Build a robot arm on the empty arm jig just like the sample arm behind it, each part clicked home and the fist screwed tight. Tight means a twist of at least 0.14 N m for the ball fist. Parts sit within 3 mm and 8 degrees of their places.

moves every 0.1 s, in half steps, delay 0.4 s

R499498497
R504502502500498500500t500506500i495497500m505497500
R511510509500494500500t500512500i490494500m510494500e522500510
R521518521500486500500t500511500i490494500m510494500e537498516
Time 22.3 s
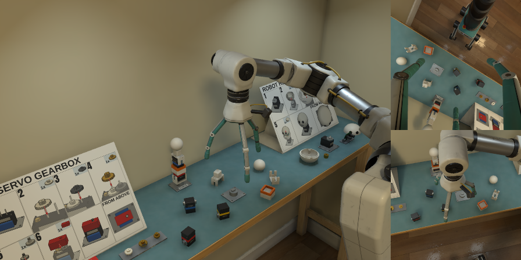C529 R526651474500600500424500435175t500404700i583548700m417548700e595606521

R527526533500480500500t500511500i491495500m509495500e553494520
R535532544500476500500t500511500i490495500m510495500e568486522
R541534550500472500500t500511500i491495500m509495500e580478521
R545536550500470500500t500511500i491495500m509495500e580492521
R546540553500470500500t500503500i496497500m504497500e571510521
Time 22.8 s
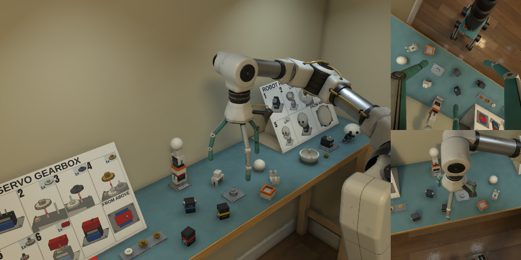C529 R527653475500600500426500433156t500415700i573542700m427542700e598606522

R543540554500470500500t500514501i482489501m518489501e566526521
R544538552500468500500t500503500i497498500m503498500e565536520
R545532547500470500500t500508500i491495500m509495500e562532516
R542530544502472501500t500496499i506504499m494504499
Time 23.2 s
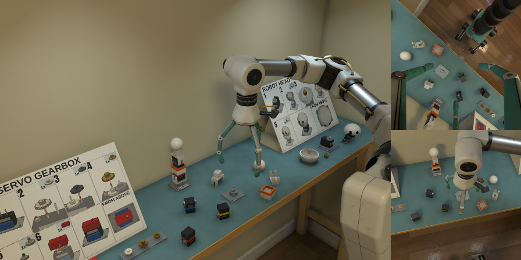C529 R534659484500600500438500421128t500430700i561536700m439536700e610603526

R535528535503476499500
R527522529501482498500
R520514518501488498500
hold
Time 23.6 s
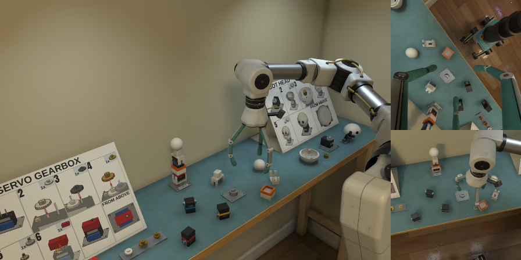C529 R542666494500600499454499411108t500438700i552530700m448530700e622608530

hold
R499498497
hold
hold
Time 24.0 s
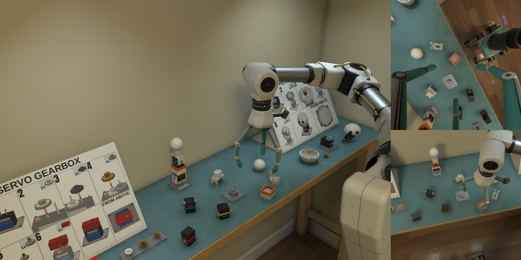C529 R548671500500600500465500406116t500435699i556532700m444532700e629611531

hold
hold
R498494495
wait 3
Rt500502500i498499500m502499500
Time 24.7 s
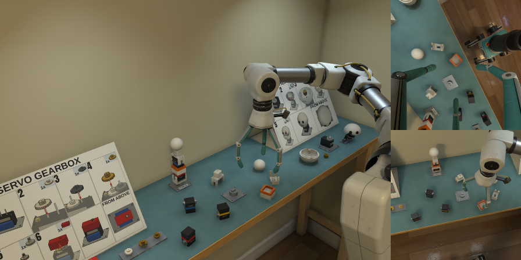C529 R548671501500600500466500406117t500435699i556532700m444533700e630611531

Rt500504500i482489500m518489500
hold
Ri484491500m516491500
Ri487492500m513492500
Ri487493500m513493500
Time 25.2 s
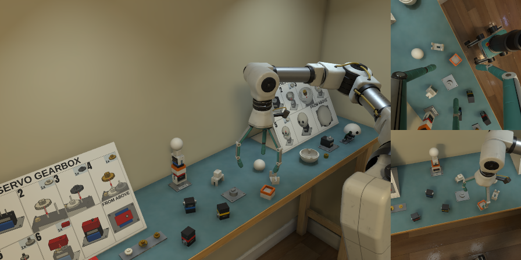C529 R548670501500600500466500406116t500436699i556532700m444532700e629611531

Ri488493500m512493500
Ri490494500m510494500
hold
hold
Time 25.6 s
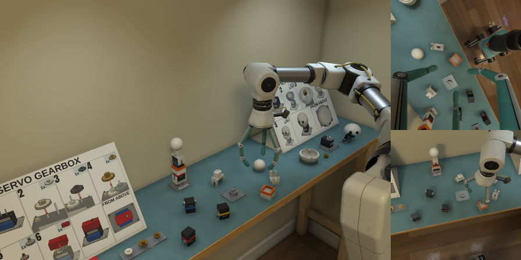C529 R548670501500600500466500406080t500439699i534519700m466519700e629611531

Ri499500500m501500500
hold
hold
R505502503500498500500
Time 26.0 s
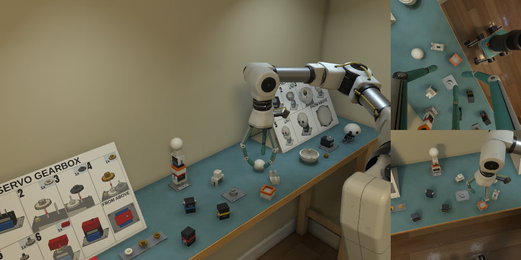C529 R548671501500600500466500406058t500439699i520511700m480511700e629611531

R513506509500494500500
R523512517500490500500
R529514523500486500500
R535518528500482500500
R541522534500480500500
R542522535500480500500
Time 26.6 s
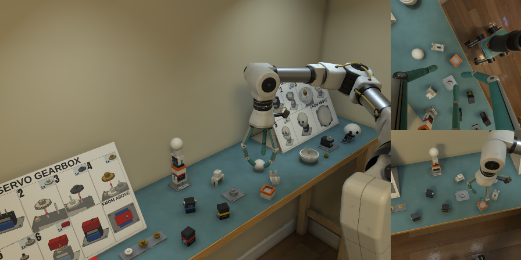C529 R549671501500600500467500406057t500439699i519511700m481511700e631612531

R542522535500480500500
R536522534502480501500
R534526533502480501500
R533532532500480500500
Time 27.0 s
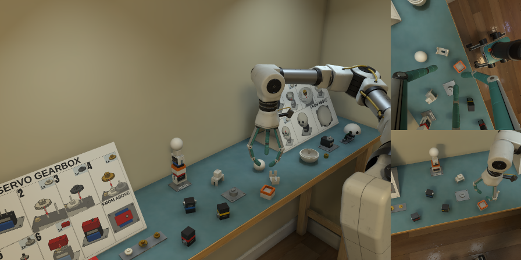C529 R555675507500600499477499403057t500439699i519511700m481511700e638615532

R532538529501480498500
R522544521501482498500
R511544509500484500500
R504538502500486500500
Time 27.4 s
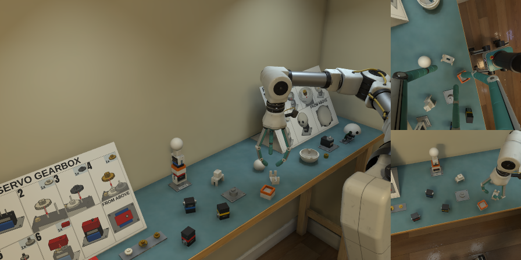C529 R561679513499600500489500401057t500439699i519511700m481511700e648618531

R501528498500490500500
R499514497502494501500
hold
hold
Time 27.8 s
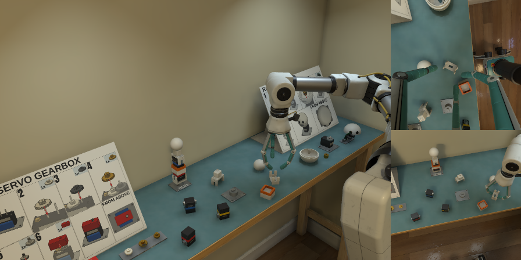C529 R566687518500600499501499400057t500439699i519511700m481511700e653622531

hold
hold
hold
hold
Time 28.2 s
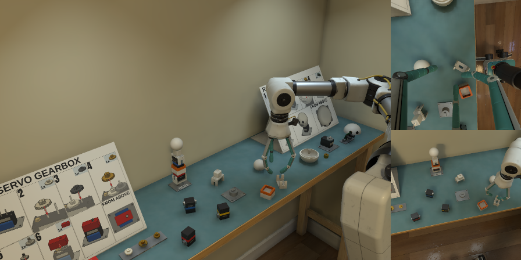C529 R566691518500600500505500400057t500439699i519511700m481511700e653624531

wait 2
R504498493
R508498486
R514498478
R517498473e516496495
R521498470e519498494
R524498470e522498494
R525500468e526500494
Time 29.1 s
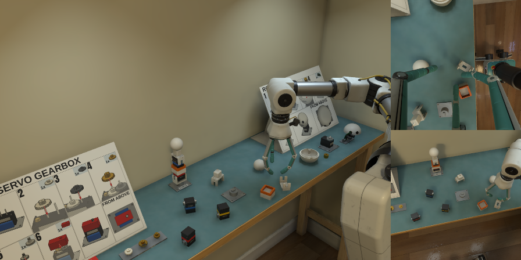C529 R567691517499600500505500400057t500439699i519511700m481511700e654624531

R525504468
R520512472
R517520477
R510528485
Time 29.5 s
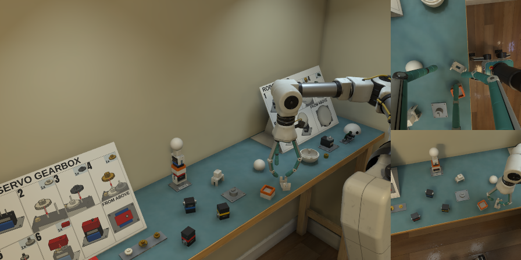C529 R571691512499600500505500400057t500439699i519511700m481511700e657623530

R505532491
R501532494
R500528496
R499524497500498500500
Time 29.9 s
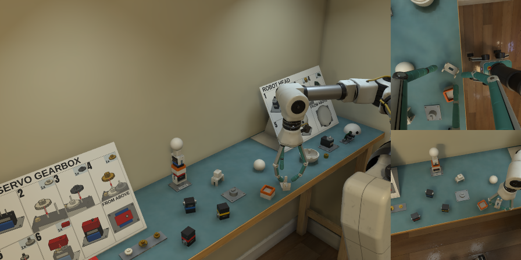C529 R574694508499600500505500400057t500439699i519511700m481511700e660624529

R501518498
R501510498
hold
hold
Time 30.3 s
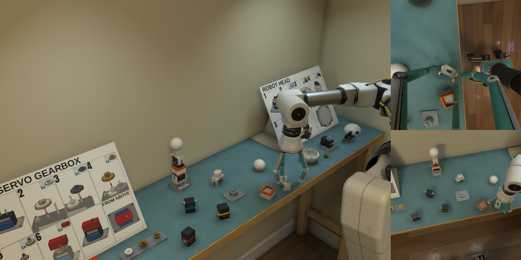C529 R575699508500600500505500400057t500439699i519511700m481511700e660626529

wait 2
Rt500514500i490494500m510494500
hold
Ri491495500
hold
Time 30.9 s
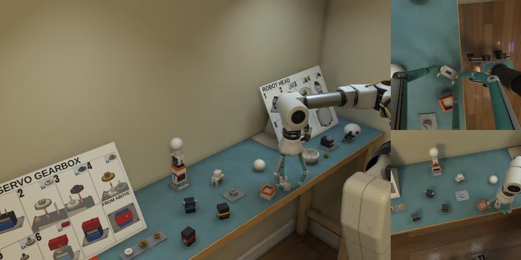C529 R575702508500600500506500400057t500439699i519511700m481511700e661627529

Rt500504500i495496499m503498499
Rt500506500i494495498m503497498
Rt500507500i494494498m504496498
Rt500508499i495493497
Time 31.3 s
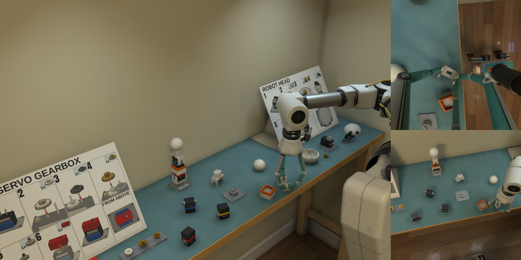C529 R575702508500600500506500400036t500451700i509506700m490507700e661627529

Rt500509499i497493497m502496499
Rt500510499i498492497m501497499
hold
hold
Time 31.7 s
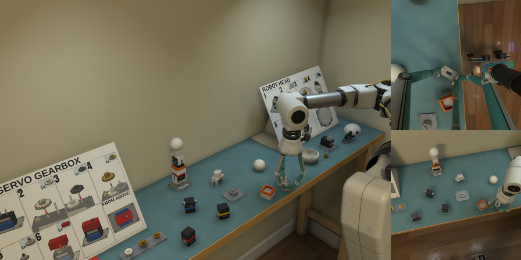C529 R575702508500600500506500400031t500452700i506505700m491505699e661627529

R502490496
R502480496
R501468498
R498460499500502500500
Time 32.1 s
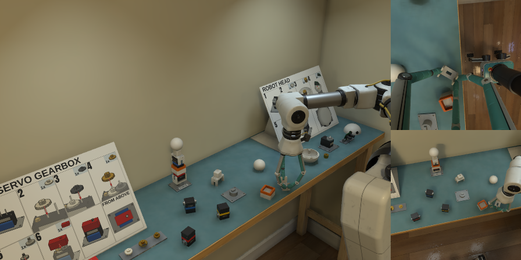C529 R575702508500600500506500400030t500453699i506505699m491505699e661627529

R490452497500510500500
R482448495501516498500
R473452492499524497500
R461460492499526497500
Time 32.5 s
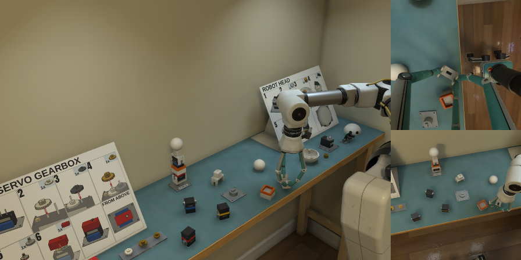C529 R575698508500600500506500400030t500453699i506505699m491505699e661626529

R452470492500528500500
R445478492500528500500e450484509
R443484491500528500500
R442486489500528500500
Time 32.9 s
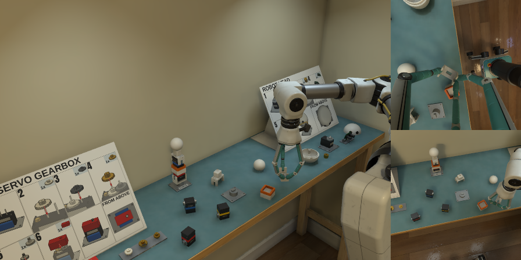C529 R572690507500600499496499400030t500453699i506505699m491505699e658623530

R444490490500528500500
R446492491500528500500
R446494491500528500500
R445492488500528500500
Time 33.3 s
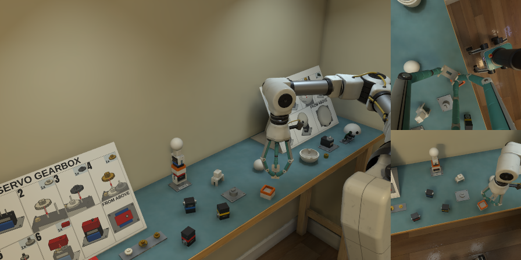C529 R562686506501600499478499402030t500453699i506505699m491505699e648621532

R443494487500528500500
R443496487500528500500
R442498489500528500500
R444498490500528500500
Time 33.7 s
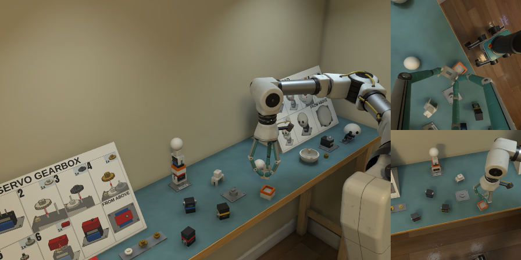C529 R553685505501600499462499408030t500453699i506505699m491505699e637620532

R444500490502528501500
R445502488502528501500
R445504488500528500500
R444504490500528500500
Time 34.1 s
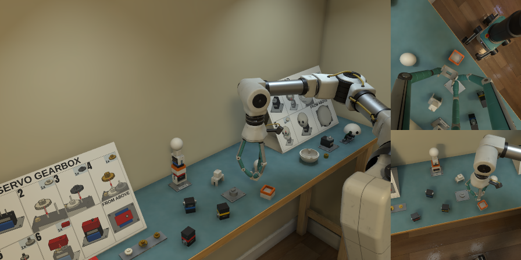C529 R542685503501600498446499416030t500453699i506505699m491505699e627619532

R443506491500526500500
R446510491500524500500
R455520491500516500500
R467528493
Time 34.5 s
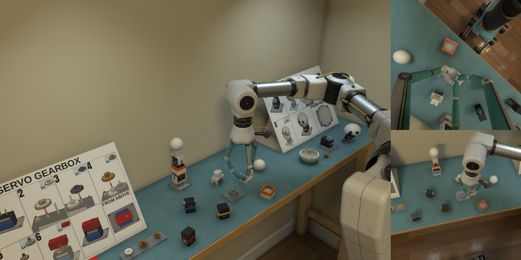C529 R533686501501600498432499426030t500453699i506505699m491505699e617619530

R482530495
R495526497
hold
hold
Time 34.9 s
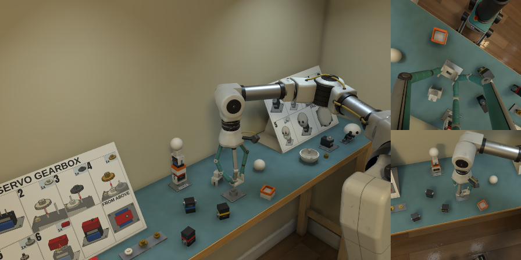C529 R523689500501600498424500436030t500453699i506505699m491505699e608620528

hold
hold
hold
hold
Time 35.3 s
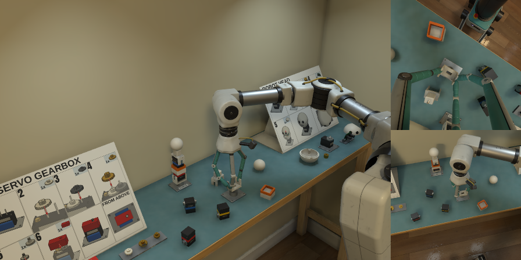C529 R522693500501600498423499436030t500453699i506505699m491505699e606622528

R499498497
hold
hold
R499500497
R499504497
R499506497503502499500
R498508499
R497508496
R496506498
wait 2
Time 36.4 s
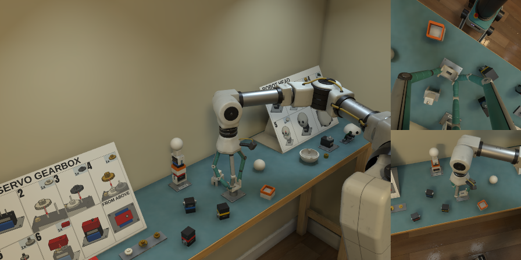C529 R522694500501600498423500436030t500453699i506505699m491505699e606622528

hold
hold
hold
hold
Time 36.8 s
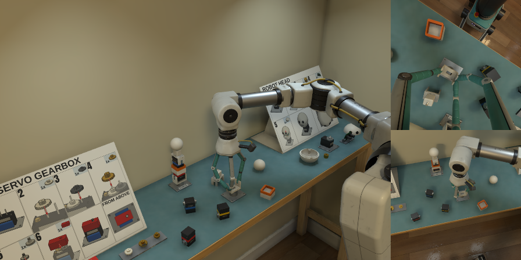C529 R522695500501600499423500437030t500453699i506505699m491505699e605623528

hold
R501498498
R503498499
R501500498
hold
R499502497
R499502497
R501504498
hold
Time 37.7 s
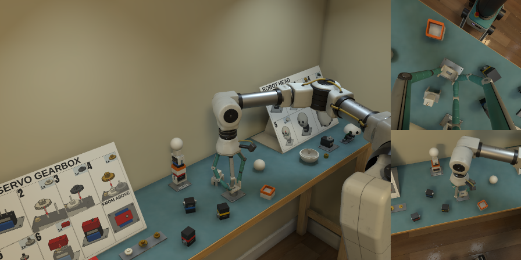C529 R522695501501600499423500436030t500453699i506505699m491505699e606623528

R499502497
R499502497
hold
hold
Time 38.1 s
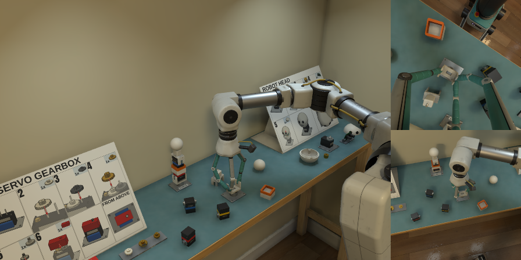C529 R522696501501600499423500436030t500453699i506505699m491505699e605623528

hold
hold
hold
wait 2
R499502497
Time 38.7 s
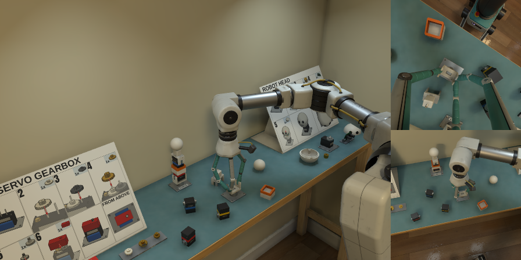C529 R522697501501600499423500436030t500453699i506505699m492505699e605624528

R501504498
hold
R501506498
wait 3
R501506498
Rt500499500i501499501m498501501
R500508500t500498501i503499502m497501502
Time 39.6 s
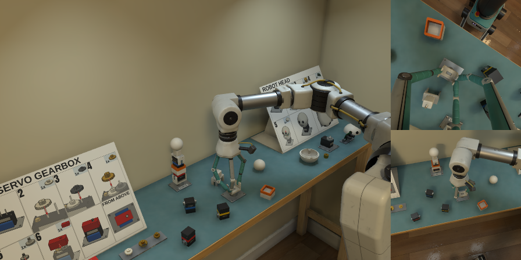C529 R522697501501600499423501437030t500454699i506505699m492505699e605624528

Rm496501503
R498506499t500501501i503497501
Rt500504500i501495500m499498500
Rt500507499i500493498m502499498
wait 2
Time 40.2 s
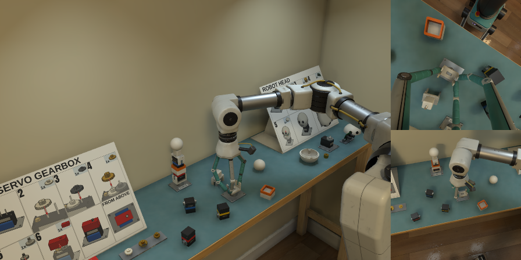C529 R522698501502600499423501437036t500450700i509506701m489507701e605624528

Rt500505500i497498499m503498499
Rt500507499i496497498m504497498
Rt500509499i495495498m505496498
Rt500511499i494493498
Rt500512499i494492498m504495499
R499496497t500514499i494490498
R499494497
R500494496
R500492496
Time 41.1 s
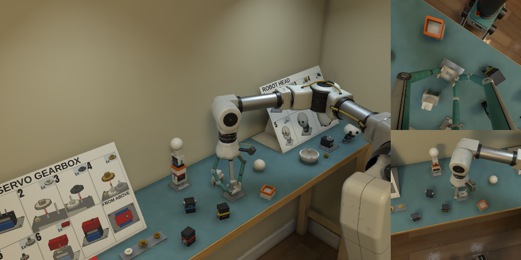C529 R522699501502600499423500437033t500451699i507506700m491506699e605625528

Re500490500
R497490496
hold
hold
R499496497
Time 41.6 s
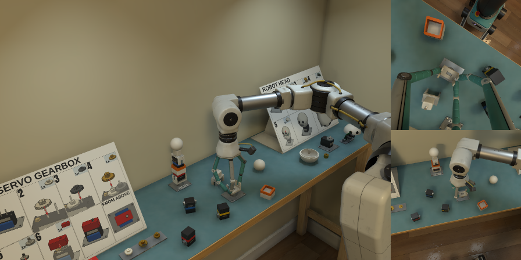C529 R522698501501600499423500436033t500452699i507506701m491506700e606624528

Rt500501500i502499498m498500499
Ri503499497m497500499
Ri505499498m496500499
Rt500504500i504497498
Rt500505500i502496500m499500501
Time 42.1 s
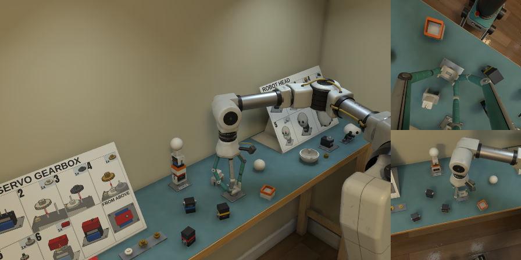C529 R522697501501600499423500437030t500453700i506505701m492505700e605623528

Rt500507499i499495501m501499501
Rt500500499i501501502m501500501
Ri497499501m505498500
Ri496498500m506497499
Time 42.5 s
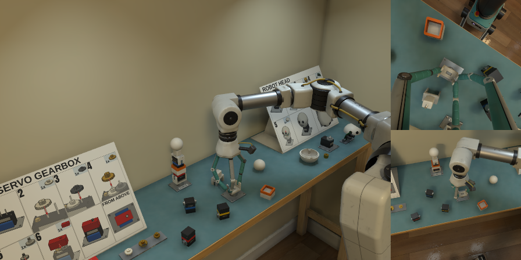C529 R522697501501600499423500437036t500451700i510505698m488506699e605623528

Ri495497500
Ri495496499m500500499
Ri498498499m501499499
Rt500509500i491493496m510493496
Rt500517498i481488490m520488491
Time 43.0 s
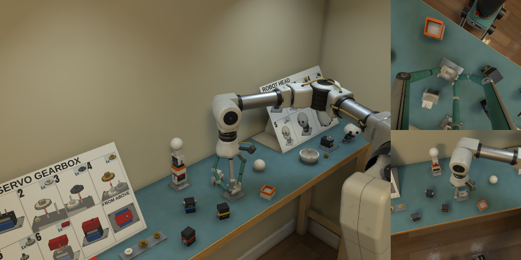C529 R522697501501600499423500437033t500450699i508505700m492505700e605623528

Rt500523497i474484486m525485488
Rt500523496m525485487
Rt500521497i474484487m524485488
hold
Ri474484486
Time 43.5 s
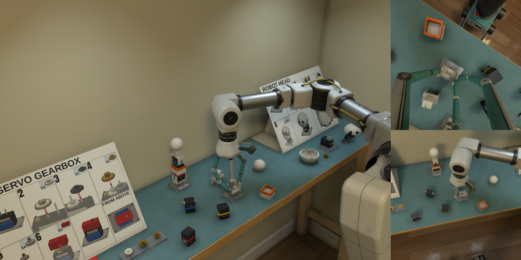C529 R522697501501600499423500437027t500453699i505504699m495504699e605623528

hold
hold
R498496499
R498494499
hold
hold
R501492498
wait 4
Rt500486501i505502499m494502500
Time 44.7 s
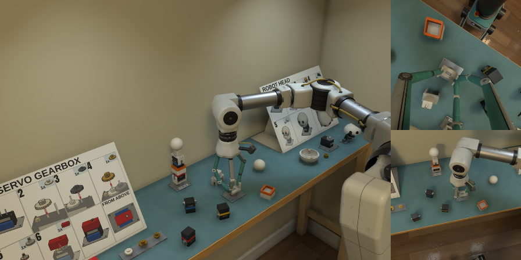C529 R522697501501600498423500437023t500456699i505504699m497503698e606623528

hold
Rt500486500i506502499m493502499
Rt500486500i508504501m492503501
R499500497t500494499i508504501m492503501
Rt500499500i508504501m491504501
Rt500503500i508504501m492505501
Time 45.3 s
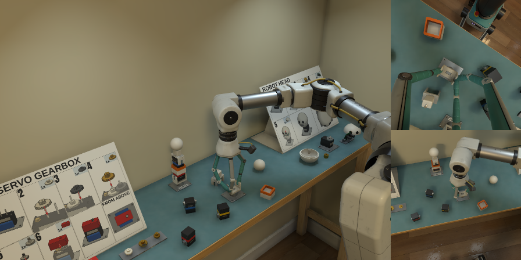C529 R521697500501600498423500437032t500450700i507505698m494505698e606623528

Ri505502500
Rt500501500i502501500
hold
hold
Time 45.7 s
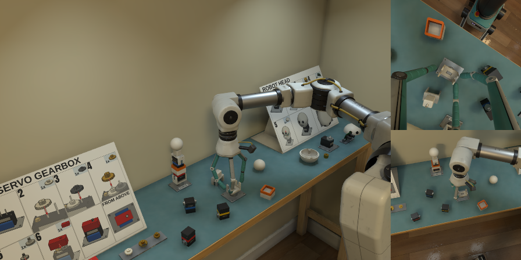C529 R522697501501600499423500436054t500438699i517510699m484509699e606623528

R499486497
R499474497
R498458499
R501448498
R497436496
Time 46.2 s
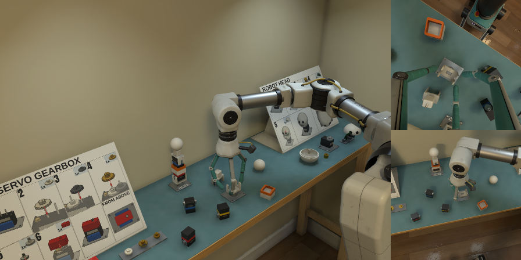C529 R522697501501600499423500436060t500440699i521512700m479512700e605623528

R492432489
R477444471502498501500
R464462453502496501500
R456480439502494501500
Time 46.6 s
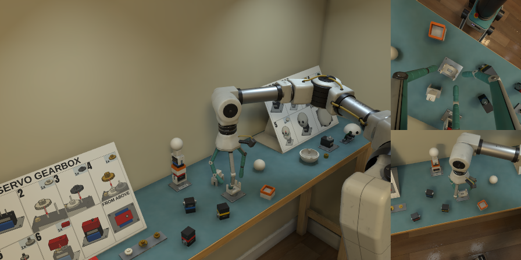C529 R522690501501600499423500436060t500440699i521512700m479512700e605620527

R456488435500494500500
R458496431500494500500
R458498431501494503500
R459498434501494503500
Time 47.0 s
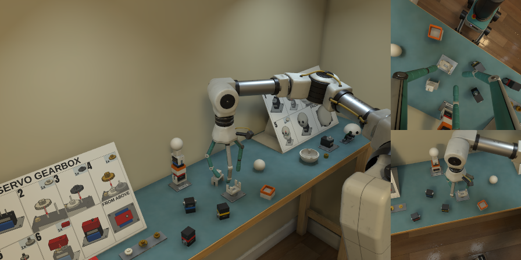C529 R517681496501600499424500435060t500440699i521512700m479512700e602615526

R464498441501494503500
R471498452
R478498465500496500500
R488498480
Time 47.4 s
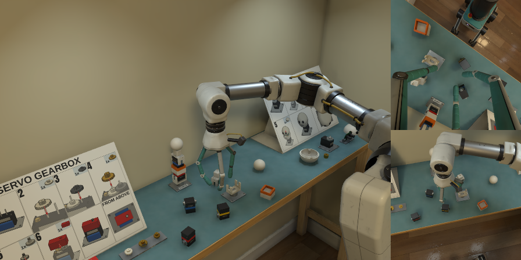C529 R510680484500600500426500432060t500440699i521512700m479512700e591614521

hold
hold
hold
hold
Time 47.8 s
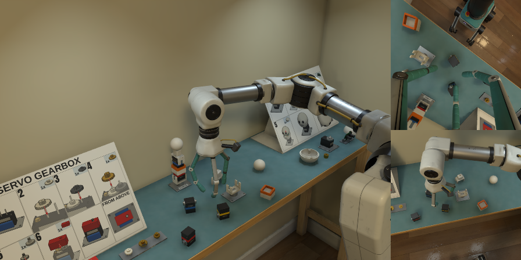C529 R505680477500600500428500430060t500440699i521512700m479512700e584614517

R495498488t500503500i508504500m492504500
R488500480t500509500
R481500469500498500500t500512500
R473500462t500512500
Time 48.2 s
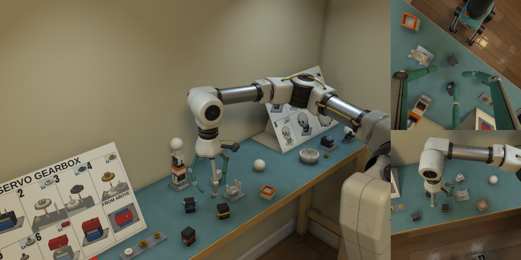C529 R505680476500600500428500430060t500440699i521512700m479512700e584614516

R468498455500496500500t500512500
R466498449502496501500t500512500
R465498447502496501500t500502500i496498499m504498499
R465500447502496501500t500509498i484492496m515492496
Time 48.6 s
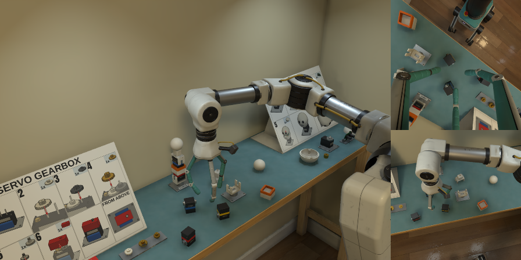C529 R502680473500600500429500430064t500451699i529516700m471516700e581614515

R464502446500496500500t500504500i501501500m499501500
R464506446500496500500t500508499i497498499m504498499
R464508446499496502500t500499501i509505502m492505502
R465510447499496502500m495503501
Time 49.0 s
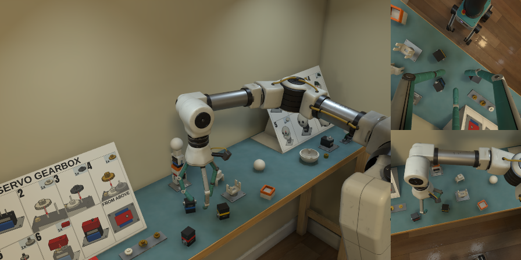C529 R496680465500600500430500428053t500462699i526515699m474515699e574613509

R472520455500496500500
R480532466500496500500
R490534481
R496528491
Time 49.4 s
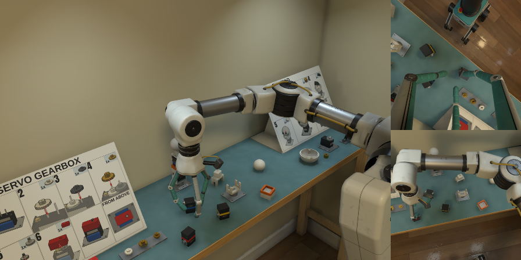C529 R490682455500600500432500427048t500468699i526515699m475515699e567614502

R500516496
hold
hold
hold
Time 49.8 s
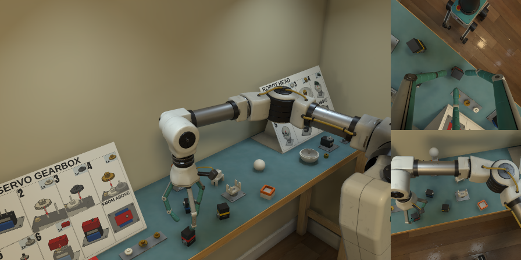C529 R487687450500600500434500425054t500467699i529517700m472517700e562616498

hold
R499504497500498500500
R499508497
R500516496
R500520496502500501500
R500526496
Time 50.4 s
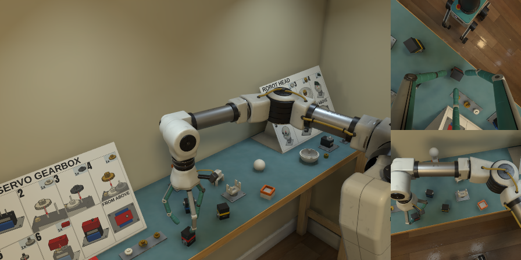C529 R487689450500600500434500425054t500467699i529517700m472517700e562618498

R498528499
R498528499
R499526497
R500520496
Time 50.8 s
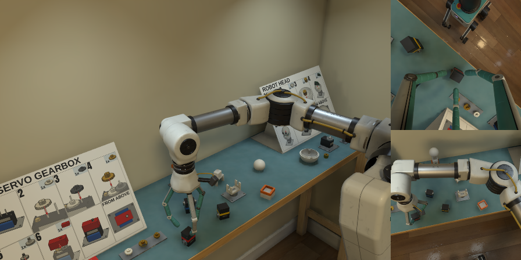C529 R487692450500600500434500425054t500467699i529517700m472517700e562619498

R500514496
hold
hold
hold
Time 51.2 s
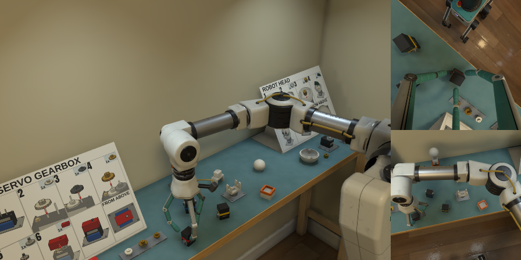C529 R486697450500600500434500425054t500467699i529517700m472517700e562622498

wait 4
Rt500505500i496498500m504497500
hold
Rt500505500i496497500m504497500
Rt500505500i496497500m504498500
Ri496498500m505498500
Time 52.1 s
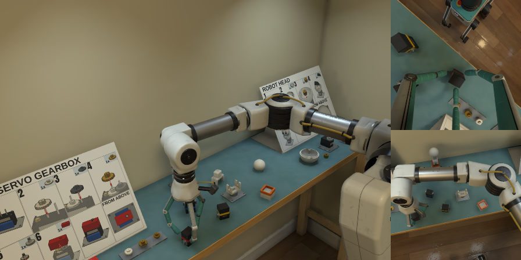C529 R486698450500600500434500425053t500467699i529517700m472516700e561623498

Rt500504500i495498500m504498500
Rt500504500i496498500m504498500
Rt500504500i496497500m504497500
Rt500504500i500500499m501500500
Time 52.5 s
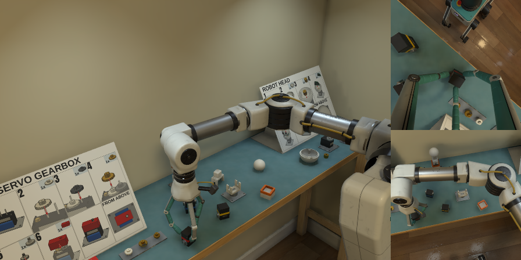C529 R486698450500600500434500425039t500475699i523513700m478513699e561623498

Rt500500501
Rt500507497i488494496m511494496
Rt500515495i477487493m522487492
Rt500521492i471484489m529483488
Rm529485488
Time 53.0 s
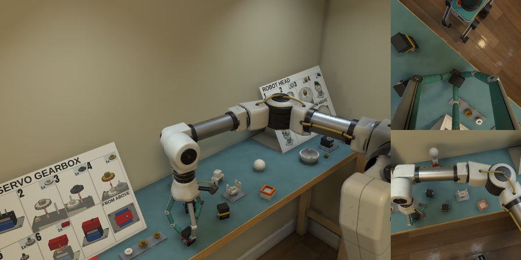C529 R486698450500600500434500425031t500480700i520511699m481511700e561623498

hold
hold
R499490497t500518494
R502478496
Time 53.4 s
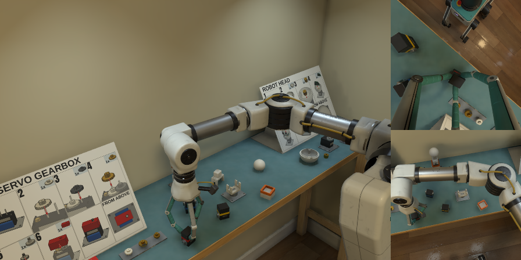C529 R486698450500600500434500425026t500482698i518510699m482509699e561623498

R500464496
R501452498
R504444502
R509440509499502502500
R517440519
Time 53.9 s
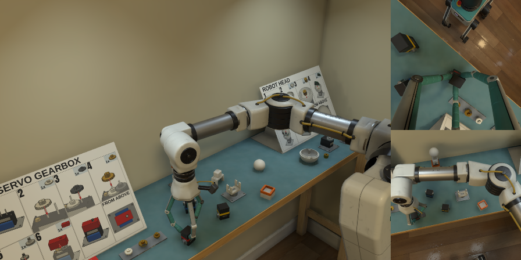C529 R486697450500600500434500425026t500483698i518510699m482509699e562622498

R522446530499504502500
R529458539500504500500i472485488m529486488
R533470543500506500500
R537482545
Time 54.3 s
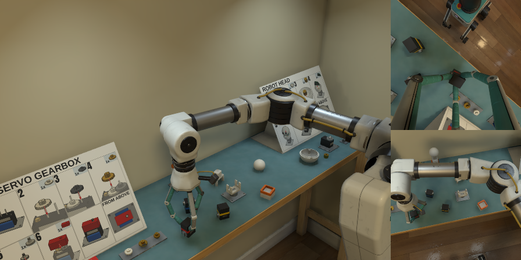C529 R487688450499600500434499425026t500483698i518510699m482509699e562617498

R538488546497504501500
R541490550497504501500
R542490553
R540492552500504500500
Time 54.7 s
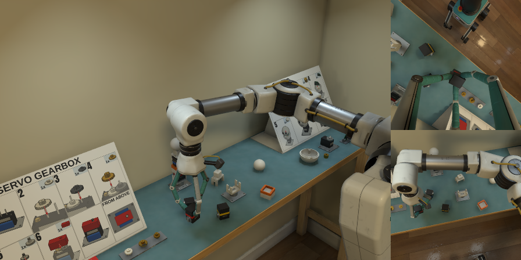C529 R491680457498600500432499427026t500483698i518510699m483509699e568613504

R537492553500504500500
R538492551500504500500t500517495i471486488m530487488
R540492552500504500500
R541494550500504500500
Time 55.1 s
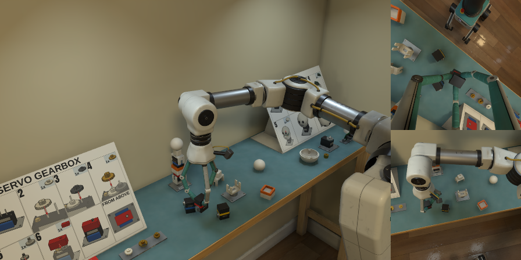C529 R498679466497600498430497428026t500483698i518510699m483509699e577613512

R540496552499504502500
R540498552499504502500
R541500550499504502500
R542500548498504499500
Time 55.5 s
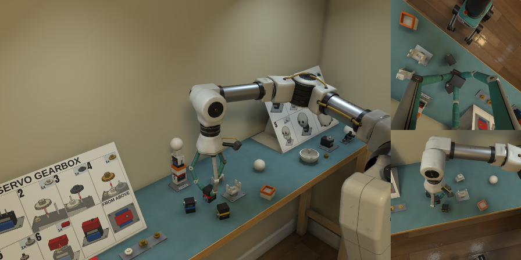C529 R505678476497600498429496430026t500483698i518510699m483510699e586613518

R540500547498504499500
R539500549500504500500
R540502552500504500500t500516495i470486487
R540504552500504500500
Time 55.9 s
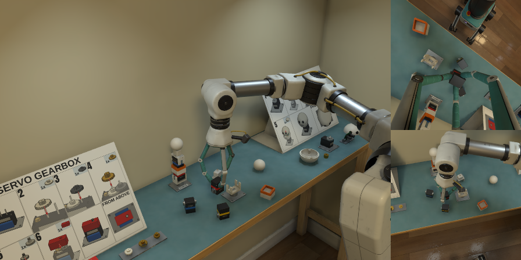C529 R512677486495600497427495432026t500483698i518510699m483510699e596614523

R538506551500504500500
R535512544
R529518534
R517524519
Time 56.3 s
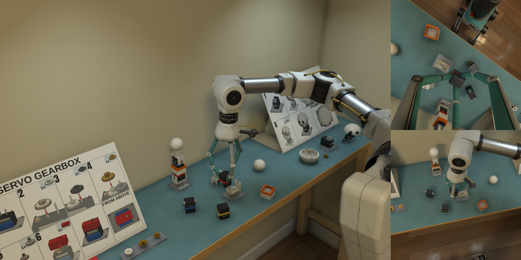C529 R519678495495600497425494434026t500483698i518510699m483510699e606615527

R504524509
R499516502
hold
hold
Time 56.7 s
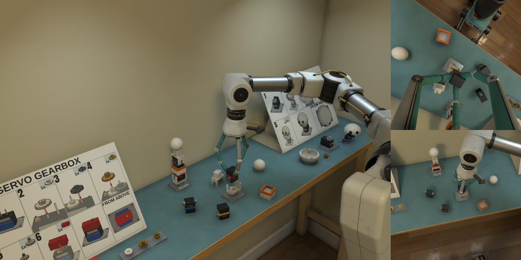C529 R526680504495600496424494435026t500483698i518510699m483510699e614617530

hold
hold
Ri469487486m530487487
hold
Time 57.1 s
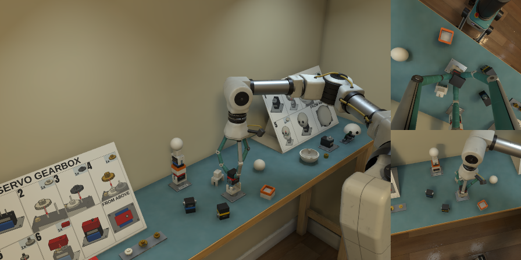C529 R527684505495600497424494435026t500483698i518510699m483510699e615619530

R499496497499500502500
hold
R500498496
hold
hold
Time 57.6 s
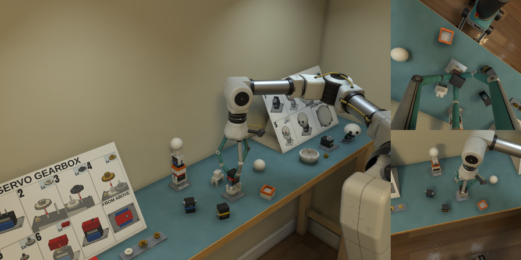C529 R527684505495600497424494435026t500483698i518510698m483510699e615619530

Rt500515496i469486487m531487487
R499500497501502498500
R500502496503502499500
R501504494503502499500
R501504494502502501500
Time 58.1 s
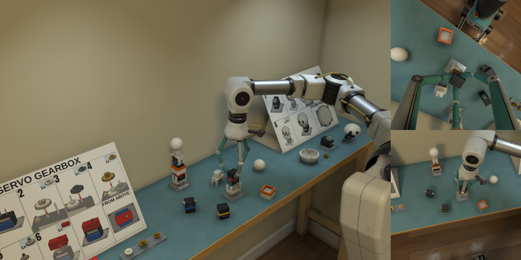C529 R526684505494600496424493435026t500483698i518510698m483510699e616619530

R502504496
hold
hold
hold
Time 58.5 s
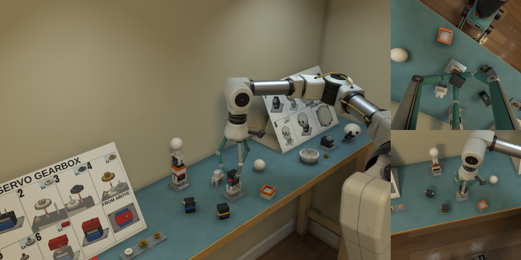C529 R527685505495600497424494436026t500483699i518510698m483510699e616619530

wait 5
R501498498
R501500498m532488487
R502504496
hold
R499504497
R499504497
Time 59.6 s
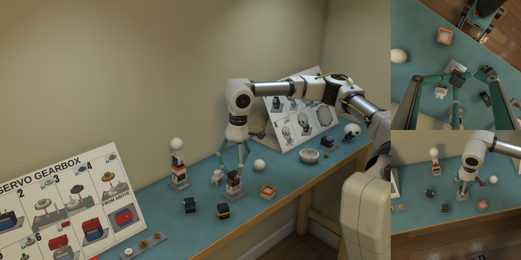C529 R527685505494600497423494436026t500483699i518510698m483510699e616620530

R501506498t500514496
R501506498i468487487
R499506497
hold
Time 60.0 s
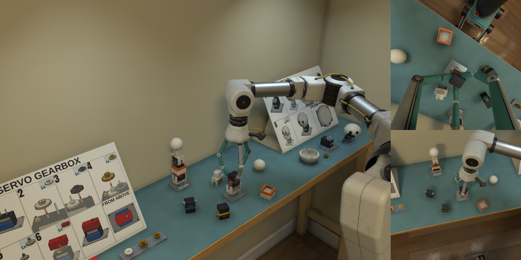C529 R527686505494600497423494436026t500483699i518510699m483510699e616620530

hold
hold
Ri467489486m530488487
hold
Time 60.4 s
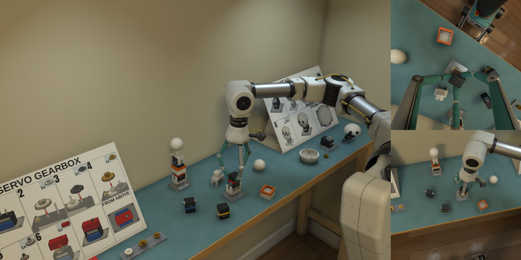C529 R527687505494600497423494436026t500482699i518509698m483510699e616621531

hold
R498502495
R498498495501502498500
R496498495503504495500
R496498495502506492500
R496498495
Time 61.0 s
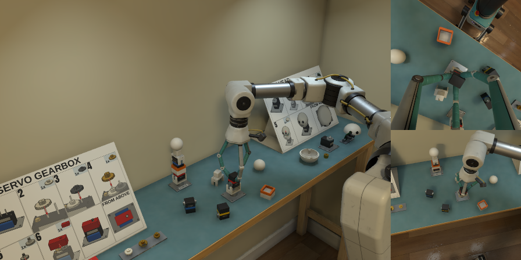C529 R527688505494600497423494436026t500482699i518509698m483510698e616621531

R497500496502504496500
hold
hold
Ri466490486m529487488
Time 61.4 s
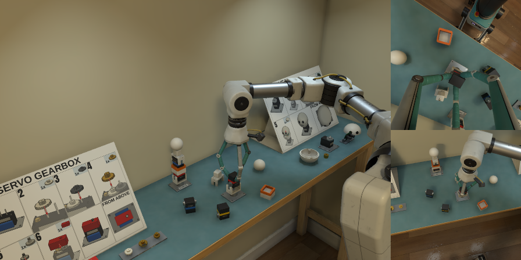C529 R527687505497600498422496438026t500482699i518509698m483510698e615620530

hold
hold
R497496496
R496494498
hold
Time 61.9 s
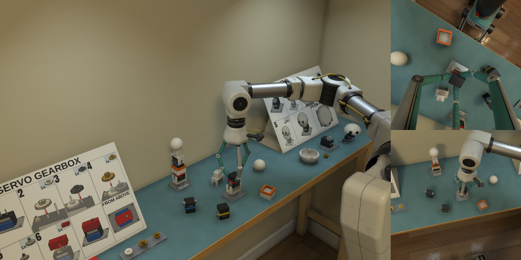C529 R527687505498600499421497439026t500482699i519509698m484510698e613620530

R498496499500500500500
Ri465491486m530486487
hold
Rm529486488
hold
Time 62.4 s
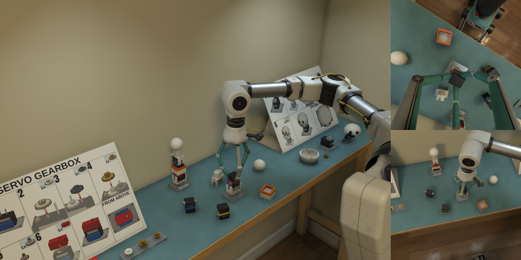C529 R527687505498600499421498439026t500482699i518509698m483510699e613620530

Ri468488487m531489488
hold
Ri469487487m532490488
hold
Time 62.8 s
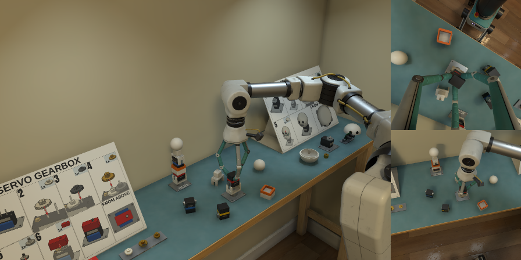C529 R527687505498600499421497439026t500483699i516511698m481508699e613620530

hold
R500498496500496500500i469486487m533491488
R500500496502492501500
R500500496502488501500
R500500496502488501500
hold
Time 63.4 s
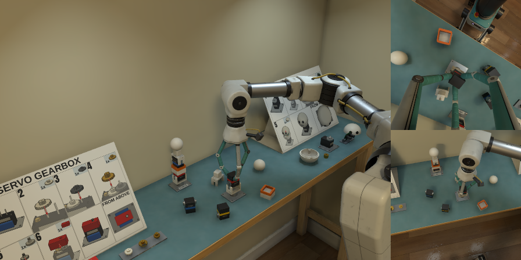C529 R527687505498600499421497439026t500483699i516511698m481509699e613620530

R500498496500496500500t499514496i470485487m534492487
hold
hold
hold
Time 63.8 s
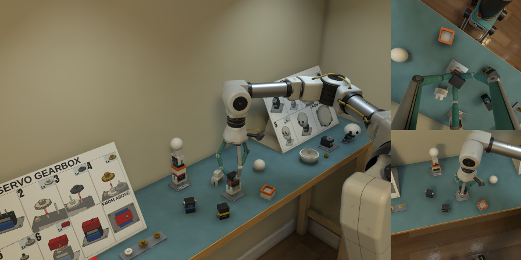C529 R527687505497600499425498434026t500483699i516511698m481509699e614620530

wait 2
R501500494500496500500t499514496i470484487m534493487
R501502494500494500500
hold
R500500496
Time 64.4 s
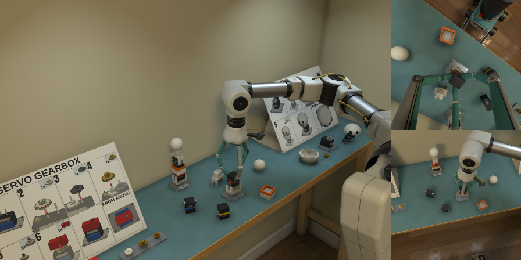C529 R527687505497600499426498433026t500483699i516511698m481509699e614620530

hold
hold
hold
hold
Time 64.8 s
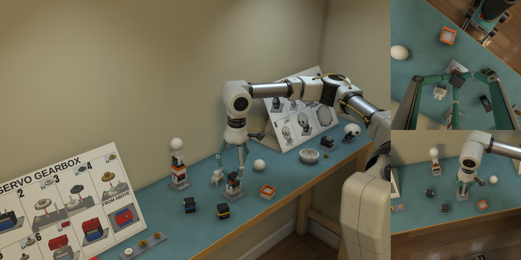C529 R527687505497600499428497431026t500483699i517510698m482510699e614620530

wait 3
R498502495500502500500
hold
R498504495
R498504495498502499500
hold
R497504496t499514495m534493487
hold
hold
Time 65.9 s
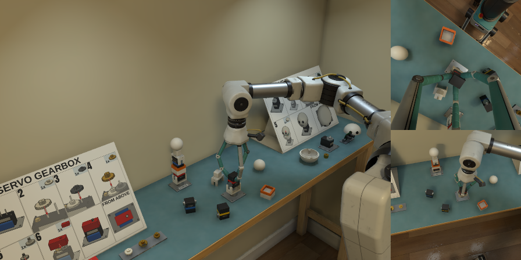C529 R527687505497600500427497432026t500483699i517510698m482510699e614620530

hold
R498502495500502500500
R500500496
R500500496500504500500t499514496
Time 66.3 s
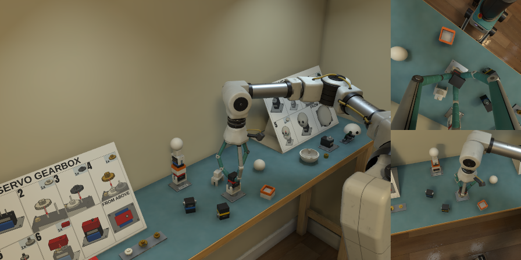C529 R527687505497600499426497433026t500482699i517510698m482510699e614620530

R500500496501504498500
R498500495501506498500
R498500495500506500500
R500500496500506500500
R500498496500504500500
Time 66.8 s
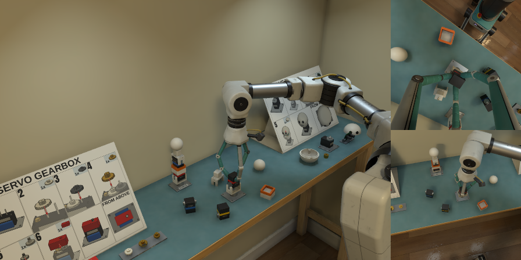C529 R527687505497600499425497434026t500482699i518510698m483510699e614620530

R500498496
R500498496500502500500
hold
R500500496
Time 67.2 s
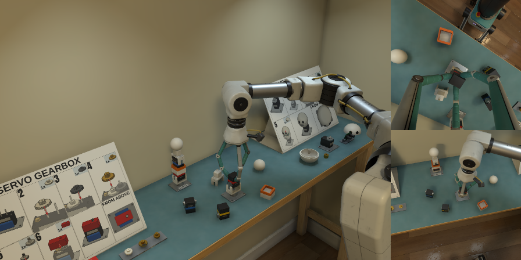C529 R527687505497600499423497437026t500482699i518509698m483510699e614620530

hold
hold
Rt499513496i468487486m532491487
R499500497
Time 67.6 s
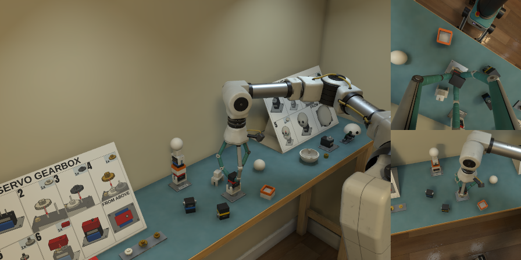C529 R527687505497600499422497438026t500483699i518509698m483511699e614620530

R498500499
hold
R498500499
hold
R499502497
Rt499513496i467488486m532490488
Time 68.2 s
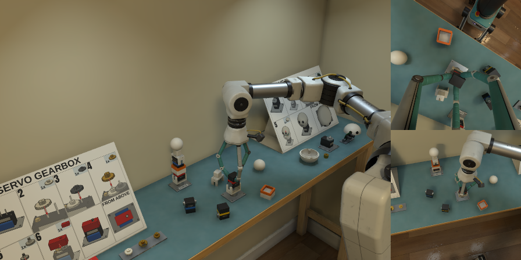C529 R527687505497600499422497438026t500482699i518509698m483510699e614620530

hold
hold
hold
hold
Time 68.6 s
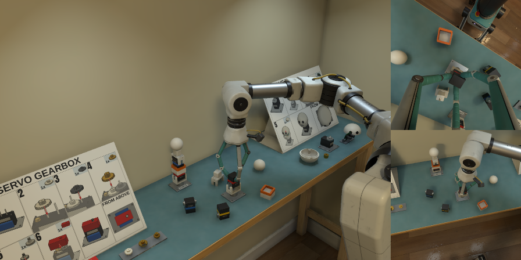C529 R527688505497600499422497438026t500483699i518509698m483510699e614620530

hold
R500500496
R500504496
R500506496
R501506498
R501506498
R501506498
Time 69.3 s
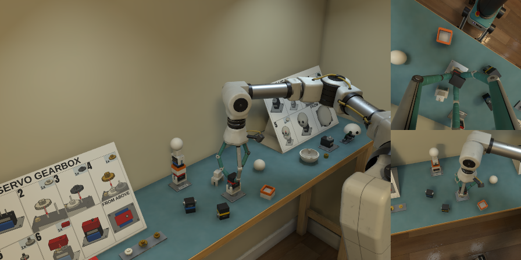C529 R527688505497600499422497438026t500483699i518510698m483510699e614621530

R499506497
R499504497
hold
Rt499512496i467489486m531489487
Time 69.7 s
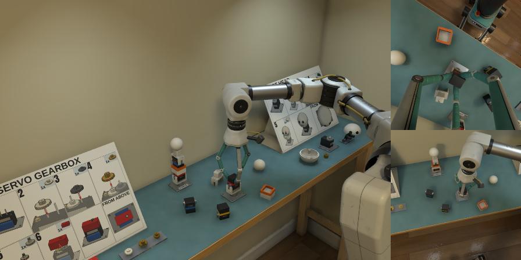C529 R527689505497600499422497438026t500483699i518510698m483510699e614621530

hold
hold
R499502497
R500504496
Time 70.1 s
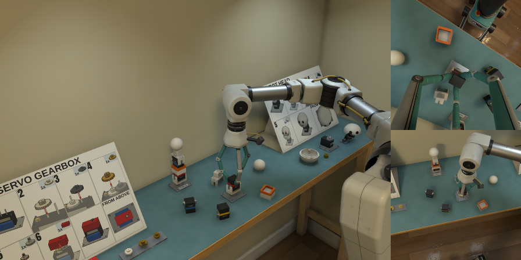C529 R527691505497600499422497438026t500483699i518510698m483510699e614622530

hold
hold
hold
R501504498
R502506496
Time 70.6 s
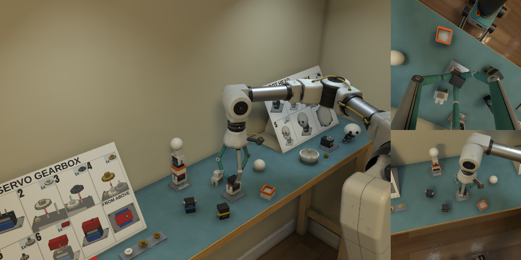C529 R527691505497600499422497438026t500483698i518510698m483510699e614622530

R502508496
hold
hold
R499508497
R499510497
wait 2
R502508496
R502506496e504496500
R502502496e504496500
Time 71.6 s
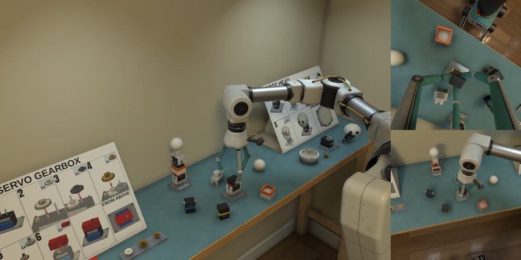C529 R527691505497600499422497438026t500483698i518510698m483510698e614622530

R502500496
R502498496
R502494496
R500492496
R499492497
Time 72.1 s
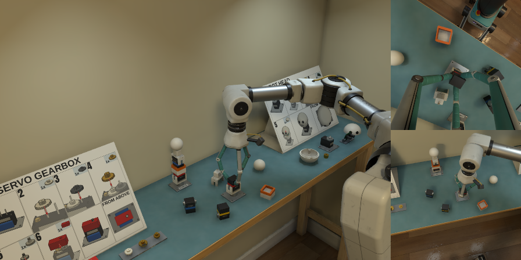C529 R527691505497600499422497438026t500483698i518510698m483511699e614621530

hold
hold
hold
Rt500506499i483494495m517494495
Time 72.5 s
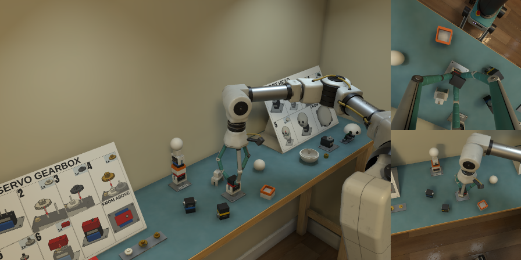C529 R527691505497600499422497438026t500483698i518510698m483511699e614621530

Rt500501500i499500500m500500501
Rt500499500i501500500m499500500
Rt500499499i501500499m499501499
Rt500498499i501501499m499501499
Rt500497500i501502500m498501500
Rt500492501i505504501m495503500
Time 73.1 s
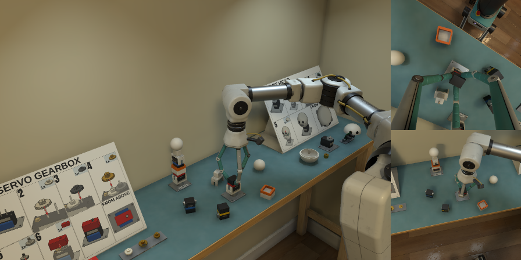C529 R527690505497600499422497438029t500482699i519511699m481511700e614621530

Rt500492501i505503501
Rt500494501m497502500
hold
hold
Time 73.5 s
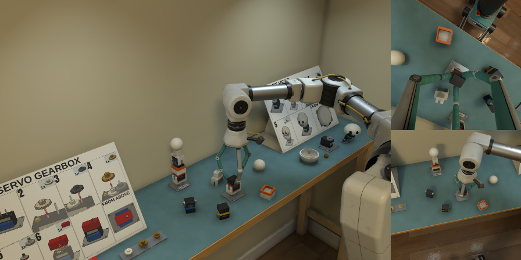C529 R527690505497600499422497438034t500479698i521513698m479512699e614621530

Rt500499500
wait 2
R500488496t500494500i505503500m494503500
R500476496t500491500i508504500m491505500
R500464496
R503458495
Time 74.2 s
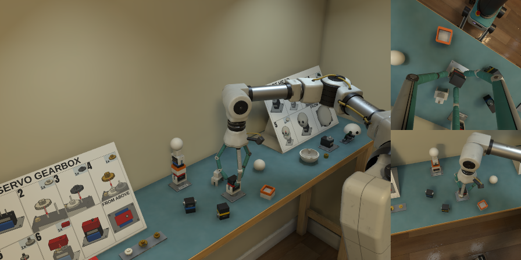C529 R527690505497600499422497438046t500471699i526515699m475515699e614621530

R512456495501498498500
R524460497501494498500
R539472496501490498500
R551486494501488498500
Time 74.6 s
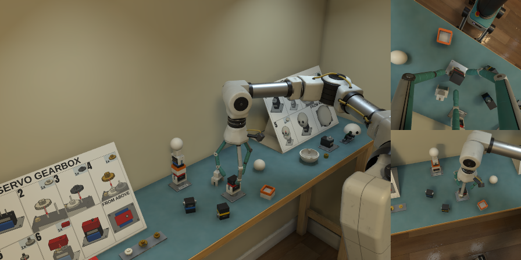C529 R527686505497600499422497438063t500462699i533519699m467519699e614619530

R558496493500488500500
R562500491500488500500
R563504494499488497500
R560508494499486497500
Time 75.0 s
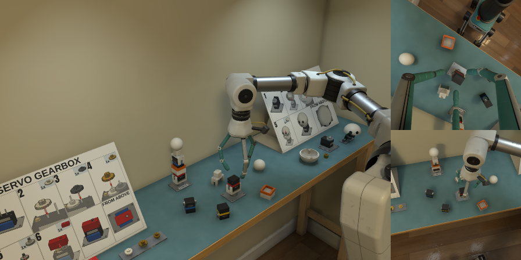C529 R532680505498600500424498435064t500462699i533519699m467520699e617616530

R558514493499486497500
R556520490501486498500
R550530489501486498500
R542538491501486498500
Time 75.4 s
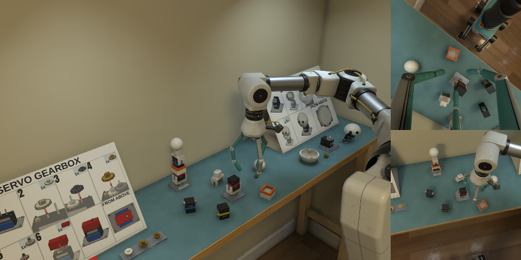C529 R543681504498600500429498429064t500462699i533519699m467520699e627617532

R531542494499488497500
R522542498501490498500
R513536498501492498500
R508528498501494498500
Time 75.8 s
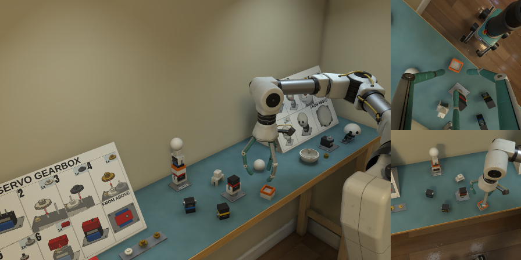C529 R552685503498600500436499423064t500462699i533519699m467520699e636619532

hold
R502506496500498500500
hold
hold
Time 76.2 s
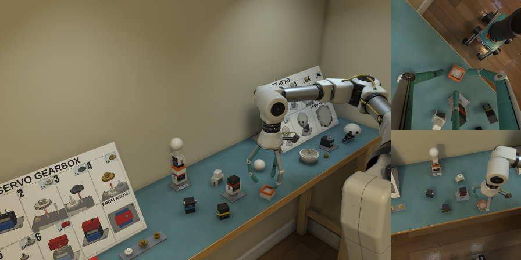C529 R556693503499600500441500419064t500462699i533519699m467520699e640623532

hold
hold
hold
R499502497
R500506500
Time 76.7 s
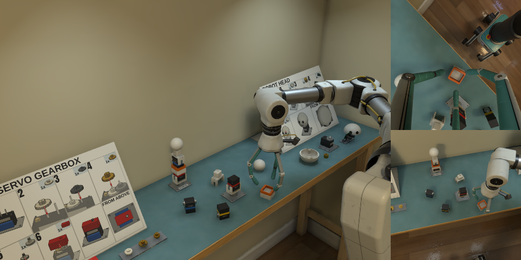C529 R557694503500600500442499419064t500462699i533519699m467520699e640624532

R500514500
R502520501e507504499
R503526499
R502528501
R500528500
R498526499
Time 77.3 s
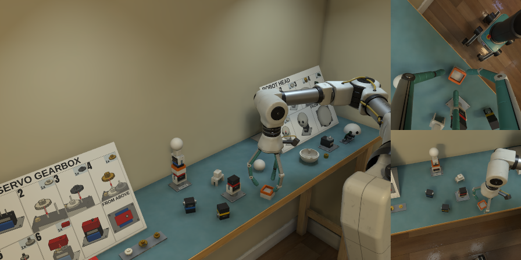C529 R557696503500600500442499419064t500462699i533519699m467520699e640625532

R499520497
R499512497
hold
hold
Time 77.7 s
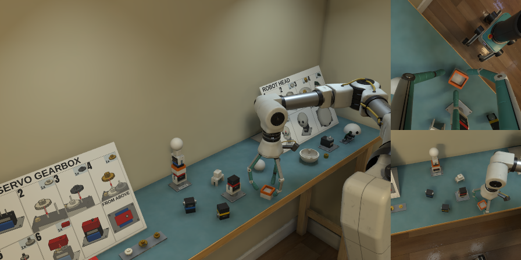C529 R557701504500600500442500419064t500462699i533519699m467520699e641626532

hold
hold
hold
Rt500505500i496498500m504498500
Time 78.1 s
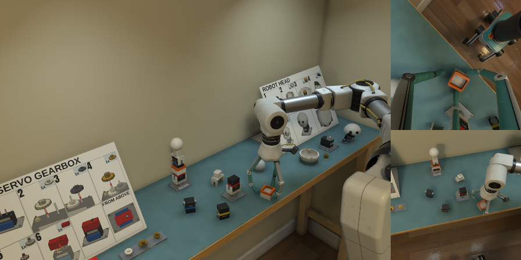C529 R557704504500600500442499419064t500462699i533519699m467520699e641628532

hold
Rt500505500m504498500
Rt500505500i496498500m503498500
Rt500505500m503498500
Rt500505500i496498500m503498500
Rt500505500i496498500m503498500
Rt500504500m503498500
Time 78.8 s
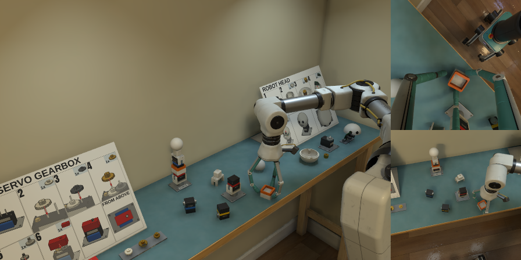C529 R557704504500600500442499419054t500468699i529517699m471517699e641628532

Rt500504500i501500500m499500500
Rt500504500
Rt500504500
Rt500504500
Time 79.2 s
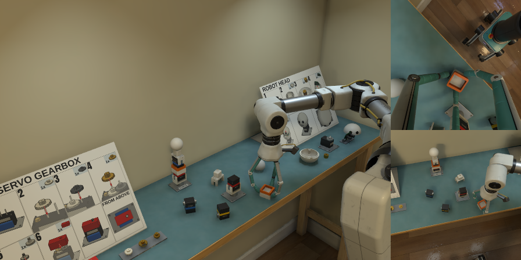C529 R557704504500600500442499419044t500475699i525515699m473515699e641628532

Rt500504500m500501500
Rt500504500
Rt500504500
Rt500504500
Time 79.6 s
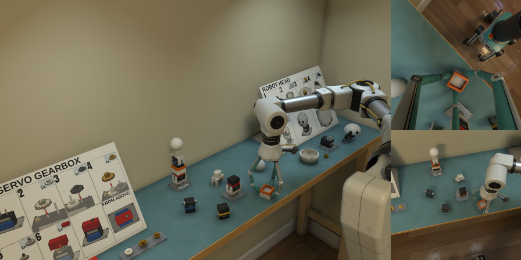C529 R557704504500600500442499419042t500480699i527515699m473515699e641628532

Rt500504500
Rt500505500
Rt500505500
Rt500505500
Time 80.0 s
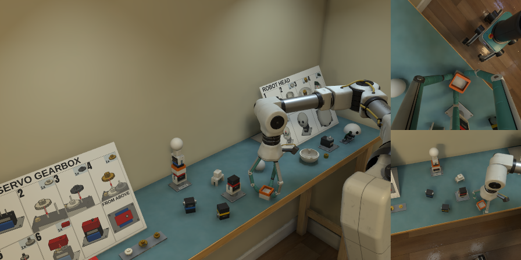C529 R557704504500600500442499419039t500485699i527515699m473516699e641628532

Rt500505500
Rt500505500
Rt500503499i495498499m505497499
Rt500510495i483491496m516490496
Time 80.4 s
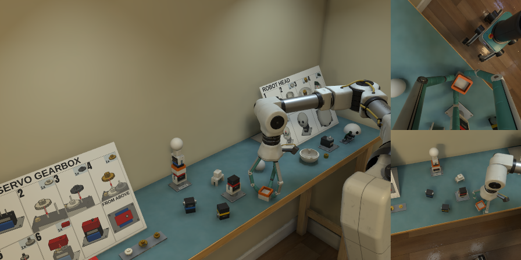C529 R557704504500600500442499419034t500491699i527515699m473516699e641628532

Rt500501500i500501500m499500500
Rt500506498i491496498m509496498
Rt500514494i481490494m520490494
Rt500519491i472484490m528485490
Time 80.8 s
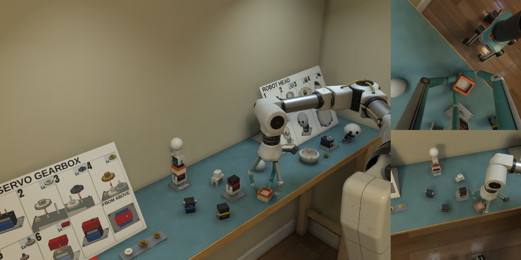C529 R557704504500600500442499419028t500497699i525514699m474515699e641628532

hold
Rt500516493m527486491
Ri473486490
hold
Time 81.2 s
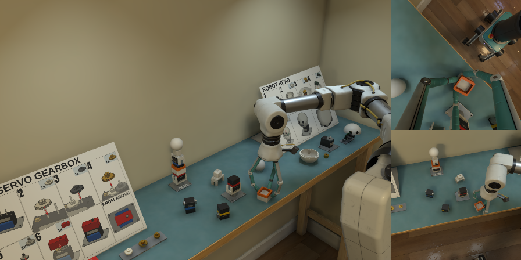C529 R557704504500600500442499419024t500500697i524513699m475514699e641628532

hold
Rt500492501i509505500m491505500
Rt500494499
Rt500495499i509505500m491506500
Rt500492501i508505501m493504501
Rt500489502i503502501m499501501
Rt500489502i500501501
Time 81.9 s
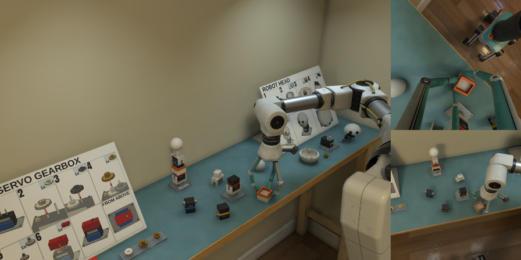C529 R557704504500600500442499419025t500499697i524513698m475514698e641628532

Rt500490501i498500500m502499500
Rt500490501
Rt500490501m501500500
Rt500490500
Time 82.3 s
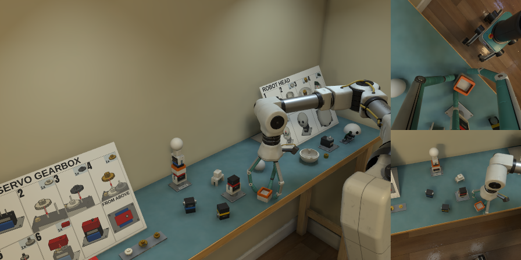C529 R557704504500600500442499419049t500488698i535519699m465520699e641628532

Rt500493500
hold
hold
R497498494
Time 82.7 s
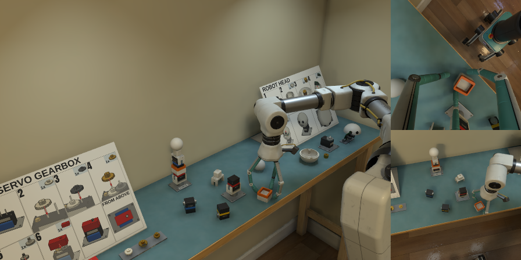C529 R557704504500600500442499419056t500474699i533519699m466519699e641628532

R493500492
R491500488
R488500484
R487498482503502499500
R487498479
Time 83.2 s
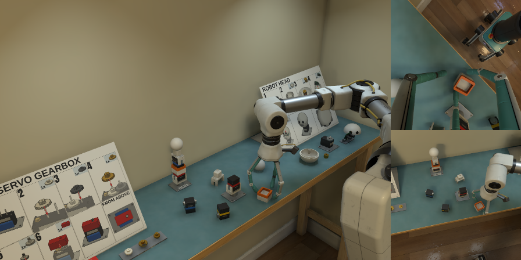C529 R557704504500600500442499419060t500467699i533519699m467519699e641628532

R487496482
R490496485
hold
R497498494
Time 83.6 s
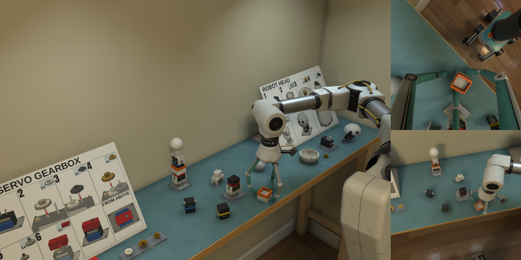C529 R555704502500600500441500419060t500467699i533519699m467519699e638628533

R497498496
hold
hold
hold
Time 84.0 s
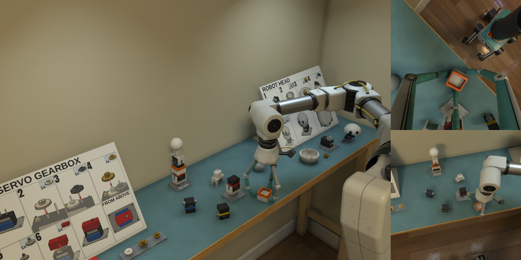C529 R553704499500600501441501419061t500467699i533519699m467519699e635628533

Rt500507501i494496502m506496502
Ri487493498m513493498
Rt500508500i487493497m513493497
Rt500509500i487493497m513493497
Rt500510499i487493496m513493496
Rt500511498
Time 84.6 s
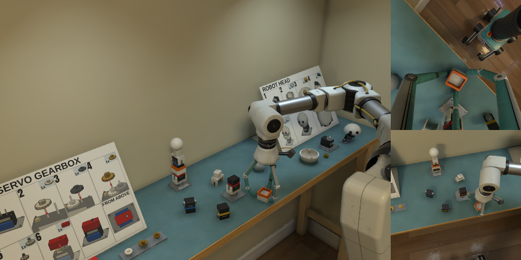C529 R553704499500600501441501419057t500469700i532518700m468518700e635628533

Rt500514496i487494496
Rt500515496m512494497
hold
Rt500514496i488492497
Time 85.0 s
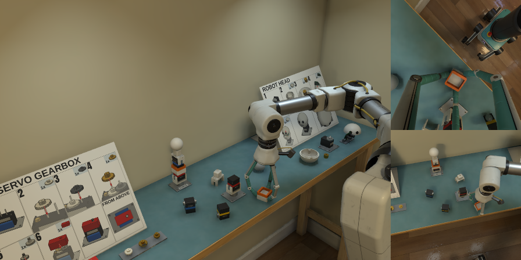C529 R553704499500600501441501419042t500475701i525514699m475514699e635628533

hold
hold
R499492497t500498502
R499486497t500495503
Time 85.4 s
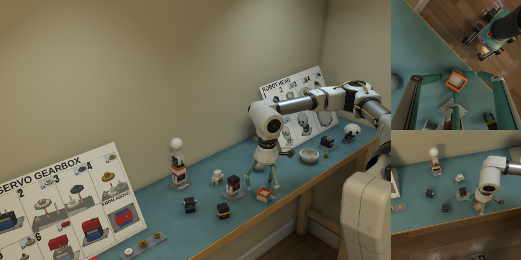C529 R553704499500600501441501419041t500478700i524516699m475515699e635628533

R499476497t500494503i488495497m512496497
R500470496t500498501i488498497m512498497
R500464496500492500500t500502499
R501460498500482500500t500503498
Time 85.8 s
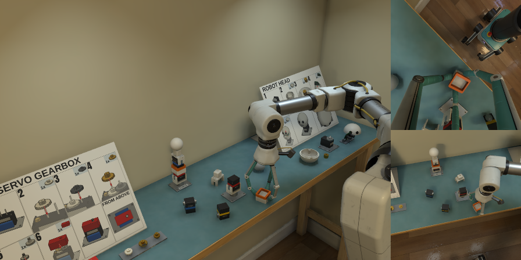C529 R553704499500600501441501419035t500483699i525513699m476512699e635628533

R499458497500472500500
R499456497501466498500
R497454496501462498500
R497454496501462498500
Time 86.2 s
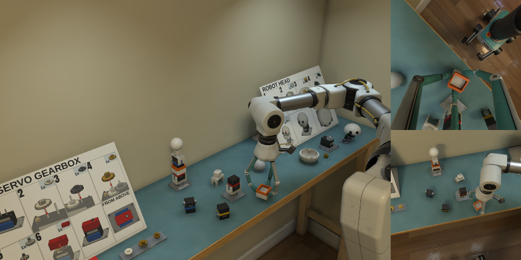C529 R553699499500600501442500419037t500479701i525510698m476510698e635626533

R496456498502462501500e499476497
R493456501502464501500
R488456500502464501500
R482458499501464498500
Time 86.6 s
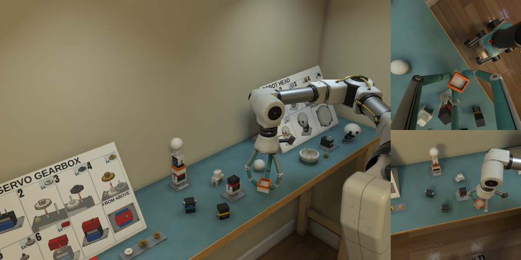C529 R553692499500600501459501409036t500480700i525511698m476511698e634623532

R478462499501462498500
R475466500501462498500
R469474503502462501500
R466480504502464501500
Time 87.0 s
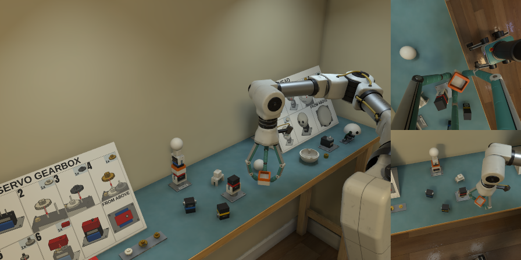C529 R552684500499600502481501402036t500480700i525511698m476511698e633619532

R461486504502464501500
R460488503502464501500
R459492505502462501500
R459494505502462501500
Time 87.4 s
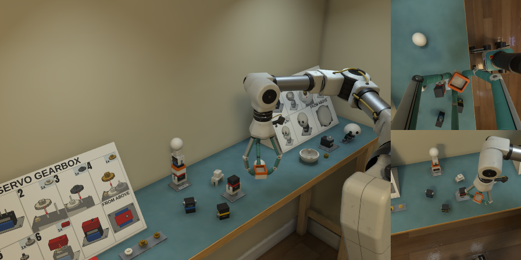C529 R548679500500600502504502400036t500480700i525511698m476511698e629616532

R460496506502462501500
R460498506502464501500
R460500506502464501500
R459502507503464499500
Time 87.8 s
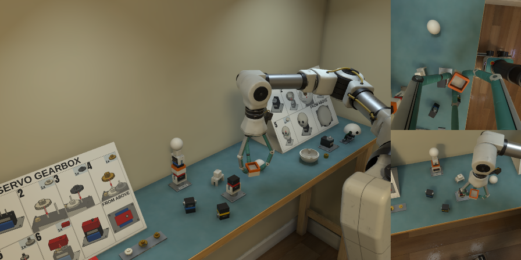C529 R540677501499600502526502404036t500480700i525511698m476511698e623616531

R459508507503466499500
R463514509502470501500
R472520505502480501500
R483522502
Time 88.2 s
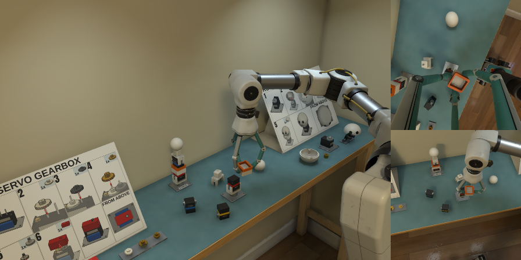C529 R533677503498600502548503412036t500480700i525511698m476511698e617616530

R492522498
R497518496
hold
hold
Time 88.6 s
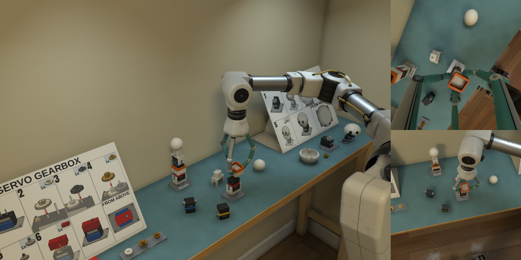C529 R527679505498600503563504423036t500480700i525511698m476511698e612617529

hold
hold
R501498498498500499500
hold
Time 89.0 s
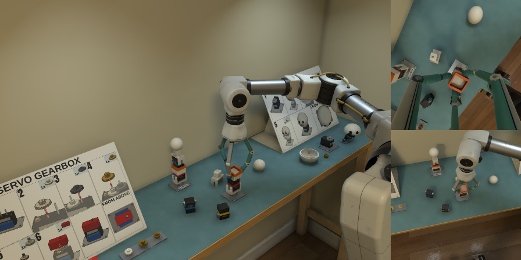C529 R526683505498600503564504423036t500480700i525511698m476511698e611619529

hold
hold
R499500497498500499500
R498500499496502498500
R499502502494502494500
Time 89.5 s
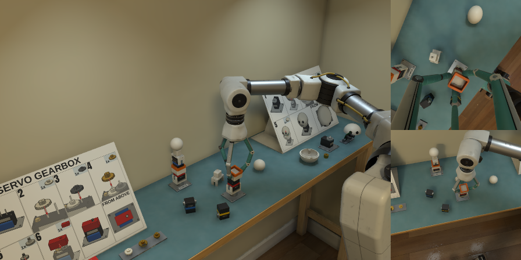C529 R526683505498600503564503423036t500480700i525511698m476511698e611619529

R498502504492502493500
R496504503490502492500
R496504503489502494500
R496504503491502495500
R497502501495502497500
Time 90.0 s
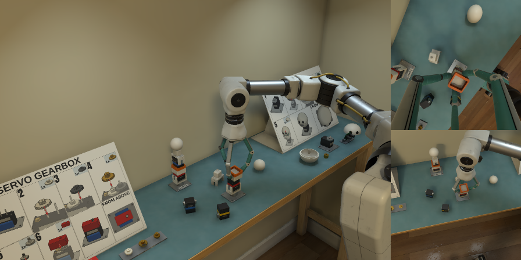C529 R526683505500600501564501423036t500480700i525511698m476511698e611620529

hold
hold
hold
hold
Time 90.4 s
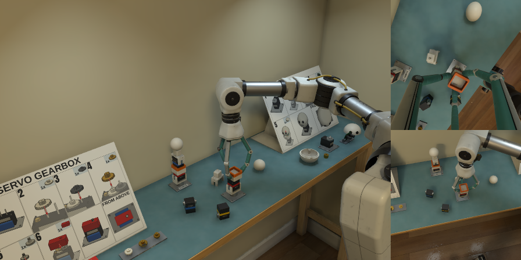C529 R526684506504600494563493422036t500480700i525511698m476511698e609621529

hold
hold
hold
R499498497
R497498496
hold
R497498496499500497500
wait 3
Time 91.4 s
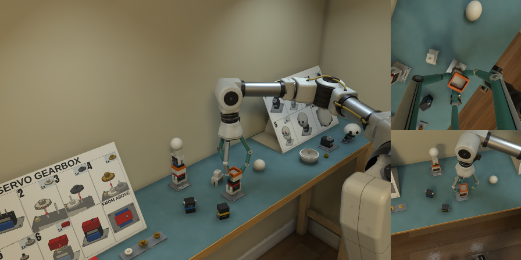C529 R525685506504600493562492422036t500480700i525511698m476511698e609622529

hold
hold
hold
hold
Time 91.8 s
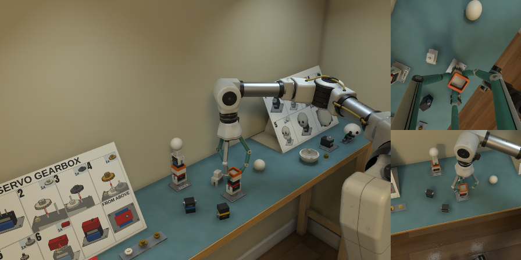C529 R525685506505600493562491422036t500480700i525511698m476511698e608622528

R500498496
R498500495
hold
R499502497
R500504500
hold
R501502498
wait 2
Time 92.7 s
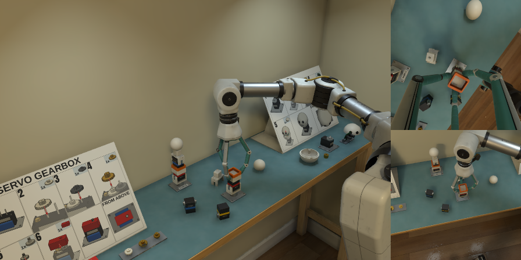C529 R525685506505600493562491422036t500480700i525511698m476511698e608622528

R499498497
hold
hold
R499502497
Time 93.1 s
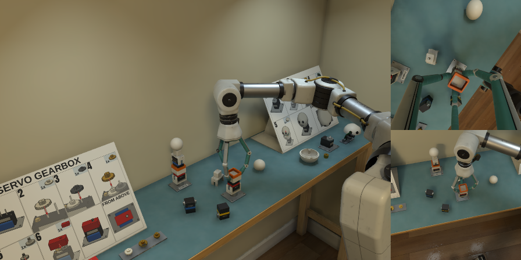C529 R525686506505600493562491422036t500480700i525511698m476511698e608622528

R501504498
R501506498
R499506497
R499508497
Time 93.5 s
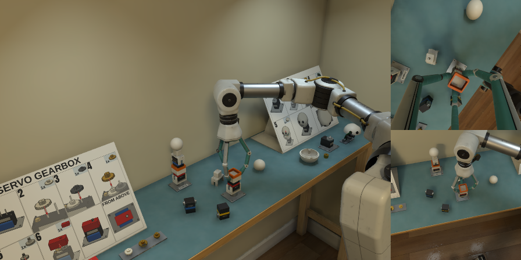C529 R525686506505600493562491422036t500480700i525511698m476511698e608622528

R499508497
R500506496
R500506496
hold
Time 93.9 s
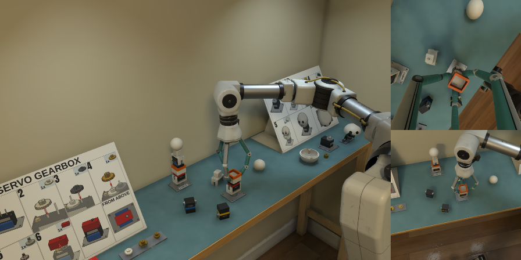C529 R525687506505600493562491422036t500480700i525511698m476511698e608623528

hold
Rt500503499
Rt500504499
Rt500506499
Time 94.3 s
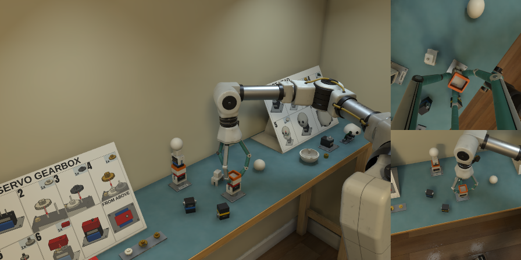C529 R525688506505600493562491422036t500480700i525511698m476511698e608623528

Rt500506499
R501504498t500507498
hold
hold
R500508496
R500510496
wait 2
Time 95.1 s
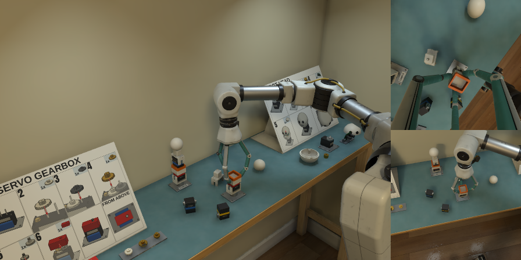C529 R525689506505600493562491422035t500483699i525512698m476512698e608624528

R502510496
R502512496
hold
R502512496500500500500
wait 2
R500508496
R500506496
R501502494
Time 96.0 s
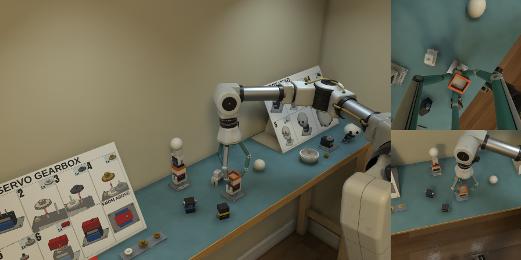C529 R525689506505600493562491422035t500484699i525512698m476512698e608624528

R503500495
R503498495
R503498495
R503496495
R503494495
hold
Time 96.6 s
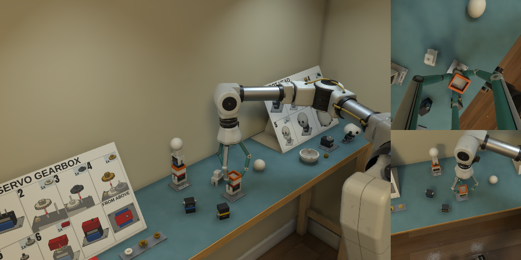C529 R525689506505600493562491422035t500483699i525512698m476512698e608624528

hold
hold
R500494496
R499492497
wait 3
Rt500493500i509505500m491505500
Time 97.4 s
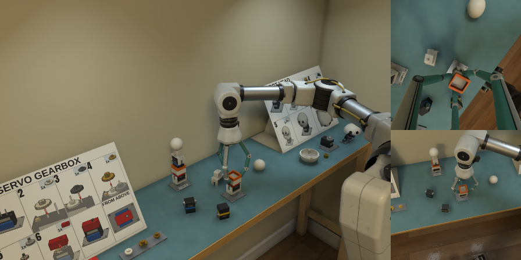C529 R525689506505600493562491422035t500483699i525512698m476512698e608624529

R500494496t500494499
Ri509505500m491505500
Rt500491500i505504500m495504500
Rt500489501i501502501m499502501
Rt500489501i499501501m501501501
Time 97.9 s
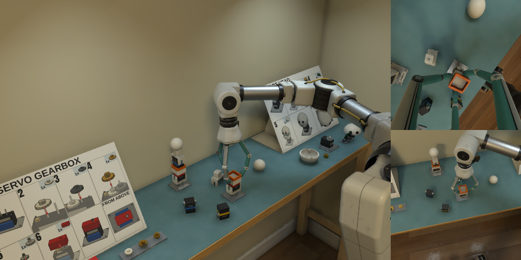C529 R525688506505600493562491422043t500480699i528514698m472514698e608624529

Ri498500501
hold
hold
R499490497
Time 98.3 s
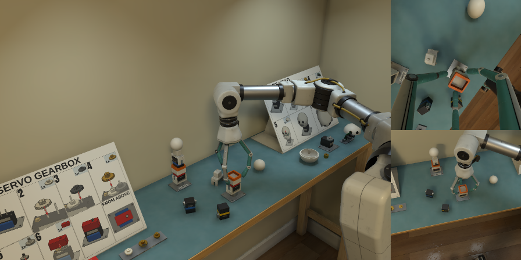C529 R525688506505600493562491422061t500468699i535519699m466519699e608623528

R497482496
R497472496e503482499
R497466496
R499460497
R500456496
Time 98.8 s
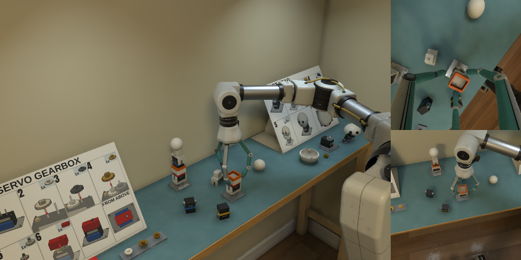C529 R525688506505600493562491422062t500464699i533519699m467519699e608623528

R494454494
R487456491500496500500
R477466483502484501500
R468478475501472503500
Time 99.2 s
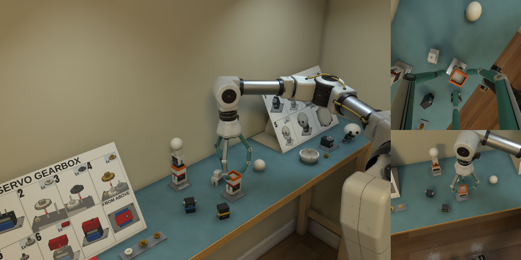C529 R525682506505600493562491422062t500464699i533519699m467519699e607620528

R464488471503464504500
R461494472503462504500
R461496472503460504500
R458496472501462503500
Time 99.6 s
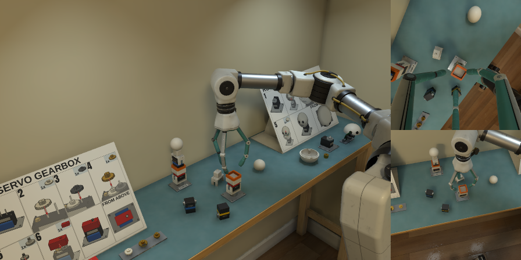C529 R522675504505600493566492426062t500464699i533519699m467519699e605616527

R458496472501462503500
R458496472501462503500
R461498472503462504500
R461498472503462504500
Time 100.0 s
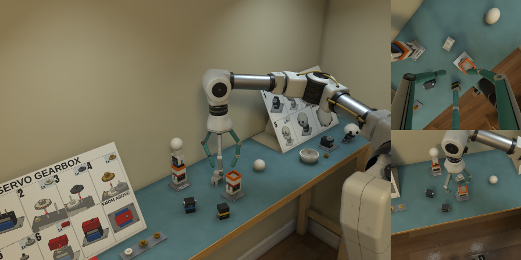C529 R515674500504600495582494443062t500464699i533519699m467519699e598615524

R461498472503462504500
R459500471501460503500
R459502471501462503500
R460504469501462503500
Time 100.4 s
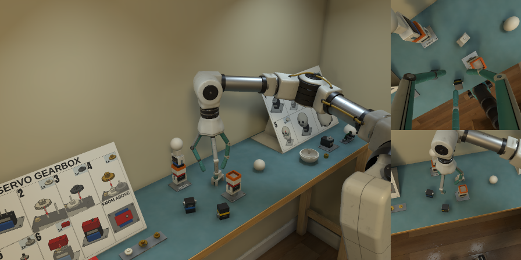C529 R508674495504600497593495464062t500464699i533519699m467519699e591615521

R460506469503462504500
R459508471503462504500
R460510473503462504500
R462512477501464503500
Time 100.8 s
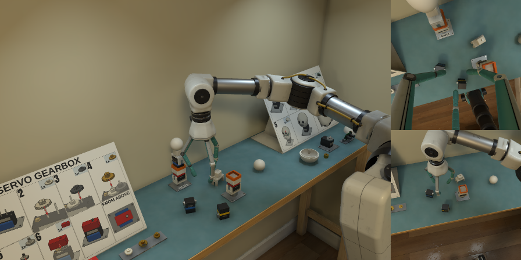C529 R500675491503600498599497487062t500464699i533519699m467519699e584615517

R464520482501472503500
R469528485501484503500
R475534491
R483536498
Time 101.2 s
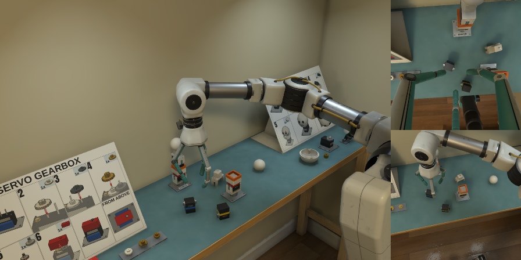C529 R493676486501600500599499511062t500464699i533519699m467519699e577615512

R487534502
R490534501
R493528501
R495522502
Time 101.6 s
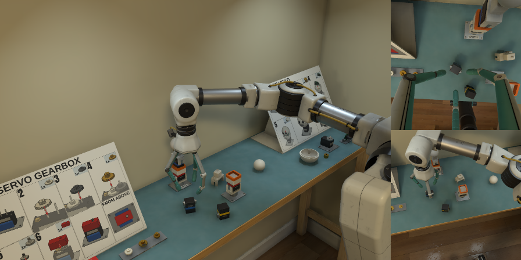C529 R488682484501600500598499520062t500464699i533519699m467519699e573617509

R497512501
hold
hold
hold
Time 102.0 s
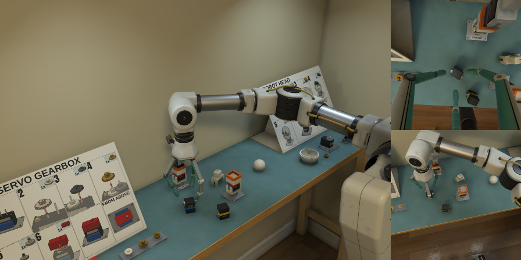C529 R486688485500600500598500520062t500464699i533519699m467519699e572621508

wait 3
R501502498
R502506496
R502514496
R502520496
R501524498
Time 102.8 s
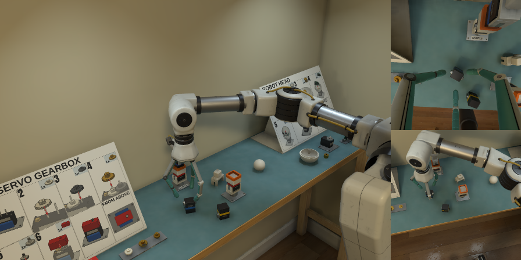C529 R486689485500600500598500520062t500464699i533519699m467519699e572622508

R501526498
R501526498
R501524498
R501520498
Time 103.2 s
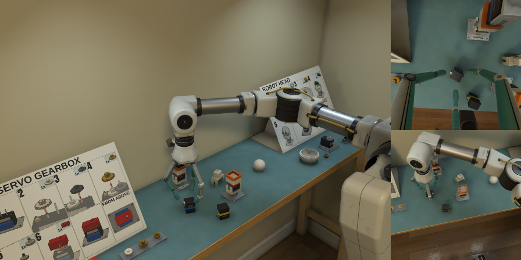C529 R486691485500600500598500520062t500464699i533519699m467519699e572623509

R499516497
hold
R499502497
hold
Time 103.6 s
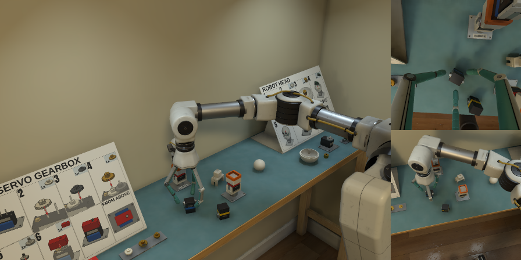C529 R486696486500600500598500520062t500464699i533519699m467519699e572625509

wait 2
Rt500507500i493496501m507497501
Ri487493497m513493497
Ri487493497m513493497
Ri487493497m513493497
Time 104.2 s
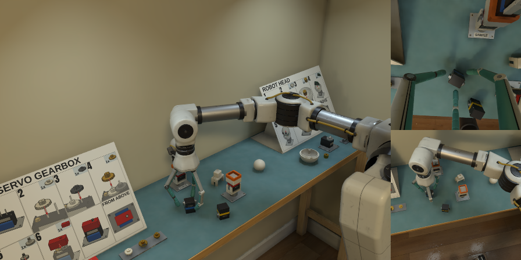C529 R486698486500600500598500520062t500464699i533519699m467519699e572627509

Ri488493496m512493496
Ri488493496m512493496
Ri488496496m512495496
Ri488498497m512498497
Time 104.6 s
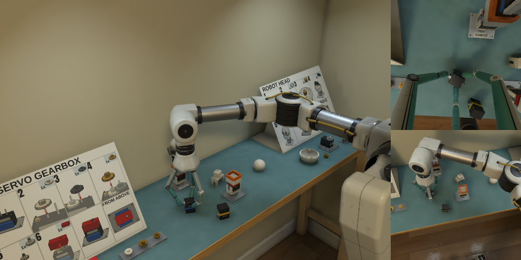C529 R486698486500600500598500520037t500471699i520512697m480512697e572627509

Rt500502500
Rt500503500
Rt500504500
hold
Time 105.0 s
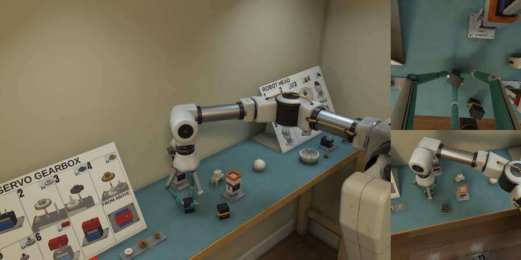C529 R486698486500600500598500520034t500470700i518507696m482507696e572627509

hold
Rt500509500
hold
Rt500511499
Rt500514497i488495496m512495496
Rt500515496
Rt500515496
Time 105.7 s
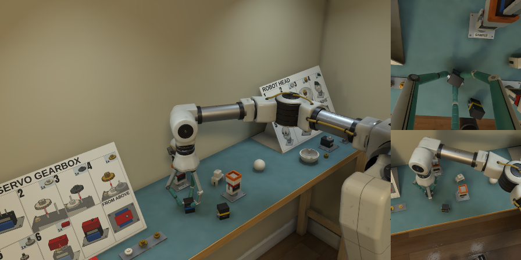C529 R486698486500600500598500520033t500472700i518509697m482509696e572626509

hold
hold
hold
R501490498
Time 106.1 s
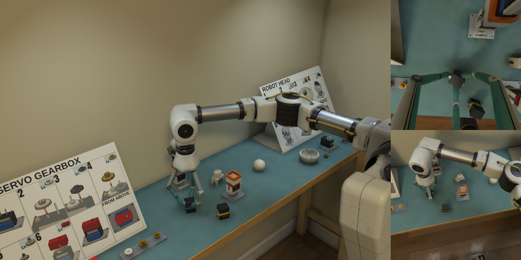C529 R486698486500600500598500520032t500476701i518511697m482511697e572626509

R499482497
R500468496
R500460496
R500450496
R502444496
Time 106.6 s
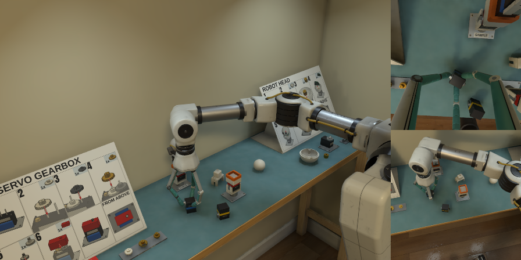C529 R486698486500600500598500520031t500478700i518512697m482512697e572626509

R505442496
R509444496
R512444500500506500500
R515442502500516500500
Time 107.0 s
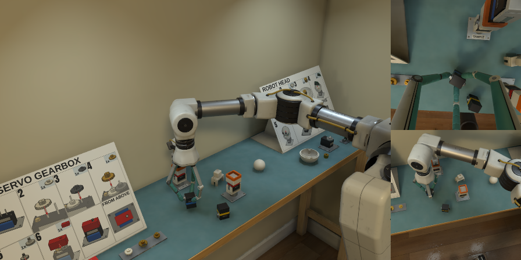C529 R486692486500600500598500520031t500478700i518512697m482512697e572623509

R518442501500526500500
R520444502500534500500
R527450506500536500500
R533456511500538500500
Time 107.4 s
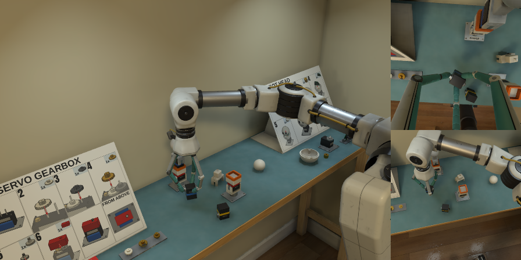C529 R487682486500600500598500519031t500478700i518512697m482512697e573618509

R540464518500538500500
R544472520498538499500
R546480521498538499500
R547484523500538500500
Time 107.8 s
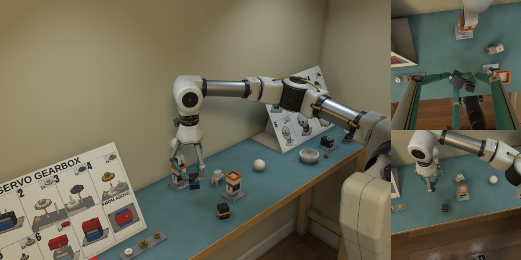C529 R491673487500600500600500501031t500478700i518512697m482512697e576613511

R547488523500538500500
R547492523500538500500
R547496522500538500500
R549496523500538500500
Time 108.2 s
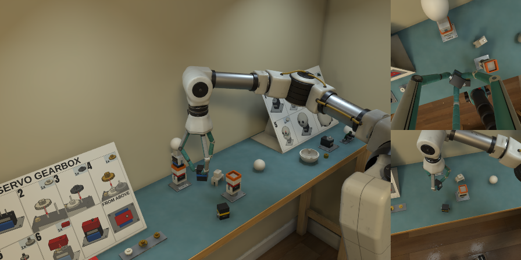C529 R498668490499600499597501478031t500478700i518512697m482512697e583611516

R549498523500538500500
R551498524498538499500
R551500524498538499500
R553500525498538499500
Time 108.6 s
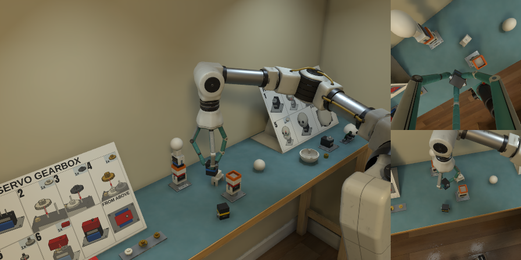C529 R507666495498600499589501455031t500478700i518512697m482512697e592611520

R552506522500534500500
R549512518500530500500
R536522513501520498500
R523528508
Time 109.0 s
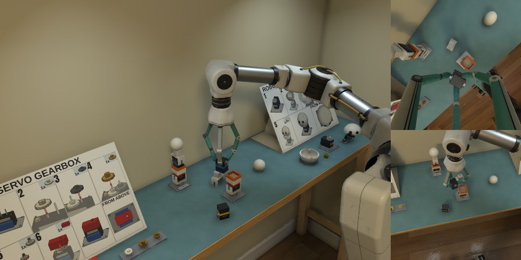C529 R516666500498600499576501436031t500478700i518512697m482512697e601611525

R510528503
R502524501500500500500
hold
R499504497
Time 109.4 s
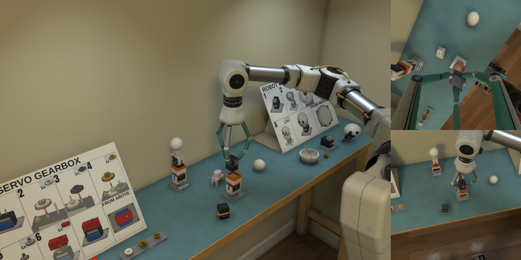C529 R524669504498600500563501422031t500478700i518512697m482512697e610613528

hold
hold
hold
hold
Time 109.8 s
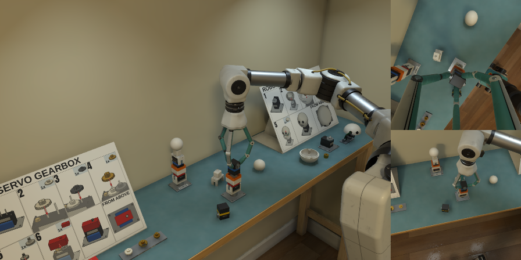C529 R526673505498600500562501422031t500478700i518512697m482512697e611615529

hold
R501498498
R501500498
R500502500499498502500
R500504500
R500504500
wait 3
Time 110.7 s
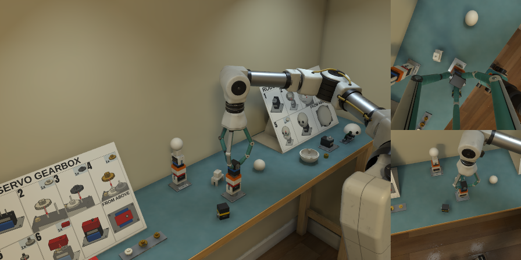C529 R526674505498600499562501422031t500478700i518512697m482512697e611616529

hold
R500498496
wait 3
R499498497
hold
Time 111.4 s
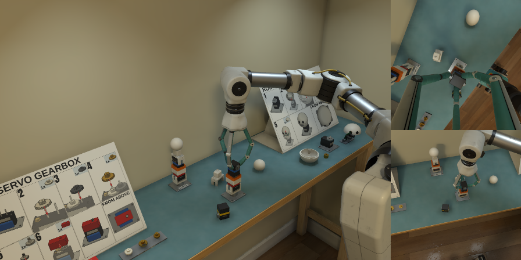C529 R526675505497600499563501422031t500478700i518512697m482512697e612616529

hold
R497500496
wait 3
R502496496501500503500
hold
hold
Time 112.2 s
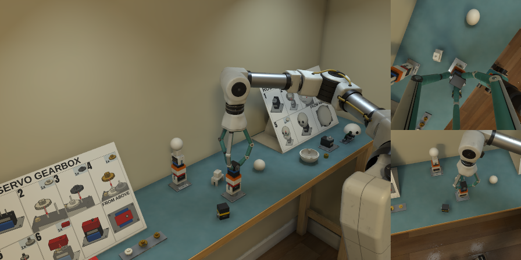C529 R525675505497600499563501422031t500478700i518512697m482512697e612617529

R499498497
hold
hold
hold
R502498496
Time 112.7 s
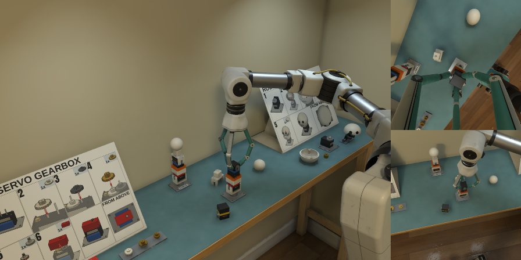C529 R525675505496600499563502422031t500478700i518512697m482512697e613617529

hold
R501500498
R499500497
hold
R500500496
R500500496
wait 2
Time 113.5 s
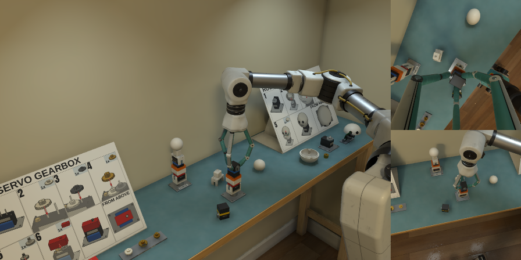C529 R526676505496600499563502422031t500478700i518512697m482512697e613617529

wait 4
R497498496
R497496496
hold
R499498497
R499500497
R499502497
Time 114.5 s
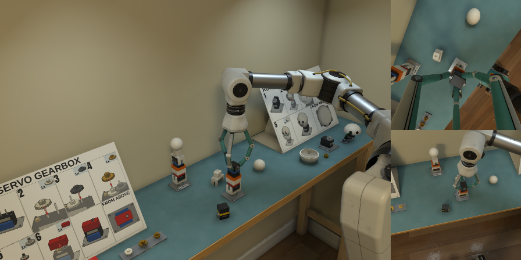C529 R525676505496600499563502422031t500478700i518512697m482512697e613617529

R499502497
hold
hold
R499500497
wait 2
R499500497
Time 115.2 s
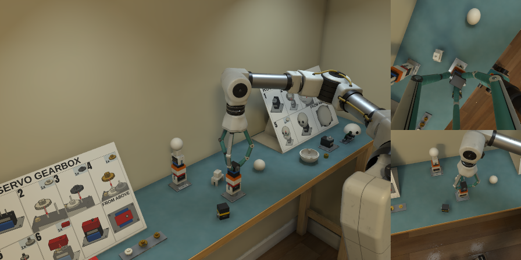C529 R525676505496600499563502422031t500479700i519512697m482512697e612617529

R499504497
R499506497
R499506497
R499504497
R500504496
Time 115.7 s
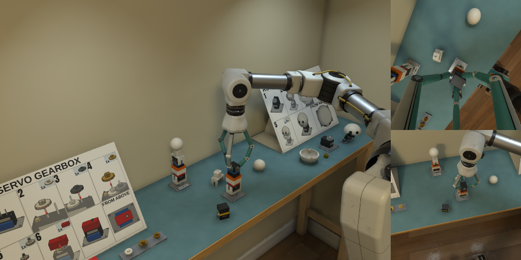C529 R525676505496600499563502422031t500479700i518512697m482512697e612617529

hold
hold
hold
R500504496
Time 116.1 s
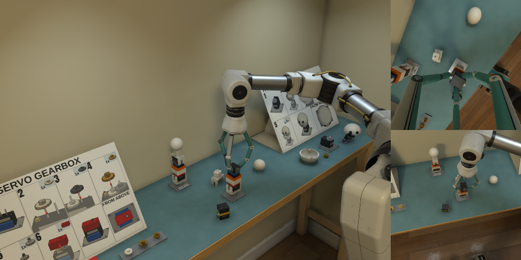C529 R525678506496600499563502422031t500479700i518512697m482512697e612618529

R500506496
hold
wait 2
R500506496
R500508496
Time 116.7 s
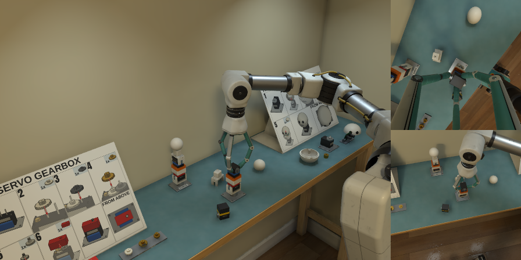C529 R525678505496600499563502422030t500479700i518511697m482512697e613618529

hold
hold
R500508496
R500510496
hold
R500510496
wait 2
R500506496
R501504494
R500502496
R498500495
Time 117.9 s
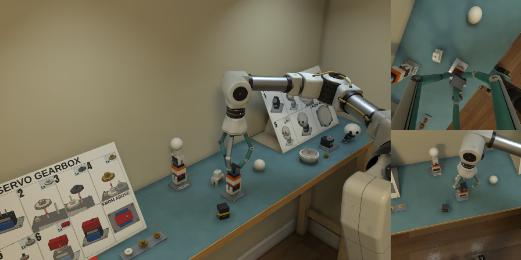C529 R525678506496600500563502422029t500479700i518511697m482511696e613618529

R500498496
R500494496
R500492496
R499492497
hold
R500492496
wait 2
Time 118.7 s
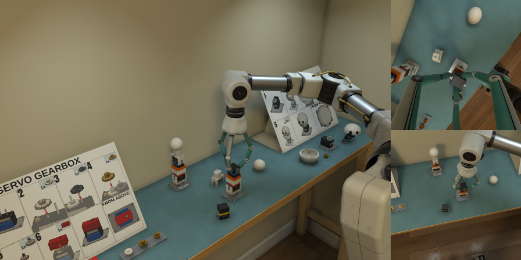C529 R525678506496600499563502422030t500480700i519511697m482511697e612618529

hold
Rt500492500i508505500m492505500
Rt500493499i507504499m493504499
Ri507505499m493505499
Rt500494500i504502501m496502501
Rt500497500i500500502m500500502
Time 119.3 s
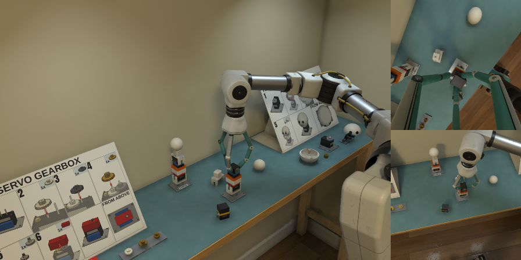C529 R525678506496600499563502422030t500480700i519511697m482511697e612618529

Ri498499502m502498502
Ri498499502m501498502
Ri499499501
Rt500501501m500500501
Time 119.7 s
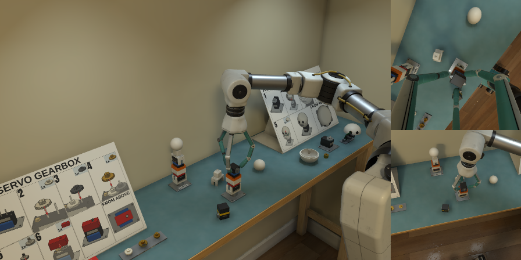C529 R525677505496600499563502422049t500470699i527516697m473516697e612618529

hold
R499498497
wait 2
R499490497
R500480496
R499466497
R498458499501498498500
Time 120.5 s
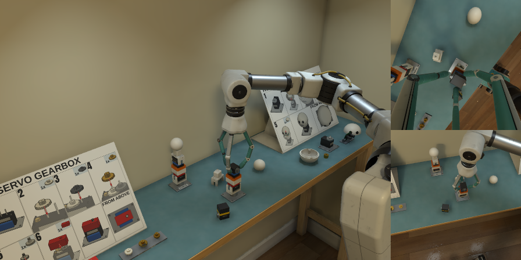C529 R525677506496600499563502422045t500471700i525515699m475514699e612618529

R494454506501494498500
R487458516499490497500
R479470530499486497500
R474482538501484498500
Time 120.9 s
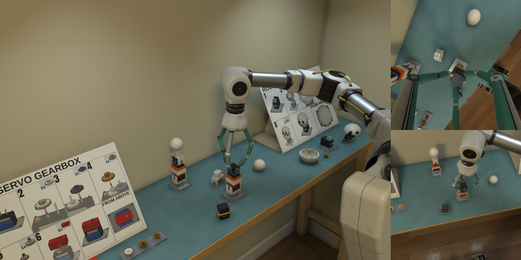C529 R525674506496600499563502422045t500471700i525515699m475514699e612617529

R470492545502482496500
R469494547502482496500
R468498546501482498500
R467504543503482499500
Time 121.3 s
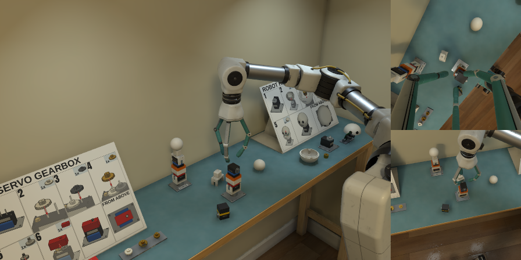C529 R523667509498600498568501427045t500471700i525515699m475515699e610613528

R468512542503484499500
R469520535503488499500
R478534524
R489546512
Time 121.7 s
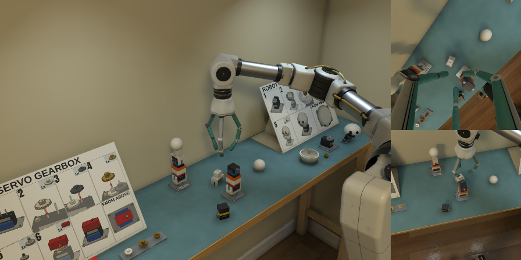C529 R517667518500600499576499435045t500471700i525515699m475514699e605612526

R498552504
R502552501
R501552498
R497548496
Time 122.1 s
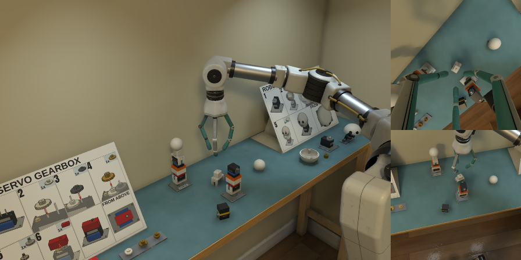C529 R512672524500600499580499440045t500471700i525515699m475514699e600614525

R497538496
R499528497
R501514498e504504502
R501506498
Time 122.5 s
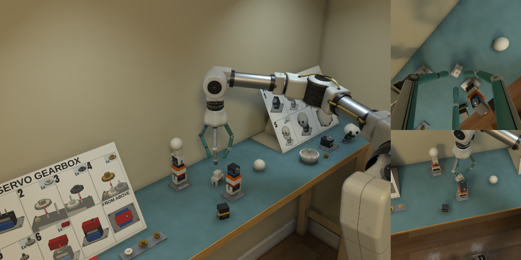C529 R512681525500600500580500440045t500471700i525515699m475514699e601619526

hold
hold
hold
hold
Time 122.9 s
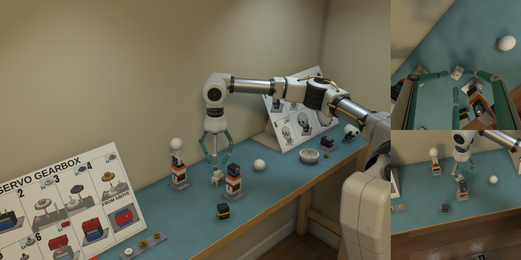C529 R512686525500600500580500440045t500471700i525515699m475514699e601621526

hold
R499502497
R499506497
R500514496
R500520496
R499526497
R497530496
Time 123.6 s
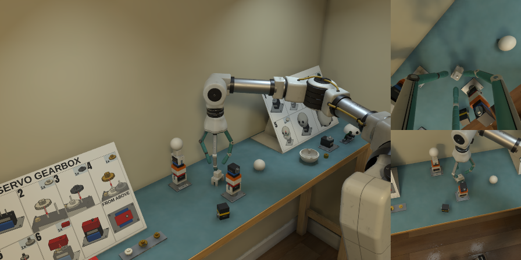C529 R512687525500600500580500440045t500471700i525515699m475514699e601621526

R497530496
R499526497
R501518498
R502512496
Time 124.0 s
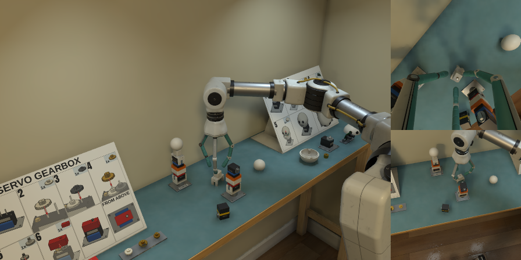C529 R512691525500600500580500440045t500471700i525515699m475514699e601623526

R502506496
hold
R501500498
hold
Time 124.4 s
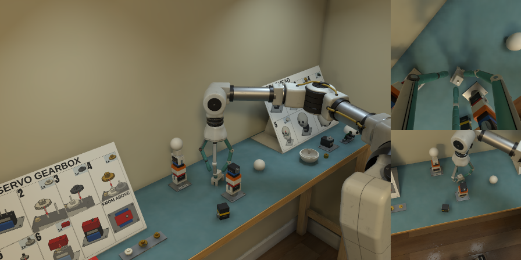C529 R512696525500600500580500440045t500471700i525515699m475514699e601625526

hold
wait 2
Rt500508501i494496501m507496501
Ri488493497m513493497
Rt500509500i487493497m513493497
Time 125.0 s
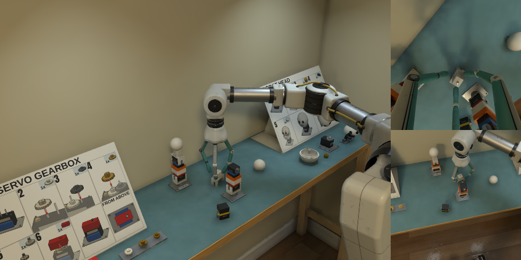C529 R512697525500600500580500440045t500471700i525515699m475514699e601626526

Rt500509499i488493496m512493496
Ri487495496m513494496
Ri487497496m513497496
Rt500504499
Rt500506498
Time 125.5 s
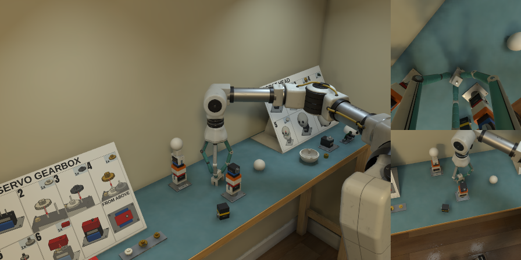C529 R512697525500600500580500440027t500480701i518509698m483509698e601626526

Rt500507498
Rt500507497
hold
hold
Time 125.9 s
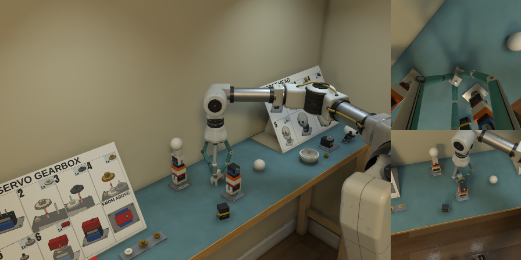C529 R512697525500600500580500440022t500485700i517507698m483507698e601626526

hold
Rt500505502
Rt500504502
Rt500505500
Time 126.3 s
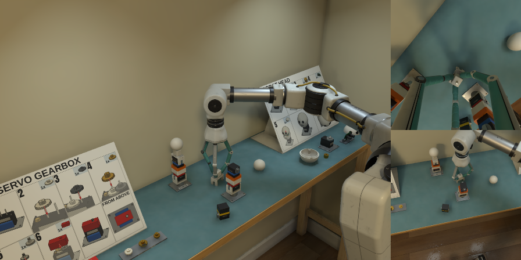C529 R512697525500600500580500440021t500488699i517508698m483508698e601626526

Rt500505499
hold
hold
hold
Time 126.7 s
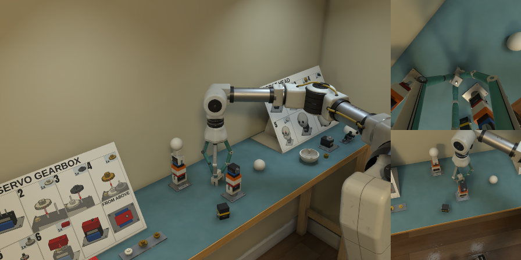C529 R512696525500600500580500440021t500487701i517508698m483508698e601626526

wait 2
R500492496
R500486496
R500478496
R500472496
R500468496
R500464496
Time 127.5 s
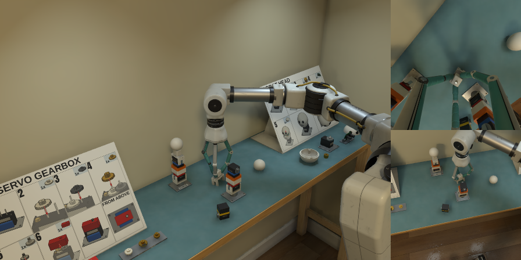C529 R512696525500600500580500440021t500488702i517508698m483508698e601626526

R499462497
R499460497
R498460499
R499462497
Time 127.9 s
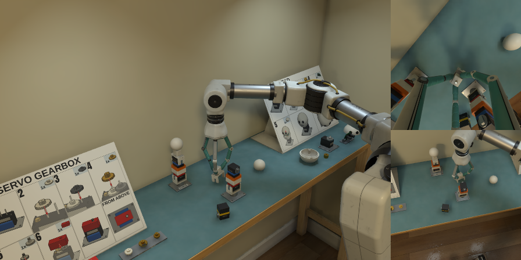C529 R512692525500600500580500440021t500488702i517508698m483508698e601624526

R499462497
R500462496
R500460496
R502460496500498500500
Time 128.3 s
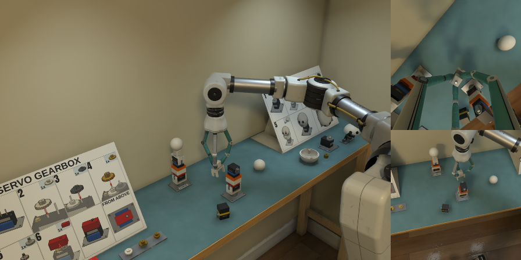C529 R512685525500600500580500440021t500488702i517508698m483508698e601621526

R502460496500494500500
R502462496500488500500
R500462496500478500500
R500462496500472500500
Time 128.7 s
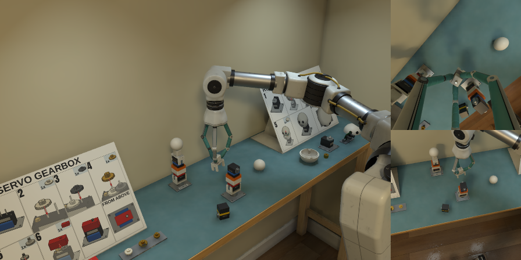C529 R512679525500600500580500440021t500488702i517508698m483508698e601618526

R499460497499468502500
R498460499501466503500
R498460499501466503500
R499460497501466503500
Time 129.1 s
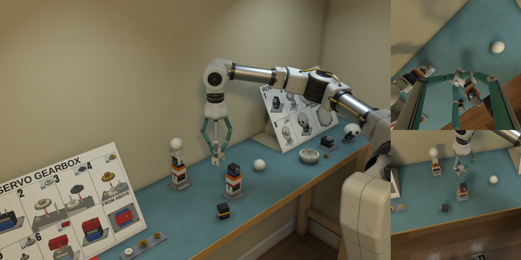C529 R512672525500600499585500447021t500488702i517508698m483508698e600615525

R500462496499466502500
R503464495499466502500
R508466490500466500500
R511468483500466500500
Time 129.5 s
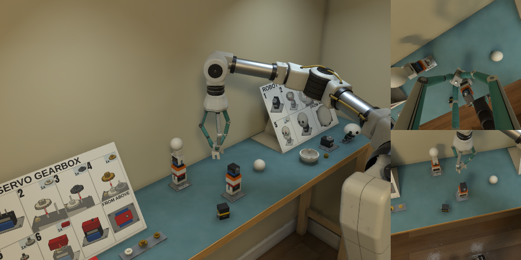C529 R512666525499600499594501466021t500488702i517508698m483508698e600612525

R515474476499466502500
R516480470499466502500
R517486468499468502500
R518490467499468502500
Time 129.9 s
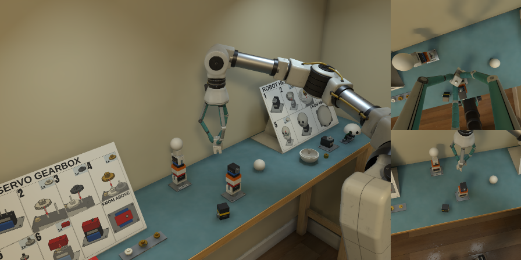C529 R513660524498600498599502486021t500488702i517508698m483508698e601609524

R520494468499466502500
R520496468499466502500
R520496468499466502500
R518498467499466502500
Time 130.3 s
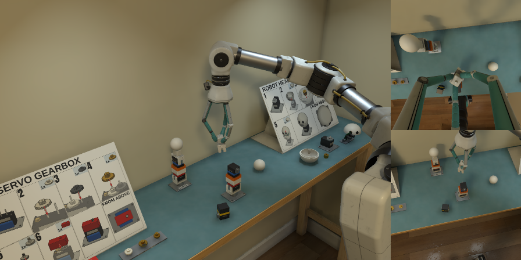C529 R515657520497600497600503507021t500488702i517508698m483508698e603608525

R520500468499466502500
R520502468500466500500e520494504
R520502468500466500500e521482503
R518502467499466502500e523488504
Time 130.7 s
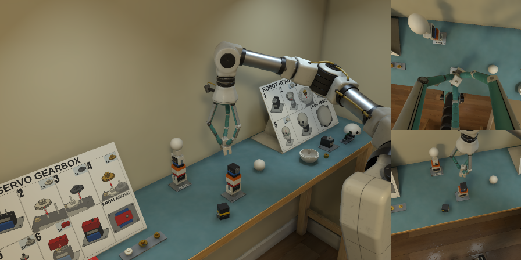C529 R519656514496600496596504528021t500488702i517508698m483508698e606609526

R516508468499466502500e516500504
R514514471499468502500
R510520478499476502500
R506520485500486500500
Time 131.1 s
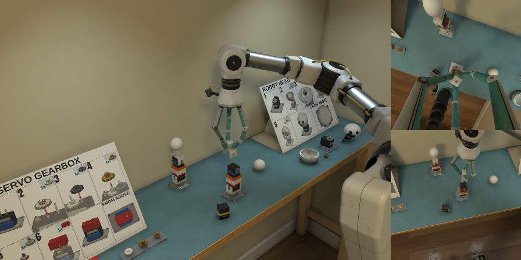C529 R523657509497600496588505547021t500488702i517508698m483508698e609608527

R504518493
R502514496
hold
hold
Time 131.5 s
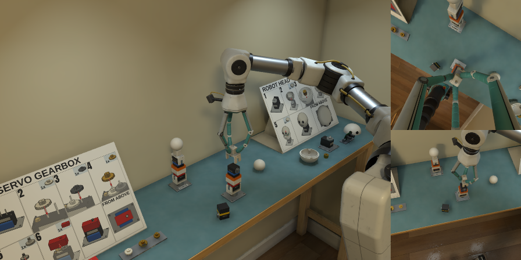C529 R525660505496600495578506562021t500488702i517508698m483508698e612608528

hold
hold
R499498497
hold
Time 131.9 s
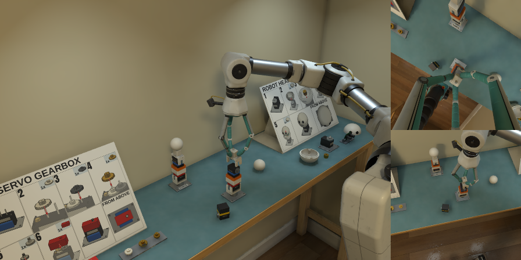C529 R525662505497600495577506563021t500488702i517508698m483508698e612610528

hold
R500500496499500502500
hold
R501502494498500504500
R501504494497500505500
R500506496496500507500
R502506496
R500504496497500505500
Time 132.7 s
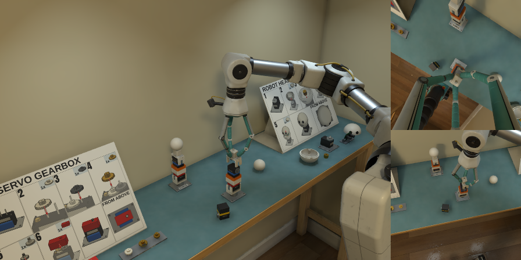C529 R525663505496600494577507563021t500488702i517508698m483508698e613610528

hold
hold
hold
hold
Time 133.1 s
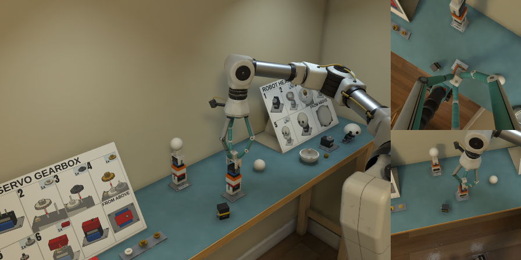C529 R525664504493599492577511563021t500488702i517508698m483508698e615612529

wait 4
R501498498
R501500498
hold
R501502498
R499502497
R500504496
hold
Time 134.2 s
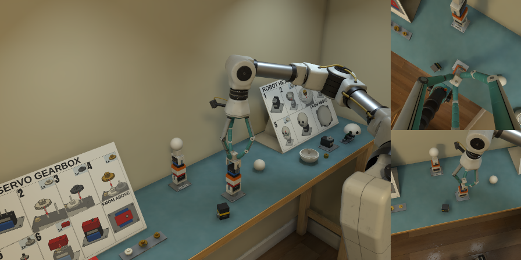C529 R525664504491599491577512563021t500488702i517508698m483508698e616613530

hold
hold
hold
hold
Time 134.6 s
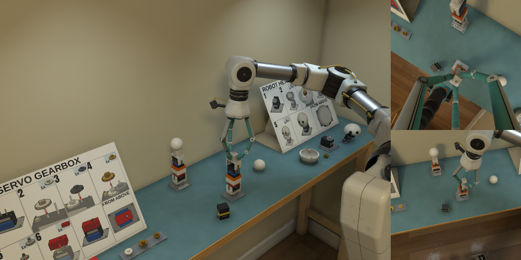C529 R525665504491599491577512563021t500488702i517508698m483508698e616613530

hold
hold
R501496498
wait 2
R501500498
R499502497
hold
R499502497
R499502497
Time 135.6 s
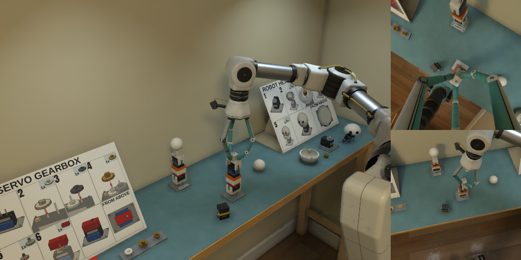C529 R526665504491599491577512563021t500488702i517508698m483508698e616614530

hold
hold
hold
hold
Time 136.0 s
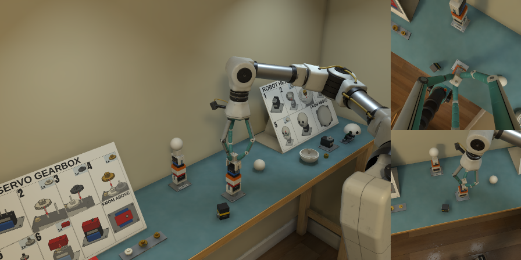C529 R525666504491599491577512563021t500488702i517508698m483508698e616614530

hold
R499500497
R499504497
R499506497
R501506498
R501506498
R501506498
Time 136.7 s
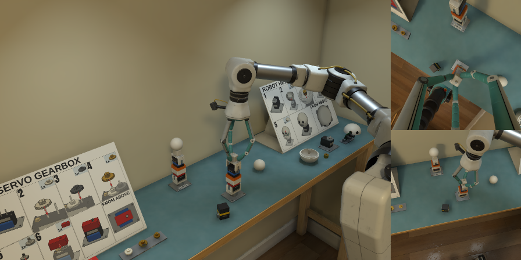C529 R525666504491599491577512563021t500488702i517508698m483508698e616614530

R499506497
R499506497
R498504495
R500504496
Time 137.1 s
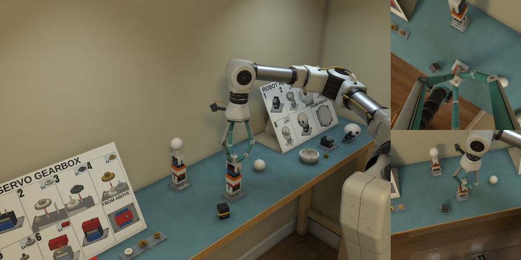C529 R526668504491599491577512563021t500488702i517508698m483508698e616615530

R500502496
hold
hold
R499502497
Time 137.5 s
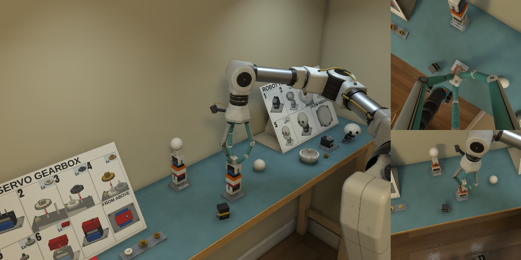C529 R525669504491599491577512563021t500488702i517508698m483508698e617616530

R499504497
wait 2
R501506498
R502506496
hold
R499506497
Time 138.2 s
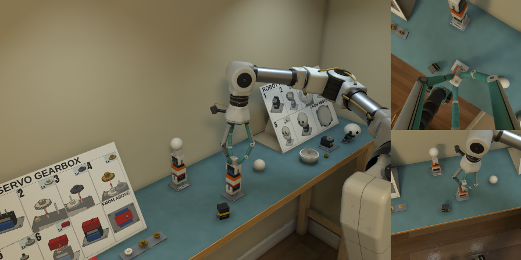C529 R525670504491599491577512563021t500488702i517508698m483508698e617616530

hold
hold
hold
hold
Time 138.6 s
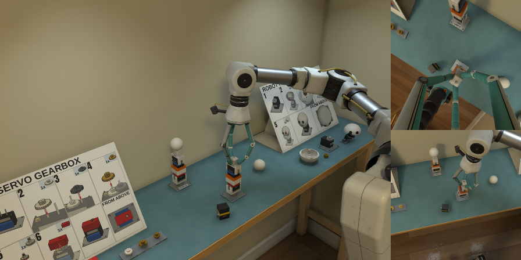C529 R526670504491599491577512563021t500488702i517508698m483508698e617616530

R499508497
hold
hold
R499504497
R499502497
R499500497
R499498497
R499496497
R499494497
R499492497
R499490497
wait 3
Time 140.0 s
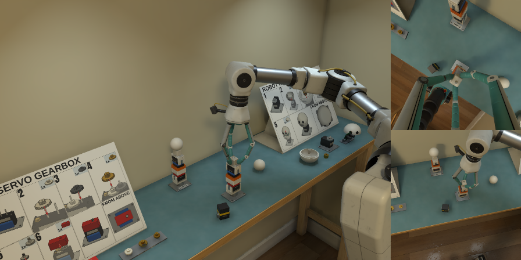C529 R525670504491599491577512563021t500488702i517508698m483508698e616616530

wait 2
Rt500494499i508504500m492504500
Rt500496498i507504499m493504499
Rt500496498i507504499m493504499
Rt500493500i510506501m491506501
Rt500492500i510506502m490506501
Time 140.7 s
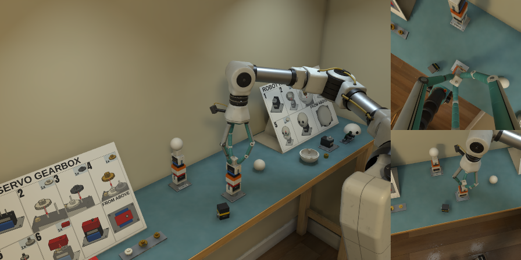C529 R525670504491599491577512563021t500488702i517509698m483509699e616616530

Rt500492500m494505501
Rt500492500i502502501
Rt500491500
Rt500491500
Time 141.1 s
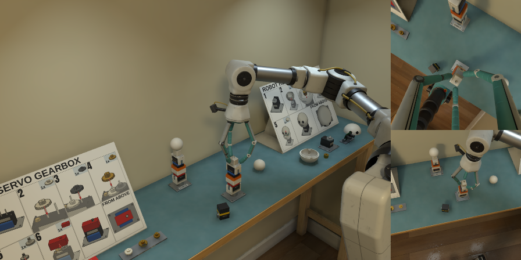C529 R525669504491599491577512563040t500481700i526514697m473514698e616615530

Rt500493499
hold
Rt500498500
hold
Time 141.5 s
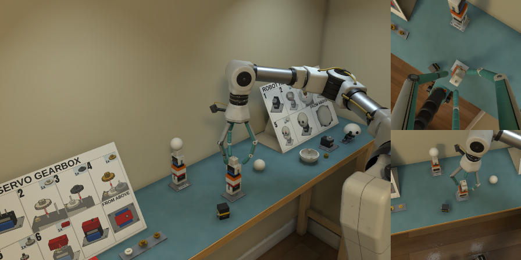C529 R525669504491599491577512563058t500469700i533519699m467519699e616615530

Ri501500500
R500488496
R500478496m499500501
R501462494
R503452495
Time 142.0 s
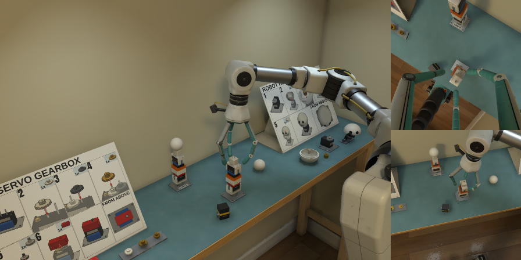C529 R525669504491599491577512563063t500462700i533519699m467519699e616615530

R509446505500496500500
R516450520500490500500
R527464538503480499500
R536480547503472499500
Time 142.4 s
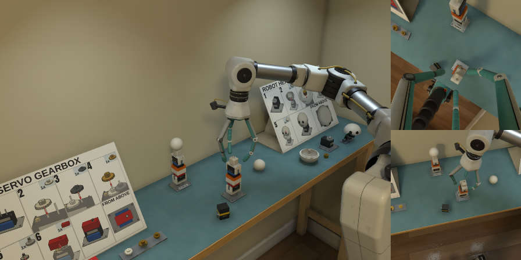C529 R525665504491599491577512563064t500462700i533519699m466519700e616614530

R541494550504466497500
R540502552505464498500
R540506552505464498500
R543510551505464498500
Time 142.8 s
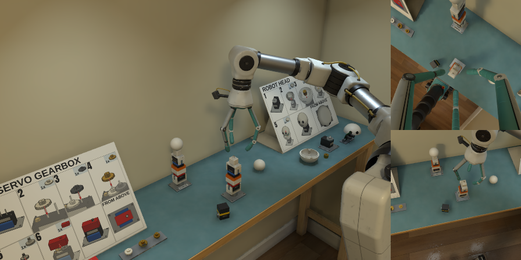C529 R529657509492599491572512569064t500462700i533519699m466519700e618611530

R541514550505464498500
R538520551505462498500
R536524550505462498500e535510503
R536526550505464498500e533506502
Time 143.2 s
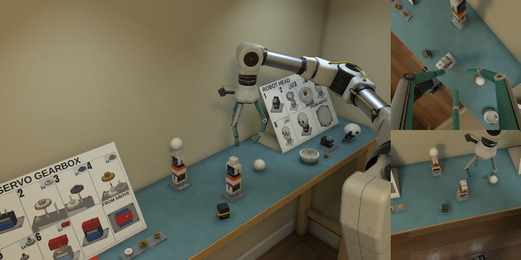C529 R536658519494600492555510583064t500462700i533519699m466519700e624612531

R537528548505464498500e533510502
R538530546505464498500
R538536544505462498500
R537538541505462498500
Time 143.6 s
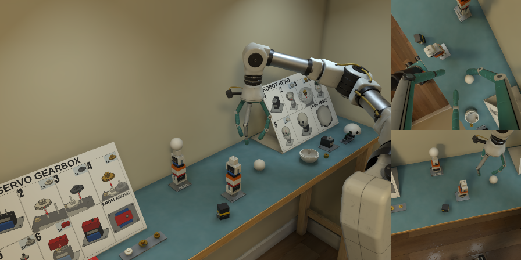C529 R543662528497600494534507594064t500462700i533519699m466519700e630614532

R533544536505464498500
R527550531505464498500
R521558521505464498500
R513560509505466498500
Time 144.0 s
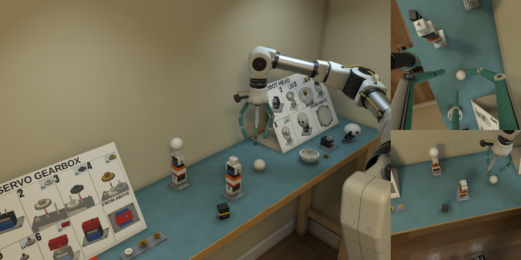C529 R550668537498600496512504599064t500462700i533519699m466519700e637616532

R506560501503476499500
R499556497
R499546497
R501534498
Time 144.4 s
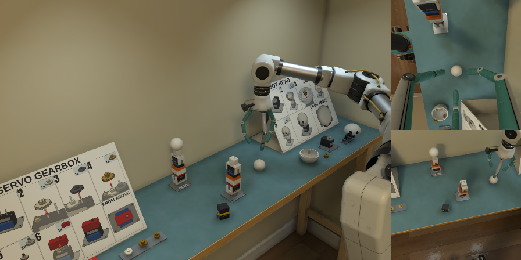C529 R555678543500600499490501599064t500462700i533519699m466519700e641620532

R501518498
R501508498
hold
hold
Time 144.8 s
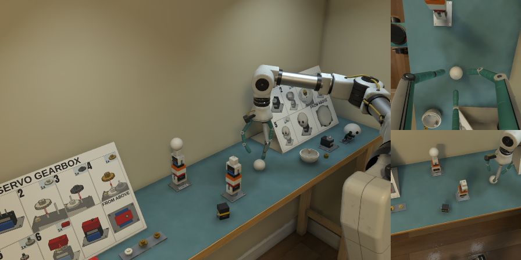C529 R555688543500600500482500598064t500462700i533519699m466519700e643624532

hold
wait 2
R499502497
R499508497
R500516496
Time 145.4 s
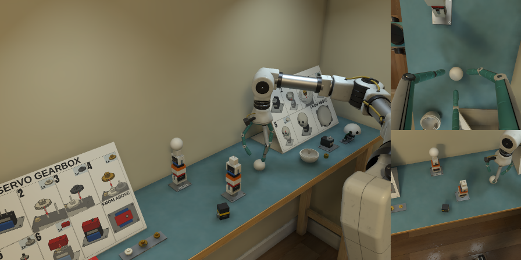C529 R555690544500600500482500598064t500462700i533519699m466519700e643626532

R500520496
R499526497503500499500
R498528499
R498530499
R498528499
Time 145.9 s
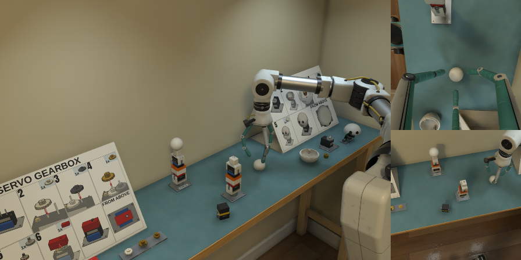C529 R555692544500600500482500598064t500462700i533519699m466519700e643626532

R501526498
R502524496
R502520496502502501500
R500514496
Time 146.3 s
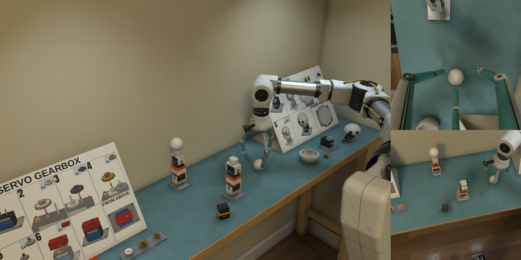C529 R555697544500600501482499598064t500462700i533519699m466519700e643628532

R499506497
hold
hold
hold
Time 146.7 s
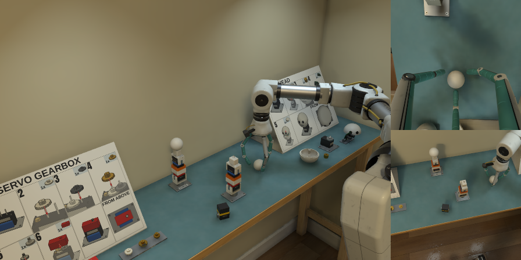C529 R555702544500600501483499598064t500462700i533519699m466519700e643630532

hold
hold
hold
R502498496
R504498497
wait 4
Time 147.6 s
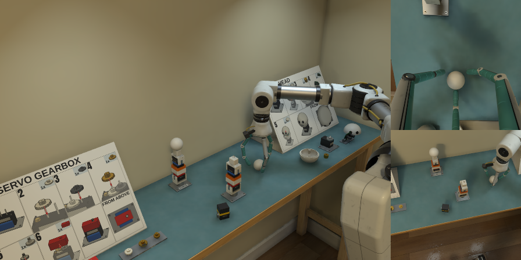C529 R555702544500600501483499599064t500462700i533519699m466519700e644631532

hold
Rt500505500i496498500m505497500
hold
Rt500505500i496498500m505497500
Rt500505500i496498500m505497500
Rt500505500i496498500m505497500
Rt500505500i496498500m505497500
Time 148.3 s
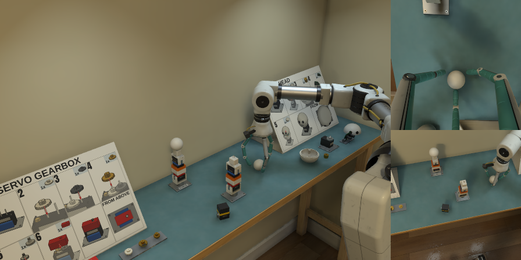C529 R556702544500600501483499599058t500465700i531518699m469518700e644631532

Rt500505500i496498500m505497500
Rt500505500i496498500m505497500
Rt500503499i497498499m504498498
Rt500506498i492495498m509495497
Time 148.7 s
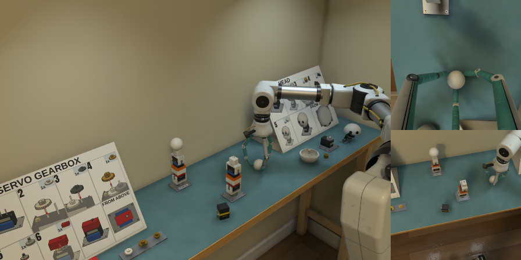C529 R556702544500600501483499599046t500471700i527515699m475514700e644631532

Rt500510497i487492496m514492495
hold
hold
hold
R501488498
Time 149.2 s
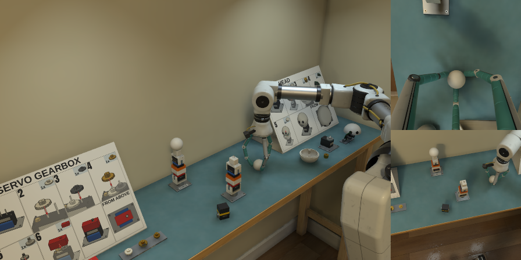C529 R556702544500600501483499599041t500474699i525514700m477513700e644631532

R501476498
R501462498
R500452496500498500500
R500442496500492500500
R500436496500484500500e500470500
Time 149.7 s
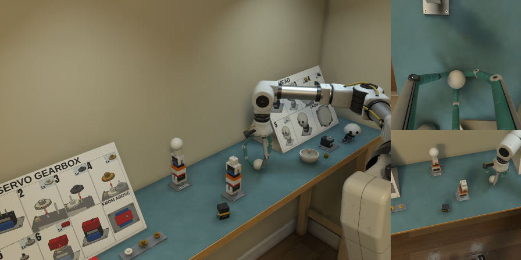C529 R556702544500600501483499599040t500474699i525514699m478513699e644631532

R497430496500476500500
R497428496500470500500
R496426495501468498500
R495426493501466498500
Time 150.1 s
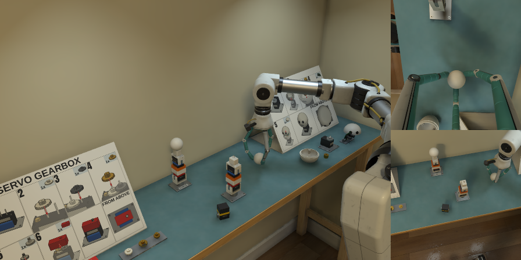C529 R556694544500600501480499598040t500474699i525514699m478513699e644628532

R494426490501466498500
R492426489500466500500
R493430484500466500500
R488432480500466500500
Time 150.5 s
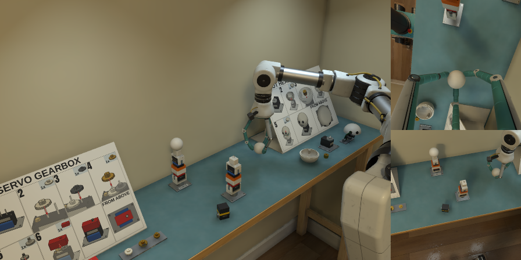C529 R555681544500600501463499593040t500474699i525514699m478513699e643622532

R486434476501466498500
R480436473501466498500i487494497m512492497e480460496
R476440469500466500500e481454494
R476446464500468500500e481460494
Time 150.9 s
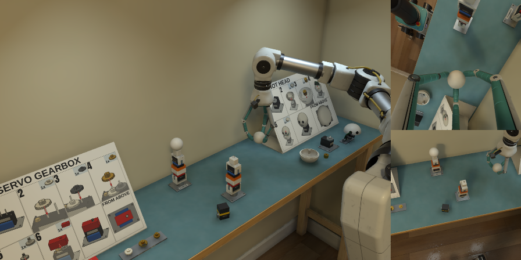C529 R554669542499600501444499583040t500474699i525514699m478513699e641617532

R470454456500468500500e471474495
R464462450500466500500e461480497
R458470447500466500500
R458476447500466500500
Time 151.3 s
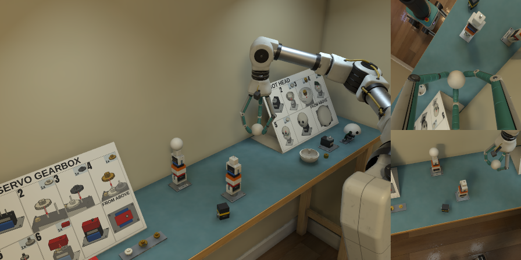C529 R551658537499600501428499569040t500475699i524515699m477513700e637611531

R461484447500466500500i489492497m514493496e469470490
R461490447500466500500
R461494442500466500500
R458498440500466500500
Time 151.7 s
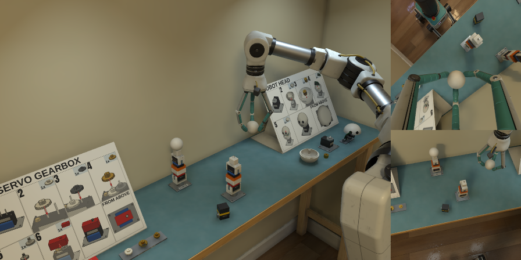C529 R544652529499600501415499553040t500475699i524515699m477513700e631606530

R455502441500466500500
R456502439500468500500
R459504438500470500500
R461508442500476500500
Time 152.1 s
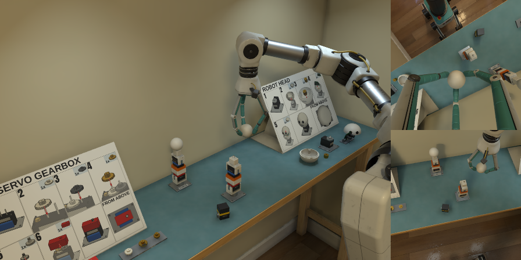C529 R538650520499600501406499534040t500474699i524514699m478513700e624601529

R466518454500484500500
R474526468
R486530481
R494530490
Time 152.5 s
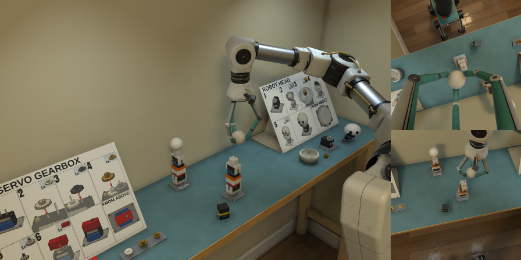C529 R530651509499600501401499515040t500474699i524514699m478513700e615601527

R500520496i487493496m512492496
hold
hold
hold
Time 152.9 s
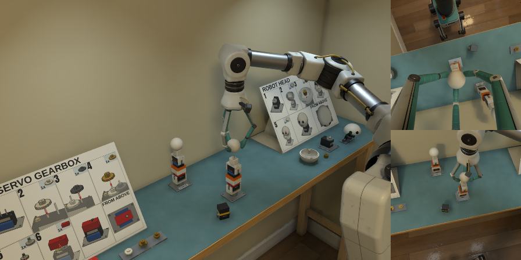C529 R526656504499600501401499510040t500474699i524514699m478513700e610603526

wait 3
R499498497
R500500500i488492496m513493496
R500502500
R501504498
R502504496
R500504496
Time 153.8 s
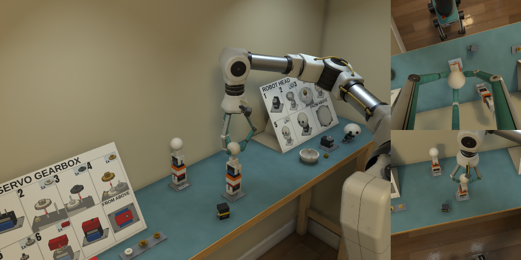C529 R526658504499600501401499510040t500474699i524514699m477512700e610604526

hold
hold
hold
hold
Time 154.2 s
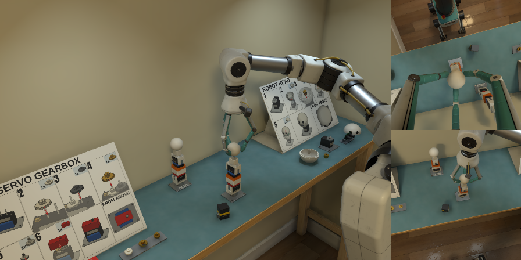C529 R526659505499600501401499510040t500474699i524514699m478513700e610605527

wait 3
R499500497
hold
R500502496
R498502495
R500502496
R499502497
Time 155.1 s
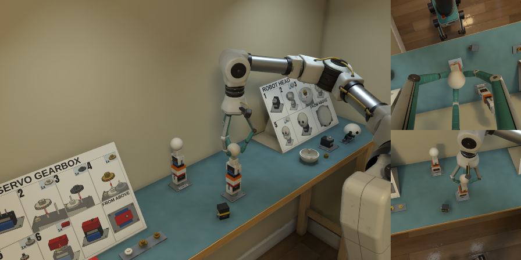C529 R526660505499600501401499510040t500474699i524514699m478513700e610605527

R501502498
R502502496
hold
hold
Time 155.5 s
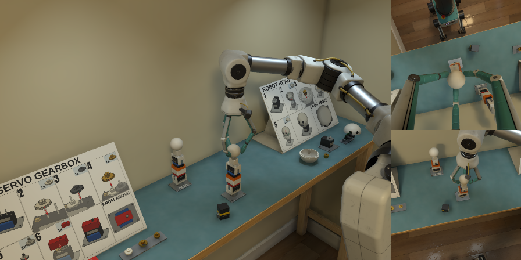C529 R526660504499600501401499510040t500474699i524514699m478513700e610606527

R499498497
hold
hold
hold
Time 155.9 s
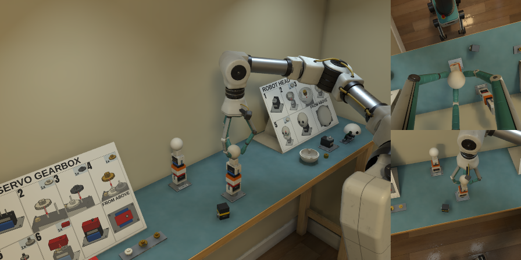C529 R526661504499600501401499510040t500474699i524514699m478513700e611606527

hold
R499498497
hold
R499500497
hold
hold
R500500496m513494497
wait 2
R499500497500516500500
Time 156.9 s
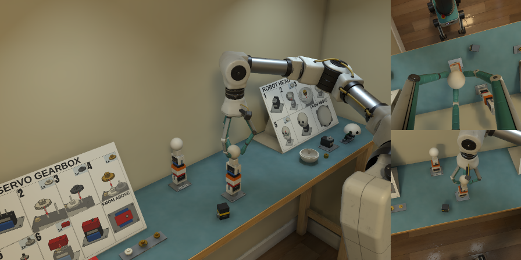C529 R526662504499600501401499510040t500474699i524514699m478513700e611606527

R499500497500532500500e503492499
R499500497500544500500
R497500496500546500500
R497500496500548500500
R499500497500548500500
R499500497500548500500
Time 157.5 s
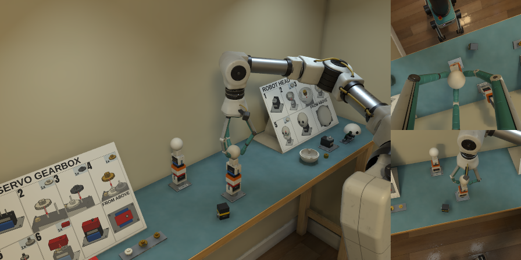C529 R526662505499600501402499522040t500474699i524513699m478513700e611606527

R499500497500546500500i488494497m512492496
R499500497499546502500
R499500497499548502500
R499500497500548500500
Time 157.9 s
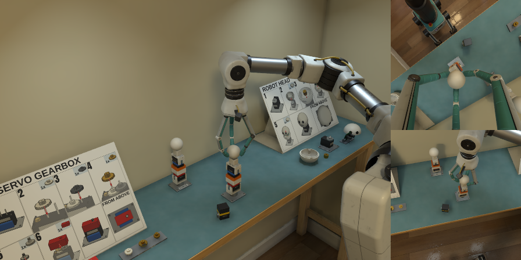C529 R526662505500600501413499549040t500474699i524513699m478513700e611604527

R499500497500548500500
R499500497500546500500
R499500497500546500500
R499500497498548499500e504496500
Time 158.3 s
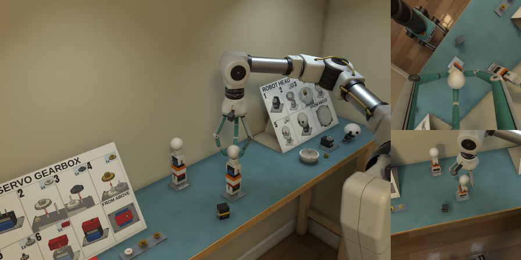C529 R526662505499600501430499571040t500474699i524514699m478513699e611604527

R499500497498544499500
R499500497500532500500
hold
hold
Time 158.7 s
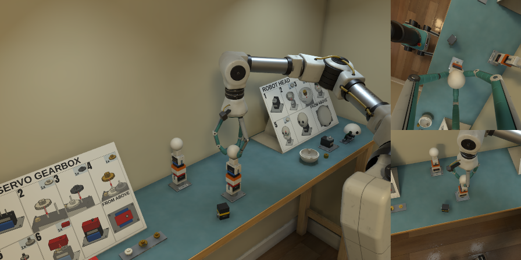C529 R526662505500600501453499588040t500474699i524514699m478513699e611603526

hold
hold
R499500497500516500500
R498500499500532500500
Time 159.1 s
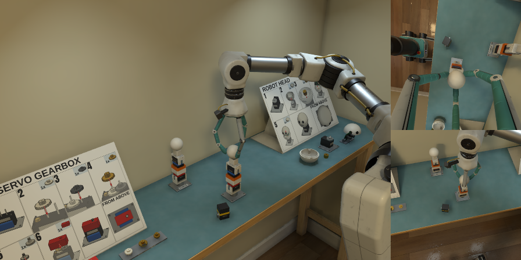C529 R526662505500600500469500595040t500474699i524514699m478513699e611602526

R498500499500542500500
R498500499500546500500
R499500497500546500500
R499500497500548500500
R499500497500546500500
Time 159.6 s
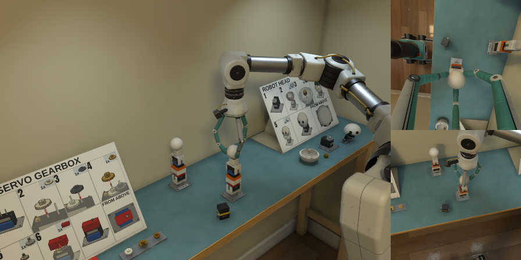C529 R526662505500600500477500597040t500474699i524514699m478513699e611602526

R501500498500546500500
R500500500500546500500e509492500
R500500500502548501500
R500500500502548501500
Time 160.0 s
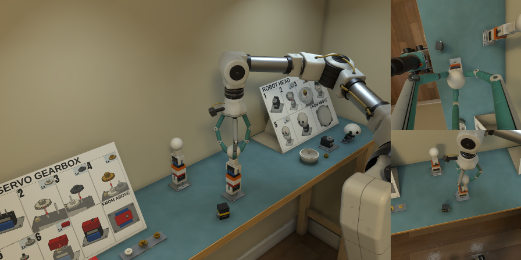C529 R526662505500600500505500600040t500474699i524514699m478512699e611602526

R499502497500548500500
R498502499500546500500
R499502497500546500500
R501502498500546500500
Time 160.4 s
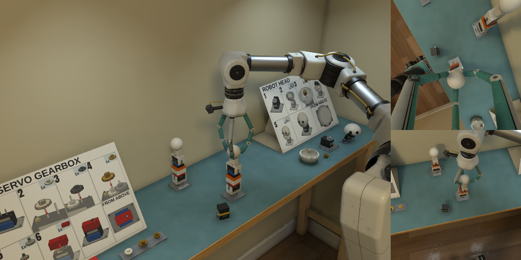C529 R526662505500600500533500594040t500474699i524513699m478512699e612600526

R501502498500544500500
R500502500500532500500
hold
hold
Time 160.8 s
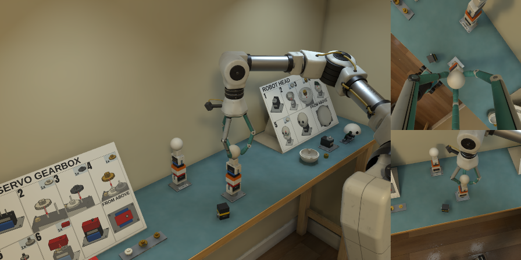C529 R526662505500600500559500581040t500474699i524513699m478512699e612599526

hold
hold
R501500498501514498500
R499500497501530498500
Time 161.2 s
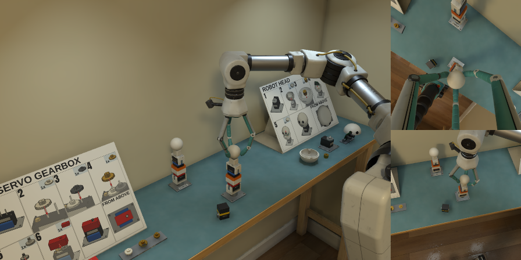C529 R526662505500600500574500567040t500474699i524513699m478512699e612599525

R499500497500542500500
R499500497500546500500
R501502498500546500500e505492498
R498502499500544500500
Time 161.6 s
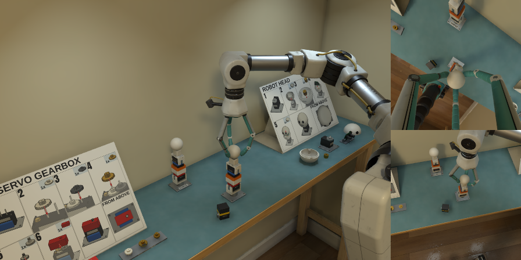C529 R526662505500600500577500563040t500474699i524513699m478512699e612599525

R498502499500544500500
R499502497500546500500
R501502498501546498500
R501502498501546498500
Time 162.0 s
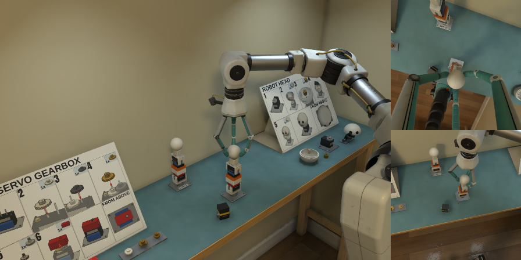C529 R526662505500600499592500540040t500474699i524513699m478512699e612598525

R501502498500544500500
R501502498500544500500
R501500498500546500500
R501500498501546498500
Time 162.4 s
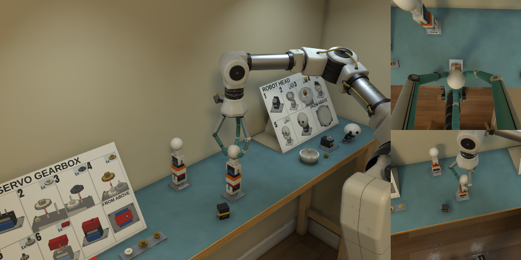C529 R526662505500600500599500513040t500474699i524514699m478512699e612596525

R501500498500546500500
R501502498500544500500
R503502499500544500500
R503502499501546498500e504490497
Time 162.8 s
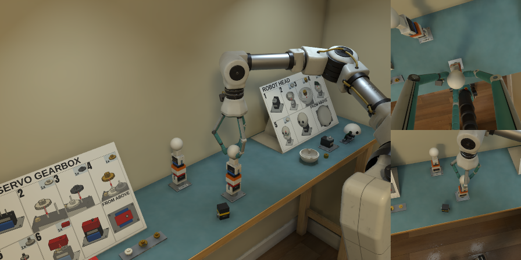C529 R526662505500600499599500485040t500474699i524514699m478512699e613595524

R503500499501546498500
R501500498501546498500
R501502498500544500500
R501502498500546500500
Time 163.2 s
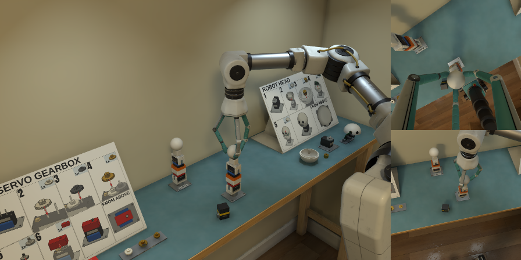C529 R526662505500600499591500459040t500474699i524514699m477512699e613594524

R503500499500546500500
R501500498500542500500
R501500498501530498500
hold
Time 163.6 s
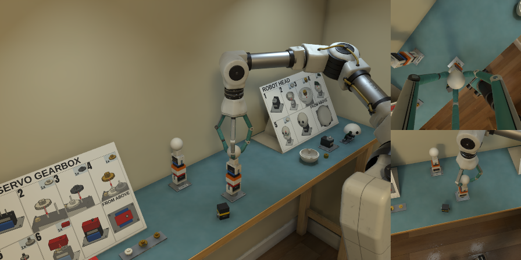C529 R526662505500600499576500435040t500474699i524514699m477512699e613592523

hold
hold
hold
R501500498500514500500
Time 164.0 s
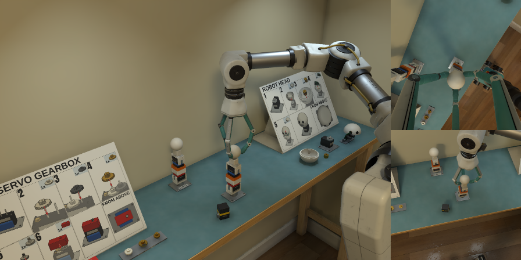C529 R526662505500600499559500420040t500474699i523514699m477512699e613591523

R501500498500530500500
R502500496500542500500
R502500496500544500500
R501500498500544500500
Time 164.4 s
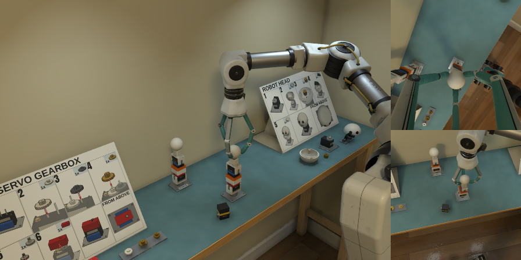C529 R526662505500600499558499419040t500474699i523514699m477512699e613591523

R501502498500544500500e504492497
R501502498501546498500i489492497m513494497
R500502496501546498500
R499502497501546498500
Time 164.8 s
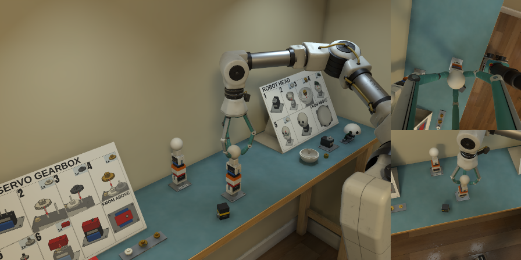C529 R526662505500600499537499407040t500474699i523514699m477512699e613590523

R501500498500546500500
R501500498500544500500
R500500496500544500500
R499502497500544500500
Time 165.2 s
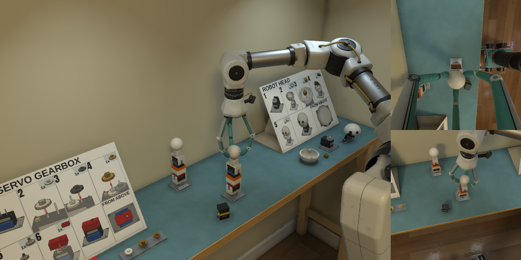C529 R526662505500600500510500400040t500474699i524513699m478513699e613588522

R499500497500546500500
R501500498500546500500
R500500496500546500500i488494497m511492497
R500500496500546500500e503488495
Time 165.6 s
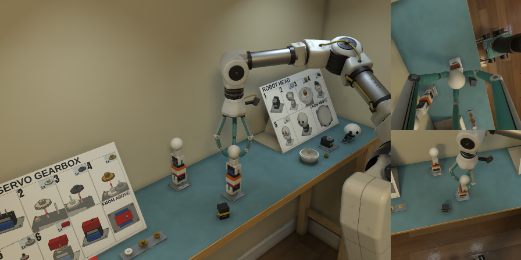C529 R526662505500600500482499402040t500474699i524513699m478513699e614587521

R502500496501544498500
R502500496501544498500
R502500496500544500500
R502502496500546500500
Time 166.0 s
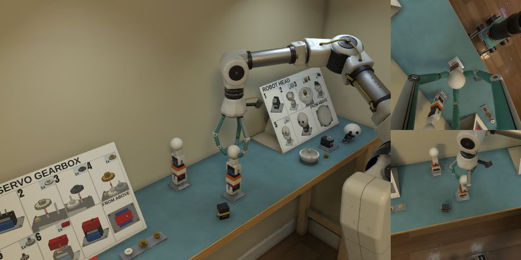C529 R526662505499600500455499411040t500474699i524513699m478513699e614586521

R502502496500546500500
R500502496500546500500
R500504496500544500500
R500504496500544500500
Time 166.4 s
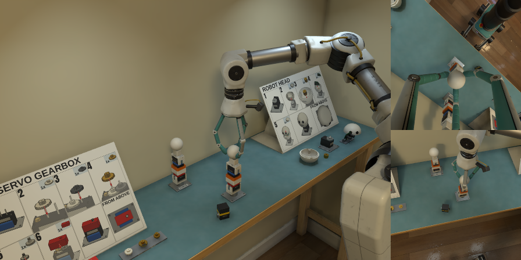C529 R526662505500600500433500426040t500474699i524514699m478513699e614583520

R499504497500542500500
R497502496501530498500
hold
R500504496
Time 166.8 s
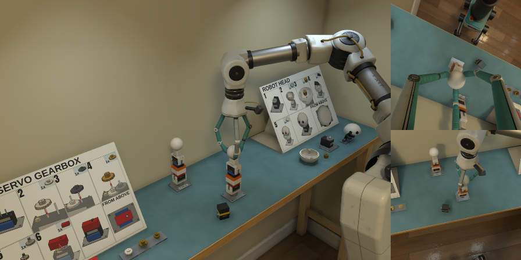C529 R526662505499600500415499448040t500475699i524514699m478513699e614582519

hold
hold
hold
R501500498t500505499i494497499m506496499
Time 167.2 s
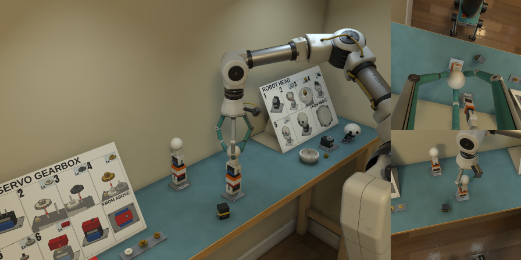C529 R526662505500600500407500463040t500474699i524514699m478513699e614581518

R501498498t500500501i500500501m500500501
Rt500499500i501500500m499500500
Rt500498500i501501500m499501500
Rt500498499i501501499m498501499
R500498496500492500500t500497500i502501500m498501500
R500496496500454500500t500495500i504502500m495503500
R499496497500412500500i503502500
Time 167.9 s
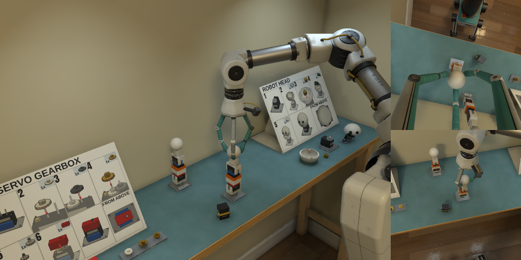C529 R526662505500600500407500463043t500473700i526514699m476513700e614581518

R499498497500382500500i501501500e501526514
R500498500500370500500
R501498498500368500500
R499498497500366500500
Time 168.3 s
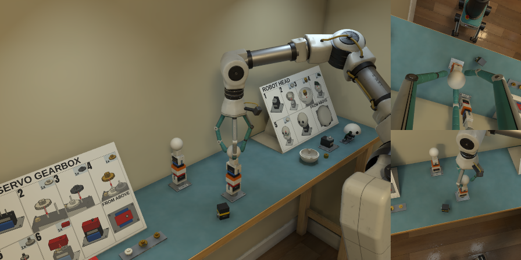C529 R526662505500600500414500449052t500468699i529516699m473516700e614581518

R499500497500366500500
R499498497500366500500e499526511
R499498497500368500500
R499498497502368501500
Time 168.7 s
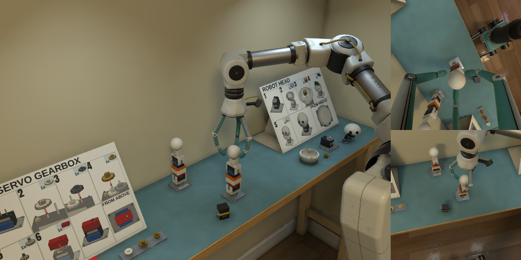C529 R526662505500600500475500403054t500467699i529517699m471517700e614586521

R499500497502368501500
R502498496500368500500e502520508
R500498496500366500500
R500496496500366500500
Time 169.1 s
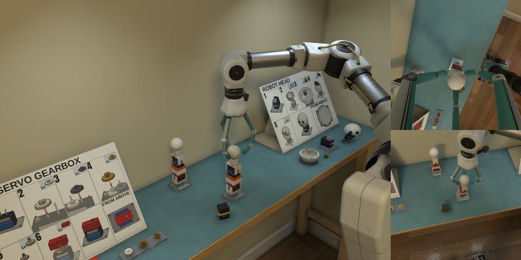C529 R526662505500600499554499416054t500467699i529517699m471517700e613591523

R500496496500366500500
R499498497500368500500
R499498497500368500500e499520506
R499498497502368501500
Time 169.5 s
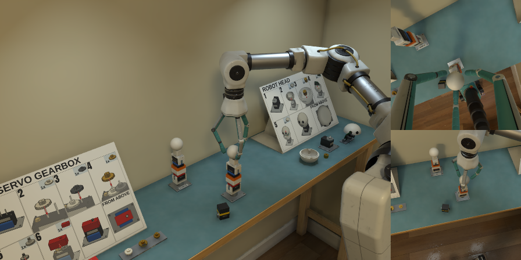C529 R526662505500600499598500482054t500467699i529517699m471517700e613594524

R499498497502366501500
R500498496500366500500
R499498497500366500500e496516503
R499498497500368500500
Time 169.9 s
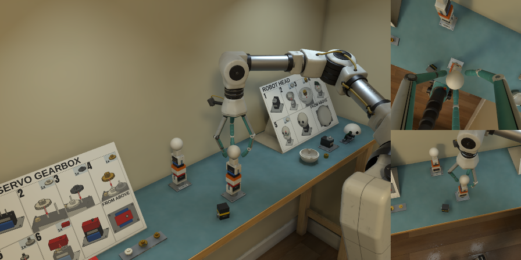C529 R526662505500600500581500559054t500467699i529517699m471517700e612598525

R502498496500368500500
R502498496500368500500
R501498498500366500500
R499498497500366500500e501512503
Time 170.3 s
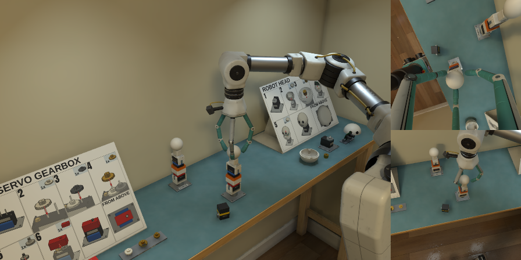C529 R526662505500600500511500599054t500467699i529517699m471517700e612601526

R500498496500366500500
R498496495502374501500
R498498495502412501500
hold
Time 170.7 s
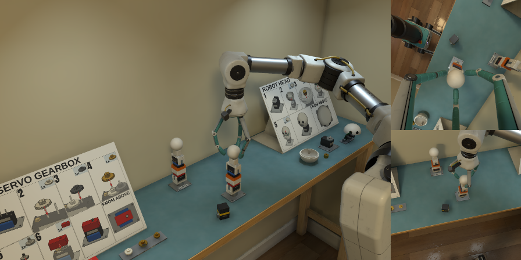C529 R526662505500600500435500576054t500467699i529517699m471517700e611604527

R499498497
hold
hold
Rt500502500i498499500m503498500
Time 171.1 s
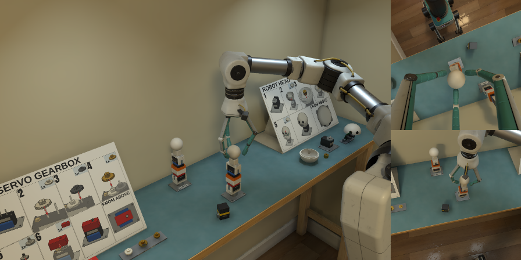C529 R526662505499600500402499520054t500467699i529517699m471517700e611606527

Rt500504500i496498500m505497500
R500500496t500504500
Rt500504500i496498500m505497500
Rt500504500i497498500m505497500
Rt500504500i497498500m505497500
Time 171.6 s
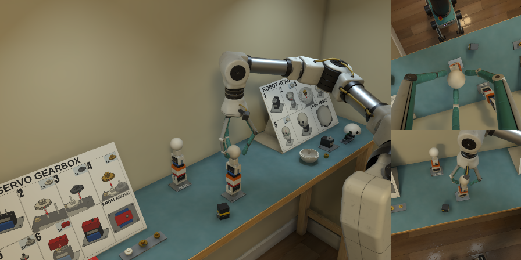C529 R526662505499600500402499517051t500468699i528516699m473516700e611606527

Rt500502500m503498499
Rt500506498i492495498m508495497
Rt500510497i486492496m514492495
Rt500510497i486492496m514492495
Ri486492496
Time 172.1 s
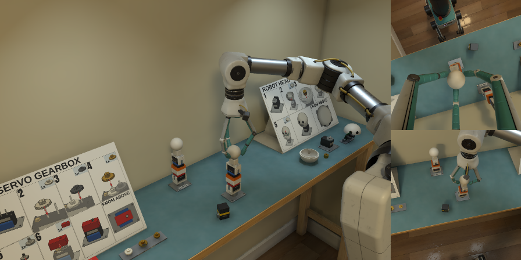C529 R526662505499600500402499518040t500474699i524514699m478513700e611606527

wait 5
R501496498501514498500
R501496498501530498500
R499496497500542500500
R499496497500544500500
R501498498500544500500
R499498497500544500500i485494496m512491496
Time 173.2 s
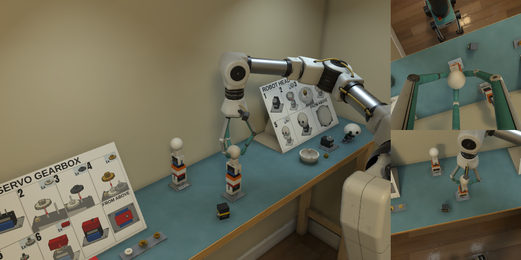C529 R526662505500600500402500522039t500474699i524514699m479513699e611606527

R500498496500546500500
R500498496500546500500
R499496497500544500500e503492499
R499496497500544500500
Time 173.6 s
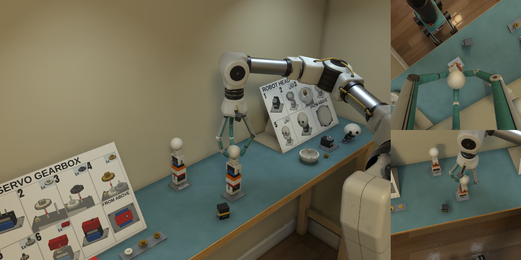C529 R526662505500600500412500547039t500474699i524513699m479513699e611606527

R499496497500544500500
R499496497500544500500
R500498496500544500500
R500498496500544500500
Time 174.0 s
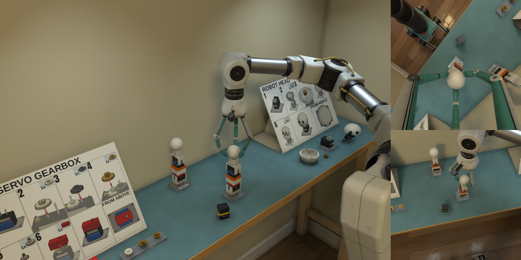C529 R526662505500600500428500569039t500474699i524514699m479512699e611605527

R500496496500544500500i487493496m514493496
R500496496501544498500
R499496497501544498500
R499496497500544500500
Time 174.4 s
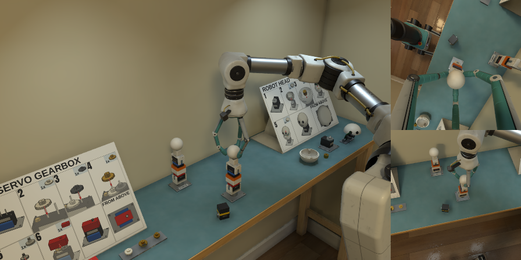C529 R526662505500600500450500586039t500474699i523514699m478512699e611604527

R499496497502546501500
R501496498502546501500e506492501
R499496497500544500500
R499496497500544500500
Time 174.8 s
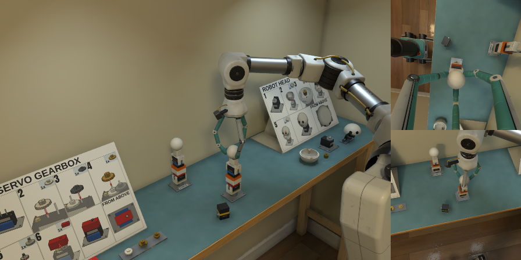C529 R526662505501600500475500597039t500474699i524514699m479512699e611603526

R501498498500544500500
R501496498500544500500
R501496498500544500500
R498496499500544500500
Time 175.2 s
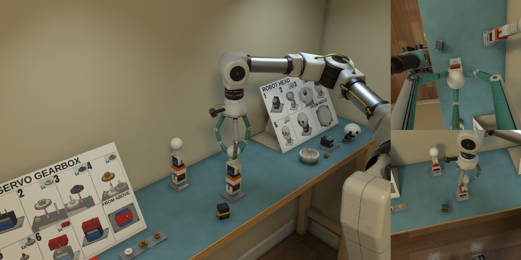C529 R526662505500600500502500600039t500474699i524513699m479512699e611602526

R499498497500544500500
R499498497500546500500e504490497
R499498497502546501500
R498496499502544501500
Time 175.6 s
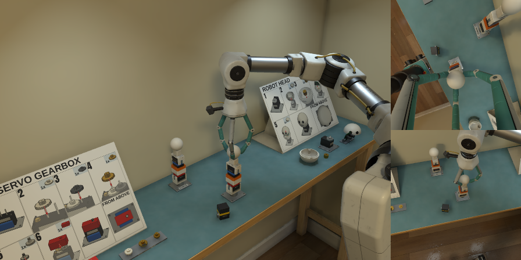C529 R526662505500600500529500596039t500473699i524513699m479512699e612601526

R499498497500544500500
R499498497500544500500
R499498497500544500500
R501498498500544500500
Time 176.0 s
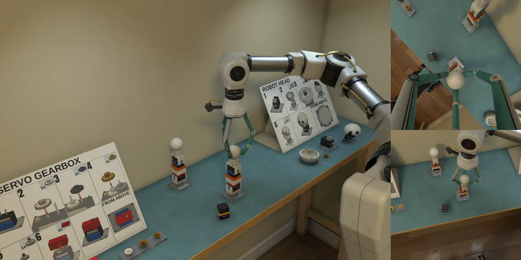C529 R526662505500600500555500584039t500473699i523513699m478512699e612600526

R500498500500544500500
R500500500500544500500
R498500499501544498500
R498500499501542498500
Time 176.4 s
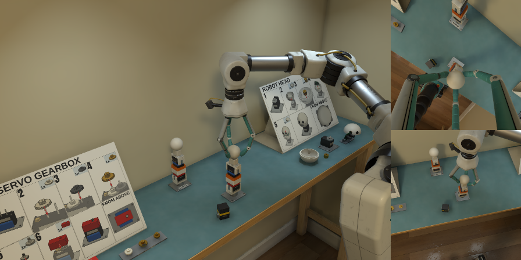C529 R526662505500600500575500566039t500473699i523513699m478512699e612599525

R498500499500530500500
hold
hold
hold
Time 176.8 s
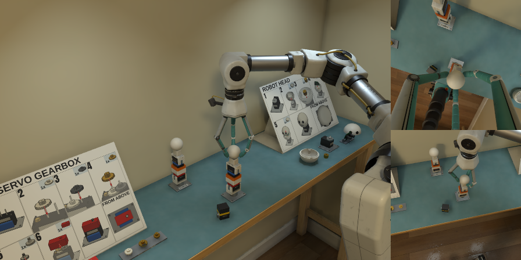C529 R526662505500600499590500544039t500473699i523513699m478512699e612598525

R500500500503516499500
R500502500503532499500
R500502500502554501500
R500502500500570500500e505490498
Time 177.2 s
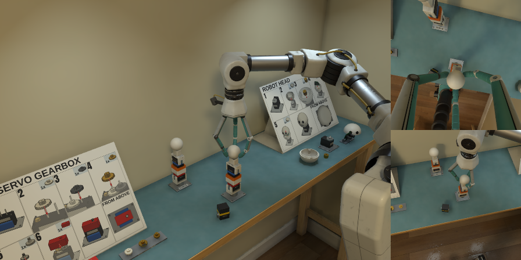C529 R526662505500600499594500534039t500474699i523514699m478512699e612598525

R500500500500580500500i488492497m515494496
R500500500500582500500
R500500500500584500500
R500500500500584500500
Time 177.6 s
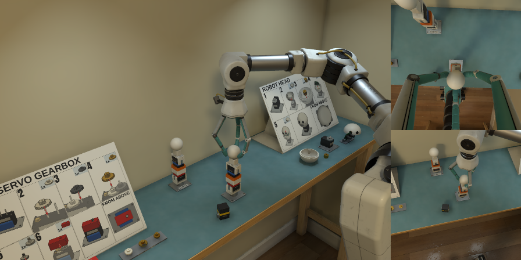C529 R526663505500600500599500513039t500474699i522514699m478512699e612597525

R500500500501584498500
R500502500501584498500e500488496
R500502500501584498500
R501500498500584500500
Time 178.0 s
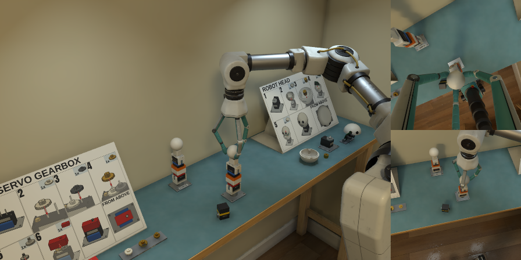C529 R526662505500600499593500463039t500474699i523514699m478513699e613595524

R501500498500584500500
R501500498500584500500
R501500498501582498500e501484494
R501500498501582498500
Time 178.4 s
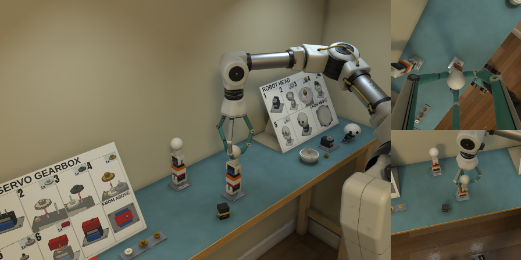C529 R526662505500600499563499422039t500474698i523514699m478513699e613592523

R501500498501584498500
R502500496500584500500i486491496m514491496
R502498496500584500500
R502498496500582500500
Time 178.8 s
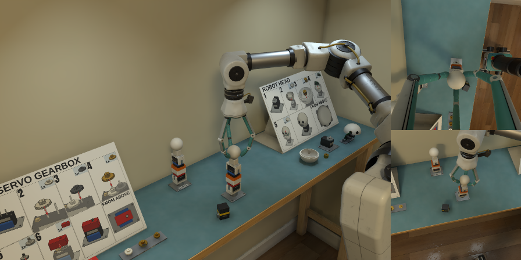C529 R526662505500600499516499401039t500474698i523514699m479513699e613590523

R502498496501584498500e500482491
R500498496501584498500
R502498496500584500500
R502498496500580500500
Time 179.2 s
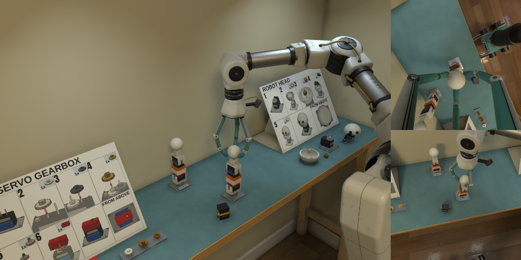C529 R526662505500600499465499406039t500474699i524514699m479513699e614587522

R502498496500570500500
R500498496501554498500
R500498496500534500500
hold
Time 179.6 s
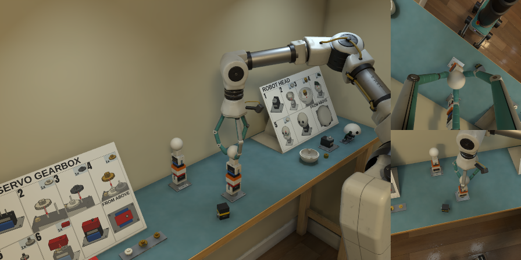C529 R526663505500600499424499435039t500474699i524514699m479513699e614584520

hold
Ri486492496m513492496
hold
hold
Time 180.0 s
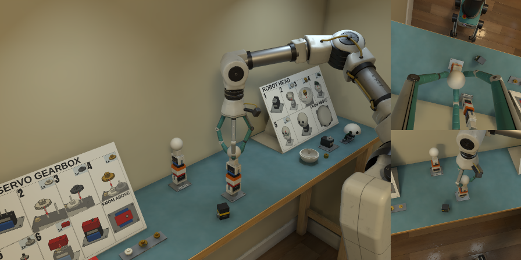C529 R526663505500600500408499462039t500474699i524514699m479513699e614582519

hold
Rt500506499i489494497m510494497
Rt500502500i496498499m504498499
Rt500499500i501500500m499500500
Rt500499500i501501500m499501500
Rt500498500i502501500m499501500
R499498497503492499500t500498500i502501500m498501500
R499498497503454499500t500496500i504502500m495503500
R499498497500412500500i503501500
R499498497500382500500t500497500e499526513
R501498498500370500500
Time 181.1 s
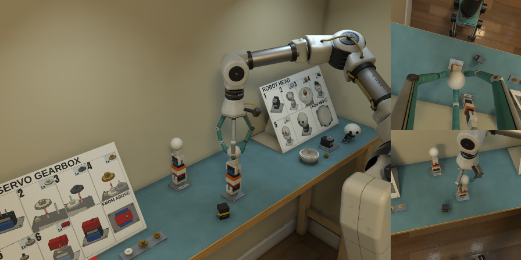C529 R526663505499600499407499462044t500472699i525515699m476514700e614582519

R501496498500368500500
R500498496500368500500
R501498498500368500500e500526512
R499500497502366501500
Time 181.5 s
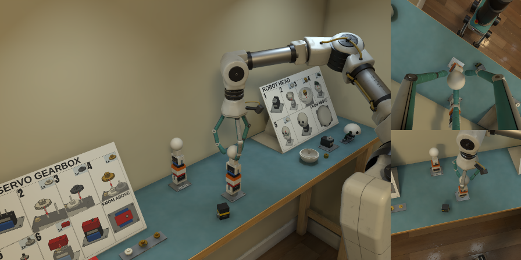C529 R526663505500600500432500427053t500468699i529516699m472517700e614585520

R499498497502366501500
R500500496500366500500
R499498497500368500500
R499498497500368500500e499518506
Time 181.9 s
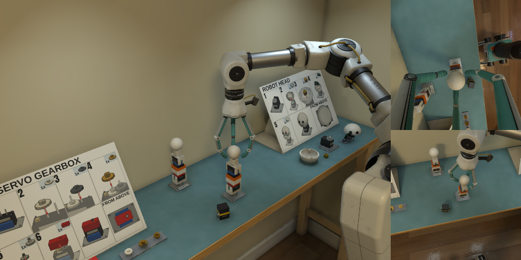C529 R526663505500600499506499400053t500467699i529516699m471517700e614589522

R499496497502368501500
R500498496502366501500
R500498496500366500500
R499498497500366500500
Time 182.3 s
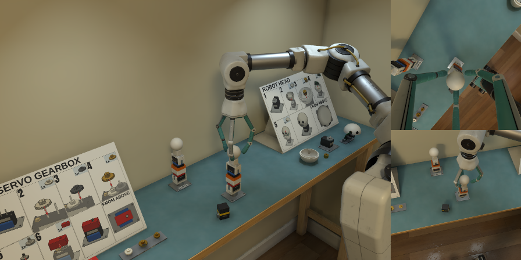C529 R526663505500600499577499436053t500467699i529516699m471517700e613594524

R499498497500368500500
R499498497500368500500e502516505
R502498496500368500500
R502496496500366500500
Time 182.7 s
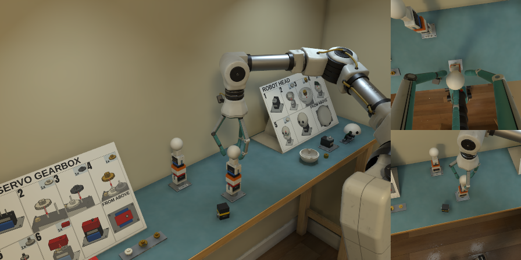C529 R526663505500600500599500513053t500467699i529516699m471517700e613597525

R500498496500366500500
R499498497502366501500
R499498497502368501500e495514504
R499498497500368500500
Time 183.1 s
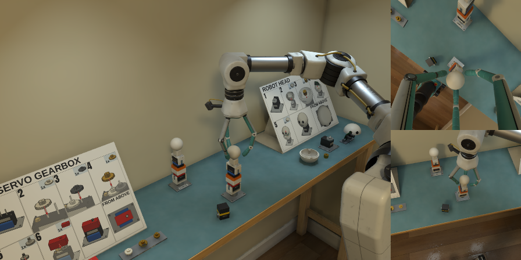C529 R526663505500600500559500581053t500467699i529516699m471517700e612600526

R499498497500368500500
R499498497500366500500
R499496497500366500500e501512503
R499496497500374500500
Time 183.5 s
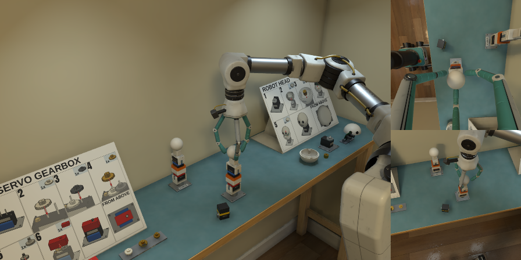C529 R526663505500600500481500598053t500467699i529516699m471517700e611603527

R499496497500412500500
hold
hold
hold
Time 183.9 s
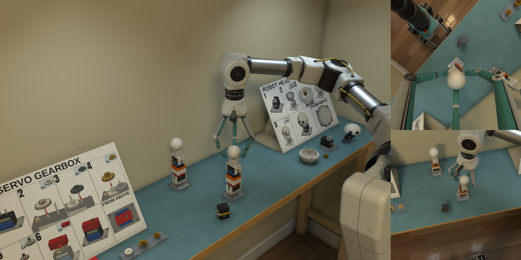C529 R526663505500600500415500553053t500467699i529516699m471517700e611606527

hold
Rt500502500i498499500m502498500
Rt500504500i496498500m504497500
Rm504497500
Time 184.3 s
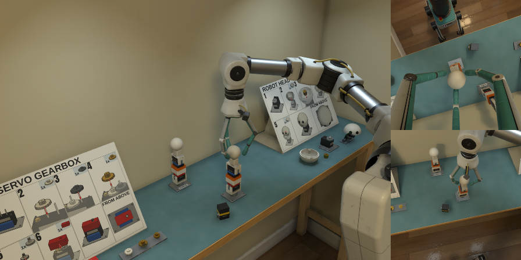C529 R526662505500600500401500517053t500467699i529516699m471517700e611606527

Rt500504500i496498500m504497500
Rt500504501i496498500m504498500
Rt500504501i501500500m505498500
Rt500501499i498499499m503499499
Rt500504498i491495498m507495498
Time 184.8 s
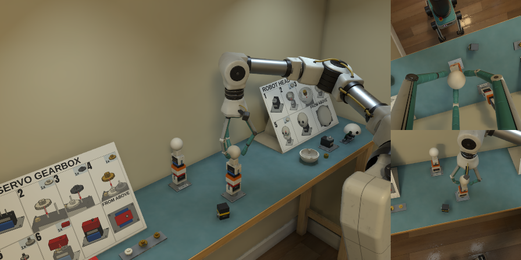C529 R526662505500600500402500517046t500471699i526515699m475514700e611606527

Rt500507498i487493497m509494497
Rt500508498m511494497
Rt500509498i487493497m512493496
Rt500510498i486492496m514492496
hold
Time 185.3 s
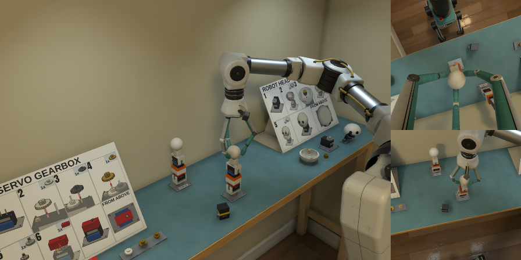C529 R526662505500600500402500517041t500473699i524514699m478513700e611606527

hold
R499498497502514501500m513492496
R500500496502532501500
R500500496500556500500
R499500497500572500500
R499500497500580500500
R499500497501582498500
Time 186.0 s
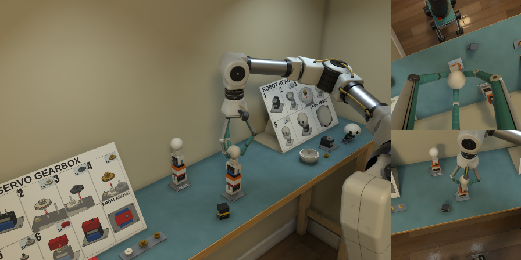C529 R526663505499600500402499522039t500474699i524513699m478513699e611606527

R500500496500584500500e503492499
R499500497500584500500
R499500497500584500500
R499500497500584500500
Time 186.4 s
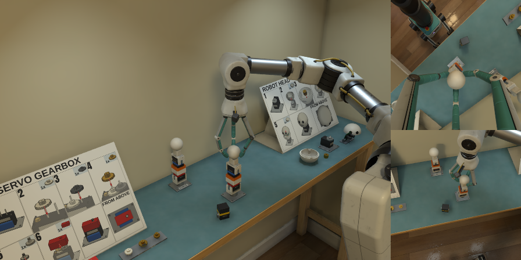C529 R526663505500600500420500560039t500474699i524513699m478513699e611606527

R499498497500584500500
R499498497500584500500e507490499
R499498497500584500500
R499498497500584500500
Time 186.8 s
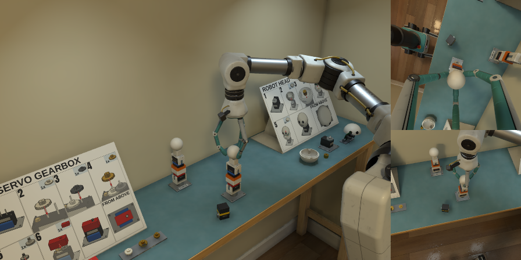C529 R526663505500600500461500592039t500474699i524513699m478512699e611604527

R499498497500584500500
R499498497500584500500
R499498497500584500500
R499498497501584498500e504488497
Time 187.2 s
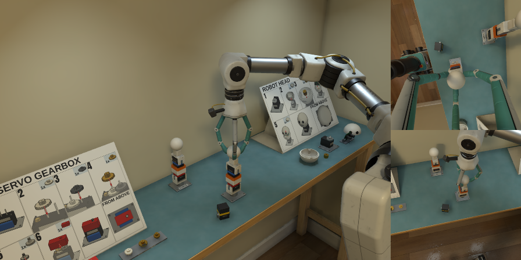C529 R526663505500600500511500599039t500474699i524513699m478512699e611602526

R499498497501584498500
R499498497503584499500
R501498498502582501500
R501500498500580500500
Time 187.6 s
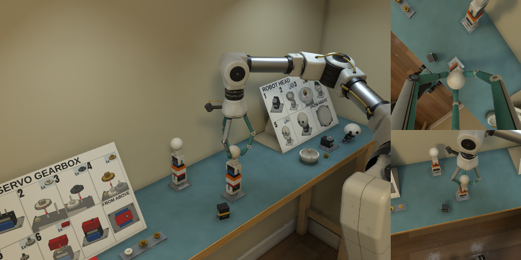C529 R526663505500600499559500581039t500474699i524513699m478512699e612601526

R501498498500570500500
R501498498500556500500
R501498498500534500500
R501498498500516500500
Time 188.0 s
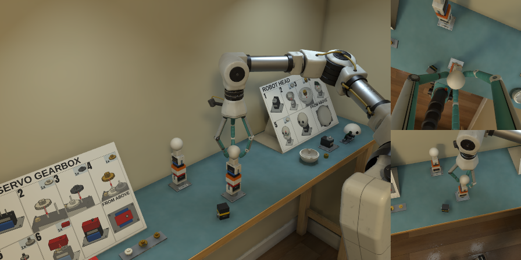C529 R526663505500600500591500542039t500474699i523513699m478512699e612598525

hold
hold
hold
R499500497500516500500e499492497
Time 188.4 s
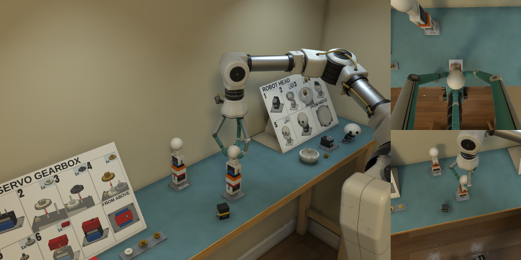C529 R526663505500600499599500512039t500474699i523513699m478512699e613598525

R498500499500534500500
R498500499500554500500
R500500500500570500500
R500500500501580498500
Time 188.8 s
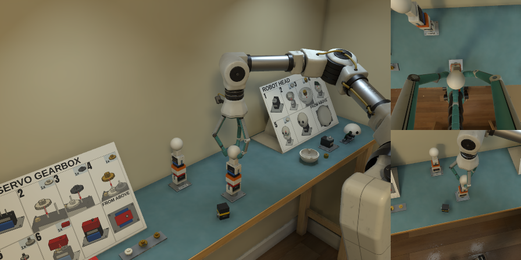C529 R526663505500600499599500510039t500474699i523513699m478512699e613598525

R501498498501584498500
R501498498501584498500
R501498498500584500500
R501498498500584500500
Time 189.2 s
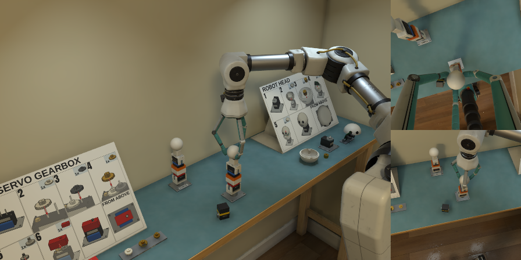C529 R526663505500600499597500476039t500474699i523514699m477512699e613596525

R499498497500584500500t500510497m515494496e505486496
R499496497501584498500
R501496498501584498500
R501498498500584500500
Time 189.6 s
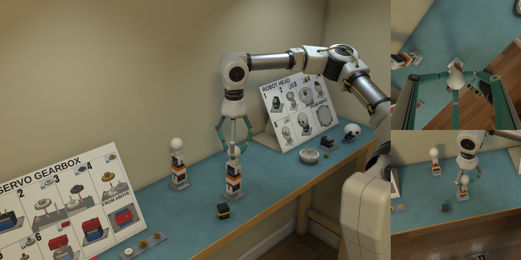C529 R526663505500600499573499431039t500474699i523514699m477512699e613594524

R501498498502584501500
R502500496502582501500
R502500496500582500500m514491496e504482493
R500500496500584500500
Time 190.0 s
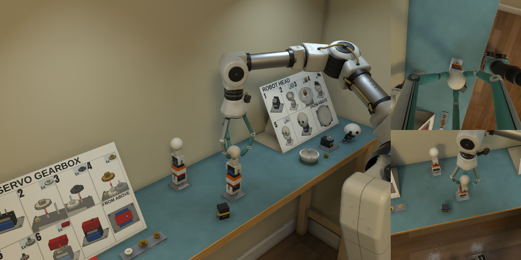C529 R526663505500600499529499404039t500475699i523514699m478513699e613591523

R500500496500584500500
R500498496501584498500
R502498496500584500500
R501498498500584500500
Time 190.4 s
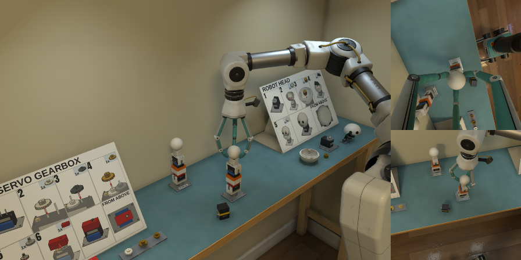C529 R526663505499600500478499402039t500475698i523514699m478513699e614588522

R501498498500582500500
R501498498500570500500
R500498496500556500500
R502498496500534500500
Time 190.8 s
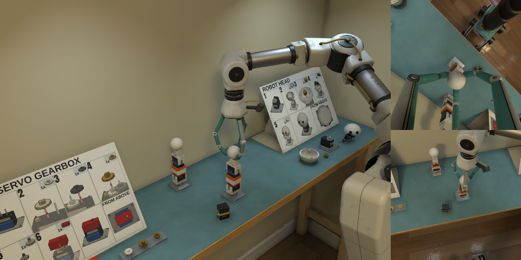C529 R526663505500600500433500426039t500475698i523514699m478513699e614585520

hold
hold
hold
Rt500507498i490494497m510494497
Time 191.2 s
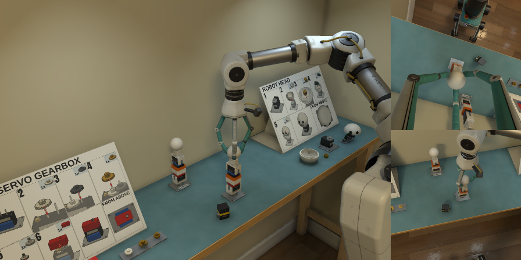C529 R526663505499600500409499459039t500475698i523514699m478513699e614583519

R500498496t500502499i497498499m504498499
R498496495t500499500i501500500m499500500
Rt500499500i501500500m499500500
Rt500498500i501501500m499501500
Rt500498500i502501500m498501500
Rt500495500i504502500m495503500
Rt500496501i503501500
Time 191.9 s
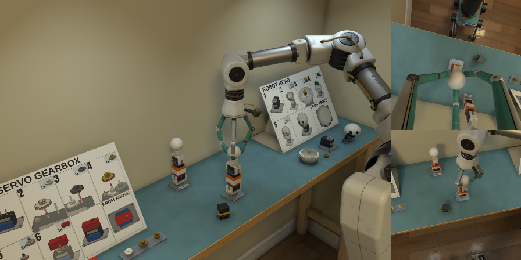C529 R526663505499600500407499462042t500473698i525515699m476514700e614582519

Rt500497501
hold
Rt500499500
hold
hold
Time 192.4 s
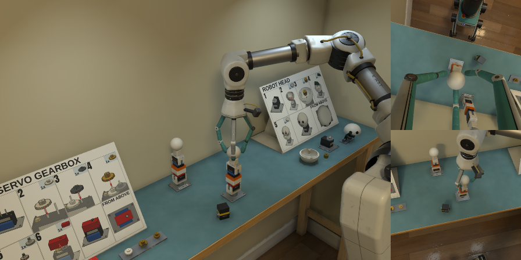C529 R526663504500600500407500462052t500468699i528517699m472516700e614582519

hold
R501498498500492500500
R501498498500454500500
R501498498500412500500e501518510
R501498498500382500500
R499498497500370500500
R499498497502368501500
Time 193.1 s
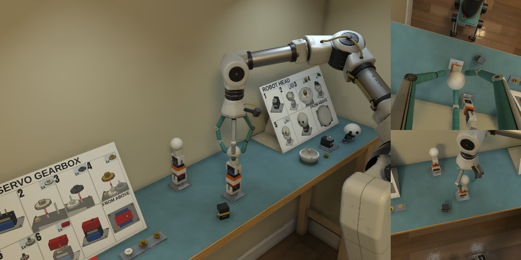C529 R526663504500600500409499459054t500467699i528516699m471517700e614582519

R498498499502366501500
R499496497502366501500
R499498497500368500500e495524509
R499498497501368498500
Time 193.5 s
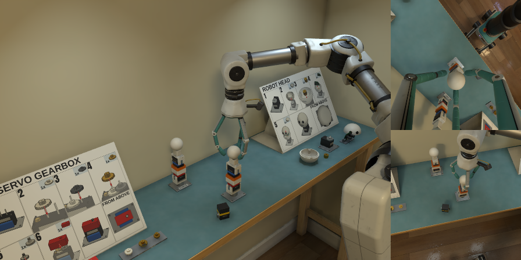C529 R526663505500600499457499410054t500467699i528516699m471517700e614586521

R499498497501368498500
R498496495500366500500
R500498496500366500500e500524509
R500498496500366500500
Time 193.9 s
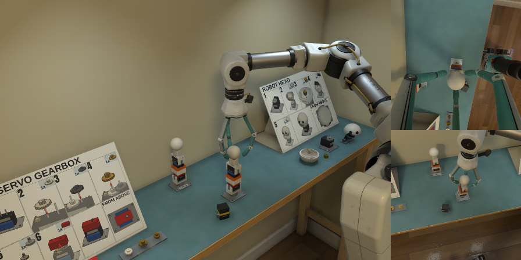C529 R526663505500600499536499407054t500467699i528516699m471517700e614591523

R500498496502368501500
R500500496500368500500
R499500497500368500500e502516505
R499500497500366500500
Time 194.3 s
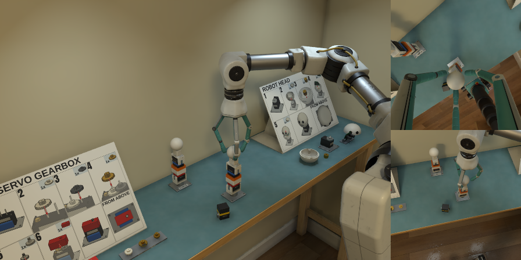C529 R526662505501600499593499463054t500467699i528516699m471517700e613595524

R499498497500366500500
R499496497500366500500
R501498498500368500500
R499498497500368500500
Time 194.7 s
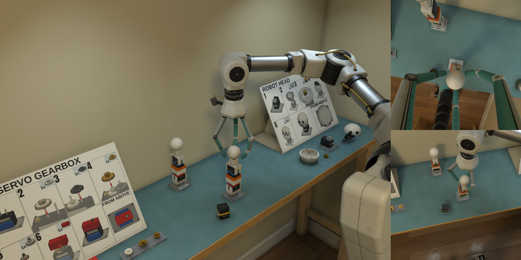C529 R526663505501600500591499542054t500467699i528516699m471517700e612598525

R500498496500368500500e500516504
R500498496500366500500
R500498496500366500500
R500498496500366500500
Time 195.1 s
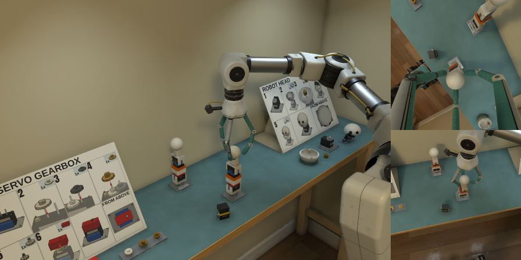C529 R526663505500600500531500595054t500467699i528516699m471517700e611601526

R499498497500368500500e503514504
R499496497500368500500
R499496497500374500500
R499498497500412500500
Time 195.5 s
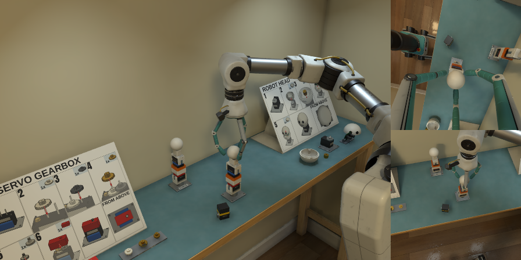C529 R526663505500600500452500588054t500467699i528516699m471517700e611604527

hold
hold
hold
hold
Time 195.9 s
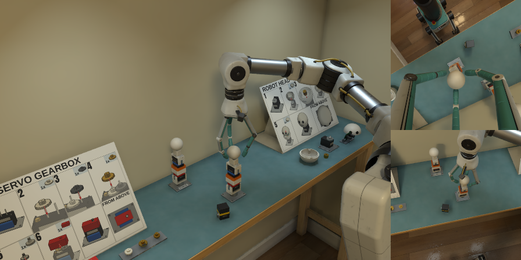C529 R526662505500600500404500528054t500467699i528516699m471517700e611606527

Rt500502500i498499500m503498500
Rt500505500i496498500m504497500
Ri496498500m504497500
Rt500505500i496498500m505498500
Rt500505500i496498500m505498500
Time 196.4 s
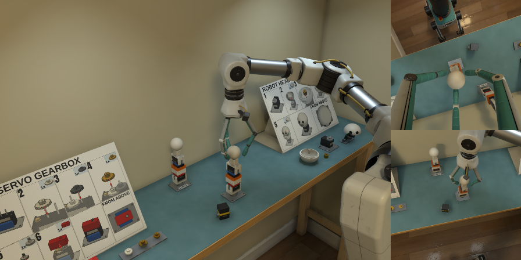C529 R526663505500600500402500518054t500467699i528516699m471517700e610607527

Rt500500501i501500500m505498500
Rt500503499i496497499m504497499
Rt500507498i490494497m509494497
R500496496500498500500t500512496i484491495m513492495
R500496496i485492496
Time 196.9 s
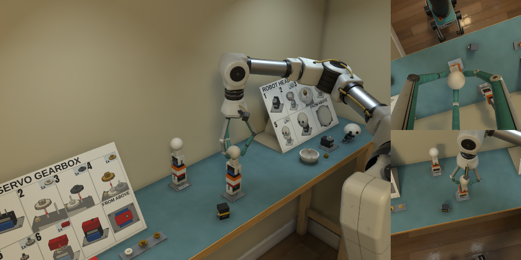C529 R526663505500600500402500518042t500473700i524514700m477514700e610607527

hold
Rt500510498m513492496
hold
hold
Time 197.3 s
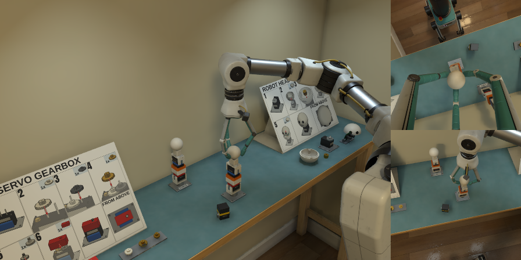C529 R526663505500600500401500517040t500474699i524514699m478513699e610607527

hold
hold
R502494496
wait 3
R499494497501516498500
R499496497501534498500
R500496496500556500500
R500496496502570501500e507490499
R500496496502580501500
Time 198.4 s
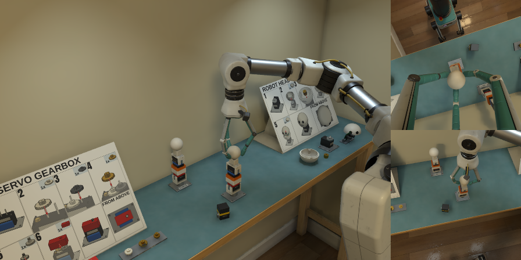C529 R526663505500600500401500517040t500474699i524514699m478513699e611607527

R499496497500584500500
R499496497500584500500
R499496497500584500500
R499496497500584500500
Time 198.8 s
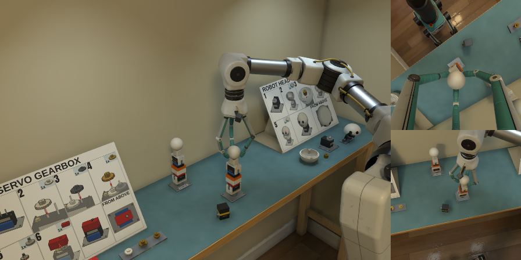C529 R526663505500600500413500550040t500474699i524514699m478513699e611606527

R499496497500584500500
R499496497500584500500e503486499
R501496498500584500500
R499496497500584500500
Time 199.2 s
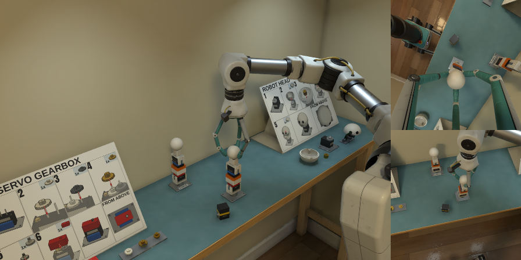C529 R526663505500600500449500586040t500474699i524514699m478513699e611605527

R499496497500584500500
R499496497500584500500
R499496497500584500500
R501496498500584500500
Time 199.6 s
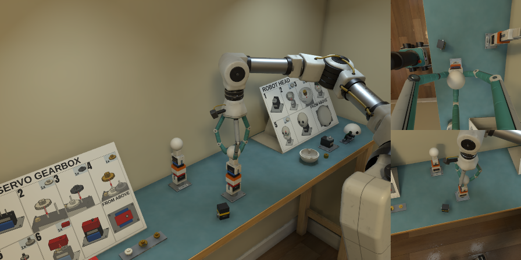C529 R526663505500600500498500600039t500474699i523513699m478513699e611603526

R499496497501584498500
R499496497501584498500e502486496
R499496497500584500500
R499496497502584501500
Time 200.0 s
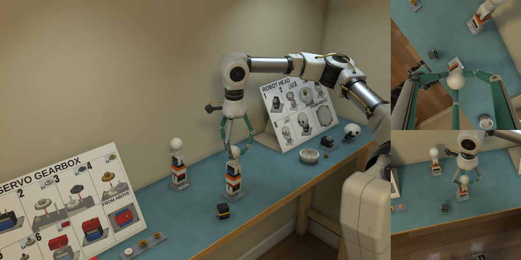C529 R526663505500600500548500588039t500474699i523513699m478512699e612601526

R502496496500580500500
R500496496500570500500
R501496498500556500500
R501496498500534500500
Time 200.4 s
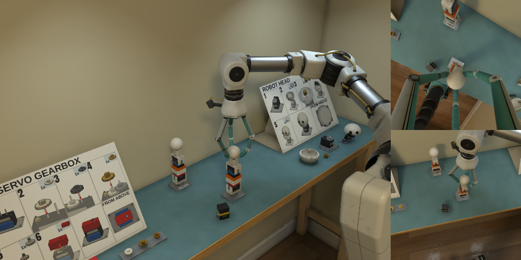C529 R526663505500600500585500552039t500474699i523514699m478512699e612599525

hold
hold
hold
R499498497500516500500
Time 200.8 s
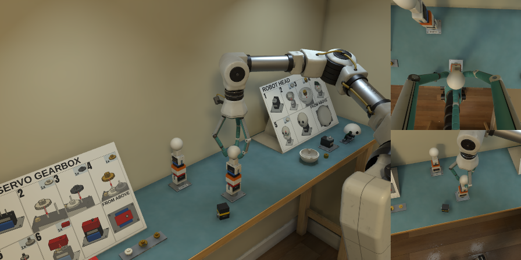C529 R526663505500600500599500514039t500474699i523514699m478512699e612598525

R499500497500534500500
R499500497501556498500e502488496
R499500497501570498500
R501498498501580498500
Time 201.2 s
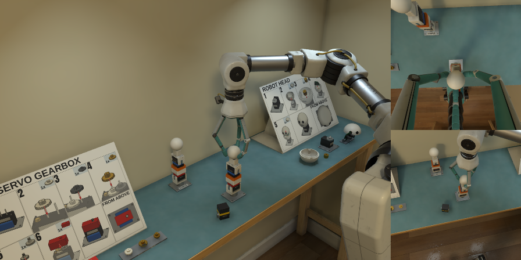C529 R526663505500600499599500510039t500474699i523514699m478512699e612598525

R501498498500582500500t500510497i487492496m514494496
R501498498502584501500
R502498496502584501500
R502498496500584500500
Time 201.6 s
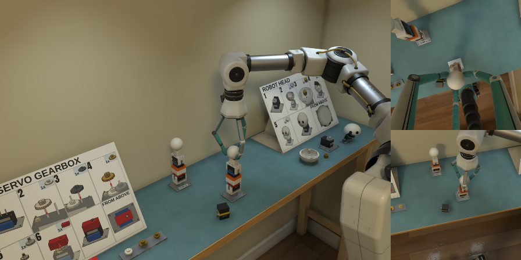C529 R526663505501600499597499476039t500474699i523514699m478512699e612596525

R502498496500584500500
R501498498500584500500e505486496
R499498497500580500500
R502498496500570500500
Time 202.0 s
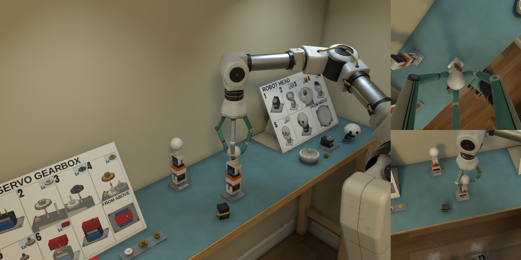C529 R526663505500600500573500431039t500474699i523514699m478513699e613594524

R500498496500556500500
R499500497500534500500
hold
hold
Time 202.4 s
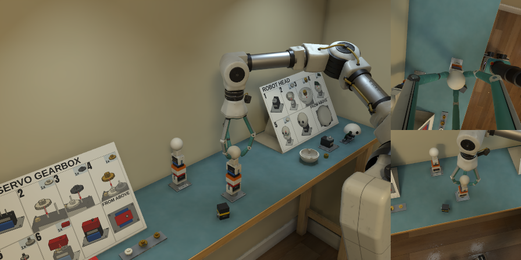C529 R526663505500600500530500405039t500474699i523514699m478513699e613591523

hold
R500498496501516498500
R500498496501532498500
R500498496500548500500
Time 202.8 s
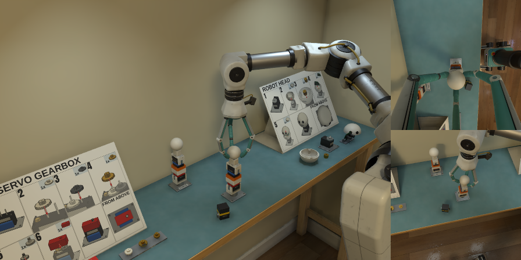C529 R526663505500600499511499401039t500475699i523514699m478513699e614590523

R502498496500558500500
R502498496500564500500e505488496
R501498498500566500500
R499498497502566501500
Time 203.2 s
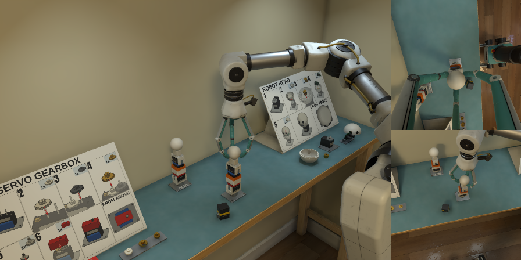C529 R526663504500600500499500400039t500475699i523514699m478513699e613590522

R499498497502566501500
R500498496500564500500i486492496m513492496
R500498496500564500500
R501498498500566500500
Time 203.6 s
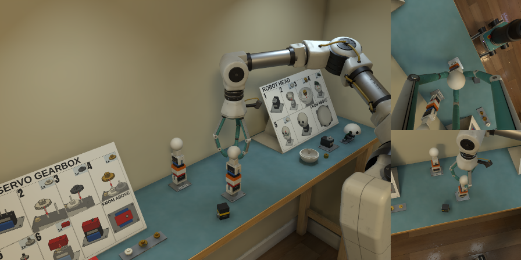C529 R526663504500600499461499408039t500475699i523514699m478513699e614588522

R501498498500564500500e501486494
R501498498500558500500
R499500497500550500500
R499500497500532500500
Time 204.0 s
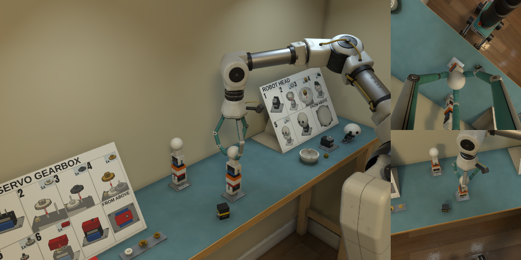C529 R526663504499600500428499430039t500475699i523514699m478513699e614586521

hold
hold
hold
R500498496t500507499i489494497m510494497
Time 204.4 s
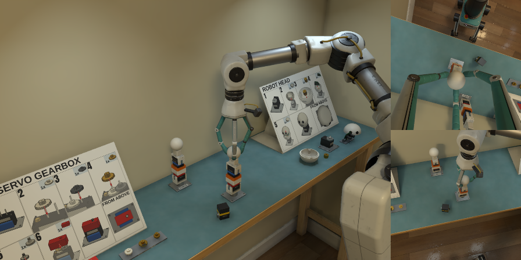C529 R526663505499600500409499459039t500475699i523514699m478513699e614583519

R500496496t500502499i496498499m503498499
Rt500499500i501500500m499500500
Rt500499500i501501500m499501500
Rt500499500i501501500m499501500
R499496497501494498500t500498500i502501500m498501500
R501496498500456500500t500495500i504502500m495502500
R499498497500412500500m496502500
R501498498500380500500
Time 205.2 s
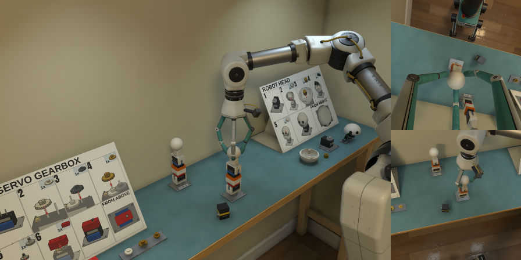C529 R526663504499600500407499462043t500473699i525515699m476514699e614583519

R499498497500370500500t500499500
R500498496502368501500e499524511
R500498496502368501500
R500498496502366501500t500499501
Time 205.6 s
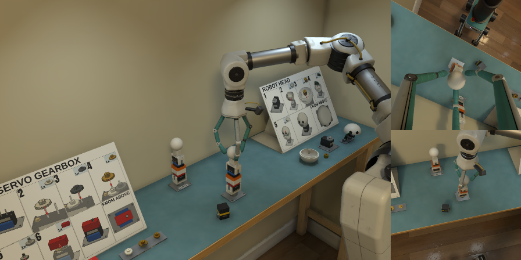C529 R526663505500600499425499434053t500468699i529517699m472516699e614584520

R500498496500366500500
R501498498500366500500
R499498497500368500500e498522508
R500498496500368500500
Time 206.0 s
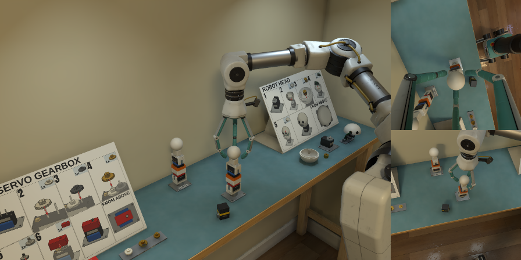C529 R526663505500600500496500400053t500467699i529517699m472516699e614589522

R498498495502368501500
R500498496502366501500
R499498497500366500500
R500498496500366500500e499520506
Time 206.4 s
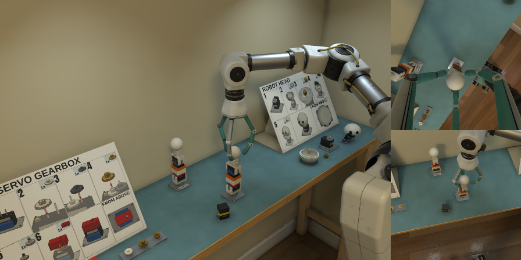C529 R527663505500600499570499429054t500466700i529517699m471516699e613593524

R500498496500368500500
R500498496502368501500
R500498496500368500500
R499500497500366500500e502516505
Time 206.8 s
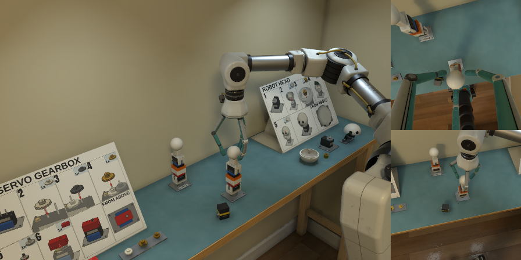C529 R526663505500600499600500503054t500466700i529517699m471516699e613597525

R499498497500366500500
R499498497500368500500
R501496498500368500500
R500498500500368500500
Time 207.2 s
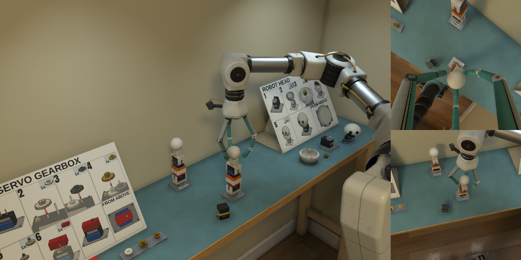C529 R526663504500600500567500575054t500466700i529517699m471516699e612600526

R498496499502366501500
R499498497502366501500e501510503
R500498496500366500500
R501498498500368500500
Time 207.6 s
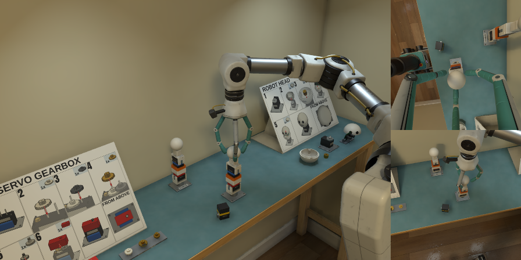C529 R526663504500600500491500600054t500466700i529517699m471516699e611603526

R501498498500374500500
R499498497500412500500
hold
hold
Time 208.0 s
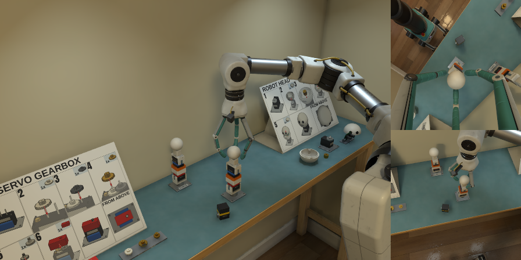C529 R526663504500600500421500561054t500466700i529517699m471516699e611605527

hold
hold
hold
hold
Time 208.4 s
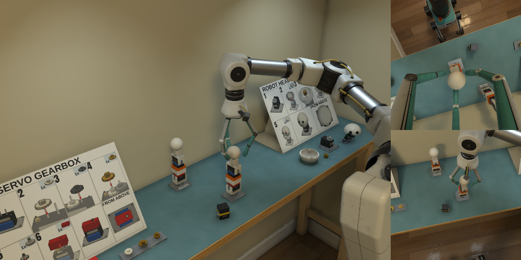C529 R526663504500600500402500518054t500466700i529517699m471516699e611607527

R499498497
R499500497
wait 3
Rt500504500i498498500m502499500
Rt500506500i496497500m504497500
R499498497t500506500
Rt500506500i496498500m504498500
Rt500506500i496498500m504498500
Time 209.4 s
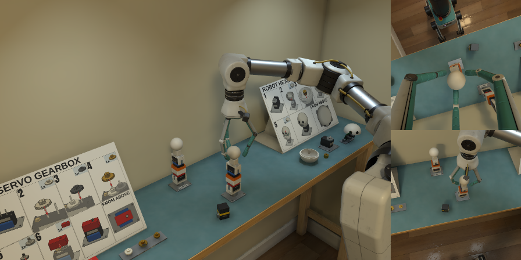C529 R526663505500600500402500518054t500466700i529517699m471516699e610607527

Rt500501500i500501500m505498500
Rt500505498i495497498m505497498
Rt500511496i487492496m512493496
Rt500512497i485491496m513492496
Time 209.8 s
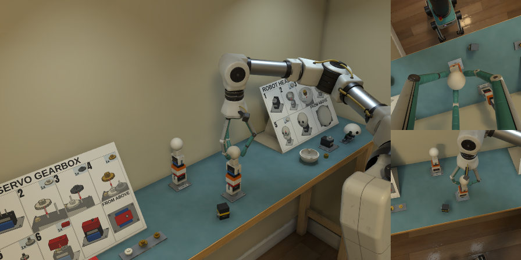C529 R526663505500600500402500518042t500474700i525514700m476514700e610607527

Rt500512497i485491496m514492496
Rt500513496i483491495m516491495
hold
Ri483490495m517491495
Rt500514496i481489494m518490494
Rt500515496i480489494m519489494
hold
R499496497500502500500
R499496497500514500500
R499498497500530500500
R499498497501542498500
R499498497501546498500
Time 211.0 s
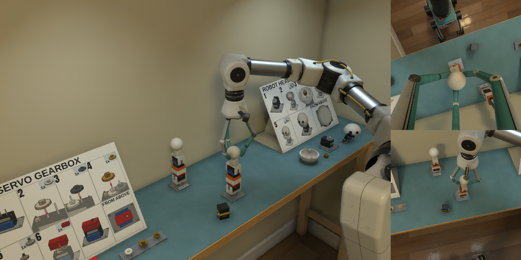C529 R526663505500600500402500517038t500476699i524513699m478513699e611607527

R499498497500546500500
R499498497502546501500
R499498497502546501500e503492499
R499498497500548500500
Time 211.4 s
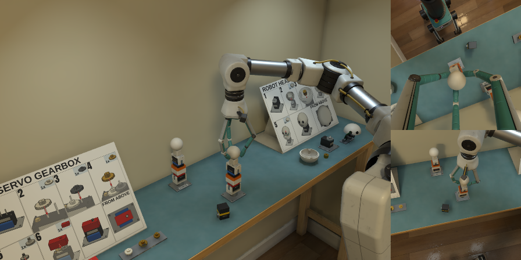C529 R526663505500600500405500531038t500476699i524513699m478513699e611607527

R498498499500548500500
R500500500500544500500
R498498499500530500500
hold
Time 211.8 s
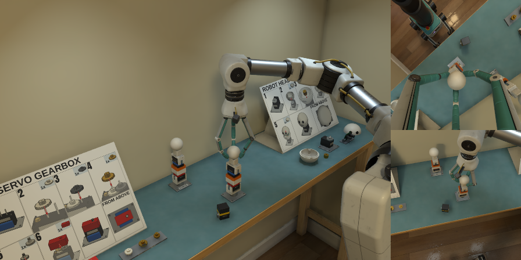C529 R526663505500600500418500557038t500476699i524513699m478513699e611606527

hold
hold
R499498497500516500500
R499498497500532500500i480490494m519491494
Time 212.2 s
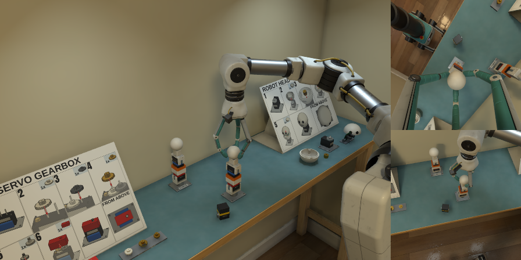C529 R526664505500600500435500576038t500476699i524513699m478512699e611605527

R499498497500542500500
R499498497501546498500
R499498497501546498500
R499498497500546500500
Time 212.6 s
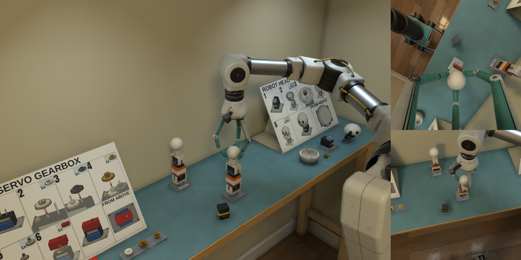C529 R526664505500600500439500579038t500476699i524513699m478512699e611605527

R499498497502546501500e507490499
R501498498502544501500
R499496497500530500500
R498498499500516500500
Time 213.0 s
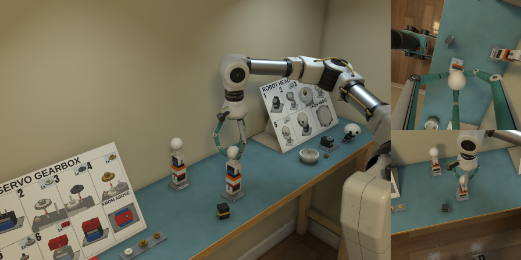C529 R526664504500600500462500593038t500476699i524513699m478513699e611605527

hold
hold
hold
R500498500500514500500
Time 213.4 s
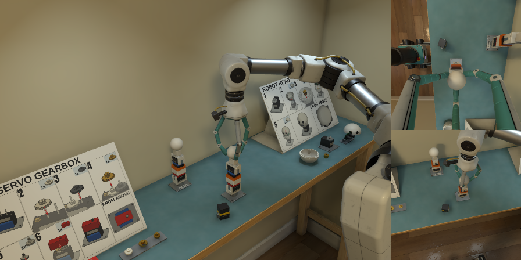C529 R526663504500600500487500599038t500476699i524513699m478513699e611603527

R498498499500530500500t500515496i479491493
R498498499500542500500
R498498499500546500500
R500498500500548500500
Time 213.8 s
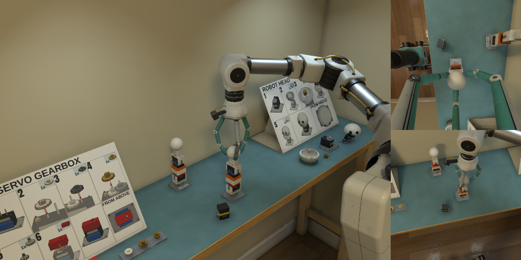C529 R526664505500600500490500599038t500476699i524513699m478513699e611603526

R500498500500548500500
R500496500500548500500
R500496500500544500500
R500496500500530500500
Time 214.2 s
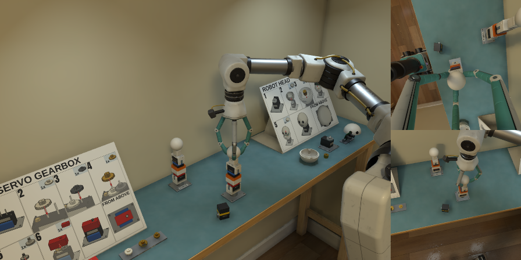C529 R526664504500600500511500599038t500476699i523513699m478513699e611603526

hold
hold
hold
R498496499503518499500
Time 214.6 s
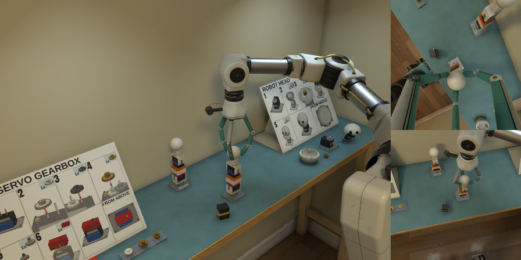C529 R526664504500600500539500592038t500476699i523513699m478513699e612602526

R498496499503534499500
R498496499502544501500
R500496500500546500500i479492494m518489493e505490498
R500498500500548500500
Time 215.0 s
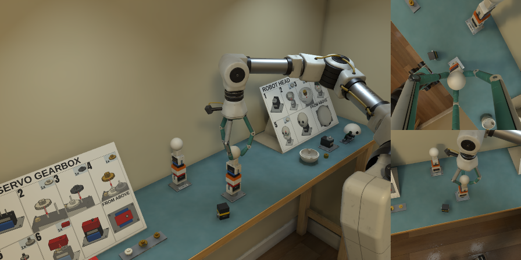C529 R526664504500600499545501589038t500476699i524513699m478513699e612602526

R500498500500548500500
R500498500500548500500
R502496501500546500500t501514496i477495494m516486494
R502496501500532500500
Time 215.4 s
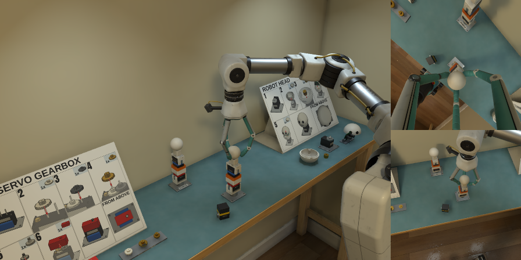C529 R526664504500600500563500577038t500476699i525512699m479514699e612601526

Ri476498494m515483494
hold
Rt501515496i476499494m514482494
hold
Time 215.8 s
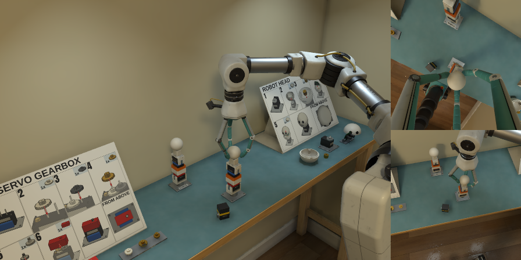C529 R526664504500600499583500556038t500476699i525510699m480516699e612600526

R501496498m513480494
hold
hold
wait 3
Rt501514496m513480493
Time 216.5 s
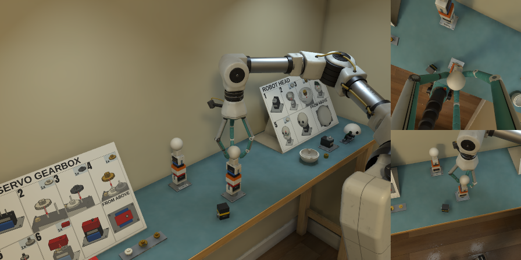C529 R526664505500600499586500551037t500475699i522512699m479513699e612600526

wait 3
Rt501513497i483496495m513487495
Rt500505499i492499498m505493498
Rt500499500i500501500m499500500
Rt500499500i501501500m499500500
Rt500499500i501501500m499501500
Rt500499500i502501500m498501500
Rt500496500i504502500m496502500
Rt500489499i509505500m491505500
Rt500485500i512508500m487507500
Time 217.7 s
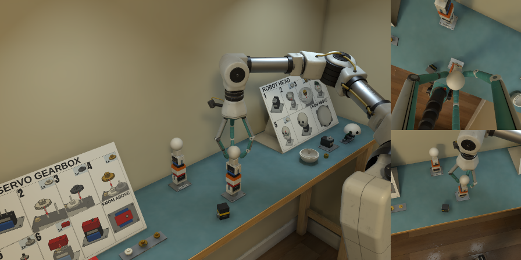C529 R526664505500600499586500551042t500472699i524513699m477514699e612600526

Rt500484500i514509500m485508500
Rt500484500i515509500m485508500
Rt500484500i515509500m485508500
Rt500484500i515509500m485509500
Rt500484500i515508500m485509500
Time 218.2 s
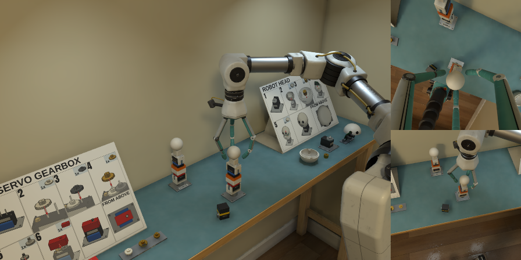C529 R526663505500600499586500550064t500461699i533519699m467519699e612600526

Rt500484500i515508500m485509500
Rt500488500i510506500
Rt500494500
hold
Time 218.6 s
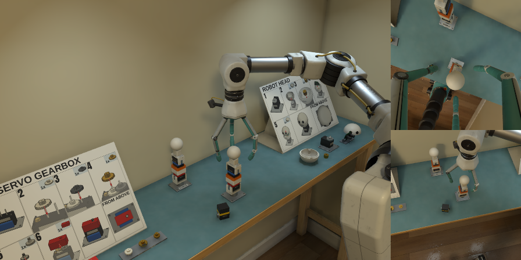C529 R526663505500600499586500550109t500439699i553531699m447530699e612600526

hold
hold
hold
R499498497
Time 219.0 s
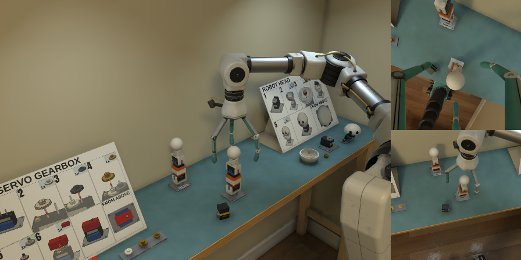C529 R526663505500600499586500550143t500422699i567539699m433539699e612600526

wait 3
R500492496
R500486496
R502474496
R502464496
R502456496
R502450496
R501448498
R501446498
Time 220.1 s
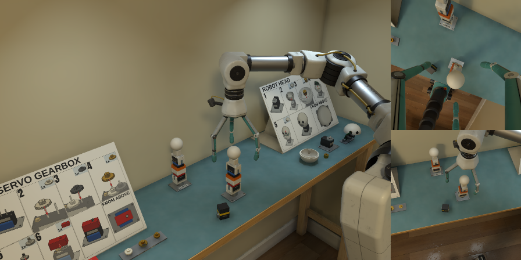C529 R526662505500600499586500550143t500422699i567539699m433539699e612599525

R502448501
R506448506
R514454512
R523462520
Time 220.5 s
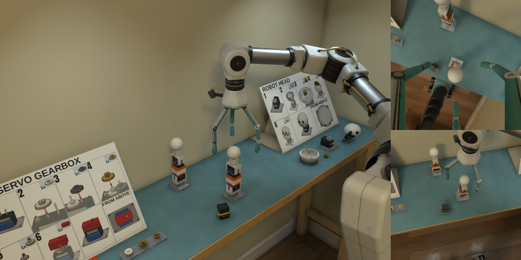C529 R527654505500600499586500550143t500422699i567539699m433539699e612595524

R529472525
R532478529
R530482528e535492503
R527486526e530494503
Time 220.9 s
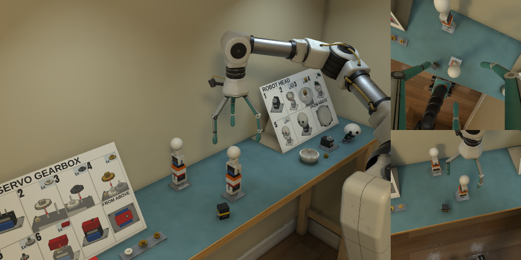C529 R528645506500600499586500551143t500422699i567539699m433539699e613592523

R522490521e523500504
R518494517
R511496509
hold
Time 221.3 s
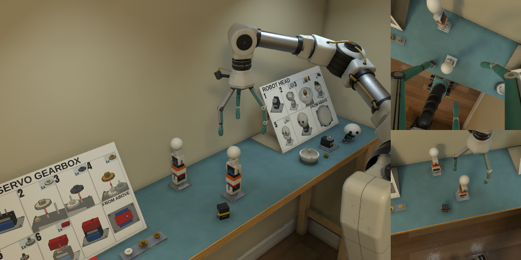C529 R533641512500600499586500550143t500422699i567539699m433539699e618591524

hold
hold
hold
R501498498
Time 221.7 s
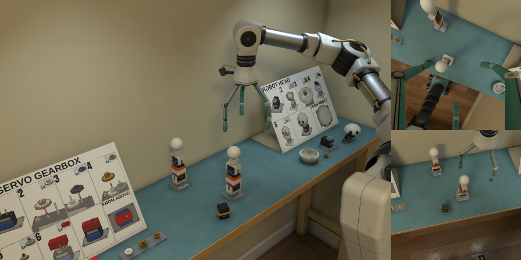C529 R536640516500600499586500551143t500422699i567539699m433539699e622591525

hold
hold
hold
hold
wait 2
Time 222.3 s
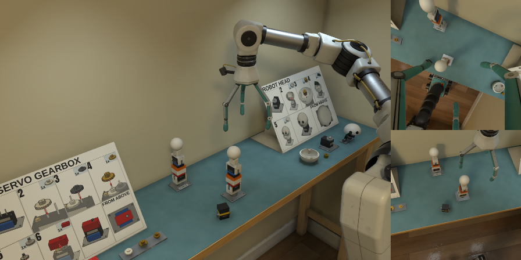C529 R537640516500600499586500550143t500422699i567539699m433539699e622591525

hold
hold
hold
hold
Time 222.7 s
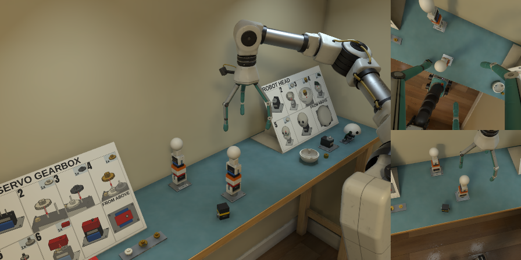C529 R537640516500600499586500550143t500422699i567539699m433539699e622591525

hold
hold
hold
hold
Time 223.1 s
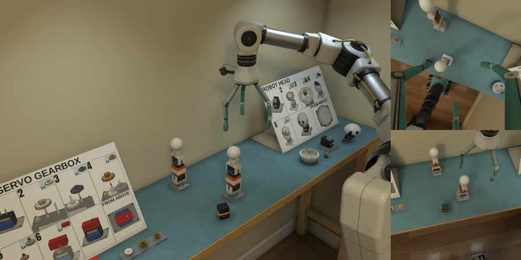C529 R537640516500600499586500550143t500422699i567539699m433539699e622591525

done
